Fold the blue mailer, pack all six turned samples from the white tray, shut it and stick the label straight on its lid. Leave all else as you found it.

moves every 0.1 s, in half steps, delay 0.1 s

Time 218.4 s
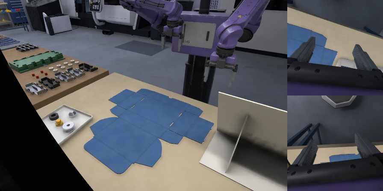C532 R537583510500600500587500450094e472519562 L578594423500600500587500450094e633497470

hold
R500500498
R501500492496500500500
R503502482492502499500
R505504467486504497500
R508506449477506494500
R511506433471508490500
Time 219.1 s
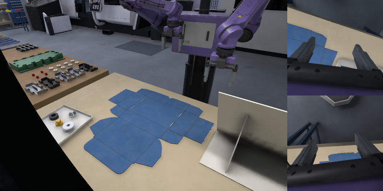C532 R537583508501600497586498450094e472519561 L578594423500600500587500450094e633497470

R515504418465510487500e499506490
R520498404458510483500e499504488
R527494393452510480500e501504486
R535486385448510474500e499508482
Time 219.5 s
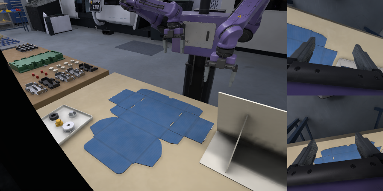C532 R539584496506598480583485447094e471520560 L578594423500600500587500450094e633497470

R544478382445508468500e496512480
R552468381443504463500e496514478
R563458384442500455500e498518476
R574450396444494448500e496518478
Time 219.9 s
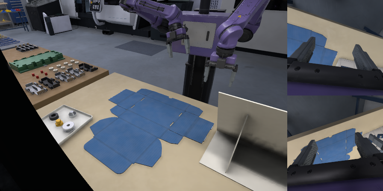C532 R546581476520585451575455452094e471521555 L578594423500600500587500450094e633497470

R585442411447486442500e496520476
R595436430453478440500e496522472
R601434456459470437500e498524470
R605436483464460435500e496526472
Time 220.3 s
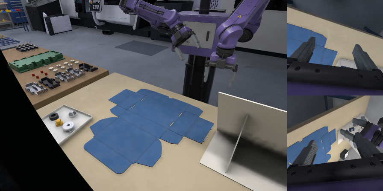C532 R557573463541563434562428470094e471523552 L578594423500600500587500450094e633497470

R607444513473450436500e494528472
R604454544483438439500
R598468574492428447500e497530468
R587480601495418460500e498530470
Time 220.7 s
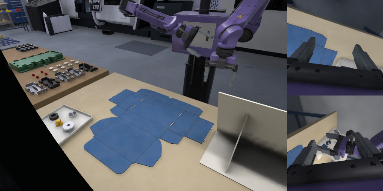C532 R575564463576530442535406498094e471527546 L578594423500600500587500450094e633497470

R570500623486408481500e502524470
R549524632473404508500e508514471
R525556626462404531500e512506471
R495584611456408550500e512500473
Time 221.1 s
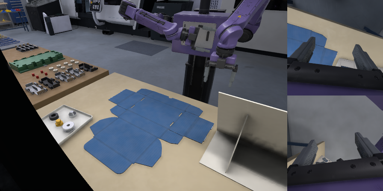C532 R586562478596517476521404515094e471530543 L578594423500600500587500450094e633497470

R467608591457414564500e514498473
R439622565458424574500e516496475
R415628539461434582500e518494474
R397626513463444585500e516494477
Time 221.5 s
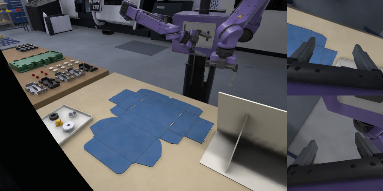C532 R582579495586548516534422553094e473530538 L578594423500600500587500450094e633497470

R383614488465452585500e516494477
R375598468465462583500e514496479
R374580452465470581500e514494481
R377562442466478575500e515494483
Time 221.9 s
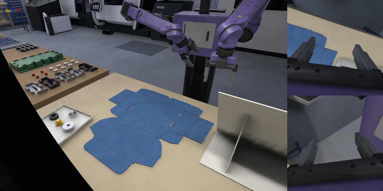C532 R567595494557579522544448573094e475530536 L578594423500600500587500450094e633497470

R384544437468484569500e513494485
R399528438471488561500e511496487
R413516443474492552500e509496489
R430508452477494542500e507498491
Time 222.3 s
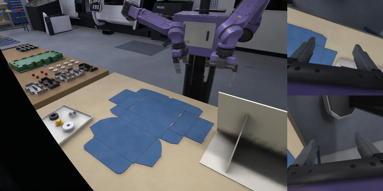C532 R549603485522597511550479584094e476530534 L578594423500600500587500450094e633497470

R447502460483496532500e505498494
R464500473488498521500e504498496
R479500484493500513500
hold
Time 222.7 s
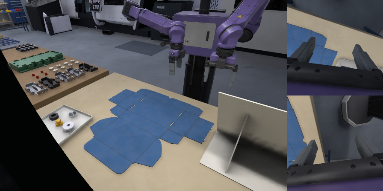C532 R539604478502600501550498587094e477530532 L578594423500600500587500450094e633497470

hold
hold
hold
B503500499
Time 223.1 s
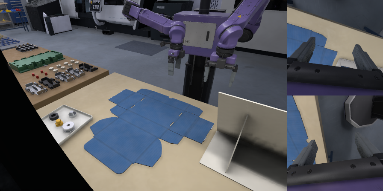C532 R538604478500600500550500587094e477529532 L578594423500600500587500450094e633497470

B512500494
R500500500 B528500486
B543499478
L491506491 B554499473
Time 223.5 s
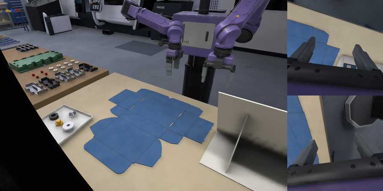C532 R534603474500600500552501585094e475529530 L572593418499600499585500448094e629497465

R491504493 B559498472
B558499473
B550499476
B537499482
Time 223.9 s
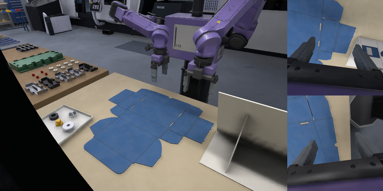C532 R514604458500600500558499581094e461529520 L548595399500600500581500442094e610497444

L506496505 B521500489
R506496505
hold
hold
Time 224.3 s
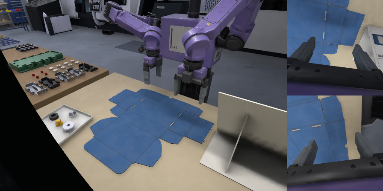C532 R507604454501600501561499580094e454529516 L540595394500600500580500439094e601497434

hold
hold
hold
R500500500
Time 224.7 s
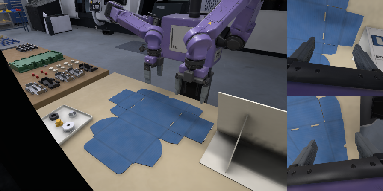C532 R508604454500600500561500580094e455529516 L540594394500600500580500440094e601497435

hold
hold
hold
hold
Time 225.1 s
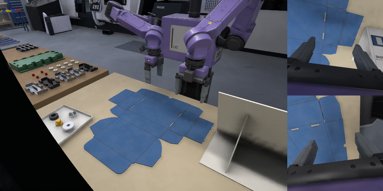C532 R508604454500600500561500580094e455529516 L541594395500600500580500440094e601497435

Le515508485
Le535520463
L500500502e555536441
Le564548428
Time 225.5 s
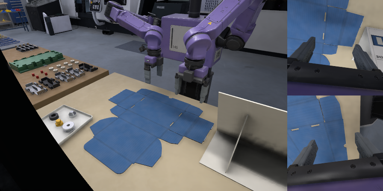C532 R508604454500600500561500580094e455529516 L541594395500600500580500439094e603498433

Le566560426
Le562568427
Le557576431
Le545568442
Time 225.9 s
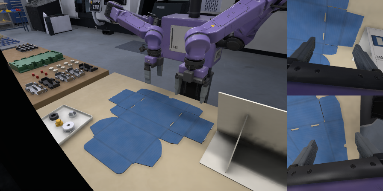C532 R508604454500600500561500580094e455529516 L541594395500600500579500439094e612506422

hold
hold
hold
hold
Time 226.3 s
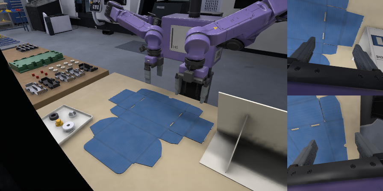C532 R508604454500600500561500580094e455529516 L541594394500600500580500440094e618514415

hold
hold
R525512492500500500482 L492506499500510500500
R555524483500500500460 L482514499500520500500
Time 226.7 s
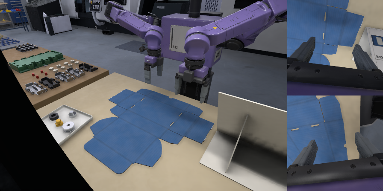C532 R509604454500600500561500580092e455529515 L541594395500600500579500439094e618514414

R590540474500500500460e548508422 L470522498500534500500
R614552467500498500460e566516402 L462530497500542500496
R629558461500498500465e579522393 L458534497500548500500
R633560461498498500477e590524396 L454536500500552500494
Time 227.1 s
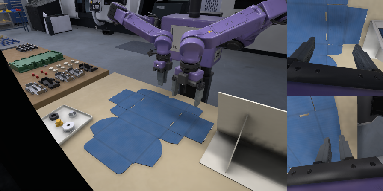C532 R521610450500600501560500580017e461530506 L536598394500600500568500427090e615516413

R621554464e585528411 L452536500500552500500
R602546471 L452536500500554502500
R567530480 L452536500500552502500
L452536500500552502500
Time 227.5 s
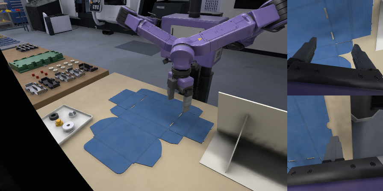C532 R539618445499600500560500580000e474534491 L529603394500600500545500411088e607521410

R514506497 L452536500500552500500e459540485
L452536502500552500496
L452536500500552500500
L454536500500552500500
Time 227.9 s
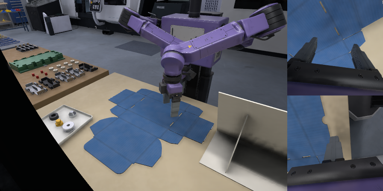C532 R542620444500600500560500580000e478535488 L522609394501600501518500402084e601527408

L454536500500552502500
L454536500498554502497
L452536500498552502507
L454536500500552500500e458544499
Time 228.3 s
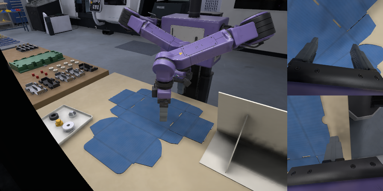C532 R542620444500600500560500580000e478535488 L514615394501600500490501401081e593533407

L458532499500544500500e464540501
L466526499500536500500e470536500
L478516500500524502500
L488508501498514502503
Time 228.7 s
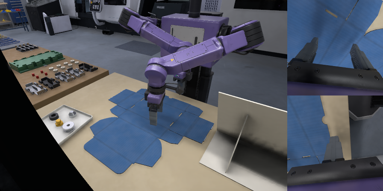C532 R542620444500600500560500580000e478535488 L508619394501600500467501406081e587539407

hold
L500500500500502500496
L500500500500500500500
hold
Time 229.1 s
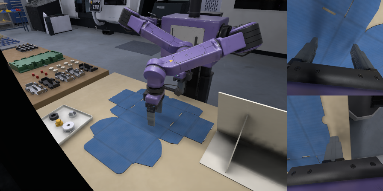C532 R542620444500600500560500580000e478535488 L507620394500600500462500407080e586541407

hold
hold
R500516500 L500518500
R498534500 L500536500
R498546500 L500548500
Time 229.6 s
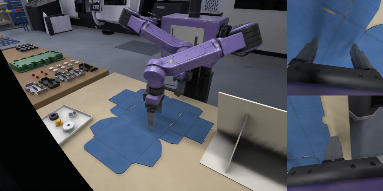C532 R542621444500600500560500580000e478536488 L507622394500600500463500407080e586541407

R498546498 L498546498
R498538498e499526492 L498540500
R498532498 L500534500
R493520493 L500524500
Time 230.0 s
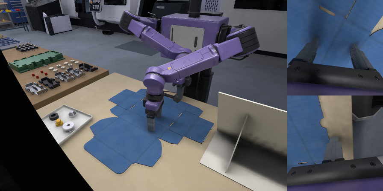C532 R542627444500600500560500580000e478538487 L507628394500600500463500407080e584544407

R487512485
R487502483
R489494485
R491486489
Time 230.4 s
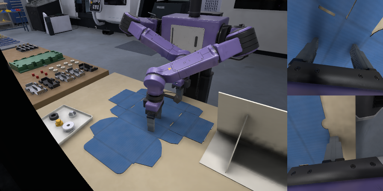C532 R541629443500600500560500580000e478541486 L507628394500600500463500407080e584545407

R491478489500500500500
R489468485
R486462481
R482456477
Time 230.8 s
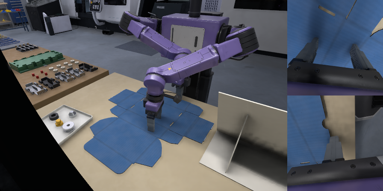C532 R541625442501600501560499580000e477539487 L507628394500600500463500407080e584545407

R480454472e493484511
R475454466
R471460460496500502500
R466470453487500509500 L502518502
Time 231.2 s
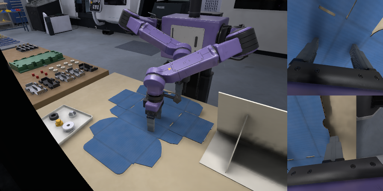C532 R539619440501600501560499580000e477537488 L507628393500600500463500407079e584545407

R461484447477500516500 L502516502
R457500439470500523500 L502514502
R453512436466500525500e512484499
R455514440464500525500e512488497
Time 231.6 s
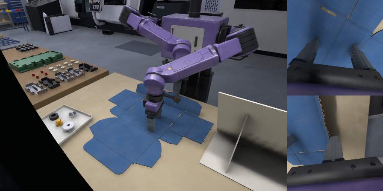C532 R534616433493599491559511580000e477533489 L507628394500600500463500407080e584545407

R460510447466500525500e512488497
R466510457468500523500
R471514462474500520500
R477516470479500516500
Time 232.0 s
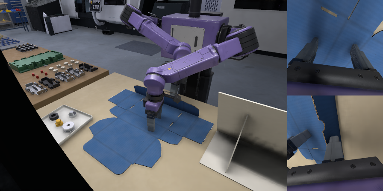C532 R528617425480594473556534575000e480531488 L507628394500600500463500407080e584544407

R482516475485500511500
R484516481489500509500
R487516483493500507500
R489516485494500504500
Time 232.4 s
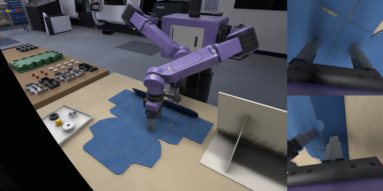C532 R526619423475591466554542573000e482531488 L507628394500600500463500407080e584544407

R489516487494500504500
R489518487
R489520487496500504500
R489520487
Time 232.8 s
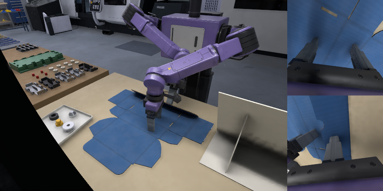C532 R525621421473589463553546571000e482531487 L507628394500600500463500407080e584544407

R491522489498500502500
R491520489
hold
hold
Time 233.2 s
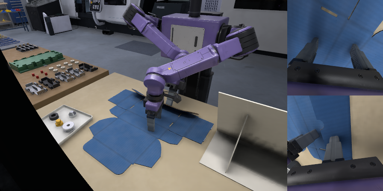C532 R524622420472588462552548570000e483532486 L507628394500600500463500407080e584545407

hold
hold
hold
hold
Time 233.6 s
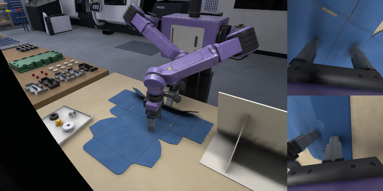C532 R524622420471588462552548570000e483532486 L507628394500600500463500407080e584545407

hold
R496512494
hold
hold
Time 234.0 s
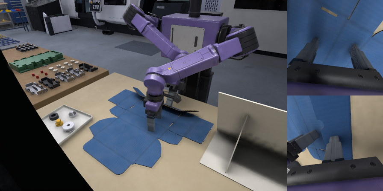C532 R524622420471588462552548570000e483532486 L507628394500600500463500407080e584545407

hold
hold
hold
hold
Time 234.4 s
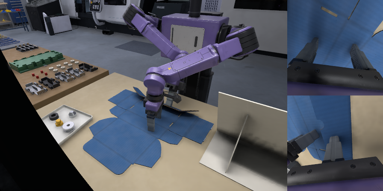C532 R524622420471588462552548570000e483532486 L507628394500600500463500407080e584545407

hold
hold
hold
hold
hold
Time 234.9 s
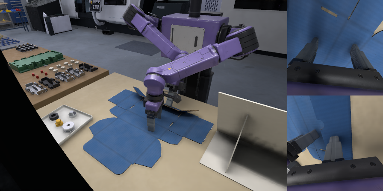C532 R524622420471588462552548570000e483532486 L507628394500600500463500407080e584545407

hold
hold
hold
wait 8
R496498496511500491500
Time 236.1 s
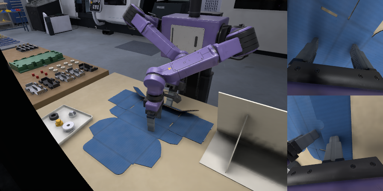C532 R524622420471588462552548570000e483532486 L507628394500600500463500407080e584545407

R498484500521500484500e473512510
R509472513530500477500
R521466530534500475500
R536470551536500473500
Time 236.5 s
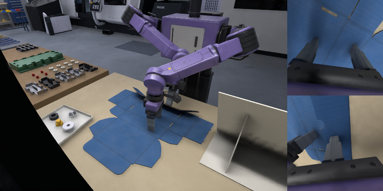C532 R525620421478593471556536575000e480533488 L507628394500600500463500407080e584544407

R543480565534502473500e479502512
R526490574526514478500
R500498578517528483500
R475504580509540487500
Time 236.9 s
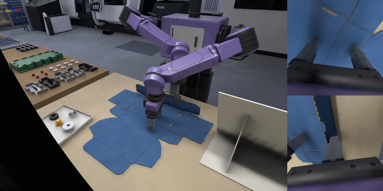C532 R530617431490599487562516577000e476532491 L507628394500600500463500407080e584544407

R459508582507548491500e456472548
R446516577505552492500e452478552
R436520572505554492500e450484554
R429524566505554492500e447490559
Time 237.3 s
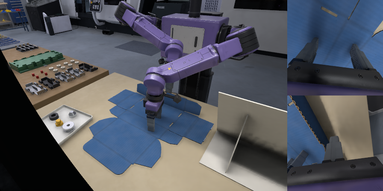C532 R525617442493599492577511563000e471529496 L507628394500600500463500407080e584544407

R425524562505554492500e449492560
R425526560505552492500e449496562
R423526559505552494500e451498564
R425526558505552494500e451500568
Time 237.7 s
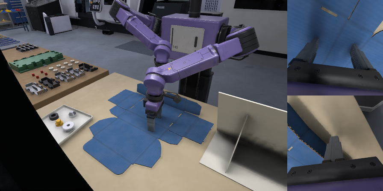C532 R514621452495600495592506538000e463527505 L507628394500600500463500407080e584544407

R425526558505552494500
R428524556505550494500
R436522549505546494500
R455516536504532496500
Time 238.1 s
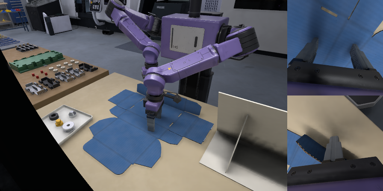C532 R501625462499600499600502508000e454527519 L507628394500600500463500407080e584544407

R473510518502518498500
hold
hold
hold
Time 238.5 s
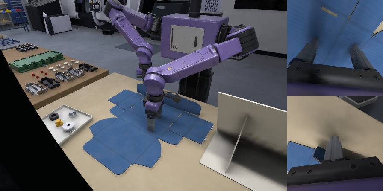C532 R497626466500600500600500497000e453527522 L507628394500600500463500407080e584544407

hold
hold
R498502496
hold
hold
R498502496
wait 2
R471500494500514500500e491506515
R445498489500528500500e488506525
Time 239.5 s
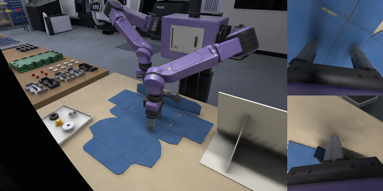C532 R497627466500600500600500497000e453527522 L507628394500600500463500407080e584544407

R423494470500540500500e488506523
R420490450500544500500e495504508
R432486433502544500500e505502486
R449486422502544500500
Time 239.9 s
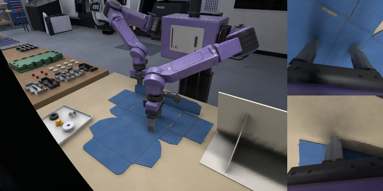C532 R488626463500600500598500480000e451528525 L507628394500600500463500407080e584544407

R474486410500544500500
R496488404500546500500
R522490404498546500500
R543494410500544500500e550498420
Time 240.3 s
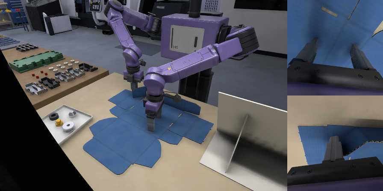C532 R482623450500600500591500458000e455528518 L507628394500600500463500407080e584544407

R558498425498532500500e548500428
R567500442e543504438
R573504462
R575506480
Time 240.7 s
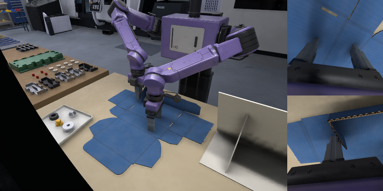C532 R491623437500600500580500440000e464528504 L507628394500600500463500407080e584544407

R566508493
R550508500
R530506504
hold
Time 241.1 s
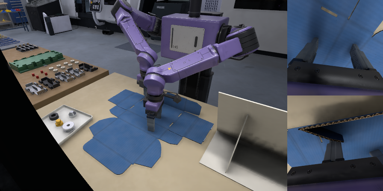C532 R500623436500600500580500440000e467527501 L507628394500600500463500407080e584544407

hold
hold
hold
R479488488
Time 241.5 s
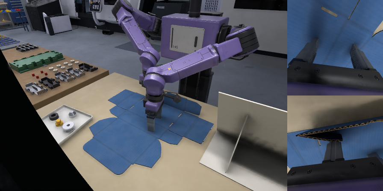C532 R502624436500600499580500440000e468526500 L507628394500600500463500407080e584544407

R458474477
R427458464e479506518
R402450460e474512520
R382464462e468520523
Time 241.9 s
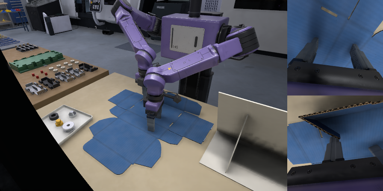C532 R496619433500600499580500440000e467526501 L507628394500600500463500407080e584544407

R369484469e466528521
R362508479e465538517
R358522486e467542515
R359530490e471546508
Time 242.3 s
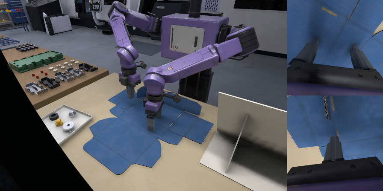C532 R476616429500600500580499440000e462530505 L507628394500600500463500407080e584544407

R367534491e474548506
R389534493
R417536495
R450538496
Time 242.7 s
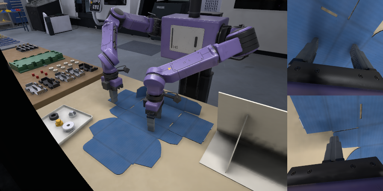C532 R457621428501600500580499440000e457537506 L507628394500600500463500407080e584544407

R472538496
R488538495
R496538494
R505528490
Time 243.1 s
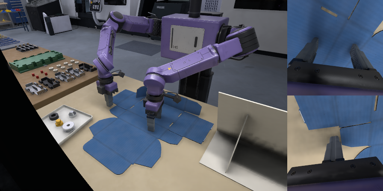C532 R452627427500600500580500440000e457541506 L507628394500600500463500407080e584544407

R515516485
R515504487
R511496489
R507486491
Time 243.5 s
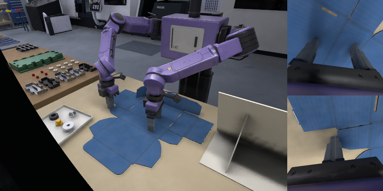C532 R453629426499600500580500440000e458543503 L507628394500600500463500407080e584544407

R509476491
R513466489
R517460487500500498500e504484500
R523456482e506484498
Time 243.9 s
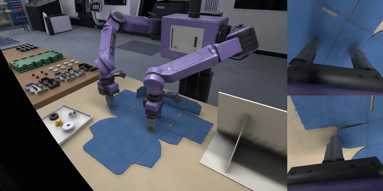C532 R454625426499600500580501440000e458541504 L507628394500600500463500407080e584544407

R528456478e510484495
R534458473e513484491
R540462469498500496500e515488487
R547476462493500491500
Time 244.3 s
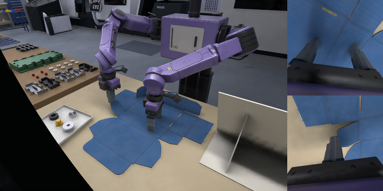C532 R456618424499600501580501440000e459538503 L507628394500600500463500407080e584544407

R555490457487500483500
R558510453484500477500
R556514453482500477500
R558518453484500477500
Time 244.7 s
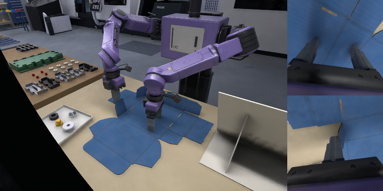C532 R465616418507600495580491440000e461538501 L507628394500600500463500407080e584544407

R558522453484500479500
R556528455486500481500
R551534460489500485500e506536481
R541540466
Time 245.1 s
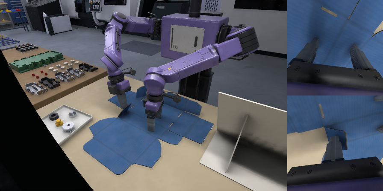C532 R474619411517598487578478441000e462542499 L507628394500600500463500407080e584544407

R532544473
R519536482
hold
hold
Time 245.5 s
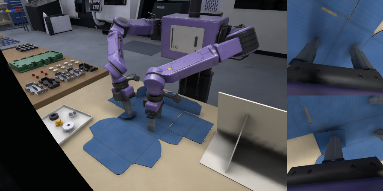C532 R479625407520597485577475442000e464547496 L507628394500600500463500407080e584544407

hold
R498504498
hold
hold
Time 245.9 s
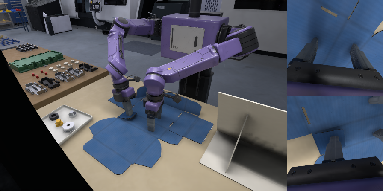C532 R479625407520597484577474442000e464547495 L507628394500600500463500407080e584544407

hold
hold
R498504500
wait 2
R498504498
hold
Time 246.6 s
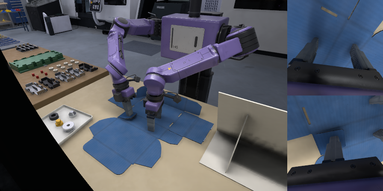C532 R479625407520597484577474442000e464547496 L507628394500600500463500407080e584544407

hold
L500498498
L502484496500496500493
L509480489500486500500
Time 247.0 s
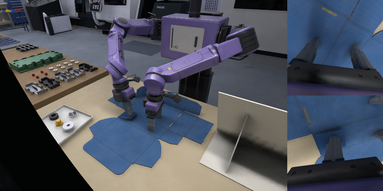C532 R479626407520597485577474442000e464548495 L507628394500600500463500407080e584544407

L520480478500472500491e520488494
L530486473500460500500e523490492
L533492467500454500492
L535494463500450500500
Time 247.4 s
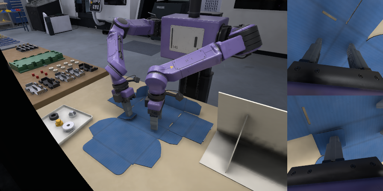C532 R478626407520597485577474442000e464548496 L509626391500600500473500404064e586542406

L535496463500450500492
L537496463500450500500
L537496463500450500491
L537496463500450500500
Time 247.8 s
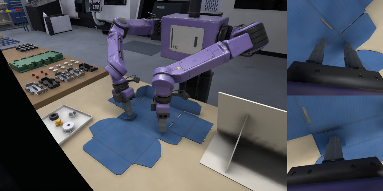C532 R479626407520597485577474442000e464547495 L514625386500600500500500400048e590540405

L535496463500448498492e524494496
L535494463500448498500
R500498504 L535496465500450500491
R508490519499500506500 L537496463500450500500
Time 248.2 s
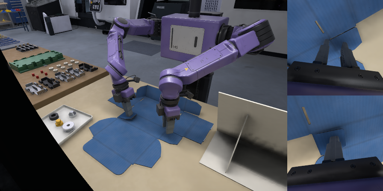C532 R479626407520597485577474442000e464547495 L520624380500600500527500404031e594539405

R517476539499500514514 L537496463500450500492
R533462561498502526507e491418537 L537494465500450500500
R550458572499502534540 L537494465500450500494
R573476552499504538540 L537496465500450500500
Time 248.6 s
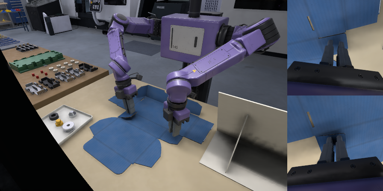C532 R481622413512598484579480442005e462537500 L526623374500600500555500416006e598537404

R588498521499504538540 L533496465500450500494
R586520493501502534532 L530502469500454500500
R569532482500502526500e576488444 L522508476500462500500
R545536484 L517518483500474500500
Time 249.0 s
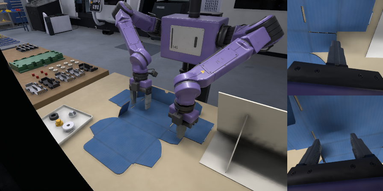C532 R492621417495598483580494440080e471529497 L531623369500600500573500431000e600536404

R523538492 L511524489
R510538499500500502500 L505532494e500520494
R504538500 L502534498e498520494
R502526500 L492526505e492516497
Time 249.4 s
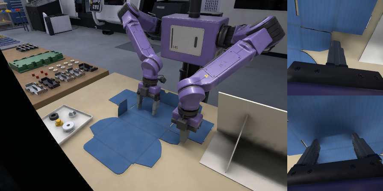C532 R498627415488598483580500440080e477530491 L533626367500600500580500440000e600537404

L485516511e488508499
L483504509
L486496505
L486486505
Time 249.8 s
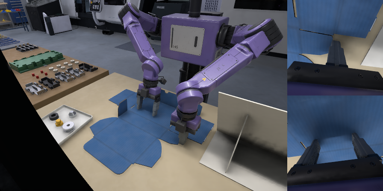C532 R498628415487598483580500440080e477531490 L532629368500600500580500440000e599539404

L487476507
L483466509
L479460512
L475456516
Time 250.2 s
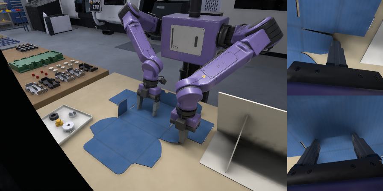C532 R498628415487598483580500440080e477531490 L532625368501600499580499440000e599536404

L470456521
L462458525
L456464530
L451476534507500509500e492498503
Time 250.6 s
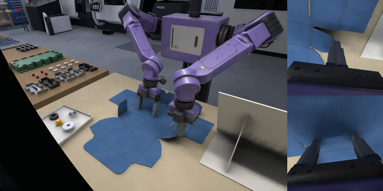C532 R498628415487598483580500440080e477531490 L530618370501600499580499440000e598533406

L443492539513500517500
L437510543518502523500
L437520539518502523500
L439520541518500523500
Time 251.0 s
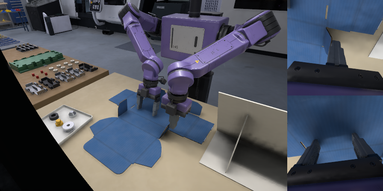C532 R498628415487598483580500440080e477531490 L521616377494600505580508440000e596534406

L439522543516500523500
L441528541514500519500
R502520498 L447534537511500515500
L458540528
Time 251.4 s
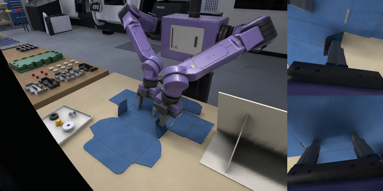C532 R498628415487598483580500440080e477531490 L513618383484598512578521441000e595537405

R500520500 L468544521504500506500
L479536512
L488524505
hold
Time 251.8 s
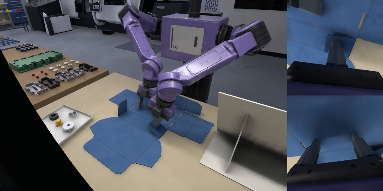C532 R498628415487598483580500440080e477531490 L507624387480597515577525442000e591540405

hold
L498504498
hold
hold
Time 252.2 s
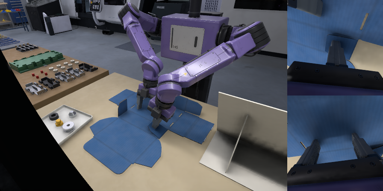C532 R498628415487598483580500440080e477531490 L507625387479597515577526442000e591541405

hold
hold
L498506494
hold
hold
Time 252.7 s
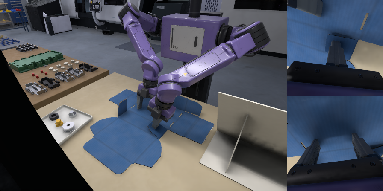C532 R498628415487598483580500440080e477531490 L507625387479597515577526442000e591541405

hold
hold
hold
L496498500498500496540
L494492502495500492540e490494505
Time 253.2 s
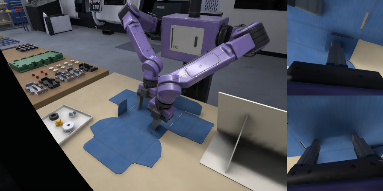C532 R498628415487598483580500440080e477531490 L507626387479597515577526442000e590541405

L494492502491500487540
L498494498489500483520
L511500489490500479500
L526504478492502477500
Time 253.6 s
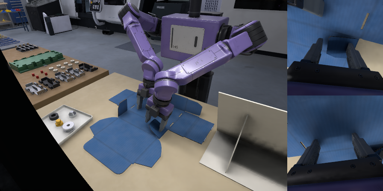C532 R498628415487598483580500440080e477531490 L506624387485598512579519441060e588540406

L543508464494502472500
L551506456496502472496
L538478451502500474500
L522450450506500477472
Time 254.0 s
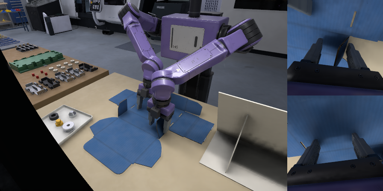C532 R498628415487598483580500440080e477531490 L512625383500600507580505440056e584539408

L507448461507500483500
L500466478505500492469
hold
L500496496
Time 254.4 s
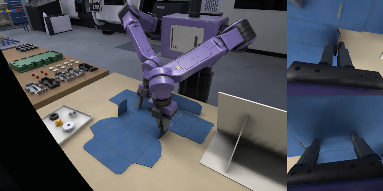C532 R498628415487598483580500440080e477531490 L514618378508599510580500440007e580539410

hold
L500494498498500500500
L502492502496500502500
L504490506494500502500
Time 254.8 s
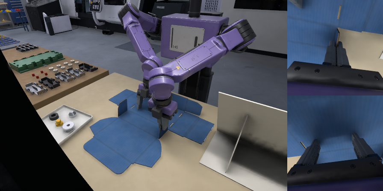C532 R498628415487598483580500440080e477531490 L514618378508599511580500440006e581539410

L511484513491500507500
L518482521487500509500e554456494
L525480530483500513500
L529482538479500516500
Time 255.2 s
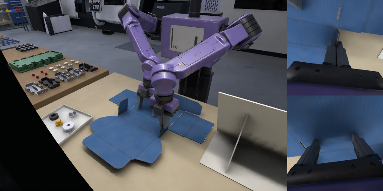C532 R498628415488598483580500440080e477531491 L516617379504600505580499440006e585534409

R498522498 L534486545479502518500
L534492549479502518500
R494522499 L534502551479502518500
L530514550477502518500
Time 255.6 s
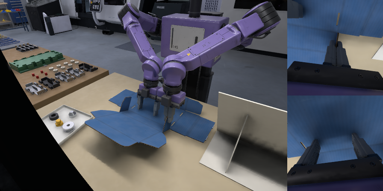C532 R499628415488598484581500441080e477531490 L521614384495600492580499441003e597525409

L530524552479504516500e538462517
L530532550481504514500e525472516
L528540544485506511500
L521544538491506507500
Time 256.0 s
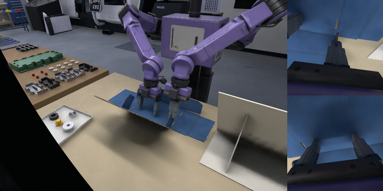C532 R499628415488598484581500441080e477531490 L525615390483596476581500442003e603517413

L516544529494506504500
L510544521
L505538514504506498500
R494518497
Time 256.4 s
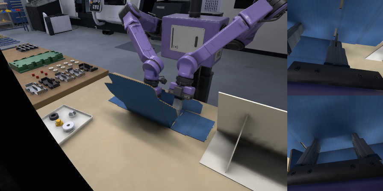C532 R499628415488598483581500441080e477531490 L528617395476592467581500442003e604513416

R494506497
R494488499500504500486
R494466502502504498500
R493438509502502498472e488466525
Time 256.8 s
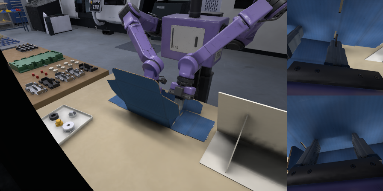C532 R499627415488598483581500441069e477531490 L529618396476591467581500441003e605513416

R493408517506500496500e481454538
R488392527508500495484e476448550 L498528498506502496500
R465398543509500493500
R441416561509500493492 L498526498
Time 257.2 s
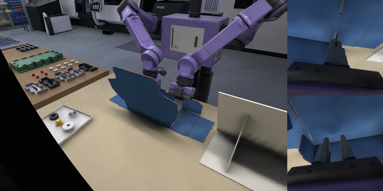C532 R498615418489598485580500440025e475524495 L528618396476592468580500440003e604513416

R416448575509500493500e437472586
R398474583509500493493e431486590 L498526498
R389492585511500493500e427502592
R385502588511500493497
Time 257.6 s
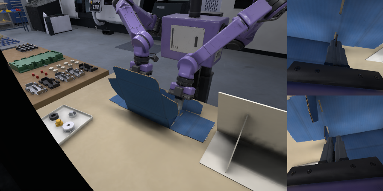C532 R488604429492599489580500440009e467519508 L528618396476592468580500440003e604513416

R385508588511500493500
R387518588509500493495e443520591
R390538583509500493500e449530583
R398560577509500493500e451542568
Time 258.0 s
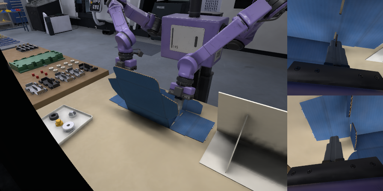C532 R471604443495600493580500440000e457520522 L528618396476592468580500440003e604513416

R409586568511500493500e458552548
R424602556509500493500
R445602539
R468590521504500498500
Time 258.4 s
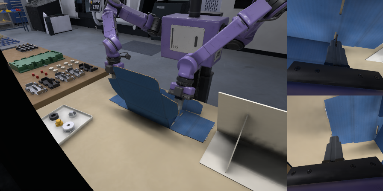C532 R456617455500600498580499440000e449529532 L528618396476592468580500440003e604513416

R485562507
R492536501
hold
hold
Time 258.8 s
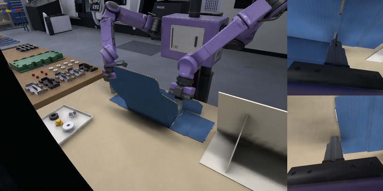C532 R453626457500600499580500440000e448532531 L528618396476592468580500440003e604513416

hold
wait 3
R497502492
hold
hold
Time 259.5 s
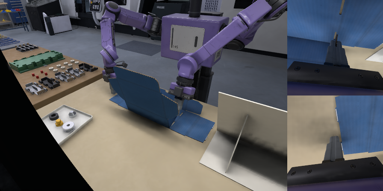C532 R453626457500600499580500440000e448532531 L528618396476592468580500440003e604513416

hold
hold
L500518498494500502500
L502514502485500511500
L504514504477500516500
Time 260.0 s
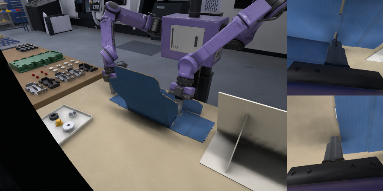C532 R453627457500600500580500440000e448532531 L528618396474590464580500441002e604512417

R498502498 L506516505475500518500
L509518507473500518500
L509518509475500518500
L505514508481500514500
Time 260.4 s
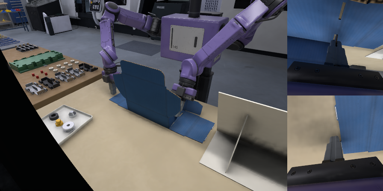C532 R452627457500600500580500440000e448532531 L529620397467582454580499441002e603512417

hold
hold
hold
hold
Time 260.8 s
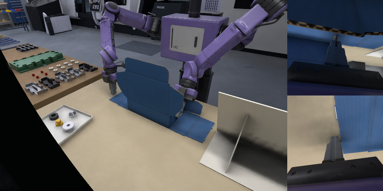C532 R452627457500600500580500440000e448532531 L530621398463577449581499441002e603515414

hold
R502506502 L500504498
R502512506 L498504496498500500500
R503518508
R503518508
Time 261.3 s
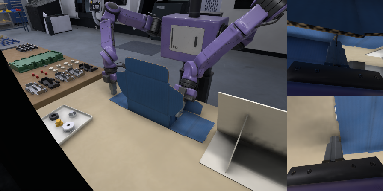C532 R453628457500600500580500440000e448532531 L530621398463577448581499441002e603515414

R510514499e498510494
R517508491 L500502498
R517500489
R513490491
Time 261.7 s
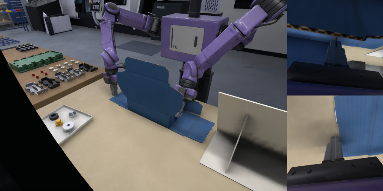C532 R454629457500600500580500440000e448533530 L529621398463577448581499441002e603515414

R511476491
R511460491
R515448489
R521442484
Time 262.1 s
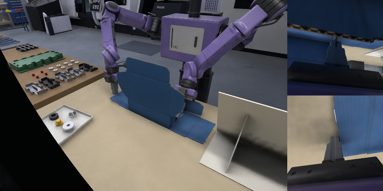C532 R455626457499600500580501440000e448531530 L530621397463577447582499442002e603515414

R526442480495498492500e505486510 L498502504500504500500
R532448475491498485514
R534464473484498479508
R536482473480500476500
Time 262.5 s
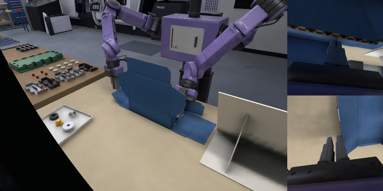C532 R459616454504600497580495440006e449528532 L530621397464576447582499443002e603515414

R530502475480500474506
R528510478480500472518
R521498482482500473500
R515476487482500475512 L496502500
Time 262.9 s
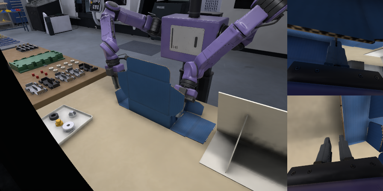C532 R463616450516598488578480441022e447531535 L530621397463576447581499442002e603515414

R513460491482500477500
R515456489484500477514
R523462482486500479500
R532468473487500483513e494514504
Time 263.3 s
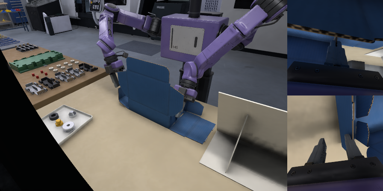C532 R465611449528594479575465444047e446534540 L529621397463577448581499441002e603515414

R545480464489500487500
R555490457491500493504
R562502449490500501500
R565508442485500511500
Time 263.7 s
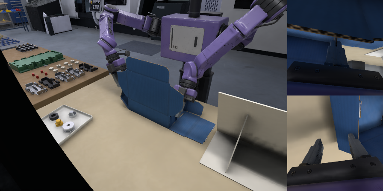C532 R473607443534590473572457446064e446535537 L529621397463577448581499441002e603515414

R563514439480500524500
R557518441477500534496e529458443
R542520452477502540500e539448443
R527522464480504544495e546440446
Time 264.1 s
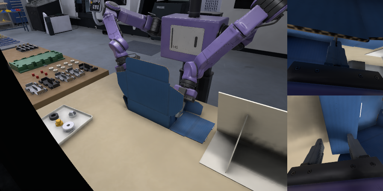C532 R481609434523591465577461450060e448531531 L529621397462577448581499441002e603515414

R514524477484506545500
R505526486486510545493
R498534494488512547500
R490544499490514549491
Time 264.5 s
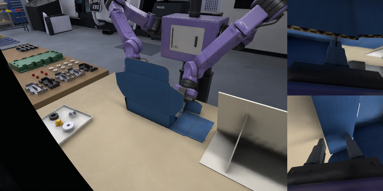C532 R485611430497588453583476449051e459518521 L530621398462577448580499440002e603515414

R486552501492514549500
R482560501496516548490
R482572501503516540500
R491506493502500496500e496502502 L492506495500500498500
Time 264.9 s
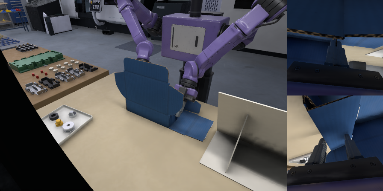C532 R486610429477581446583487446046e467512515 L530621398462577449580500440002e603515414

R489508493507494485514
R489508493509494483500
R491508493506498496497
R498502496504500502500
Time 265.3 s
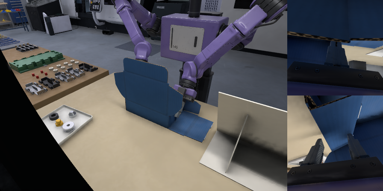C532 R485611429483582446583482447050e466512516 L528621398462577448580499440002e603515414

hold
hold
R496494500502500502511
R494484500
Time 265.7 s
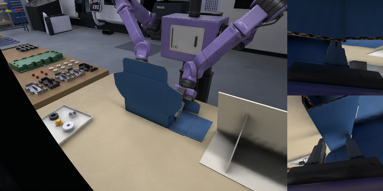C532 R485611429482583447583483447050e466512516 L529621398462577448580499440002e603515414

R496482500
hold
hold
hold
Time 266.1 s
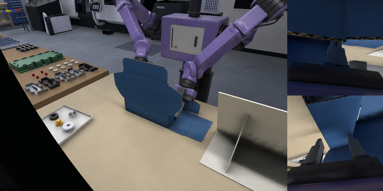C532 R485609429482583447583484447060e467511517 L529621398462577448580499440002e603515414

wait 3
R500502500
R500500502
hold
hold
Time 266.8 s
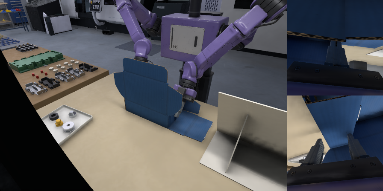C532 R485608429482583447583484447060e467510517 L529621398462577448580499440002e603515414

hold
hold
R500504500502498502507
R498506500504494506500
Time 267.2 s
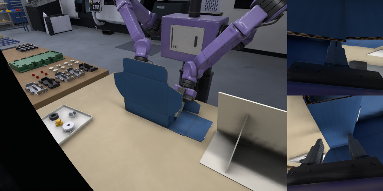C532 R485608429482583447583484447060e467510518 L529621398462577448580499440002e603515414

R498510500505490508500
R500514500
R500516500
R502518498
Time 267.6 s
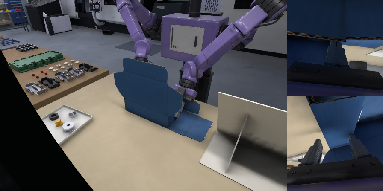C532 R485609429481583448586488450067e467511516 L529621398462577449580499440002e603515414

R500518498500500502500
R500518500502502504500
R498518500502502506500
R496518500502504506500
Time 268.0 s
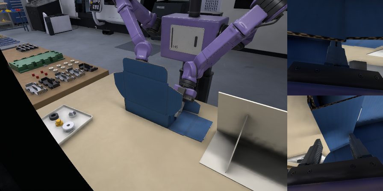C532 R485612429480583448586489450067e468511514 L529621398462577448580499440002e603515414

R496518500500502506493
R496516500500504506500
R496516498501504508500
R496516498501504508500
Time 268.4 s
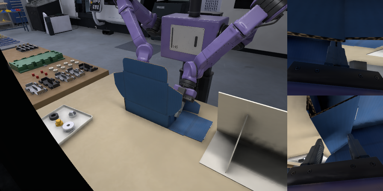C532 R485614430477583449585492448060e469512512 L529621398462577448580499440002e603515414

R496514498
R498510498
hold
hold
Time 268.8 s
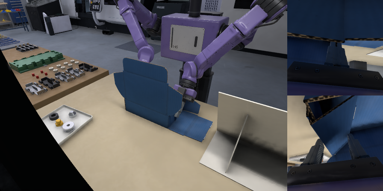C532 R484616429474582449585494447060e470512510 L529621398462577449580499439002e603515414

hold
R494506497500502504490
R490510495500504506481
R486518495503506508500
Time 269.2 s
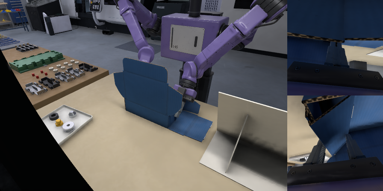C532 R484616429473582449584494447044e470512510 L529621398461577449579499439002e603515414

R484524495505506510490
R486530495507508509490
R486538495507508511500
R484546497
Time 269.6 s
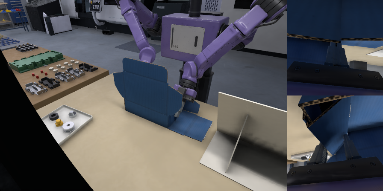C532 R484616429469581450583498445041e472512508 L529621398461577449579499439002e602516414

R480552500506506505490
R478554502
R474552504
R493506493502500500500 L494506495502500500500
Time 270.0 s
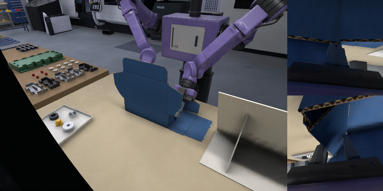C532 R483617429468580449583498444039e472513507 L529621398461576449579499439002e602516414

R495504492502500500490
hold
hold
hold
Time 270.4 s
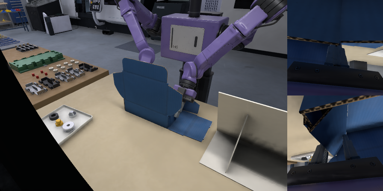C532 R483617429470580449583496445037e472513508 L528621397461576448580500439002e603516414

hold
L500506496
hold
R498502496502502504490
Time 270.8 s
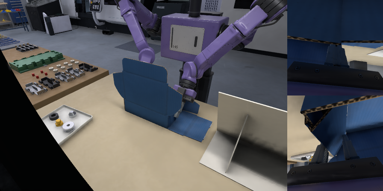C532 R483617429470580449583496445036e472513508 L528621397461576449580500439002e603516414

hold
L500504496500500498528
hold
R498504498504500504490 L498498498
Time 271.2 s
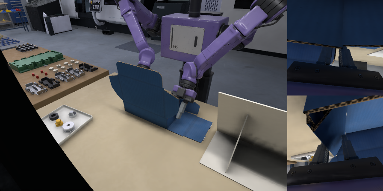C532 R483617428470580449583496445034e472513508 L528622397461577449580499439030e603516414

L498492500
L500480502504500498497
L500458500509500493500
R500502500 L504434502519498486494
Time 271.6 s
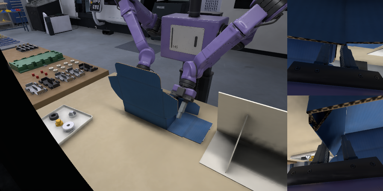C532 R483617428470580449583496445032e472513508 L528620397462577449579499439027e602515414

R500502500502502502490 L513410511528496480500e532420568
L529410532536496475491e553432560
L559434563540496473500e572458540
L588468589542496472494e582482521
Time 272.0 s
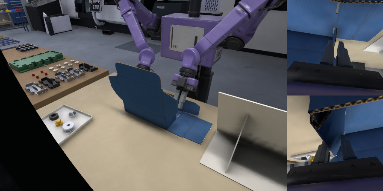C532 R483617428470580449583496445030e472513508 L531608399472587460581499441013e607504423

R500502500502500504490 L609494607544496472500e587496511
L613516609544496470495e574508500
L604544594544496468500e545522482
L584570571542496468500
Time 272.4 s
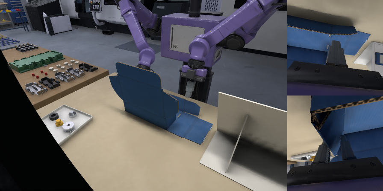C532 R483617428469580449583496445028e472513508 L546606415485597480582500442000e620502426

L560586543536496473500
L537580515528498480500
R498502498502500502490 L521552484
L507522459509500493500e502532472
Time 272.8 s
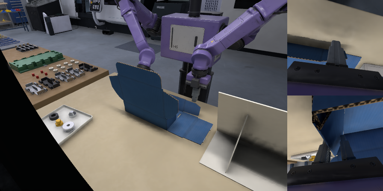C532 R483617428469580449583497445027e472513508 L556618421499600498583500444000e620507420

L493500440e508526479
L476492430e498524480
L460488431e481520484
R500502498502500502490 L443488439e461516485
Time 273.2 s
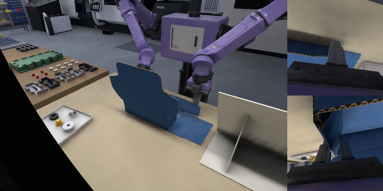C532 R483617428469580449583497445025e472513508 L554619413501600501582500443000e620512416

L426488454e443512487
R500502500 L413488473e429510490
L407490496
L413494517
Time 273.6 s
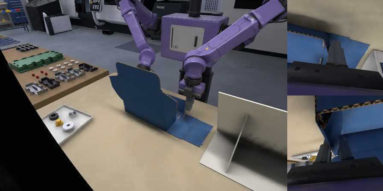C532 R483617428469580449583497444023e472513507 L542617406501600501583499444000e609514414

R500502502502498502490 L423498535
L434500548
L448504556e451496514
L465504557
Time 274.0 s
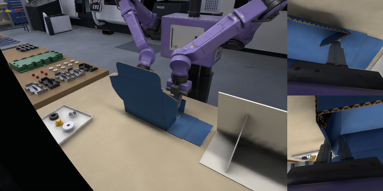C532 R482617428469580449583497444022e472513507 L532617411502600501583499444000e600514415

L478506552
L489504541
R502502500502500502490
hold
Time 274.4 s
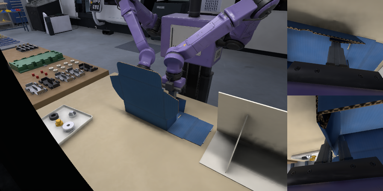C532 R483617428469580449583497444020e472513507 L528617418501600500582499443000e595513418

hold
hold
hold
hold
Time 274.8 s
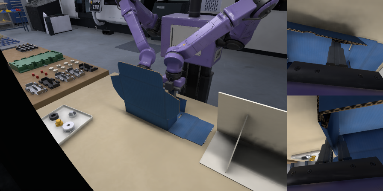C532 R483617428469580450583498444017e473513507 L528617419501600500582500443000e595512418

R500502500500500500500
L502498502
R500502500500500500504 L502498504
hold
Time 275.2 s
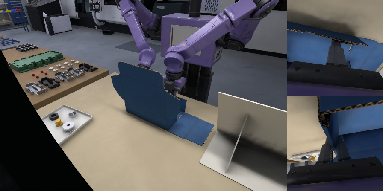C532 R483617428469580449583497445016e473513507 L528617419501600500583500444000e595512418

hold
hold
R498500498502500502506
L500500500
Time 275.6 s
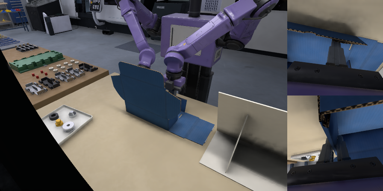C532 R483617428469581449583497445015e472513507 L528617420501600500583500444000e595512418

hold
hold
hold
L503482488496500502500
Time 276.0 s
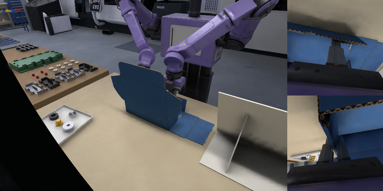C532 R483617428469581450583498445014e473513507 L528617420501600501583500444000e595512418

L506462471491500507500
L506442445483502511500
L504436421477502516500e557476507
L497448396473502518500e550490500
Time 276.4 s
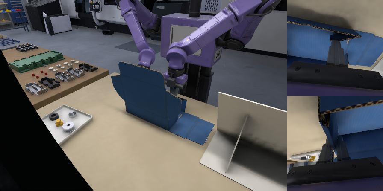C532 R483617428469581450584498445014e473513507 L529611415497600495582500443000e598510419

L492470380473502518500e537504491
R500502500 L488492381475502518500e521512486
L487506395477502516500e509516485
L490522427
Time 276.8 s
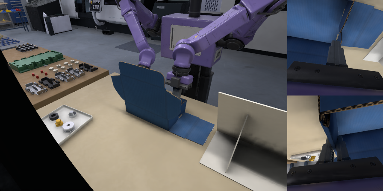C532 R483617428469581450583498445014e473513507 L527607397487598482582500442000e605509419

L495534458
L501534484
R498502500500502500500 L504528500
R498508498500506502500 L507518507
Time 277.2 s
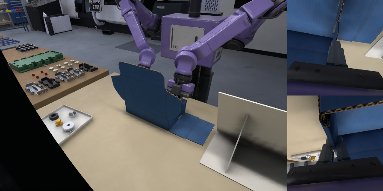C532 R483617428469581450583498445014e473513507 L527611390484596477581500442000e604512416

R496518496502508504500 L507514511
R493526493502508504500
R491534491502506504506
R491540491
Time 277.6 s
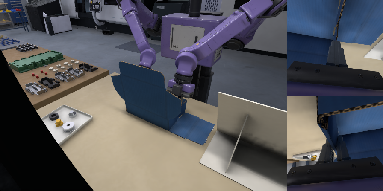C532 R482618428466580451582499442015e474513506 L528612392483596476581500442000e604511417

R491542491
R491536493502502500504
R494530495502500500506
R494524495502500500505
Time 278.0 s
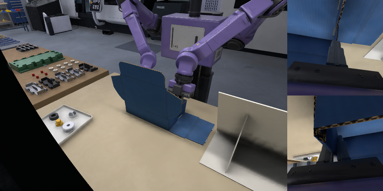C532 R482621427465580452581500442015e474515503 L528612392483596476581500442000e604511417

hold
hold
hold
hold
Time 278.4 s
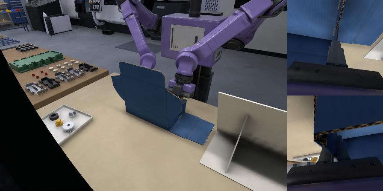C532 R482622427465580452581500442014e474516503 L528612392483596476581500442000e604511417

hold
hold
hold
hold
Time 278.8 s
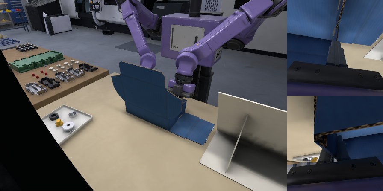C532 R482622427465580452581500442014e474516503 L528612392483596476581500442000e604511417

hold
R496520496 L500512498
R498526496 L500514500
R498532496 L502516502
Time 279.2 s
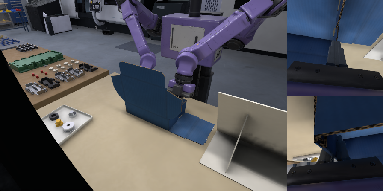C532 R482622427465580452581500442014e474516503 L528612392483596476581500442000e604511417

R498534498 L502518502
R498532498
R498530498
R498530496
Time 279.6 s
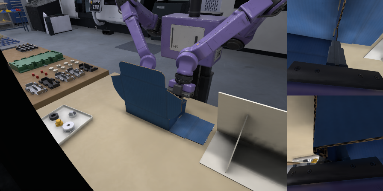C532 R482624427465580452581500442014e474517501 L528612392483595476581500442000e604511417

R498528496
hold
hold
hold
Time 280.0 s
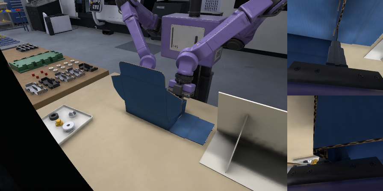C532 R482625428466581453581500441013e474517501 L528612392483595475581500442000e604511417

hold
hold
hold
hold
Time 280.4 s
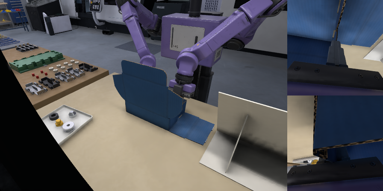C532 R482625428466581453581500441013e474517501 L529613393483596476581500442000e604511417

hold
hold
hold
hold
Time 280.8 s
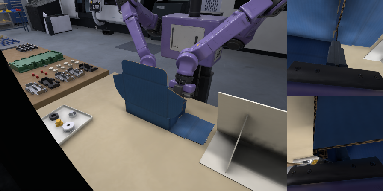C532 R482625428466581453581500441013e474517501 L529613393483596476581500442000e604511417

hold
R498526496 L498512494
R498528496 L500514496
hold
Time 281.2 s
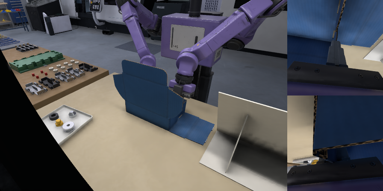C532 R482625428466581453581500441013e474517501 L529613393483596476581500442000e604511417

hold
hold
hold
hold
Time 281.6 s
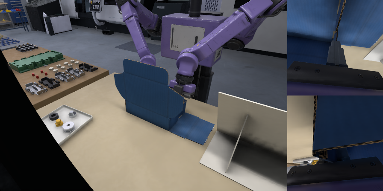C532 R482625428466582453581500441013e474517501 L529613394483596476581500442000e604511417

hold
hold
hold
hold
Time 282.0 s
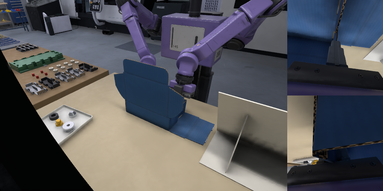C532 R482625428466582453581500441013e474517501 L529613394483596476581500442000e604511417

hold
hold
hold
hold
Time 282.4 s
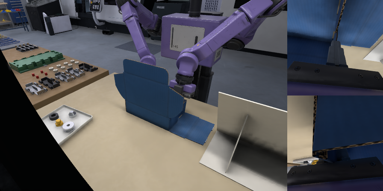C532 R482625428466582453581500441013e474517501 L529613394483596476581500442000e604511417

hold
R496528496496500502500
hold
hold
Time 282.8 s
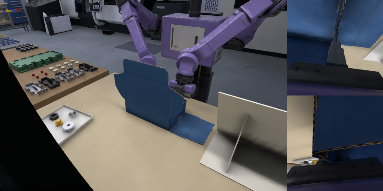C532 R482625428466582453581500441014e474517501 L529613394483596476581500442000e604511417

hold
hold
hold
hold
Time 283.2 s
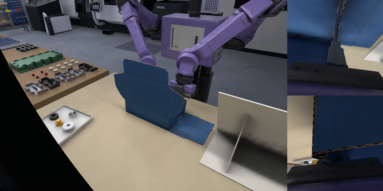C532 R482625428466582453581500441014e474518501 L529613394483596476581500442000e604511417

hold
hold
hold
R496528494
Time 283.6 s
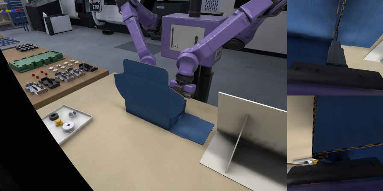C532 R482625428466582453581500441014e474518501 L529613394483596476581500442000e604511417

R496530494
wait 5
R496532494
R496534494496500502490
hold
R494536495
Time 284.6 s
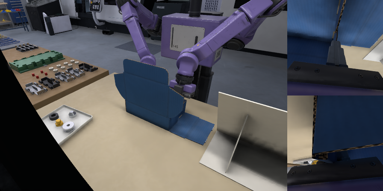C532 R482626428466582454581500441013e474518501 L529613394483596476581500442000e604511417

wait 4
L496510494
hold
hold
R494534497496500502507 L498500496
R494530497 L500490498502504498514
L500488500502514496508
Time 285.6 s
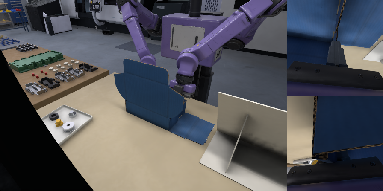C532 R482626428466582454581500441014e474518501 L529613394483596476581500442000e604511417

L498488502501528494515e525510488
Re489524489 L498492502501540492500e526520480
L496496502503546490508e526526476
L498498500503550490500
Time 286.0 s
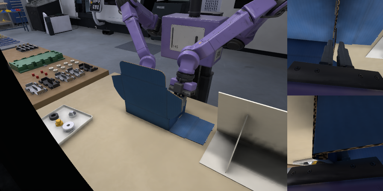C532 R482626428467582454581500441014e474518501 L530611394483596479574498433015e607512416

L498498502503550490508
L498498502503550490500
L498500502503550488508
L496500502503550490500
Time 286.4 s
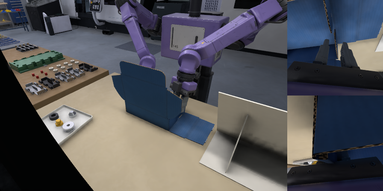C532 R482626428467582454581500441014e473518501 L530610395483597484554496416031e611515413

L498500502503550488507
L498500502503550490500e511524485
L500500500503550490508
L498500502503552490500
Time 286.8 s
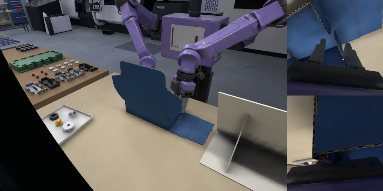C532 R482626428467582454581500441014e473518501 L530609396486598490529494404046e612518411

L500500502503552490508
L498500502501552490500
L500500500501550490500
L500502502501550488500e497518490
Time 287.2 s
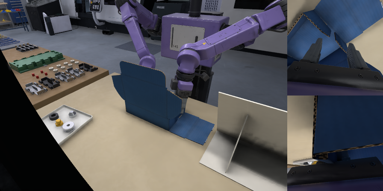C532 R482626428467582454581500441014e473518501 L531609397489599495498494400062e613522409

L502502502503550488500
L500502504503550488500
L502504502503550490504
L502506504503550490500
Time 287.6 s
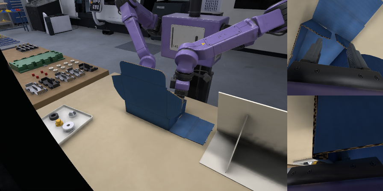C532 R482626428467582454581500441014e473518501 L531608398494600498471496404062e612524408

L500510502503548490500
L500516500503542490497
L500524500501534492493
L500524498502522496500
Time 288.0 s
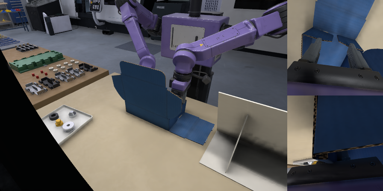C532 R482626428467582454581500441014e473518501 L532609399499600500450499414063e611526407

L498524498502512498495
R494530497 L498520496
R494532497 L496518496
hold
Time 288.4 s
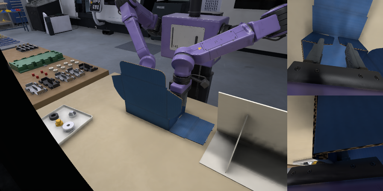C532 R482626428467582454581500441014e473518501 L533612399500600501442501419054e610527406

hold
hold
hold
hold
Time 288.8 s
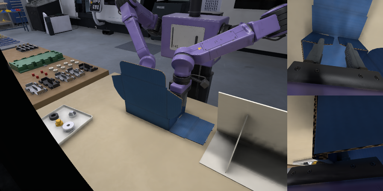C532 R482626428467582454581500441014e473518501 L532612399500600500441500419053e609527406

hold
hold
L498518498500500498497
L500520498e502510496
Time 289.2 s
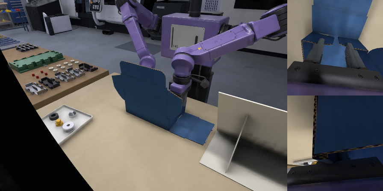C532 R482626428467583454581500441014e473518501 L532612399500600500441500419053e609527406

hold
hold
hold
hold
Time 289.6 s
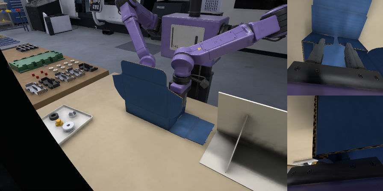C532 R482626428467583454581499441014e473518501 L532612399500600499441500419049e610528406

hold
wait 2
R492532495495500506490
hold
hold
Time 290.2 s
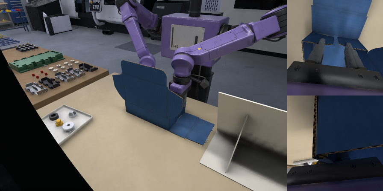C532 R482626428467583455581500441013e473518501 L532612399500600499441500419049e610528406

hold
L500510498
L500494498
R494526497494500504500 L504484500502492498496
R496516496496502502500 L508478499502478500500
R498508498 L512476497502464500496
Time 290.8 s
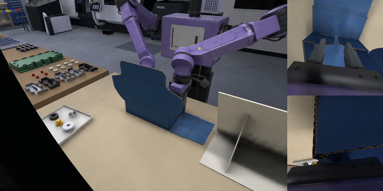C532 R482626428467583455581500441013e473518501 L533612400501600500442500419045e610528406

R498502500498502500500 L516478497500454500500
R491500507 L522482496500450498492e521478510
R475500518 L524486494500448498500
R458500530 L525492492500448500490
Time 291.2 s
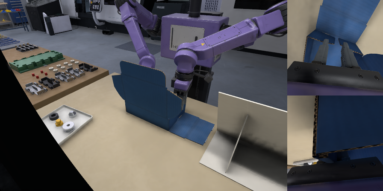C532 R481626428467583455581500441013e473517502 L536608399501600500463500407033e614523408

R443502541 L525500486500446500500
R432502550 L523506482500448500490
R428502550 L522510478500446498500
R430502550 L522512478500448498494e508496503
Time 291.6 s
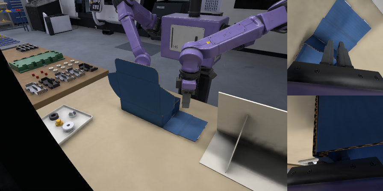C532 R475626433467583455581500441013e469516507 L539607398500600501487501401013e616521409

R436502545 L520514478500448498500
R451502536 L516516481500448500495
R468502523 L514520481500446500500
L510522481498446500500
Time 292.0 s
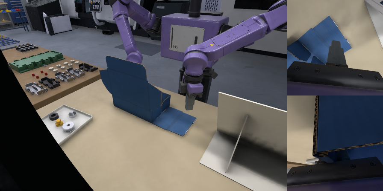C532 R464626441467583455581499441013e463516516 L542609394501600501516501401000e617521410

L509526483498446500500
L505528484498448500500e486498499
L501528486500448500500e484502497
L499530486500448500500e480504498
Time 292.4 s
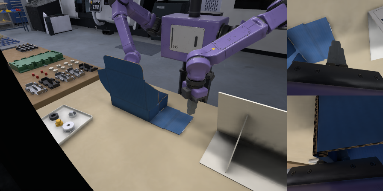C532 R463626442467583455580500441013e462516517 L544613391501600500543500410000e615519411

L497532486500448500500e476502498
L497534488500448500500e474500500
L497534488500448500500e474500500
L499540490498456500500e474506498
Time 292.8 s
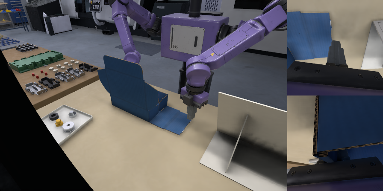C532 R463626442467583455580500440013e462516517 L544617389501600501567500426000e612520410

L499552492498468500500e475516492
L500550496
L500538498500492500500
hold
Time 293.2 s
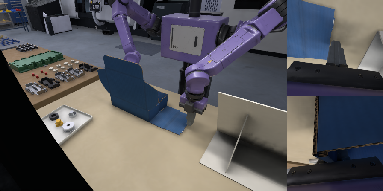C532 R463626442467583455580500440013e462516517 L543624388501600500580500440000e608521409

hold
hold
hold
Le508508495
Le523526486
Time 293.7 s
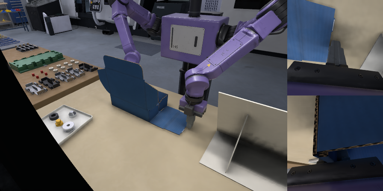C532 R463626442467583455580500441013e462516517 L543627388501600500581500441000e607522409

Le536544477
Le544558472
Le542558474
hold
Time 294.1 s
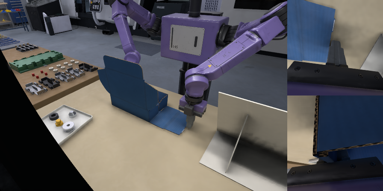C532 R463626442467583455580500441013e462516517 L543627388501600501581500441000e613530405

hold
hold
hold
hold
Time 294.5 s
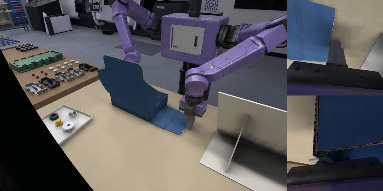C532 R463626442467583455580500441013e462516517 L543627388501600500581500441000e615532404

L498506498
L498512496
L497516492
L495518492
L488514499
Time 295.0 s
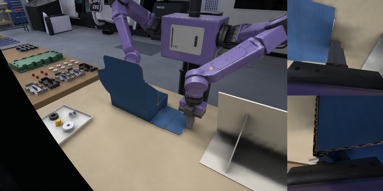C532 R463626442467583455580500441013e462516517 L543628387501600501581500441000e614533404

L483508507
L481498510
L485490509e496500500
L487476507
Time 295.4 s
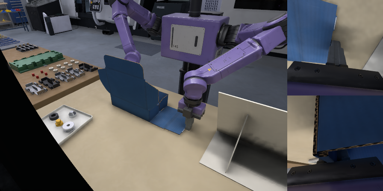C532 R463626442467583455581500441013e462515517 L542629388501600500581499441000e612533404

L487460509
L485448511
L479442516
L472442520507500507500
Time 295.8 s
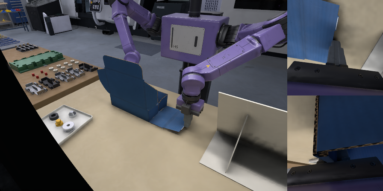C532 R462626443467583455580500441013e462515518 L540623388501600500581499441000e612530405

L466448525511500515514
L464464525516500521508
L464482527518500525500
L468500523518500527507e529532490
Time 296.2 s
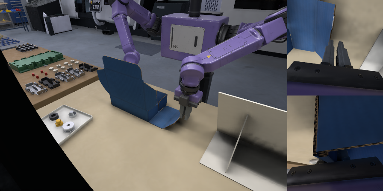C532 R462626443467583456580500440013e462515517 L537616391496600504581505441005e614529406

L472510520520500528517
L479498516518498527500
L485476509518498525513
L487460509516498523500
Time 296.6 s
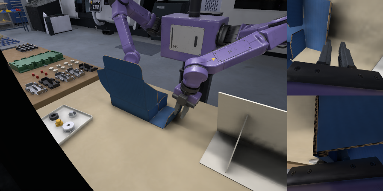C532 R462626443467583456580500441013e462515517 L532616394483598514579522442021e618533404

L483454511516500523514
L475460516516500521500
L464470523514500519504
L451480534511500513500
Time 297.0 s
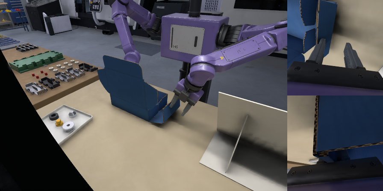C532 R462626442467583455580500441013e462516518 L530610396471593522576536445048e623535404

L437488543505500510500e465500495
L426496550495500510500
L420504549483500511500
L421512545471500512500
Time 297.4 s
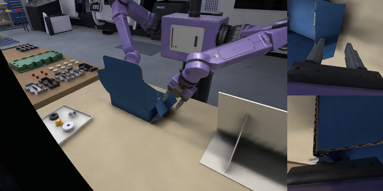C532 R462626442467583455580500440013e462515517 L521607402466590525573543447052e619535404

L427516536461498511500
L440516529457496510500e438448523
L455514520454496506500e438442529
L478514506456494504500
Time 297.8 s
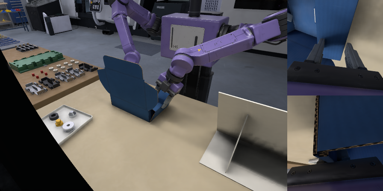C532 R462626442468583455581499441013e462516517 L510609408460591509571537440052e610529405

L496514494456494502500
L503520488458492501500
L505524488460492499494
L501526490460490499500
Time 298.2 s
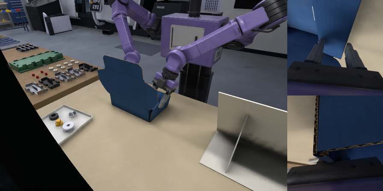C532 R462626442467583455581500441013e462516517 L507611408459590486573523436052e602520411

L499526492462488499493
L498534494464488499500
L498542494470488496492
L496554496475488492500
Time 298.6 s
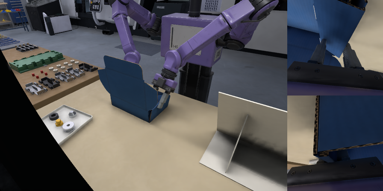C532 R463626443467584456580500440013e463515517 L507613408459584465577511437043e593513418

L498562494483490485491
L501564492491492487500e444530505
L505538492495496492492
L513522493
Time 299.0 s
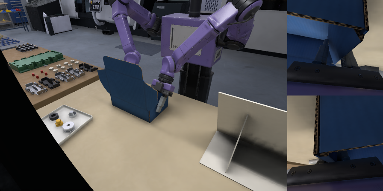C532 R463626442468584456581500441013e463515517 L506621407464581454580502440032e583515421

L514518495500498498490
L511514493500498498490
L507510493500498498490
L506510496
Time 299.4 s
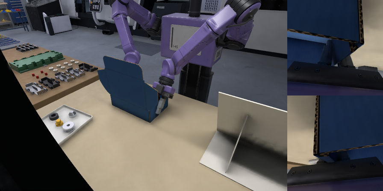C532 R463626442468584456581500441013e462515517 L507623407465581453581501441018e582517420

L504512496
hold
hold
hold
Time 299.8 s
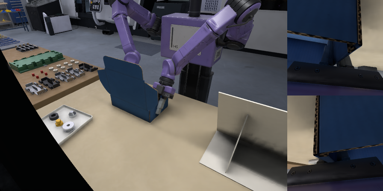C532 R463626442468584456580500441013e462515517 L508623407465581453581501441014e582517420

L504510498500500498500
hold
L502510498
hold
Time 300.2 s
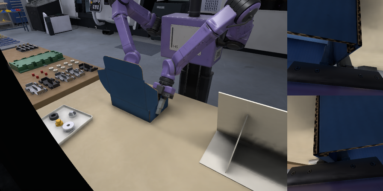C532 R463626442468584456580500441013e462515517 L508623406465581453581500441014e582517420

hold
L502510498
hold
hold
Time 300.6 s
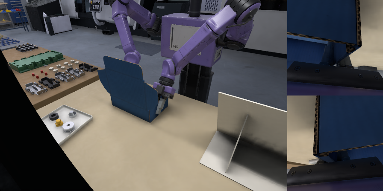C532 R463626442468584456580500441013e462515517 L508623406465581453581500441014e582517420

hold
hold
hold
hold
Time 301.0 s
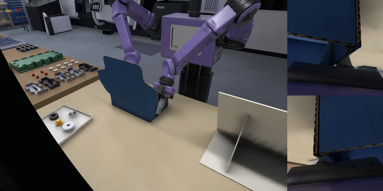C532 R463626442468584456580500441013e462515517 L508623406465581453581500441013e582517420

hold
hold
hold
L502518498
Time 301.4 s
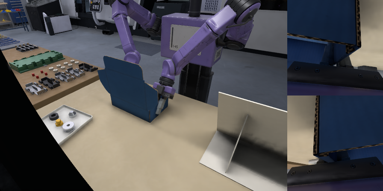C532 R463626442468584456580500441013e462515517 L508623406465581453581500441013e582517420

L502524498
L502530498
L502532498502500498507
L502532498502500498506
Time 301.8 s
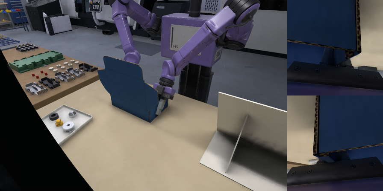C532 R463626442468584456580500441013e462515517 L508624406465581452581500441014e581517420

L502534498
hold
hold
L500526496496500502500
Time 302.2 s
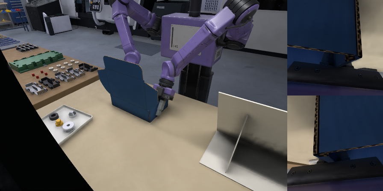C532 R463626443467584456580500440013e462515517 L508625407467583454581500441014e581518419

hold
hold
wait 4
L500514496
L500506498496500502490
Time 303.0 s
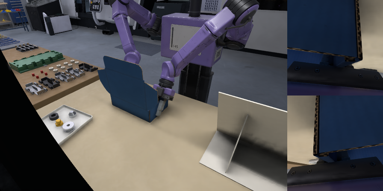C532 R463626443467584456580500440013e462516517 L508626407467583455581500441014e581518419

L500502498
hold
L498502498
L498502498496500502500
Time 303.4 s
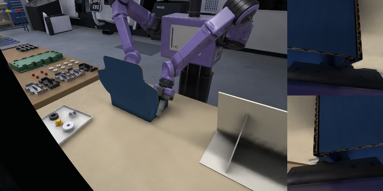C532 R463626442467583455581500441013e462515517 L508626407467582454581500441013e581518420

hold
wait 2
R498486500 L498488498500500500500
R500472502 L500474498
R500470502 L500472498502500498500
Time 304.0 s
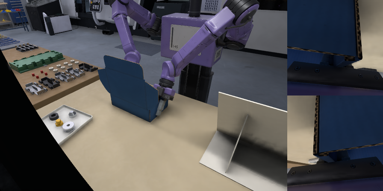C532 R463625442467583455581500441013e462515517 L508625407466582454581500441013e581518420

R502478504500500500500
R502490502
R500498500500500500500 L502498500
hold
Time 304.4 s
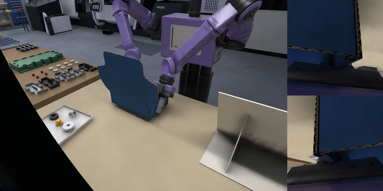C532 R463622443467583455580500440013e464513519 L508622407466582454580500441013e583515420

R500500500
hold
hold
B507500502
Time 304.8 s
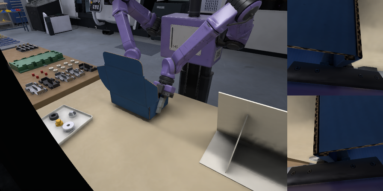C532 R463622443467583455580500440013e464512519 L508622407467583455580500441013e583515420

B518500506
B532500510
B544500512
B554500516
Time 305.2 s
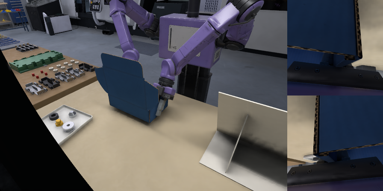C532 R461621433468583454582500443013e460512511 L507621399468582453582500443013e582515416

B561501520
L502502498 B566501523
B568501524
B567501524
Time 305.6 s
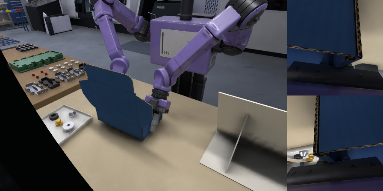C532 R450622402471583452586500448013e444512478 L499622371471583452586500449013e572515391

B562501524
B555501521
B545500517
B533500512
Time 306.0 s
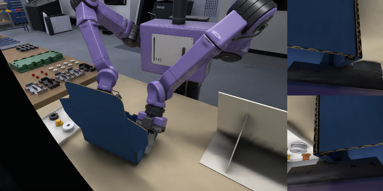C532 R445622378474583451588500453013e435512457 L495622349474583451588500453013e568515376

B519500507
hold
L502496506
hold
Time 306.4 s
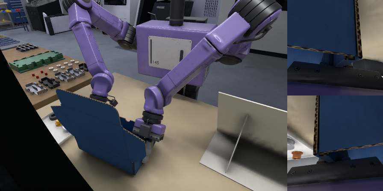C532 R443622370475583451589500454013e431512446 L493622342475583450589500455013e565515368

hold
hold
hold
hold
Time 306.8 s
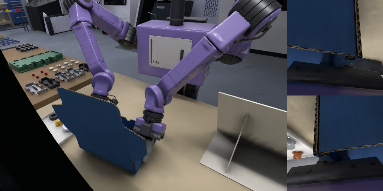C532 R443622371475583450589500454013e431512446 L494622343475583450589500455013e565515369

hold
R503502510500492500500 L510500521500492500500
R505504516500486500500 L518504543500486500500
R508506525500480500500 L527506564500480500500
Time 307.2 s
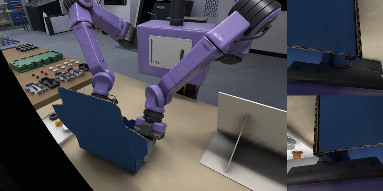C532 R443622371476583450590500456013e431513446 L494622344475583450590500456013e565515369

R511506533500478500500 L530506574500478500500
R513506537500476500500 L533506580500476500500
R515508535500478500500 L533508578500478500500e464486531
R512514525500484500500 L525514556500484498500e470496521
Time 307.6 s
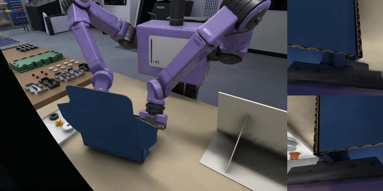C532 R445623376482583447594500467013e427513451 L499623355482583447595500468013e561512373

R507520515500492500519 L515520533500492498519
R502518506
L502512504
L500504500500500500500
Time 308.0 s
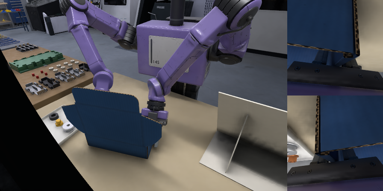C532 R446625378485583446596500472032e424516453 L501625361485583446596500473032e557512376

R502500502 L500500502
R503478510 L503478510
R506450522500500500500 L508450521
R505412534 L515412533e551442532
R498392546504500500500 L521390540500502500503e573434536
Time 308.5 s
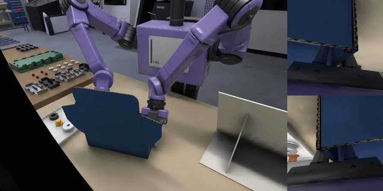C532 R446622380485583447596500472032e426511457 L502622362485583446596500473032e560508378

R472402550512502497500 L523402534502512496500e582448523
R442422545520504494500e563426583 L522430520503524494500
R417448543527506492506e509476584 L521458508505536490504
R405470546535508487500e457520582 L520470500507542487500
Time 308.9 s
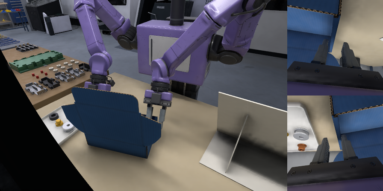C532 R444609387485586451596500472032e434500468 L505608368483583447595499468035e569501381

R401492562543506484507e430548576 L522472498507546485503
R396504579549506482500e429558566 L526470500507548485500
R399512585551506482507e442556547 L530470500509550485503
R406516582551508482500 L532470497509550485500
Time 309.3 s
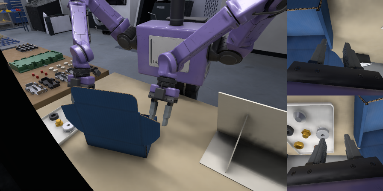C532 R428605395490594469595500468045e426504480 L508603367478586455584494447042e584502377

R420526571547506484500 L534472497509550485503
R435540558539506487500 L532472495509550485500
R453540542527504490500 L532472497509548485504
R472530524518504495500 L532470497509548485500
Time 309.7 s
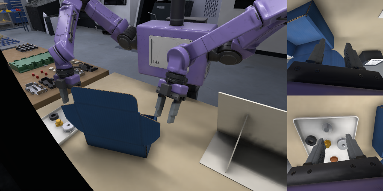C532 R415608407498600493594500465052e420510483 L513599367474590466567491426048e599507374

L534470499507550485503e575546490
L534470499507550487500
L536472499509550485503
R500500500 L536472497509550485500
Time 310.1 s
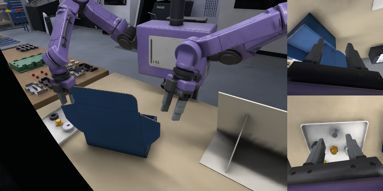C532 R411612410500600500593500464052e419512480 L518594367473593477544491411055e612513373

L534472497509550485503
L534472499509550485500
L534470497509550485504
L536470497509550485500
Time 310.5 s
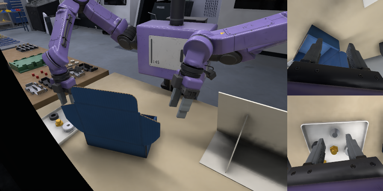C532 R411612410500600500593500463052e419512480 L524589367476597490515493401065e621520373

L538470497507550485503
L536470499507548485500e516518499
L534472499507546487500
L530476498507538487500
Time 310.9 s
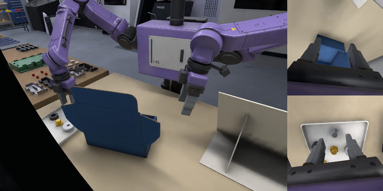C532 R411612410500600500593500463052e419512480 L530585366481598498491496400068e623522374

L522484498505528492500
L514490499503518494500
L506496500502508498505
hold
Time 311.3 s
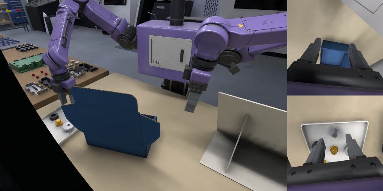C532 R411612410500600500593500463052e419512480 L533582366486599504473500404068e624524373

L500500500500500500497
hold
hold
hold
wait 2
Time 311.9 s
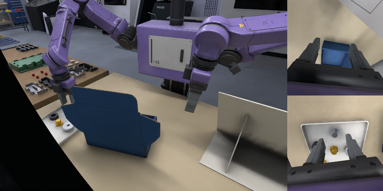C532 R411612410500600500593500463052e419512480 L534582366486599505472501404070e624524373

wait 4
R500498502
hold
hold
hold
R500524504498498500505
R498550504498496500500e483522491
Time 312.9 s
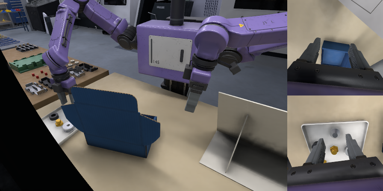C532 R411612410500600500593500463052e419512480 L534582366486599505472501404070e624524373

R498574504e478532480
R498580504500498500497e478534472
R500564502
R500544502
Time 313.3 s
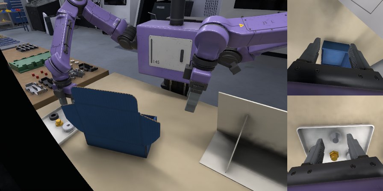C532 R411621411500600500594500465056e417515478 L534582366486599505472501404070e624524373

hold
hold
R500502500
hold
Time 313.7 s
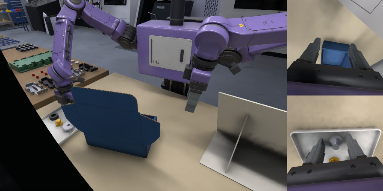C532 R411626411500600500594500465054e415517475 L534582366486599505472501404070e624524373

R500500500500500500460
R500500500500500500460
R500500500500500500460
R500500500500500500490
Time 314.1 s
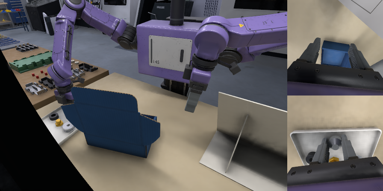C532 R411626411500600500594500465033e415517475 L534582366486599505472501404070e624524373

R500496500500500500490
R500472500500500500490
R504442498
R523410486500498500500e524464528
R546392472e533456515
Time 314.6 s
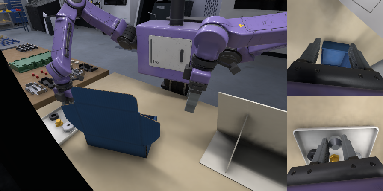C532 R411622411500600500594500465033e416516476 L533582366487599505472501404070e624524373

R576400454500496500500e539454489
R601422437500494500500e543454458
R618454426e544462430
R628478421500494498500e547472412
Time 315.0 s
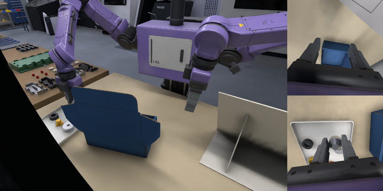C532 R422607404499600500594501467033e422509476 L534581366486599505472501404070e624524373

R632492419e550480404
R634498419500494498500e554486399
R634502417e560492399
R636504417500494498500e564498400
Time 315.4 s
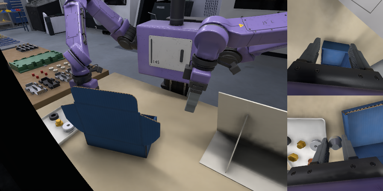C532 R444606390499600500595501470033e432504458 L534582366487599505472501404070e624524373

R636504417498494498500e568506404
R632502419e569510410
R618502428498496498500e564512422
R598502442498496498500e553514437
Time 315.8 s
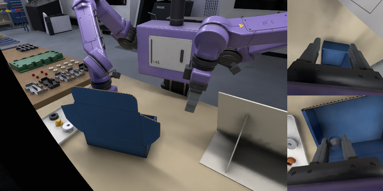C532 R462606378499600500596501472033e440505447 L534582366487599505472501404070e624524373

R565502463
R534500479
hold
hold
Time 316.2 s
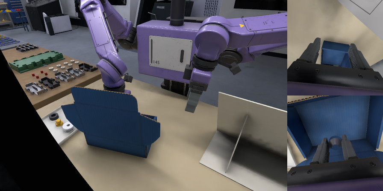C532 R472607372500600500596500473033e447506439 L534582366486599505472501404070e624524373

hold
hold
R500518498
R500540498
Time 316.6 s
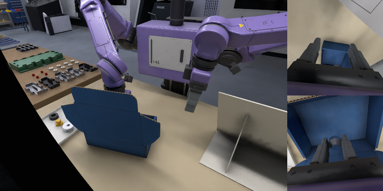C532 R473607372500600499596500473033e447507439 L534582366486599505472501404070e624524373

R498568498
R500584498
R500586498
R500578500e503536464
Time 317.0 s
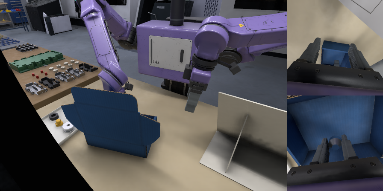C532 R472617372500600500596500473033e448510435 L534582366486599505472501404070e624524373

R500556500e500528474
R500538502e499520484
R500520502
R500510502500500500514
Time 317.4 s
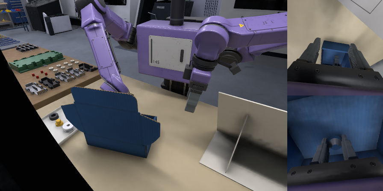C532 R472626372500600500596500473033e448515430 L534582366486599505472501404070e624524373

R500502500500500500510
R500500500
hold
R500496500
R500474500
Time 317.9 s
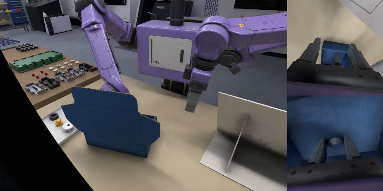C532 R472626372500600500596500473043e448515430 L534582366486599505472501404070e624524373

R500444502
R496406504
R487384509e485448557
R458394526e466452571
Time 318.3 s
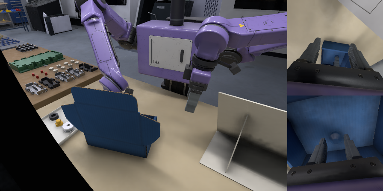C532 R472618372500600499596500473043e448512433 L534582366486599505472501404070e624524373

R425420544e448464581
R393454561e435478588
R375476567e429490588
R365492561e429504582
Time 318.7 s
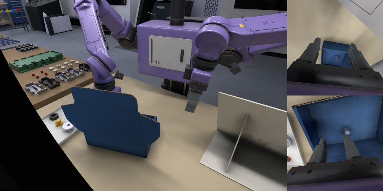C532 R461605378500600499596499473043e441505444 L534582366486599505472501404070e624524373

R360498550502500502504e432514572
R354502530
R352504508502500502505
R350506486
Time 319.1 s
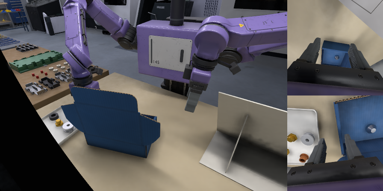C532 R440604385500600499596500474052e431507456 L534582366486599505472501404070e624524373

R351506468500500500504
R354506454e464556475
R357508446500502502506e471562460
R361512441
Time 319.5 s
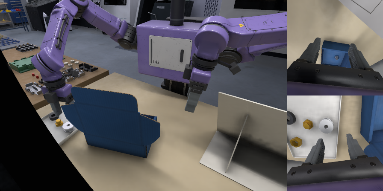C532 R417605380501600499596499474062e424513457 L534582366486599505472501404070e624524373

R369518441
R391530449
R421540462
R452536478
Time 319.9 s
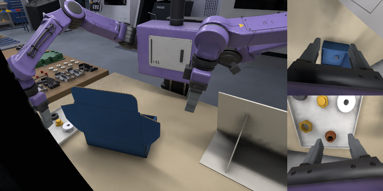C532 R397609371501600500596500473062e421526446 L534582366486599505472501404070e624524373

hold
hold
hold
hold
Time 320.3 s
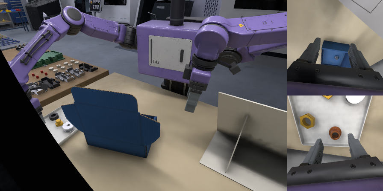C532 R393612370500600500596500473062e420529445 L534582366486599505472501404070e624524373

hold
R498524498
R496550496
R496574496
R498580496
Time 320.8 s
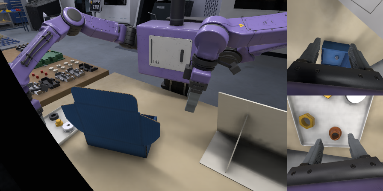C532 R393614370500600500596500473062e420531444 L534582366486599505472501404070e624524373

R498566498
R500544500
hold
hold
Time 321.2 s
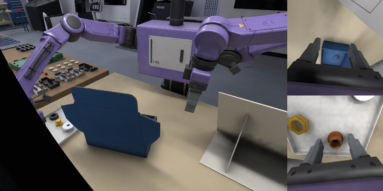C532 R393625369500600500596500473062e420536441 L534582366486599505472501404070e624524373

hold
R500502500
R500502500500500500460
R500500500500500500460
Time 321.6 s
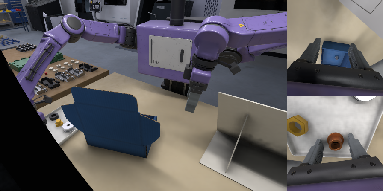C532 R393626369500600500596500473061e420536441 L534582366486599505472501404070e624524373

R500500500500500500460
R500500500500500500490
R500494500500500500490
R500472500500500500490e497490510
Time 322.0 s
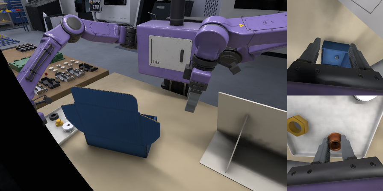C532 R393626369500600500596500473029e420536441 L534582366486599505472501404070e624524373

R504442500
R524410500
R551392506
R578400526
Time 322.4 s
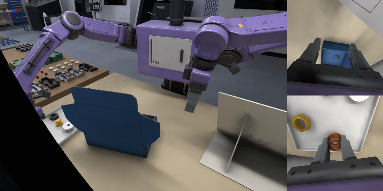C532 R394618369500600500596500473029e420533443 L533582366487599505472501404070e624524373

R597418552e508414568
R603448582
R605470600
R612486597
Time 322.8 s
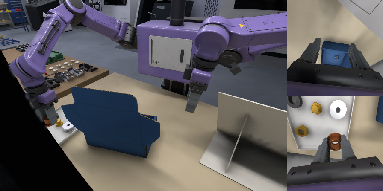C532 R408606376499600499596501473029e422520452 L534582366486599505472501404070e624524373

R625494582
R638498549e530454524
R646502520 L502500498
R650504490
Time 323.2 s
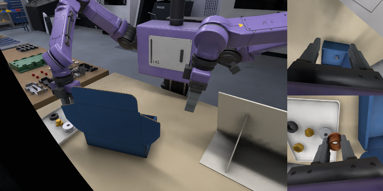C532 R427605388499600499596501473029e425510462 L534582366486599505472501404070e624524373

R648504468
R647504454e562484427
R646504446
R644504442
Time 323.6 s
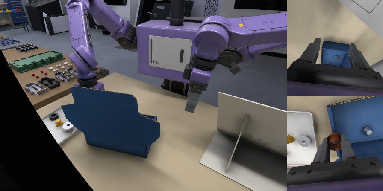C532 R450605384499600500596501473029e433505454 L534582366487599505472501404070e624524373

R644506440
R644506440
R642504440e578516427
R626504447
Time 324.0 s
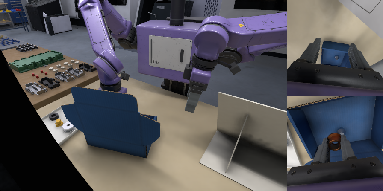C532 R474606373499600500596501473029e449506439 L534582366487599505472501404070e624524373

R603502457
R568502472
R537500485
hold
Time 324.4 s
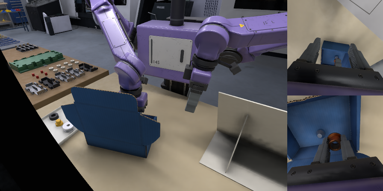C532 R487606368499600500596501473029e455508433 L534582366486599505472501404070e624524373

hold
hold
hold
R500518500
R500540500
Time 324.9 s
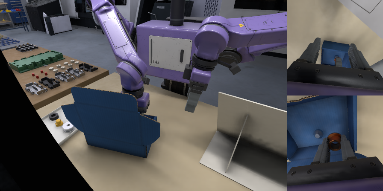C532 R488606367500600500596500473029e456508432 L534582366486599505472501404070e624524373

R500568500
R500584500
R500588500
R500578500
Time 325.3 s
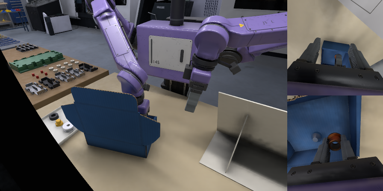C532 R488615367500600500596500473029e458511429 L534582366486599505472501404070e624524373

R500558500e500530478
R500538500
hold
R500508500500500500514
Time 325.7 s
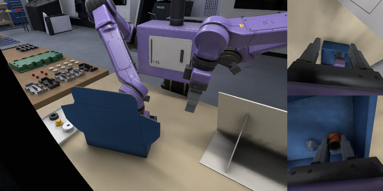C532 R488626367500600500596500473029e458517424 L534582366486599505472501404070e624524373

R500502502500500500510
hold
hold
R500496500
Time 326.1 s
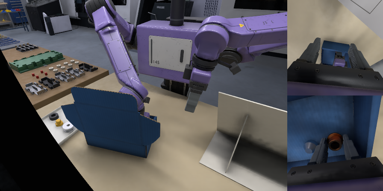C532 R488626367500600500596500473039e458517424 L534582366486599505472501404070e624524373

R500472500
R500440500
R494402502
R481380508500498500505
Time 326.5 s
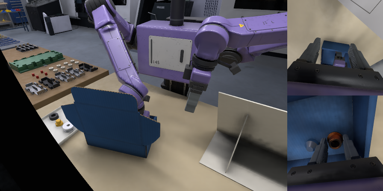C532 R488623367500600500596500473039e458515425 L534582366486599505472501404070e624524373

R445394519500488500500e447452565
R406426532500478500503
R373464543502470500500
R355486548502468500500
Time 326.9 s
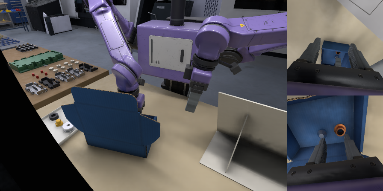C532 R482607369500600499597500477042e452508435 L534582366486599505472501404070e624524373

R349498549502468500500e398512575
R350500551500468500504e400520577
R350504551500466500500e404526580
R350504553500466500500e412530582
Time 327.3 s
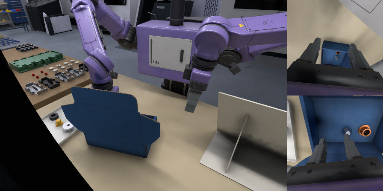C532 R456605377500600499600500496046e433509449 L534582366486599505472501404070e624524373

R348504551502466502500e420534581
R348504551502468502503e426540580
R348504551502468502500
R348506551500468502500
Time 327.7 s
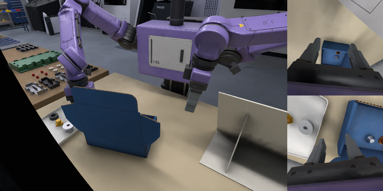C532 R433606385501600499599500514049e421515462 L534582366486599505472501404070e624524373

R350508551500464502500
R354514550500464502500e453552564
R377528542500466502500
R408540532502474502505
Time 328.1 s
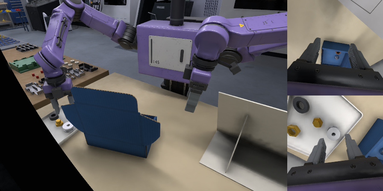C532 R413606392501600499595500530049e415520470 L534582366486599505472501404070e624524373

R445536519
hold
R490508503
hold
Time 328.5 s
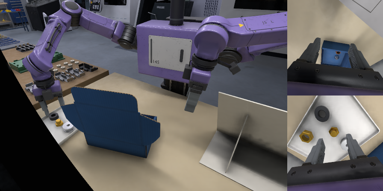C532 R402612396500600500591500541054e411526473 L533582366486599505472501404070e624524373

hold
hold
R500500500500500500503
R500500500
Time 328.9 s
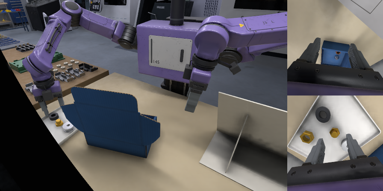C532 R401612396500600500591500541054e411526473 L534582366486599505472501404070e624524373

R500500500500498500494
hold
hold
hold
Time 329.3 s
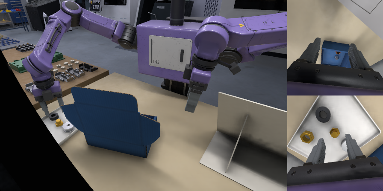C532 R401612396500600500591500541051e411526473 L534582366486599505472501404070e624524373

R500524496
R497550492
R497572492
R498580494500500500503e492532475
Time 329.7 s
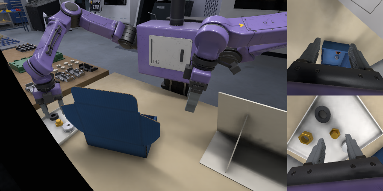C532 R401616395500600500591500542051e411527472 L534582366486599505472501404070e624524373

R498566498
R500544500
R500522500498500500496
hold
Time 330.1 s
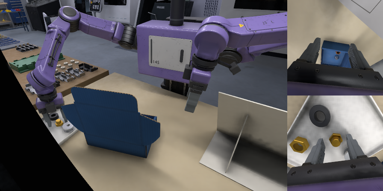C532 R401626395500600500591500542054e410531468 L533582366486599505472501404070e624524373

hold
hold
hold
R500500502500500500460
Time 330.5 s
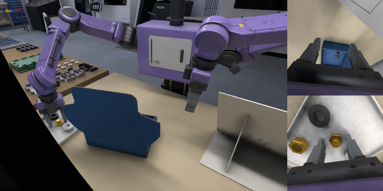C532 R401627394500600500591500542050e410532468 L534582366486599505472501404070e624524373

R500500502500500500460
R500500502500500500490
R500500500500500500490
R500486500500500500490
R500462500
R512432499500504500500
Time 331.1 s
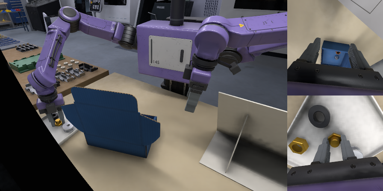C532 R401626395500600500591500542029e410531469 L534582366486599505472501404070e624524373

R532406495500512500500
R560400493500520500500e521448514
R587408489500528500500e528442504
R611432485502534500500e533442489
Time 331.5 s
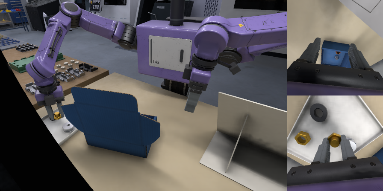C532 R404615394500600499593500537029e412526471 L533582366487599505472501404070e624524373

R627458483502536500500
R637478481502536498500
R641492480500536498500
R643498480500536498500e554454447
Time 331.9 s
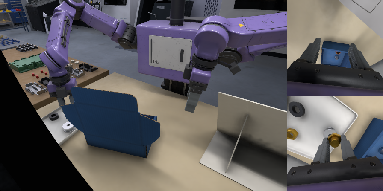C532 R422606392499600500598501520029e417517468 L534582366487599505472501404070e624524373

R643502482500536500500e559456443
R643502482500536498500e565460438
R643502482500536498500e571460438
R645502482500536498500e577464437
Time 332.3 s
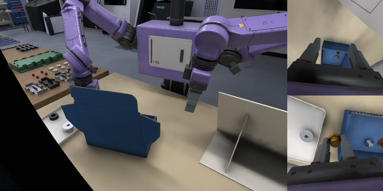C532 R444606389499600500600501501029e426509459 L534582366487599505472501404070e624524373

R643502482500536498500e583468437
R633502483500532500500e582474443
R613502485498528500500
R583502489498520498500
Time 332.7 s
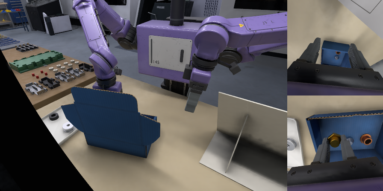C532 R465606386500600500598500482029e439504450 L534582366487599505472501404070e624524373

R550500494
R524500498500506498500
hold
R502500500
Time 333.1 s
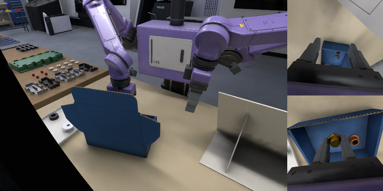C532 R476607384500600500596500473029e446502445 L534582366486599505472501404070e624524373

hold
hold
R500518500
R498538500
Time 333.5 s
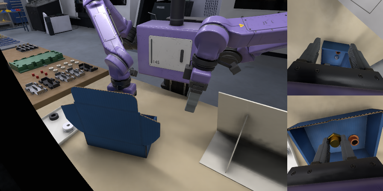C532 R476607384500600500596500473029e446502445 L534582366486599505472501404070e624524373

R498566500
R498584500
R500588500e506536451
R500578502
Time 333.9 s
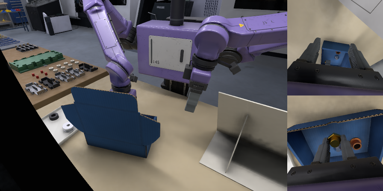C532 R476615384500600500596500473029e447505441 L534582366486599505472501404070e624524373

R500558502
R500538502
R500520500
R500508500500500500515
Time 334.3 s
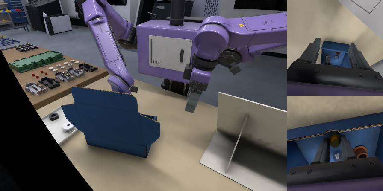C532 R476625384500600500596500473029e448509435 L534582366486599505472501404070e624524373

R500502500500500500510
hold
hold
R500496500
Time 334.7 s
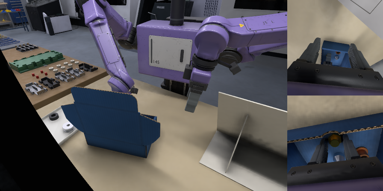C532 R476627384500600500596500473039e448510434 L534582366486599505472501404070e624524373

R500474500
R500444500
R496408500
R488386501500498500504e476458568
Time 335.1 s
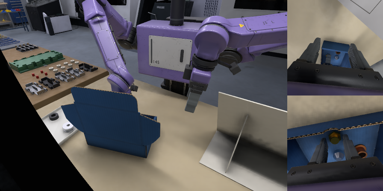C532 R476622384500600500596500473039e448509436 L534582366486599505472501404070e624524373

R462396503500486500500
R430422506500472500505
R398456506500460500500
R378482506502454500505
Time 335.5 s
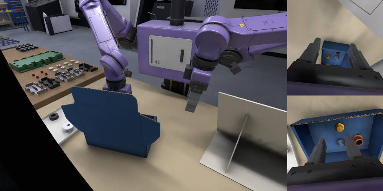C532 R470607385500600499598500481047e443503446 L534582366486599505472501404070e624524373

R366496507502450500500e414542551
R364502507502450502504e416548551
R362504507500450502500
R362504507500450502505
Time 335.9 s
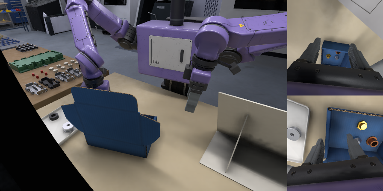C532 R450605386501600500600499507056e429509455 L534582366486599505472501404070e624524373

R362504507500450502500
R366506509500450502505
R376510506500450502500e453552536
R392516507500450502500
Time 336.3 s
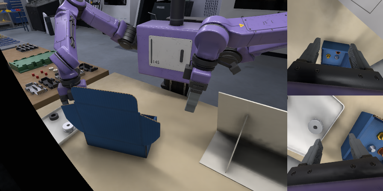C532 R429606387500600500594500533066e419516462 L534582366486599505472501404070e624524373

R414528505500456502500
R434536503500466502500
R460532501500478502500
hold
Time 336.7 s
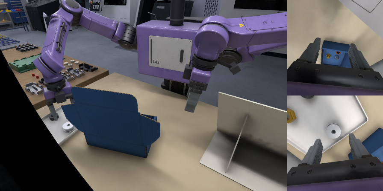C532 R415610387500600500584500554066e414524466 L534582366486599505472501404070e624524373

R494508500
hold
hold
R504524500
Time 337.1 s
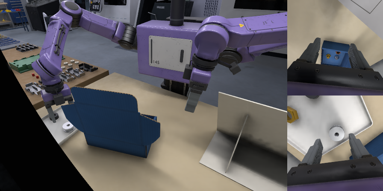C532 R414612387500600500582500557066e413525465 L534582366486599505472501404070e624524373

R506550498
R508574497
R506580498e492532477
R504564500
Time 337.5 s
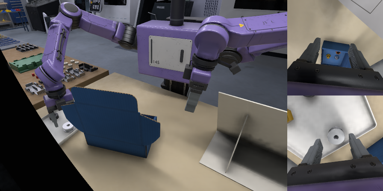C532 R415621387500600500582500557066e413528462 L534582366486599505472501404070e624524373

R502544500
hold
hold
hold
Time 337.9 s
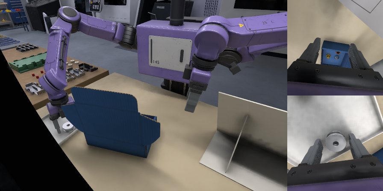C532 R415626387500600500582500557066e412531461 L534582366486599505472501404070e624524373

hold
R500500500500500498460
R500500502500500498460
R500500502500500500460
R500500500500500500490
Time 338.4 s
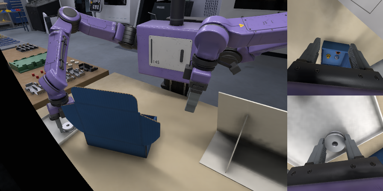C532 R415626387500600500582500557047e412531461 L534582366486599505472501404070e624524373

R500496500500500500490
R500476500500500500490
R504448500500502500500
R520418498500510500500
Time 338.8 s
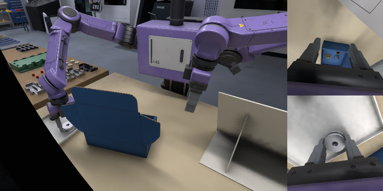C532 R415625387500600500582500557047e412531461 L534582366486599505472501404070e624524373

R544398496500520500500
R576402494500530500500e531440505
R600420492502538500500e538440493
R622448490502542500500
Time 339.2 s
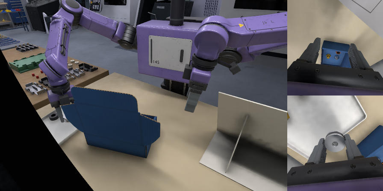C532 R422611386500600499588501548047e415523464 L534582366486599505472501404070e624524373

R634472489502544500500
R640488488500544498500
R644496488500546498500e564454447
R646500488500546498500e570458444
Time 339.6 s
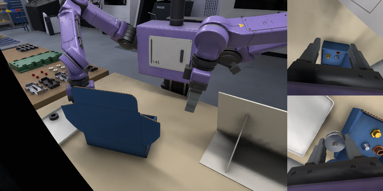C532 R444606384499600500597501523047e425512456 L534582366487599505472501404070e624524373

R646502488500544498500e577462439
R646502488500544498500e585462441
R646502488500544498500e592466442
R646502488500544498500e596472444
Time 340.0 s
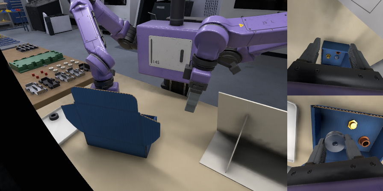C532 R467606382500600500600500499047e438506447 L534582366487599505472501404070e624524373

R642504488500544500500e598478448
R626502490500538500500
R602502492498530500500
R566500495498520498500
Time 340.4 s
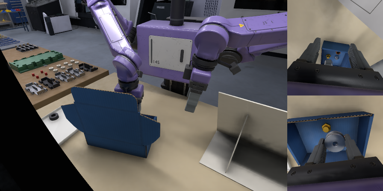C532 R485606381499600500598501479047e449503441 L534582366487599505472501404070e624524373

R536500497
hold
hold
hold
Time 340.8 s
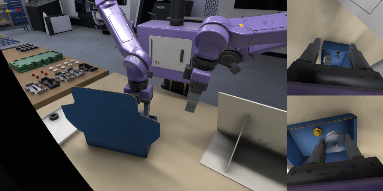C532 R491607380500600499596500473047e456502439 L534582366486599505472501404070e624524373

hold
R500518500
R500540500
R500568500
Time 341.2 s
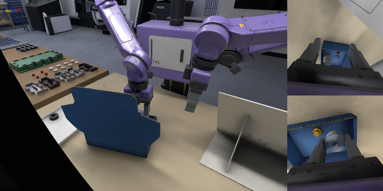C532 R491609380500600499596500473047e456503438 L534582366486599505472501404070e624524373

R500584498
R500586498
R500578500e511536461
R500558502
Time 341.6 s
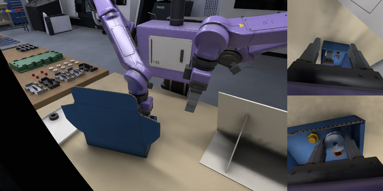C532 R491620380500600500596500473047e458507433 L534582366486599505472501404070e624524373

R500540502
hold
R500510500500500500514
R500502500500500500510
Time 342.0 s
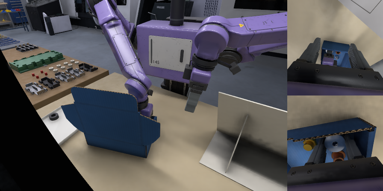C532 R491626380500600500596500473047e459511429 L534582366486599505472501404070e624524373

hold
hold
R500496502
R500474500
R500444500
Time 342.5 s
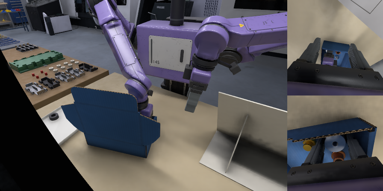C532 R491627380500600500596500473057e459511429 L534582366486599505472501404070e624524373

R496408500
R486386505500498500500
R457396514500488500500e447462567
R422420523502476500500e423478569
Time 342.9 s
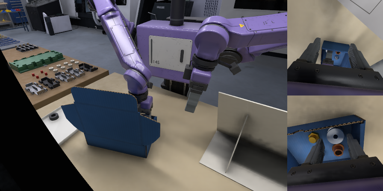C532 R491615380500600499596500473057e457506435 L534582366486599505472501404070e624524373

R388456529502466500500e403496568
R368480533502460500500e397510569
R358496536502456502500e395522571
R357502538500456502500
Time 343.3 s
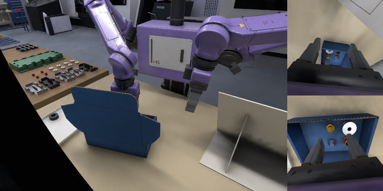C532 R477605384500600499599499487057e444503445 L534582366486599505472501404070e624524373

R355504540500456502500
R355504540500456502500
R355504538500456502500e417546583
R355504538502454502500e423552583
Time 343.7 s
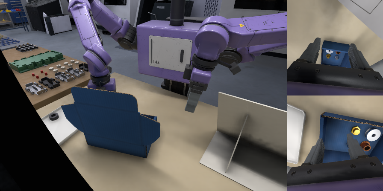C532 R455605389500600499599500511057e429508458 L534582366486599505472501404070e624524373

R353504538502454502500
R353504538502456502500
R353504540500456502500
R353504540500456502504e454560570
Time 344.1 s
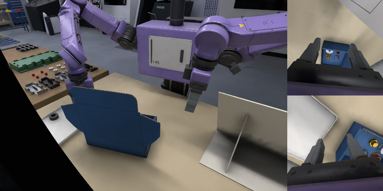C532 R433605395500600499594500535057e418516470 L534582366486599505472501404070e624524373

R355506540500456502500e459562566
R355506538502456502500e466560555
R360510536502454502497
R372516533502454502500
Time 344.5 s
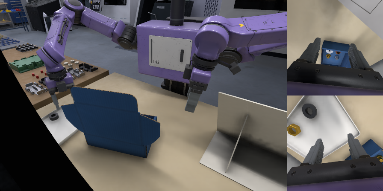C532 R408606401500600499581500558061e410527483 L534582366486599505472501404070e624524373

R396528529500460502500
R424538522500468502500
R453534514500480502500
hold
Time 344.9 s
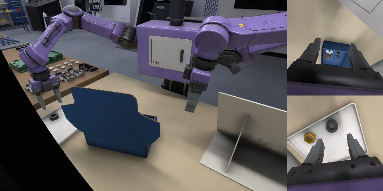C532 R392610406500600499568500574058e408533485 L534582366486599505472501404070e624524373

hold
hold
hold
hold
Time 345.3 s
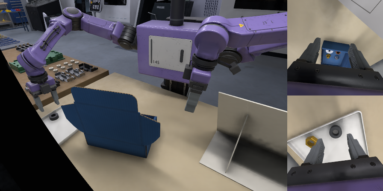C532 R390612406500600500565500576058e407533485 L534582366486599505472501404070e624524373

R498526502500500500504
R498550502
R500574502500500500497
R500578500
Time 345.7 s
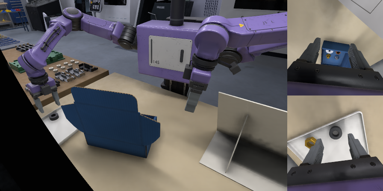C532 R390615406500600500565500576062e407534484 L534582366486599505472501404070e624524373

R500564500
R500544500e495516492
Re496514498
hold
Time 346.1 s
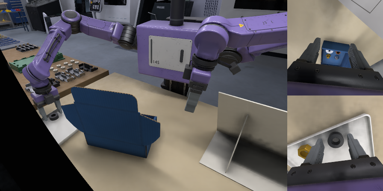C532 R390625406500600500565500576059e406537482 L534582366486599505472501404070e624524373

hold
hold
hold
R500500500500500500460
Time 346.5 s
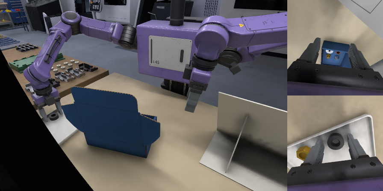C532 R390626406500600500565501576059e406538482 L534582366486599505472501404070e624524373

R500500500500500500460
R500500502500500500460
R500500500500500500490
R500496502500500500490
R500474500500500500490
R504446500500502500500
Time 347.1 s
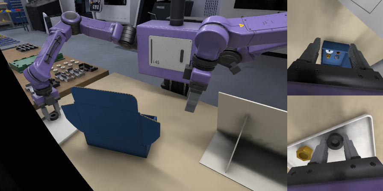C532 R390626406500600500565500576039e406538482 L534582366486599505472501404070e624524373

R517418493500510500500
R535404485500522500500
R560408475500534500500
R577420465502544498500e520446478
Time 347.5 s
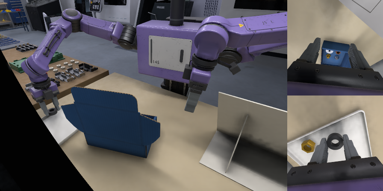C532 R393615405500600499570501571039e408532484 L533582366486599505472501404070e624524373

R591446460502548498500e523446466
R597466456502550498500e524450456
R603484453500550500500e528450446
R606492451500550500500e531452439
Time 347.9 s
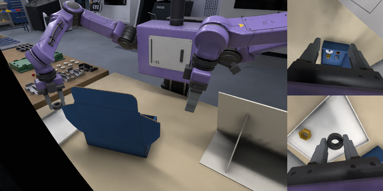C532 R404607400500600500584500554039e411526480 L534582366486599505472501404070e624524373

R610498451500552500500
R612502451500550498500
R612502451498552498500
R614502450498550498500e552460427
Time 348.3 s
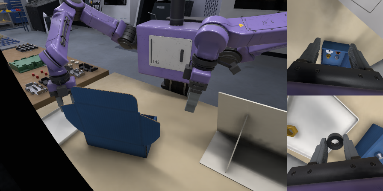C532 R423606391500600500597500526039e418516466 L534582366487599505472501404070e624524373

R614500450498550500500e558464425
R614500450500550500500
R612502451500550498500
R608502451500550498500
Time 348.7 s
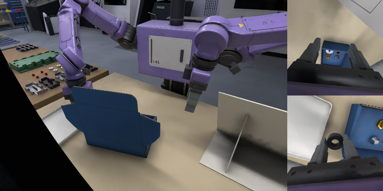C532 R438606385499600500600501503039e425512457 L534582366487599505472501404070e624524373

R597502456498544498500
R579500463498536500500e554488451
R552500478498522500500e534494469
hold
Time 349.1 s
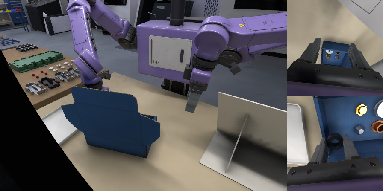C532 R455607377500600500597500476039e437508446 L534582366486599505472501404070e624524373

hold
R502498500
hold
hold
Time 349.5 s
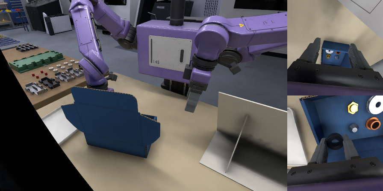C532 R457607376500600500596500473039e438508445 L534582366486599505472501404070e624524373

R500518500
R500540500
R498568500
R498584500
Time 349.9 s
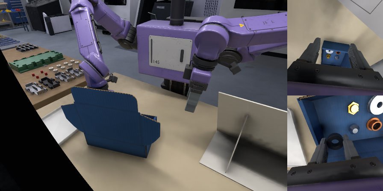C532 R457610376500600500596500473039e438508444 L534582366486599505472501404070e624524373

R498586500
R500578502e497536466
R500558502
R500538502
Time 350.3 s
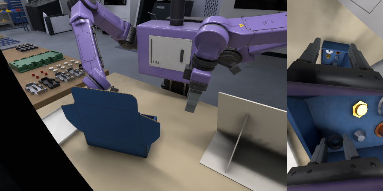C532 R457623376500600500596500473039e438513438 L534582366486599505472501404070e624524373

R500520500
R500508500500502500514
R500502500500502500510
hold
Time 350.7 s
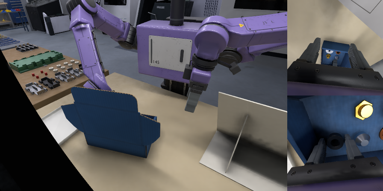C532 R457627376500600500596500473052e438516436 L534582366486599505472501404070e624524373

hold
R500496500
R500474500
R500446500
R498408502
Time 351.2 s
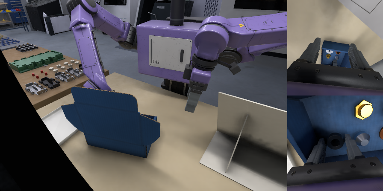C532 R457626376500600500596500473049e438516436 L534582366486599505472501404070e624524373

R488386503500496500504e491456557
R464394507500486500500e475470560
R437420509502474500500e457492560
R407456512502462500500
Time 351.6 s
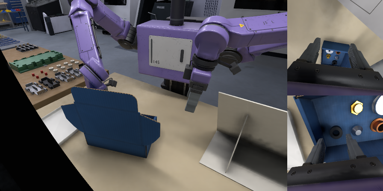C532 R456611376500600499597500474053e437509444 L534582366486599505472501404070e624524373

R387482513502454500500
R375496516500452500500
R373502519500450500500
R371502517500450500500e440546545
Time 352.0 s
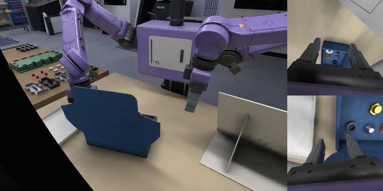C532 R438605378500600500600500499053e425514454 L534582366486599505472501404070e624524373

R371502517500450502505e443548541
R371502517500450502500e449550536
R371502517500450502500e456548532
R371504517500450502500
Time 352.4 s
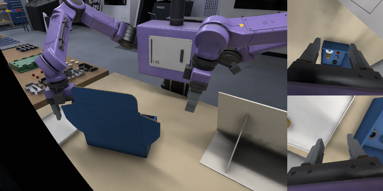C532 R418606381501600499597500526058e417521460 L534582366486599505472501404070e624524373

R371504517500450502500
R373504517500450502500
R377504516500450502500
R387508515500450502500
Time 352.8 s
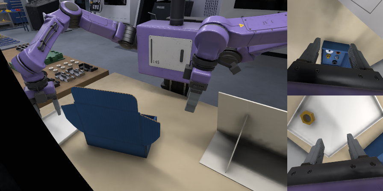C532 R400606383500600500588500548058e413526463 L534582366486599505472501404070e624524373

R401514514500452502500
R421526511500458500500
R440536507500466500500
R464530503500478500500
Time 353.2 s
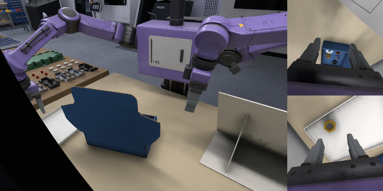C532 R383609386501600500571500571058e410534462 L534582366486599505472501404070e624524373

R482520501e494520500
hold
hold
hold
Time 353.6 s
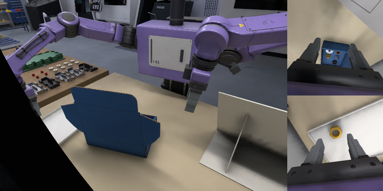C532 R379612386501600500565500576058e410536461 L534582366486599505472501404070e624524373

hold
R500524500500500500504
R502548500
R502572502
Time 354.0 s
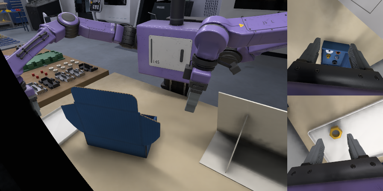C532 R379613386500600500565500576062e409537461 L534582366486599505472501404070e624524373

R502580502
R500566500
R500544500
R500522500
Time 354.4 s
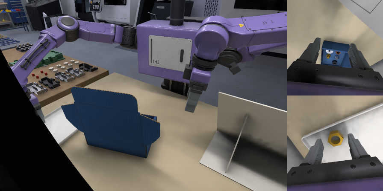C532 R380625386501600500565499576062e409541459 L534582366486599505472501404070e624524373

hold
hold
hold
R500500502500500500460
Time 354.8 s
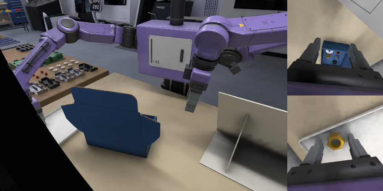C532 R380626386500600500565500576062e409542459 L534582366486599505472501404070e624524373

R500500500500500500460
R500500500500500500460
R500500500500500500490
R500496500500500500490
R500472500500500500490
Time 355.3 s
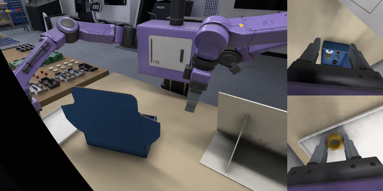C532 R380627386500600500565500576041e409542459 L534582366486599505472501404070e624524373

R504444500500502500500
R520414500500512500500
R542400503500522500500e505452532
R573406504500534500500
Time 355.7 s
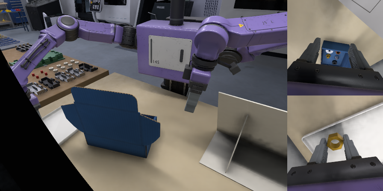C532 R381618386500600500567500574041e409536462 L533582366487599505472501404070e624524373

R595422504500542500500
R611446505500548500500
R619468504502552500500
R627486506502552498500
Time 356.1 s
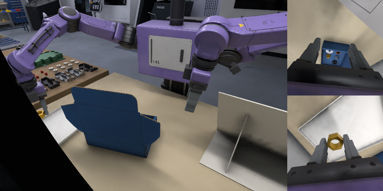C532 R392607386499600499580501560041e411530466 L534582366486599505472501404070e624524373

R631496505502552498500e524454500
R635500507500552498500e526456494
R635502507500552498500e531454487
R637500507500550498500e536452479
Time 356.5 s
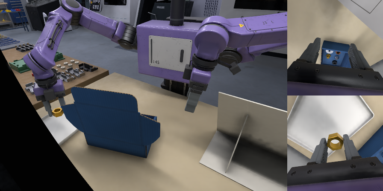C532 R412606387500600500593501536041e414522466 L534582366487599505472501404070e624524373

R637502507500550498500e544450472
R637502507500550500500e549448466
R635502507500552500500e557448461
R635502505500552498500
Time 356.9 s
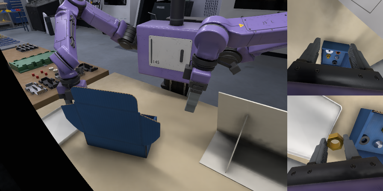C532 R433606388500600499600501510041e421514463 L534582366487599505472501404070e624524373

R633502505500550498500
R617502506500544498500
R597502506500536498500
R562500503500524498500
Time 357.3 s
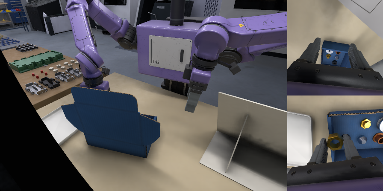C532 R453607389499600500599501483041e431506456 L534582366487599505472501404070e624524373

R534500501
hold
hold
hold
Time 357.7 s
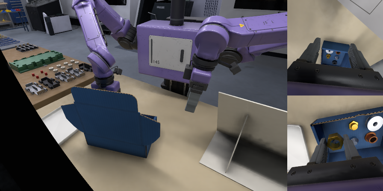C532 R461607389500600500596500473041e436504453 L534582366486599505472501404070e624524373

hold
R500518500e495510490
R500538500e496516478
R498568500e497526462
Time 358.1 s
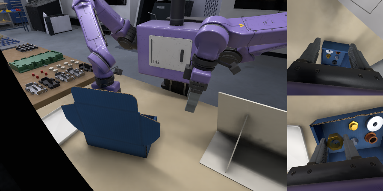C532 R461608389500600500596500473041e436504453 L534582366486599505472501404070e624524373

R498584500e500532452
R500588500e502534450
R502578500e504532455
R500558500
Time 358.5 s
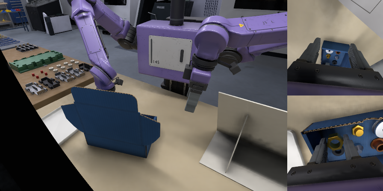C532 R461620389500600500596500473041e435508447 L534582366486599505472501404070e624524373

R500538500
hold
R500508500500500500515
R500502500500500500510
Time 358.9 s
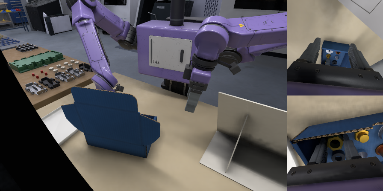C532 R461626389500600500596500473043e436511442 L534582366486599505472501404070e624524373

hold
hold
R500496502
R500474502
R500446502
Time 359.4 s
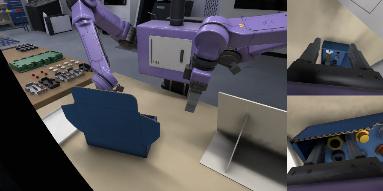C532 R461626389500600500596500473051e436512442 L534582366486599505472501404070e624524373

R498408500e494464553
R494384499e489462567
R484386497498490498500
R474404496496478496503
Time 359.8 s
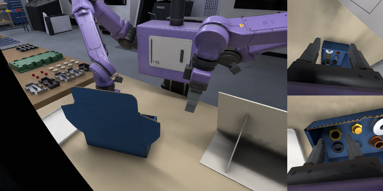C532 R460613389500600499596500473051e435507449 L534582366486599505472501404070e624524373

R461428495493466493500
R455444494491458491494
R449454492489454491500
R447458492489452491500
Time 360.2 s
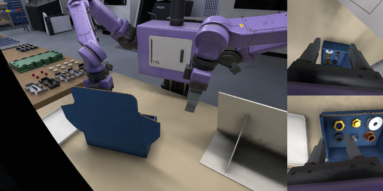C532 R454600388505600495600494493048e427507462 L534582366486599505472501404070e624524373

R447462492489452491500
R447462494489452489500e447546544
R447462492489452489500e451548540
R447462492489452489497
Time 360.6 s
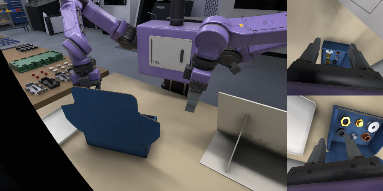C532 R447595387512599492598490517048e421512467 L534582366486599505472501404070e624524373

R447462490489452491507
R449462488489452491500
R455462484489454491500
R456462480487454489500
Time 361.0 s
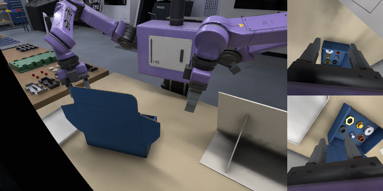C532 R438588385521597490588486545045e414520472 L534582366486599505472501404070e624524373

R460464473487454489500
R461464469487452489500 L498498498500500500496
R467464465489452491500 L485494483502500504500
R470464458489452491500 L469486464507500509492
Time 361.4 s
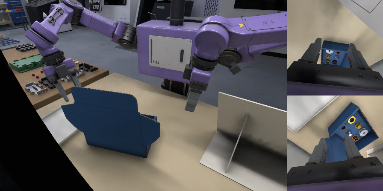C532 R432583381528595489575485564045e413522471 L533581366486599505472501404066e624524373

R474464454489452491500 L447478440511498515500
R476464450487452489500 L429470422516498521493
R476464448487452489500 L418464410516498525500
R476466450487452489500 L412464407516498527493e441508463
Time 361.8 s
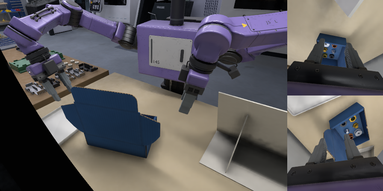C532 R428577374535593492555486582045e414524463 L526578357479597511472505404051e620523371

R480470451489454489500 L410468407516498529500
R486480455489456491500 L413480415516498527500
R499506466491468493500 L429506442512498521500
R512530477 L448528472
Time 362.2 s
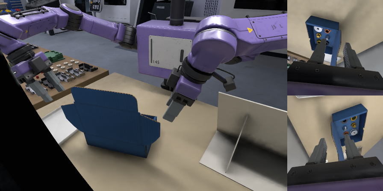C532 R425573367542591497532489594045e417527452 L512574343466592519472510404044e610524365

R515534489 L469532495
R512522497
hold
hold
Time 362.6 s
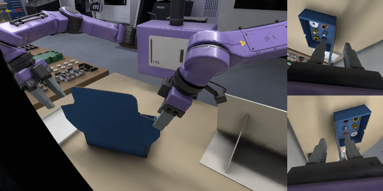C532 R427577365544590497527490596045e418529449 L507578341462590521472510404044e605526362

hold
hold
R512520499500500500493e494512500 L494518504500500500494
R522538500498500502485 L489536509500500500486
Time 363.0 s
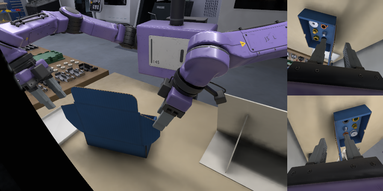C532 R427578365544590497527490596045e418529449 L507578341462590520472510404044e605526362

R528548498 L485548511
R524546498 L483546509
R516530499 L489532507
hold
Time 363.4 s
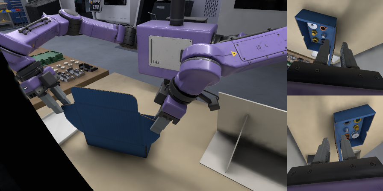C532 R430584364543590497527491596030e416531450 L505585342462590521472510404030e604528361

R504506502
R502502502500500500484 L500502502498500500484
hold
hold
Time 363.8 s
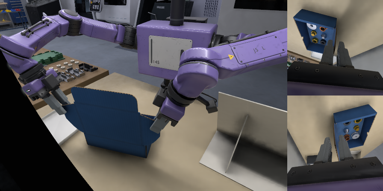C532 R431586364543590497527491596014e416532450 L504586343462590520472510404014e603528361

hold
R500500500
R500500500500500500486 L500500500500500500486
hold
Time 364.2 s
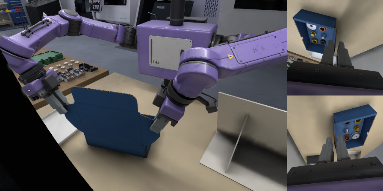C532 R431586364543590497527491596002e416532450 L504586343462590520472509404002e603528361

hold
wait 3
R502500502500508500500 L500498502500490500500
R503498508500522502500 L503498508500476498500
R505498514500538502500 L503498514498460496500e519482514
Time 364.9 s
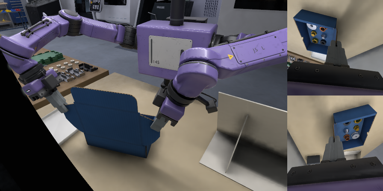C532 R431586364543590496529490595002e416532451 L504586343462590520474510404002e604527361

R507498517500548504500 L503498518498452496500
R510498519500552504500 L502498520500448496500
R511498517502552504500 L500498520500448496500
R511498515502552504500 L499498518500448494500
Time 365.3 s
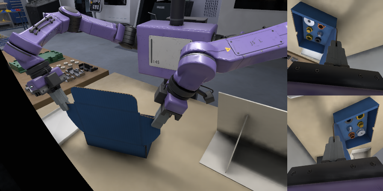C532 R432586367539591487549491587002e414529457 L505586346460591510495509401002e606525363

R513498515502552504500e496480545 L497498518500448494500
R515498515502552504500e497480540 L496498518500448494500
R515498515502552504500 L496498518500448494500
R517498513502552504500 L494498519499446492500
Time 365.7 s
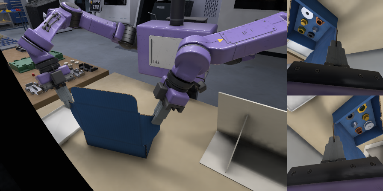C532 R434585369531592477574492567002e413525466 L504585349461592497526508404002e605516368

R517498511502550504500 L494498519499446492500e461442535
R519498510502550504500 L492498519499448492500
R519498510502550504500 L492498519499448492500
R521498508502552506500 L489498517499448492500
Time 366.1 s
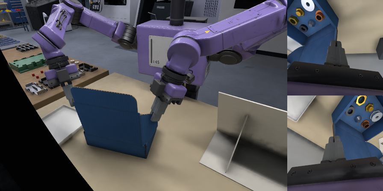C532 R437585371523593471588493547002e414521469 L503585351465593487550506414002e601509373

R521498508502552506500 L487498517499448492500
R521498506502552506500 L487498515500448494500
R521498506502550504500e540452493 L485498515500448494500e434458546
R520498504502550504500e543450488 L485498513500448494500
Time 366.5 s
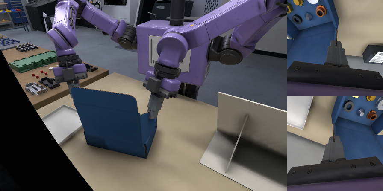C532 R440585372511594466598496520002e419514471 L501585354473594477572504431002e592500380

R520498502502552504500e551450484 L485498513500448494500
R522498500502552506500e558448477 L483500511500448494500
R522498498502552506500e566448472 L483500509500448494500
R522498498502552506500 L483500507498448494500
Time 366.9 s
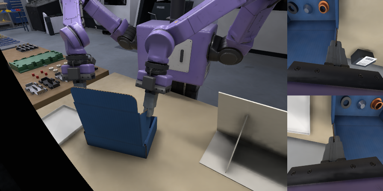C532 R443585372499594466600498493002e426506469 L499585356483594471589502454002e581495387

R520498496502552504500 L481500508498448494500
R520500494502552504500 L480500506498448496500
R520500494502552504500 L480500504498450496500
R516500495502544504500 L484500503496458496500
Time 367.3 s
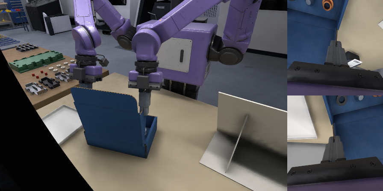C532 R446585372488594468594501465002e438498464 L496585357495595468598499481002e570493394

L488500501496472498500
R506500500 L494500500
hold
hold
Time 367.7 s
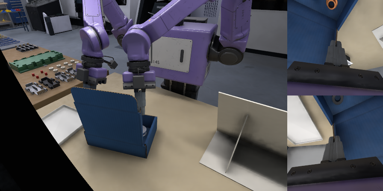C532 R448585371480594472585503448002e447494460 L494585357502594467600497499002e563493398

hold
hold
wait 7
R496498502502486498500 L506500500498514500500
R491498507502470496500 L512500499500530502500e538496479
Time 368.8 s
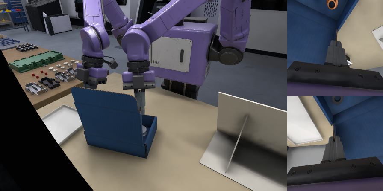C532 R448585371480594472585503448002e447494460 L493585357502594467600497500002e562493398

R485498507500456496500e426532532 L516500497500542504500e556496469
R483498507500452494500 L518500497500546504500e563500465
R481498508500450494500 L518500497500548504500e565504463
R480498506500450494500 L520500494500548504500
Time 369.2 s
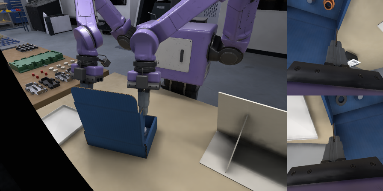C532 R446585372489594468595501468002e438498464 L496585357494594467598499479002e569493395

R480498504500450496500 L520500494502548504500
R480500504500450496500 L517500493502548504500
R480500502500450496500 L517500493502548504500
R480500502498450496500 L517500493502546504516
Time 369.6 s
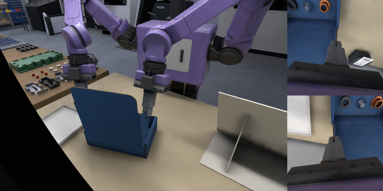C532 R443585372501594466600498495002e427506468 L498585356483594471589502454002e580494388

R480500500498450496500 L515498493502542504500
R480500498498450496500 L515494493500538502509e555530461
R482500496498450496500 L518482495500536502500
R481500494498452496500 L522468496500538502506
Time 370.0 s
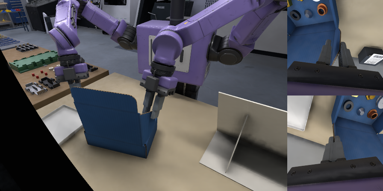C532 R439585372514594468596495526002e418515471 L501584355474594477574504433022e591500381

R488500495498464498500 L530450496502542504500
L535436491500546504507
L540422475498546502500
L538414453492544501510
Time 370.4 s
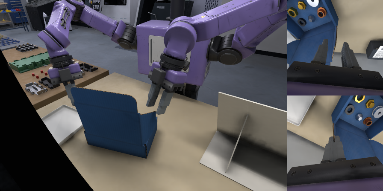C532 R437585372520593470591493541002e416519470 L505577354469593483559505419035e601503378

L514418423488542501500e528534478
R500498500500500500500 L483430397486540501510e487530465
L454444381484540501500e450528454
L436454379484542499506e424524452
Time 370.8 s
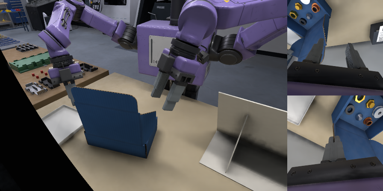C532 R438585372520593470591494541002e415519470 L507564342464592486539501408055e607509375

Re496506502 L414464401482544499500e406522458
L394472434482546501500
L374484480482544501500
L363492517482542501505
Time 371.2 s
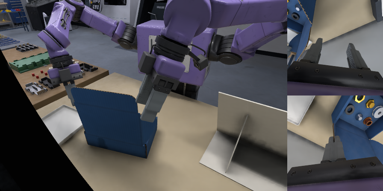C532 R438585371520593470591494541002e415519470 L494559327461591487516492402061e594512368

L355498544482542501500
L354500554484540503500e384516504
L352502558484540503500e382522508
L356504558484540503504e381528514
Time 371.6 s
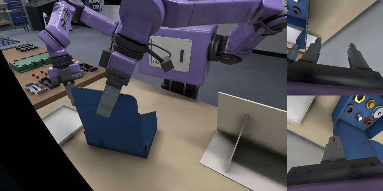C532 R438585371520593470591494541002e415520470 L472558332458590488493484401066e576514367

L372504553486536501500e391528521
L396504547488528501500e409524522
L432502532492518503500e443518515
L463500519
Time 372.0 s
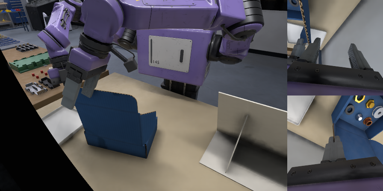C532 R438585372520593470591493541002e415520470 L452559340456589490474477406070e556519370

hold
hold
hold
hold
hold
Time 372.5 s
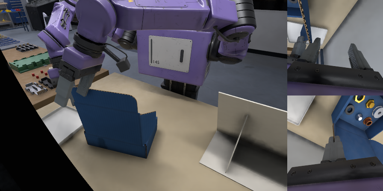C532 R438585372520593470591493541002e415520470 L450559341455589490473476407070e555519371

L498500500
L496500500500502500500
L501498514
L506494530
L512494543
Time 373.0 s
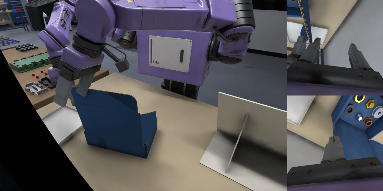C532 R438585372520593470591493541002e415520470 L450559342455589490472476407070e555519371

L516498549
L516506551
L516516551
R498498500 L514526549
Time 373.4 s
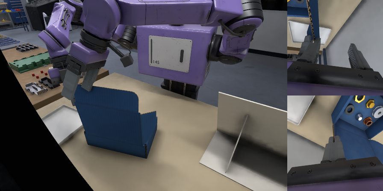C532 R438585372520593469591494541002e415520470 L452559349455588490473475407069e559516371

L514534547
L511544541
L511550533
L508554523
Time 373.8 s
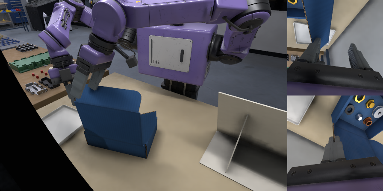C532 R438585372520593469591494541002e415520470 L454564356454588490473475407070e562513372

L505556516e503512490
L505554512
L505550510
L505542510
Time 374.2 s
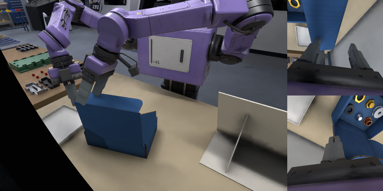C532 R438585372520593469591494541002e415520470 L455571358454588490473475407070e563514370

L503534510
hold
hold
hold
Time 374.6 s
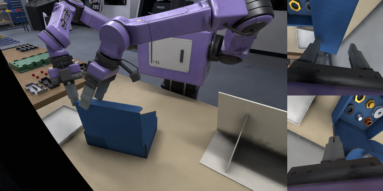C532 R438585372520593470591494541002e415520470 L455575359455589490473476407070e563515370

L500506500
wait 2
L502476504
L503446510
L509404513
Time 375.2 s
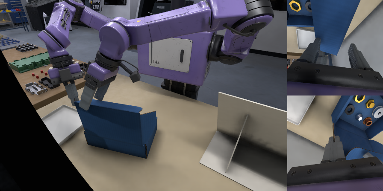C532 R438585372520593470591494541002e415520470 L455575359455589490472476407070e563515370

R500498502500500500516 L519382512500502500500e524468518
R500496502 L548400500502516500500e552486494
R498492502502500500518 L581436483504530500505e582510467
R496482502502496500500 L613478465506544500500
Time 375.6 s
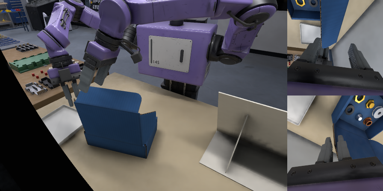C532 R437585372520593470591493541022e415520470 L459558361455589492469476408070e570511371

R490468503502488500506 L632502451508550501500
R480450506500476498500 L642514446510554501500
R471440508500466496505 L642516446510554499500
R468444507498458496500 L638518448508554499500e602570468
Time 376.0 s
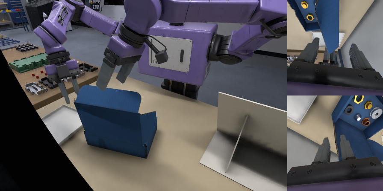C532 R436581372522593472589493545028e415520471 L476557355454589505450479416075e584516365

R470456502494454497506 L630524449508554499510
R476468496492452497500 L610544447508554499500
R479474492492450497506 L584566449510554499509
R483478489492450495500 L543594464510554499500
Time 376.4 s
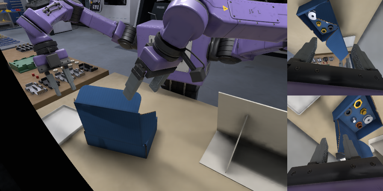C532 R431572373531592476574493567045e414522469 L498561346458588523426482436094e600528360

R485484487492448495511 L509614483510552499500
R489490483492448495500 L486614505508546499500
R494494478490448497511 L480598520506538500500
R502500474490448497500 L486564519
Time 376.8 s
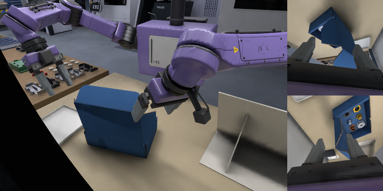C532 R429570371538590481555494583056e414524465 L501576343466586537412485455094e596535357

R510504473490448497512 L493534515502514500500
R514508471490448497500
R514510471492448497511 L500504502500502500500
R514514473490448495500
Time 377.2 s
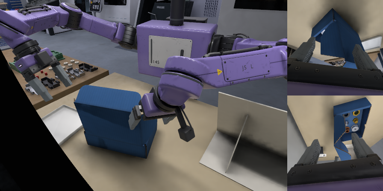C532 R430570367544589488529498596079e415526457 L499584346470586542408485465094e593538355

R514516475492448495504e519530442
R514518481490448495500e516532449
R515520487490450497500
R513524493490450497500
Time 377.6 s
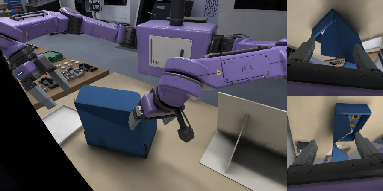C532 R432572363549587497501503600094e418530447 L499584345470586542408485465094e593538355

R514528499492450497500
R516530503492448497500
R517534507492448497500
R517534509490448495500
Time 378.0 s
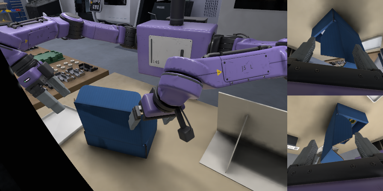C532 R434576362550586506474508596094e420534441 L499584346470586542408485465094e593538355

R515534511490450495500
R513530509492454497500
R511524507494462497500
R506516505496476498500
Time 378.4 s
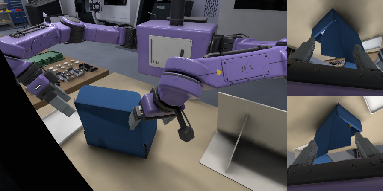C532 R436582363549586515450514585094e422538438 L499584346470586542408485465094e593538355

hold
hold
hold
hold
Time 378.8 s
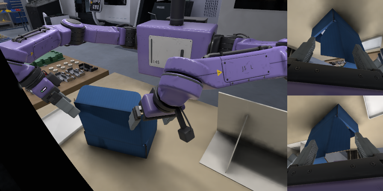C532 R437584364548586519441516579094e422539437 L499584345470586542408485465094e593538355

hold
R517500507498498500500 L487500515498498500500e496504498
R533500511496498500500 L472500528
R541502511496502502500 L463502533496496496500
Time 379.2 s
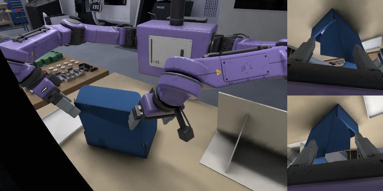C532 R438584364548586519441516579094e422539437 L498584346470586541408485464094e593538355

R539502507497508506500 L462504529492492495500
R538502501497516512500 L464502523487486489500
R540498499496522520500e490482523 L463498519481480486500
R546494496492522525500 L463494517479480486500
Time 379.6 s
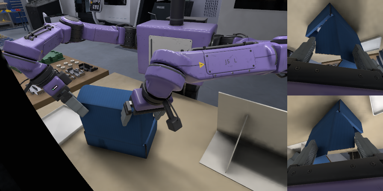C532 R444584365545588515444515581094e420537441 L492584351472589536409487461094e589537355

R546492494488518525500 L467492513479486488500
R531494491489510517500 L478496504483494493500
R511498489493502511490 L493500493490500499486
R493502489496498504490 L505502484
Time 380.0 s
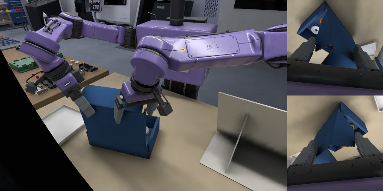C532 R450583364535594506450513586086e419533444 L488584353475594524411488456083e583531357

R483502489498496502492 L512502479
R483502493500498500496 L511502483
hold
hold
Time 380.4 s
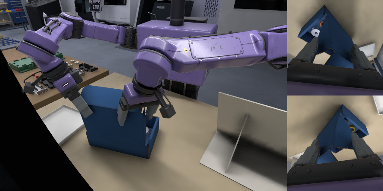C532 R448584363534594506449513585080e420533443 L489584350475594524411487456080e584532357

R498500500500500500490 L500500500498500500490
R500500500
hold
R500500500500500500497 L498500500500500500500
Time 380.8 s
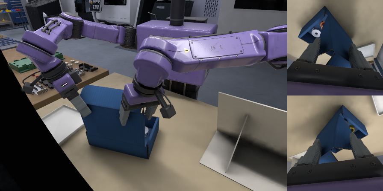C532 R447584363534594506449513585071e420534443 L489584350475594523411487457070e585532357

hold
hold
hold
hold
R511504509494500500495 L509502507496500500494
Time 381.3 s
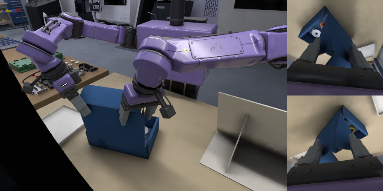C532 R447584363534594506449513585068e420534443 L489584350475594524411487457071e584532357

R518506521490502503500 L517504517490500503493
R523512538484502503500 L525510534484500505500
R524518550478500506500 L526516548479502508500e550496504
R523526558474500506500 L525524556477502508500
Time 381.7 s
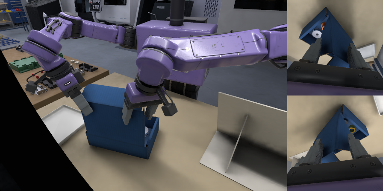C532 R449585366532595501450516585064e416533450 L492585353474595519411484457064e590530357

R521532558473500508500 L521530558475502508500
R519540555475500508500 L517538555473500508500
R516546551475500508504 L514544551473500508504
R514550545475498508500 L512550545473500508500
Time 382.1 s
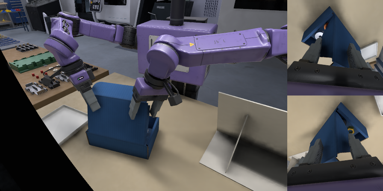C532 R452589374529595488449525582064e411535460 L495589360470595507412475460064e594530358

R513552539473498508500e474538568 L511554539475500508500
R513556533473498508500 L509556533475500508500
R512556527474500506500 L506554528475500508500e494504499
R509542517482500505500 L504542520480500506497
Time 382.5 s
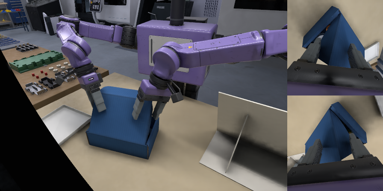C532 R454596380524594475447535577068e406540470 L496597367466594493413466465068e596529359

R505526510490500503497 L503524512490500503509
R502510504496500500509
R500504502500500500500 L500504502
hold
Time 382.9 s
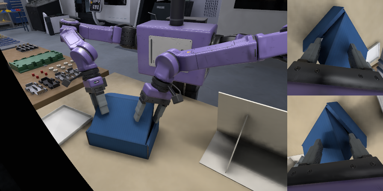C532 R455602382523592467446540574067e405543475 L497602369464592485414461468067e596529359

hold
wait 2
R502502504494500497503 L516486495500498500500
R503504508487500491505 L529472492500494500505
R503506508483500487500 L535450491504482498500
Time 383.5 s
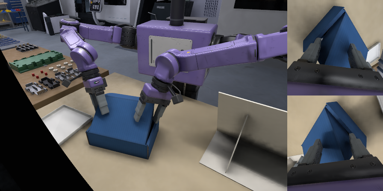C532 R455602383523591466447541574073e405544477 L498601369464592485414461467067e598529359

R502508506481500488500 L530434496505470494500
R500510502483500487500 L522422498507460491500
R498512500483500487504 L514420501509456489500e492442529
R498510498485500489500 L505426508509454489500e480444528
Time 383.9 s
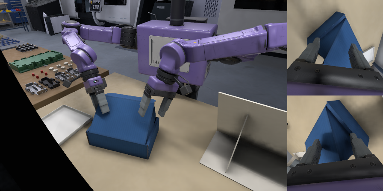C532 R455603383528586458449550570073e404547482 L502593368467593483418463456073e600524362

R500510498487500491500 L495438514511452491500e466444529
R500508498489500493500 L482456528509452491500e446442531
R500508498491500493500 L469474539509452491500
L456488548509454489500
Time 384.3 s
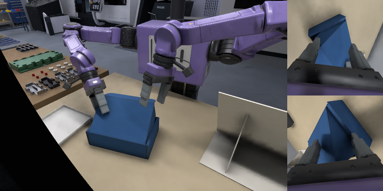C532 R455604383533581452452558566078e404550486 L502583370476595481430470435073e596515367

R498506498498500498505 L448500554511454491500
L442506557511454491500
L442510557511454491500
R498510500500500500497 L444514557509454491500e403478542
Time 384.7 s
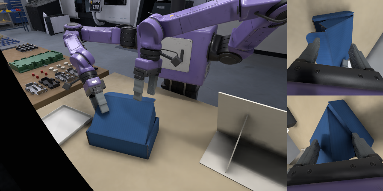C532 R455604383534579450454561565081e404551487 L495581378486597482447477418073e582507372

L448520552509456491500e411488537
L459538541507466493500e428500524
L470552527e445508511
L483548513502492500500e466510501
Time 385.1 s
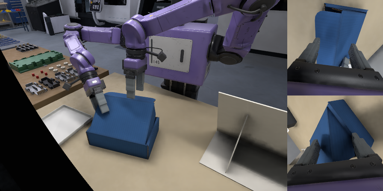C532 R455604383535579450454561565080e404551487 L487584386495599484467484407073e568504379

L492530505
hold
hold
hold
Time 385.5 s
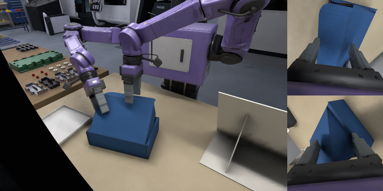C532 R455604383535579450454561565080e404551487 L485590388496599485471484406073e563505379

hold
hold
hold
L496500498
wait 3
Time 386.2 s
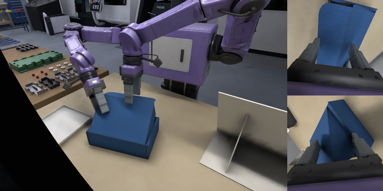C532 R455604383535579450454561565080e404551487 L485590388496599485471484406073e563505379

L498510496504500498500
L497520492506500498500
L497530488
L495536486502500500500
L495536482498500500500
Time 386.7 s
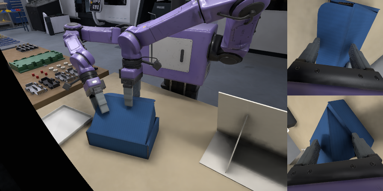C532 R455604383535579450454561565080e404551487 L485593387497599487471487405073e563507377

L492534479496500500500
L492534475496500500500
R498508498 L490534471496500500500
L489534467496500500500e489520487
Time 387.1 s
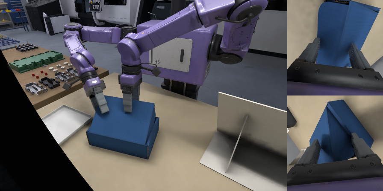C532 R455604383534579450454561565078e404551487 L484597384496599486471485406073e561508377

R498502498 L498500498500500500500
hold
hold
hold
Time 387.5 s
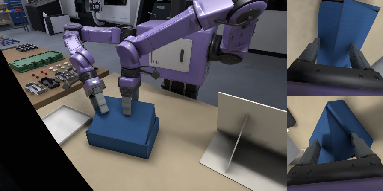C532 R455604383534580450454560565078e404551487 L484598383496599485471485406073e560510376

hold
hold
R500508494 L497526484488500503500
R499512490 L494550474479500508500
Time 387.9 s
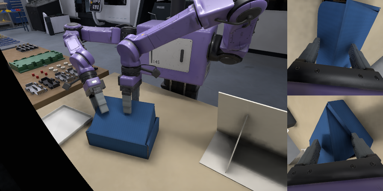C532 R455604383535579450454561565078e404551487 L484598384496599485471485406073e561509376

L494558476471500508500
L497550484475500508497
L500534494490500503503
L500526498508500497500
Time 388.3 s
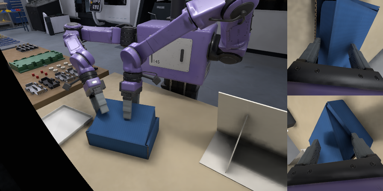C532 R455604383534580451454560565078e404550486 L483605381491596472472471409071e557508379

L502520502525500492500
L502516506533500489503
R497500492 L503516512539500489500
R497486492 L506514520541500487514
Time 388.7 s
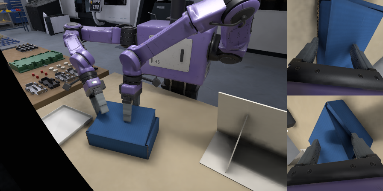C532 R455604383534580451454560565078e404550486 L483607382494598481471480406080e557510377

R488468497 L508516525541500487500
R476448506498500500497 L508514527539500487500
R461424519498502500506 L508518525533500489500e503544466
R450412532500502500506 L506518520525500492500
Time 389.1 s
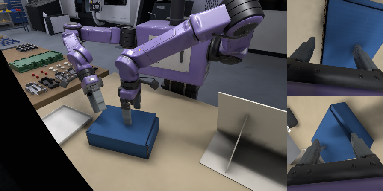C532 R453600382534580450454560565075e404550488 L484609385501600501471501404094e558516371

R447416533500500500500 L503518512
R452432526 L502518506510500497500
R465456517 L500516504
hold
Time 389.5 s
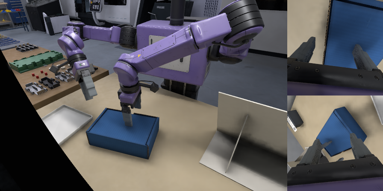C532 R445587387534579450454561565072e405549495 L485611386503600508471509405094e558521368

hold
hold
hold
hold
hold
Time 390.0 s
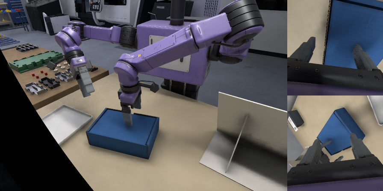C532 R444585388534580450454561565072e405549497 L485611386503600508471508405094e558520368

hold
R498502498
R498502496
hold
hold
R498502498
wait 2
R502502478496508496503 L500482504
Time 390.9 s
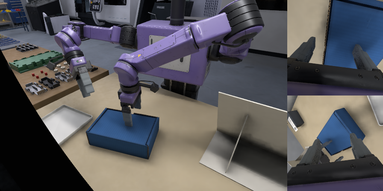C532 R444585388534580450454560565072e405549496 L485611386503600508471508405094e558520368

R506504455492516495495 L506450503506500498479
R512506427485528493500 L529416506
R518506408479536492497 L559394505504500500460e581450505
R521506396475540490500 L591392511502500500472e609446505
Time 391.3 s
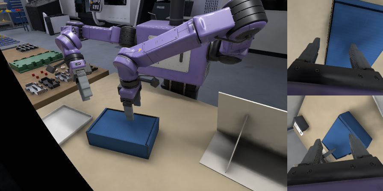C532 R445587379530576442463565566064e405548491 L488601387503599510471510405049e563516369

R523506390475542490497 L611396511502500500467e627450508
R521506386475544490500e501488416 L621400512e636456513
R521506386473544488496 L621406510500500498484
R521506386473544488500 L609418511
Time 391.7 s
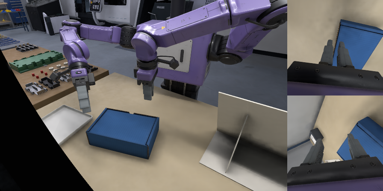C532 R447588364520568429480574564057e404546482 L503587388503599510471510405001e578510370

R521504388473544488497 L591432511
R521504390473542488500 L561456507
R519504388473544488497 L532476503
R519506388471544488500e531542389
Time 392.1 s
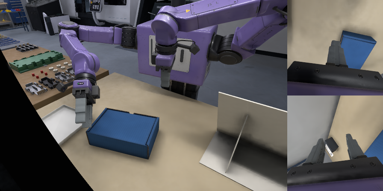C532 R450589347506557418498582557051e406545467 L516577390503600510471510405000e595506374

R519504388471544488497e539550388
R519506390471544488500e549554388
R519504392473544488496e557554391
R517504394473544488500e569554392 Le498500500
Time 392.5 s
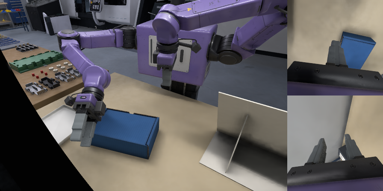C532 R453590327488543411517590541044e414553445 L517577390504599510471510405000e597506374

R517504396473544490500e578552397
R515504408477540492500e579546409
R514504427479532494500
R508502453488522495500
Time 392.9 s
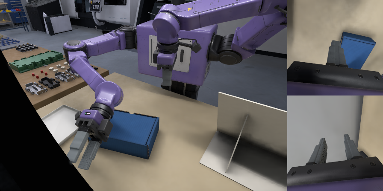C532 R455591314472535410528592527044e422559433 L517577390504599510471510405000e597506374

R506500477492512497503
R501498492
R500500498498502500496
hold
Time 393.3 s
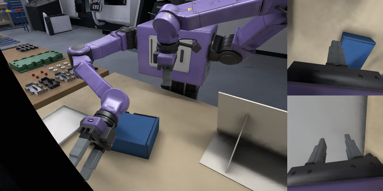C532 R456591309466531411531593521045e428562428 L517577390504599510471510405000e597506374

R500500500
hold
hold
hold
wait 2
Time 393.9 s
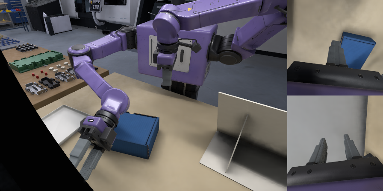C532 R456591309466531411531593520043e429562427 L517577390504599510471511405000e597506374

L502500500
R500498500
hold
L502498502
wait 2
L500500500
hold
B499500504
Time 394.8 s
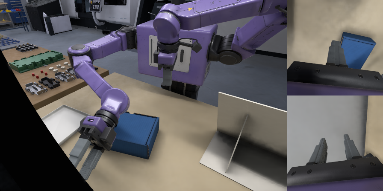C532 R456591309466531411531593520043e429562427 L517576390504599510471510405000e597506375

B496500516
B493500534
R506498501 B489499551
L508498501 B486499563
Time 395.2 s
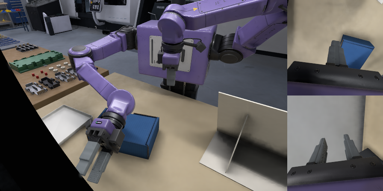C532 R470591305473531409530593523043e434562421 L525577390503599510479511403000e606506382

R508498501 B484499569
R504498502 B484499571
B485499568
B487499559
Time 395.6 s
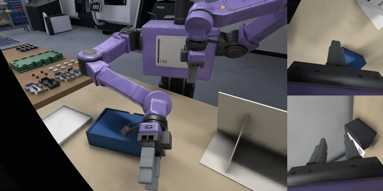C532 R503591301490531405525593528043e444562410 L542576395501599510496510401000e620506397

B490499545
B494500529
R494502499 L496500498
R492502499 L494502499
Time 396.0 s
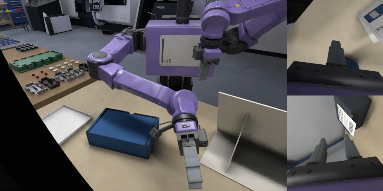C532 R524590302500531405521593530043e455562402 L552576399500599510507510401000e631506413

hold
hold
hold
hold
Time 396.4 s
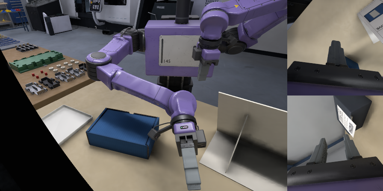C532 R523591301500531405522593530043e455562402 L551577399500599511507511401000e631506413

hold
hold
R507524491
R519548482
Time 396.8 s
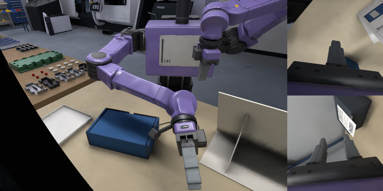C532 R523591301500531405522593530043e455562401 L551577399500599511507511401000e631506413

R530572471
R531580461
R524570454
R516554449
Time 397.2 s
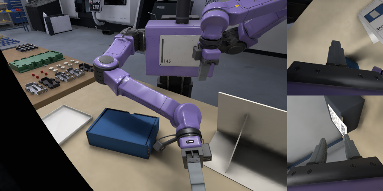C532 R527601297500531405522593530043e461566400 L551577399500599510507510401000e631506413

R508536447e557502491
R504526450e554490494
R501514462
hold
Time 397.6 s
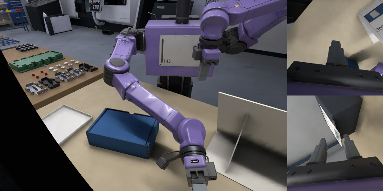C532 R529607289500531405522593530043e470567398 L551577399500599510507510401000e631506413

hold
hold
hold
R500500500500500500478
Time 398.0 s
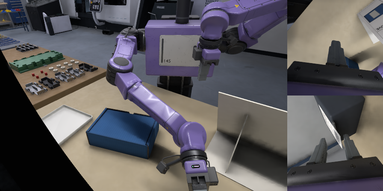C532 R528608287500531405522593530043e473566398 L551577399500599510507510401000e631506413

hold
hold
hold
R500498500500500500479
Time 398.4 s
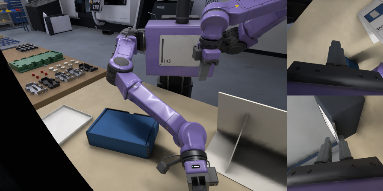C532 R528608287500531405522593530021e473566398 L551577399500599511507511401000e631506413

hold
hold
R500500500
R500498500
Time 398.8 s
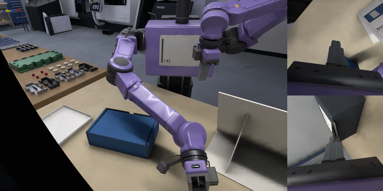C532 R528608287500531405522593530000e473566398 L551577399500599511507510401000e631506413

R500486500
R500468500
R500448500
R500436500
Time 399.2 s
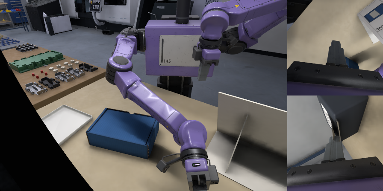C532 R528605287500531405522593530000e473565398 L551577398500599511507511401000e631506413

R500430500
R500434500
R500452500
hold
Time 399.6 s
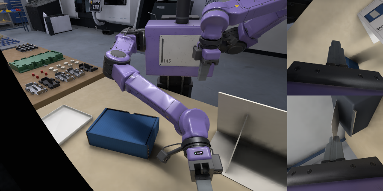C532 R529594287501531405522593530000e471559398 L551577399500599511507511401000e631506413

hold
hold
hold
hold
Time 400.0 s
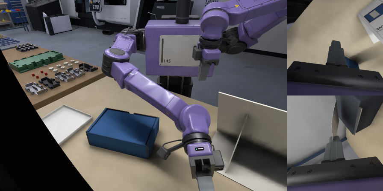C532 R528593287500531405522593530000e471558398 L551577399500599511507511401000e631506413

B498500496
B494500483
B488500465
R494498504 L496498504 B482501448
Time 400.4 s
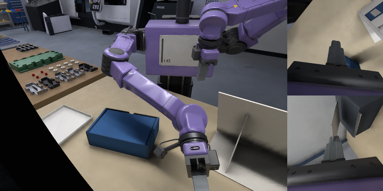C532 R524593288498531405522593530000e469558400 L549577399500599511505511401000e630506413

L494498504 B478501437
R494496504 B475502431
R498498502 B475502430
B477501436
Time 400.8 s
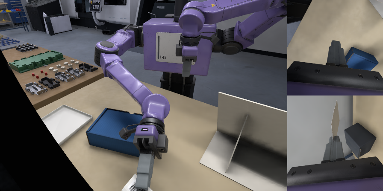C532 R486593307478531407528593524000e456558428 L534577410502599510484511402000e615506406

B481501448
R504500498 B486501462
B492500479
R504500496
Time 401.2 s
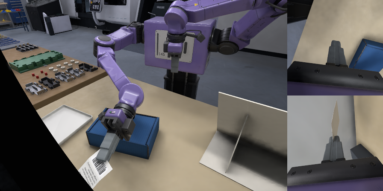C532 R468593321468531410531593521000e451558443 L527576418503599510473510404000e608506404

R505502494
hold
L502500500
hold
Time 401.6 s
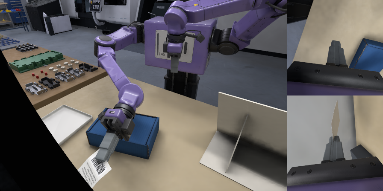C532 R468593320468531410531593521000e452558444 L528577417503599510473511404000e608506404

hold
hold
hold
R502498526502490500500 L484506477500500504500
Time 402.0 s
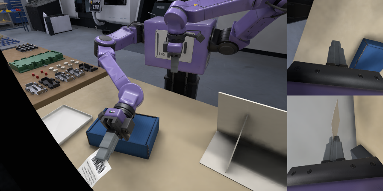C532 R468593320468531410531593521000e452558444 L528577418503599510473510404000e608506404

R503494558504480498500 L466512457501500510500
R504490598506468496500 L444522424501500516500
R504490626507458493500e372464601 L428528404500500520500e472542458
R508490644509452493500e372464621 L417534389500500522500e466548453
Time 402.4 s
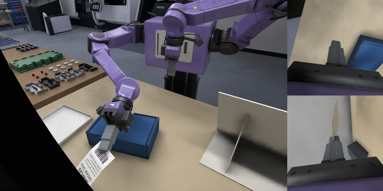C532 R469592329478533408529592526000e444555449 L523578411498599511473510404000e606508402

R511490654509448493500 L414536383500500524500e462554453
R513486655509448493500 L414536379500500524500e458556455
R513486657509446493500 L414534379498500526500e457558459
R513488657509446491500 L412534379498500526500e453560462
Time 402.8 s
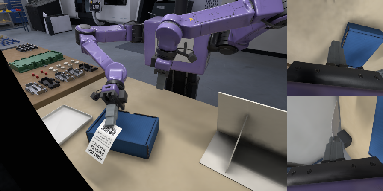C532 R470590352503537407524590537000e425550468 L509584393487598512471507404000e600515395

R512492649509448491500 L412534379498500526500e449562466
R510504624507458493500 L412534379498498526500e443564469
R509518590506470496500 L414534381498498526500
R506522552 L425530394498498524500
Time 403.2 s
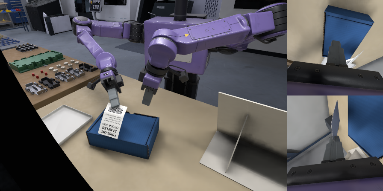C532 R471590374528541413516587546000e416544489 L496589374474596511471504404000e592525389

L438526411500500520500
L459516441
R502502504 L477508470499500508500
hold
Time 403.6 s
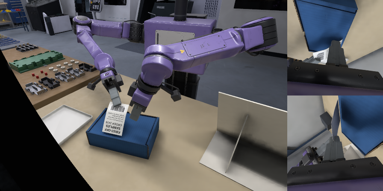C532 R472592378532542415514587548000e414544495 L487593361465593512470501404000e584533387

hold
hold
hold
R500516506
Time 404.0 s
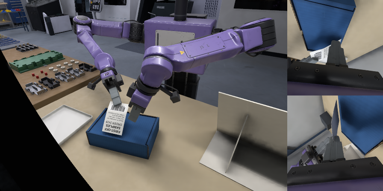C532 R472592379532542415514587548000e414544495 L486593361464593511471500404000e583534386

R503532514 L496500500
R504550522500502500500 L477508508
R506556526e491564515 L451520518
R506552526e492566519 L420534531
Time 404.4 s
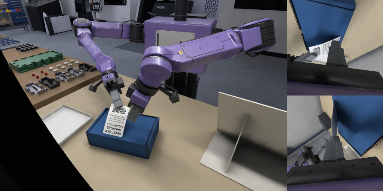C532 R473597381532542415514587548000e414547496 L485593361464593511471500404000e582534386

R506544524e492560521 L401546536
R504536524 L412560533
R504530522 L436568525
R505518518 L467566513
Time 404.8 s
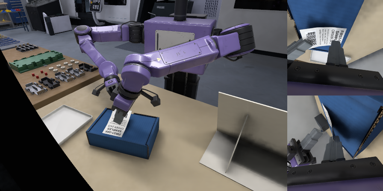C532 R473604384532542415515587548000e412557498 L471601366465593511471501404000e570538389

L486558505
L496544502
R500502500 L500536502
L500524502
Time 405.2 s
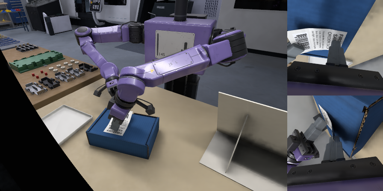C532 R474605386532542415515587548000e412559500 L468610367464593511471500404000e565543389

L500516500
hold
hold
hold
R500500500500500500514
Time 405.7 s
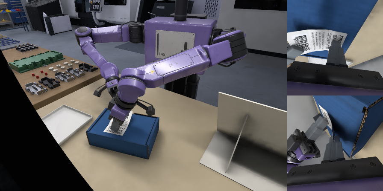C532 R474606386532542415515587548000e412559500 L468610367463592511471499404000e565543389

hold
hold
hold
R495494506
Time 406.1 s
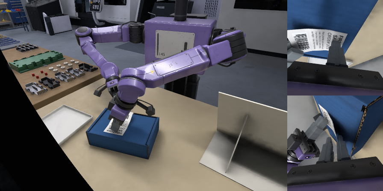C532 R474605386532541415514587547014e412559500 L468610367463592510471499404000e565543389

R488480525
R476458548502500500511
R463436567e500462596
R452416574500500500533 L500508500
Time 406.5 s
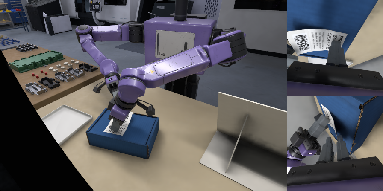C532 R472602391531542415514587548025e412557504 L468610367463592511471499404000e565543389

R444402571 L500494500e502502498
R445402561500500500513 L503482510
R452410548 L508474527
R469432537 L514476543
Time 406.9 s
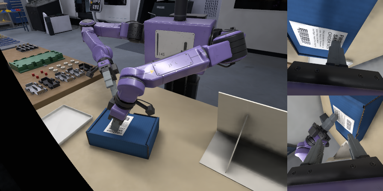C532 R463588402530542414514587548060e413552523 L468609368464593511471500404000e566543389

L518496553
L516516549
L511526531
L505528514
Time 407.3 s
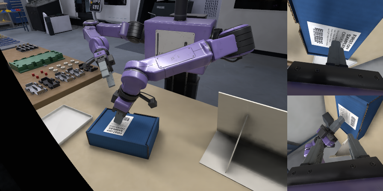C532 R461581405531542415514587548060e415554531 L471608375464593511471500404000e570539389

L502522506
L502516502
hold
L500508502
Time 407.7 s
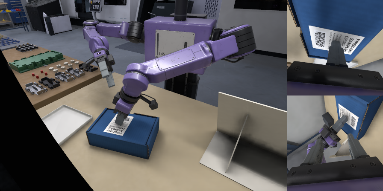C532 R461581405531542415514587548060e415554531 L471610376463592510471499404000e570539388

L502494502
L505482512
L510474529
L514476543e520476500
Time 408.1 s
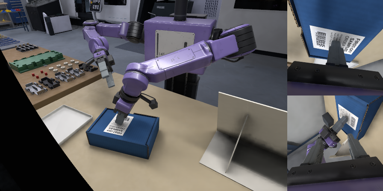C532 R460581405531542415514587548060e415554531 L471609376464593511471500404000e570538388

L517496555
L516514547
L511526531
L505526514
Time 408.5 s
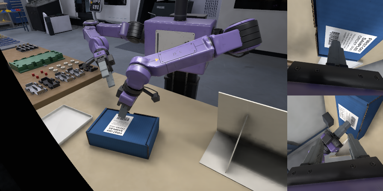C532 R461581405531542415514587548060e415554531 L474608384464593511471500404000e573535388

L502524506
L500516502
L500514502
hold
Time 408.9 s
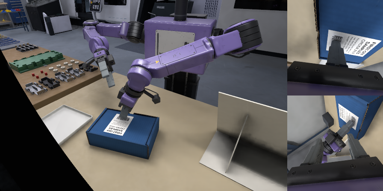C532 R461581405531542415514587548060e415554531 L474611385463592510471499404000e574535388

hold
R498500498
hold
L500504502
L500484502
L502462502
L504438500
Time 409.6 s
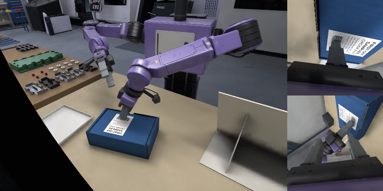C532 R460581405531542415514587548060e415555531 L474610385464593511471500404000e573535388

L522420496500500500523e532468501
L551412490
L579408481500502500540
L598410476500502500524
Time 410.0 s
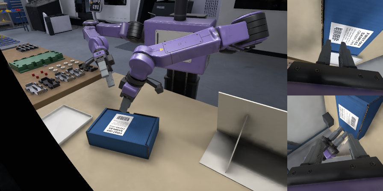C532 R460581405531542415514587548060e415554531 L478598384464593511471500404037e577530389

L600420476500502500517
L591432480
L567452486502500498500
L540472493
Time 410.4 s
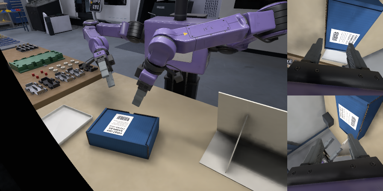C532 R461581405531542415514587548060e415554531 L493586381463592511470499405060e593524389

hold
hold
hold
hold
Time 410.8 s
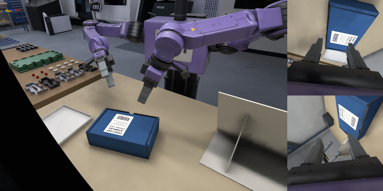C532 R460581405531542415514587548060e415554531 L496583380464593511470500404060e598523390

hold
hold
hold
hold
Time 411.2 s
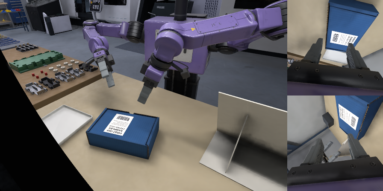C532 R460581405531542415514587548060e415554531 L496583380464593511470500404060e597523390

hold
hold
hold
hold
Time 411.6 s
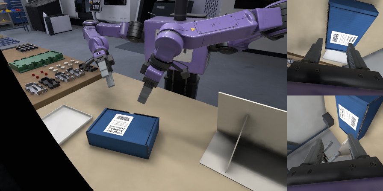C532 R460581405531542415514587548060e415554531 L496583380464593511470500404060e597523390

done
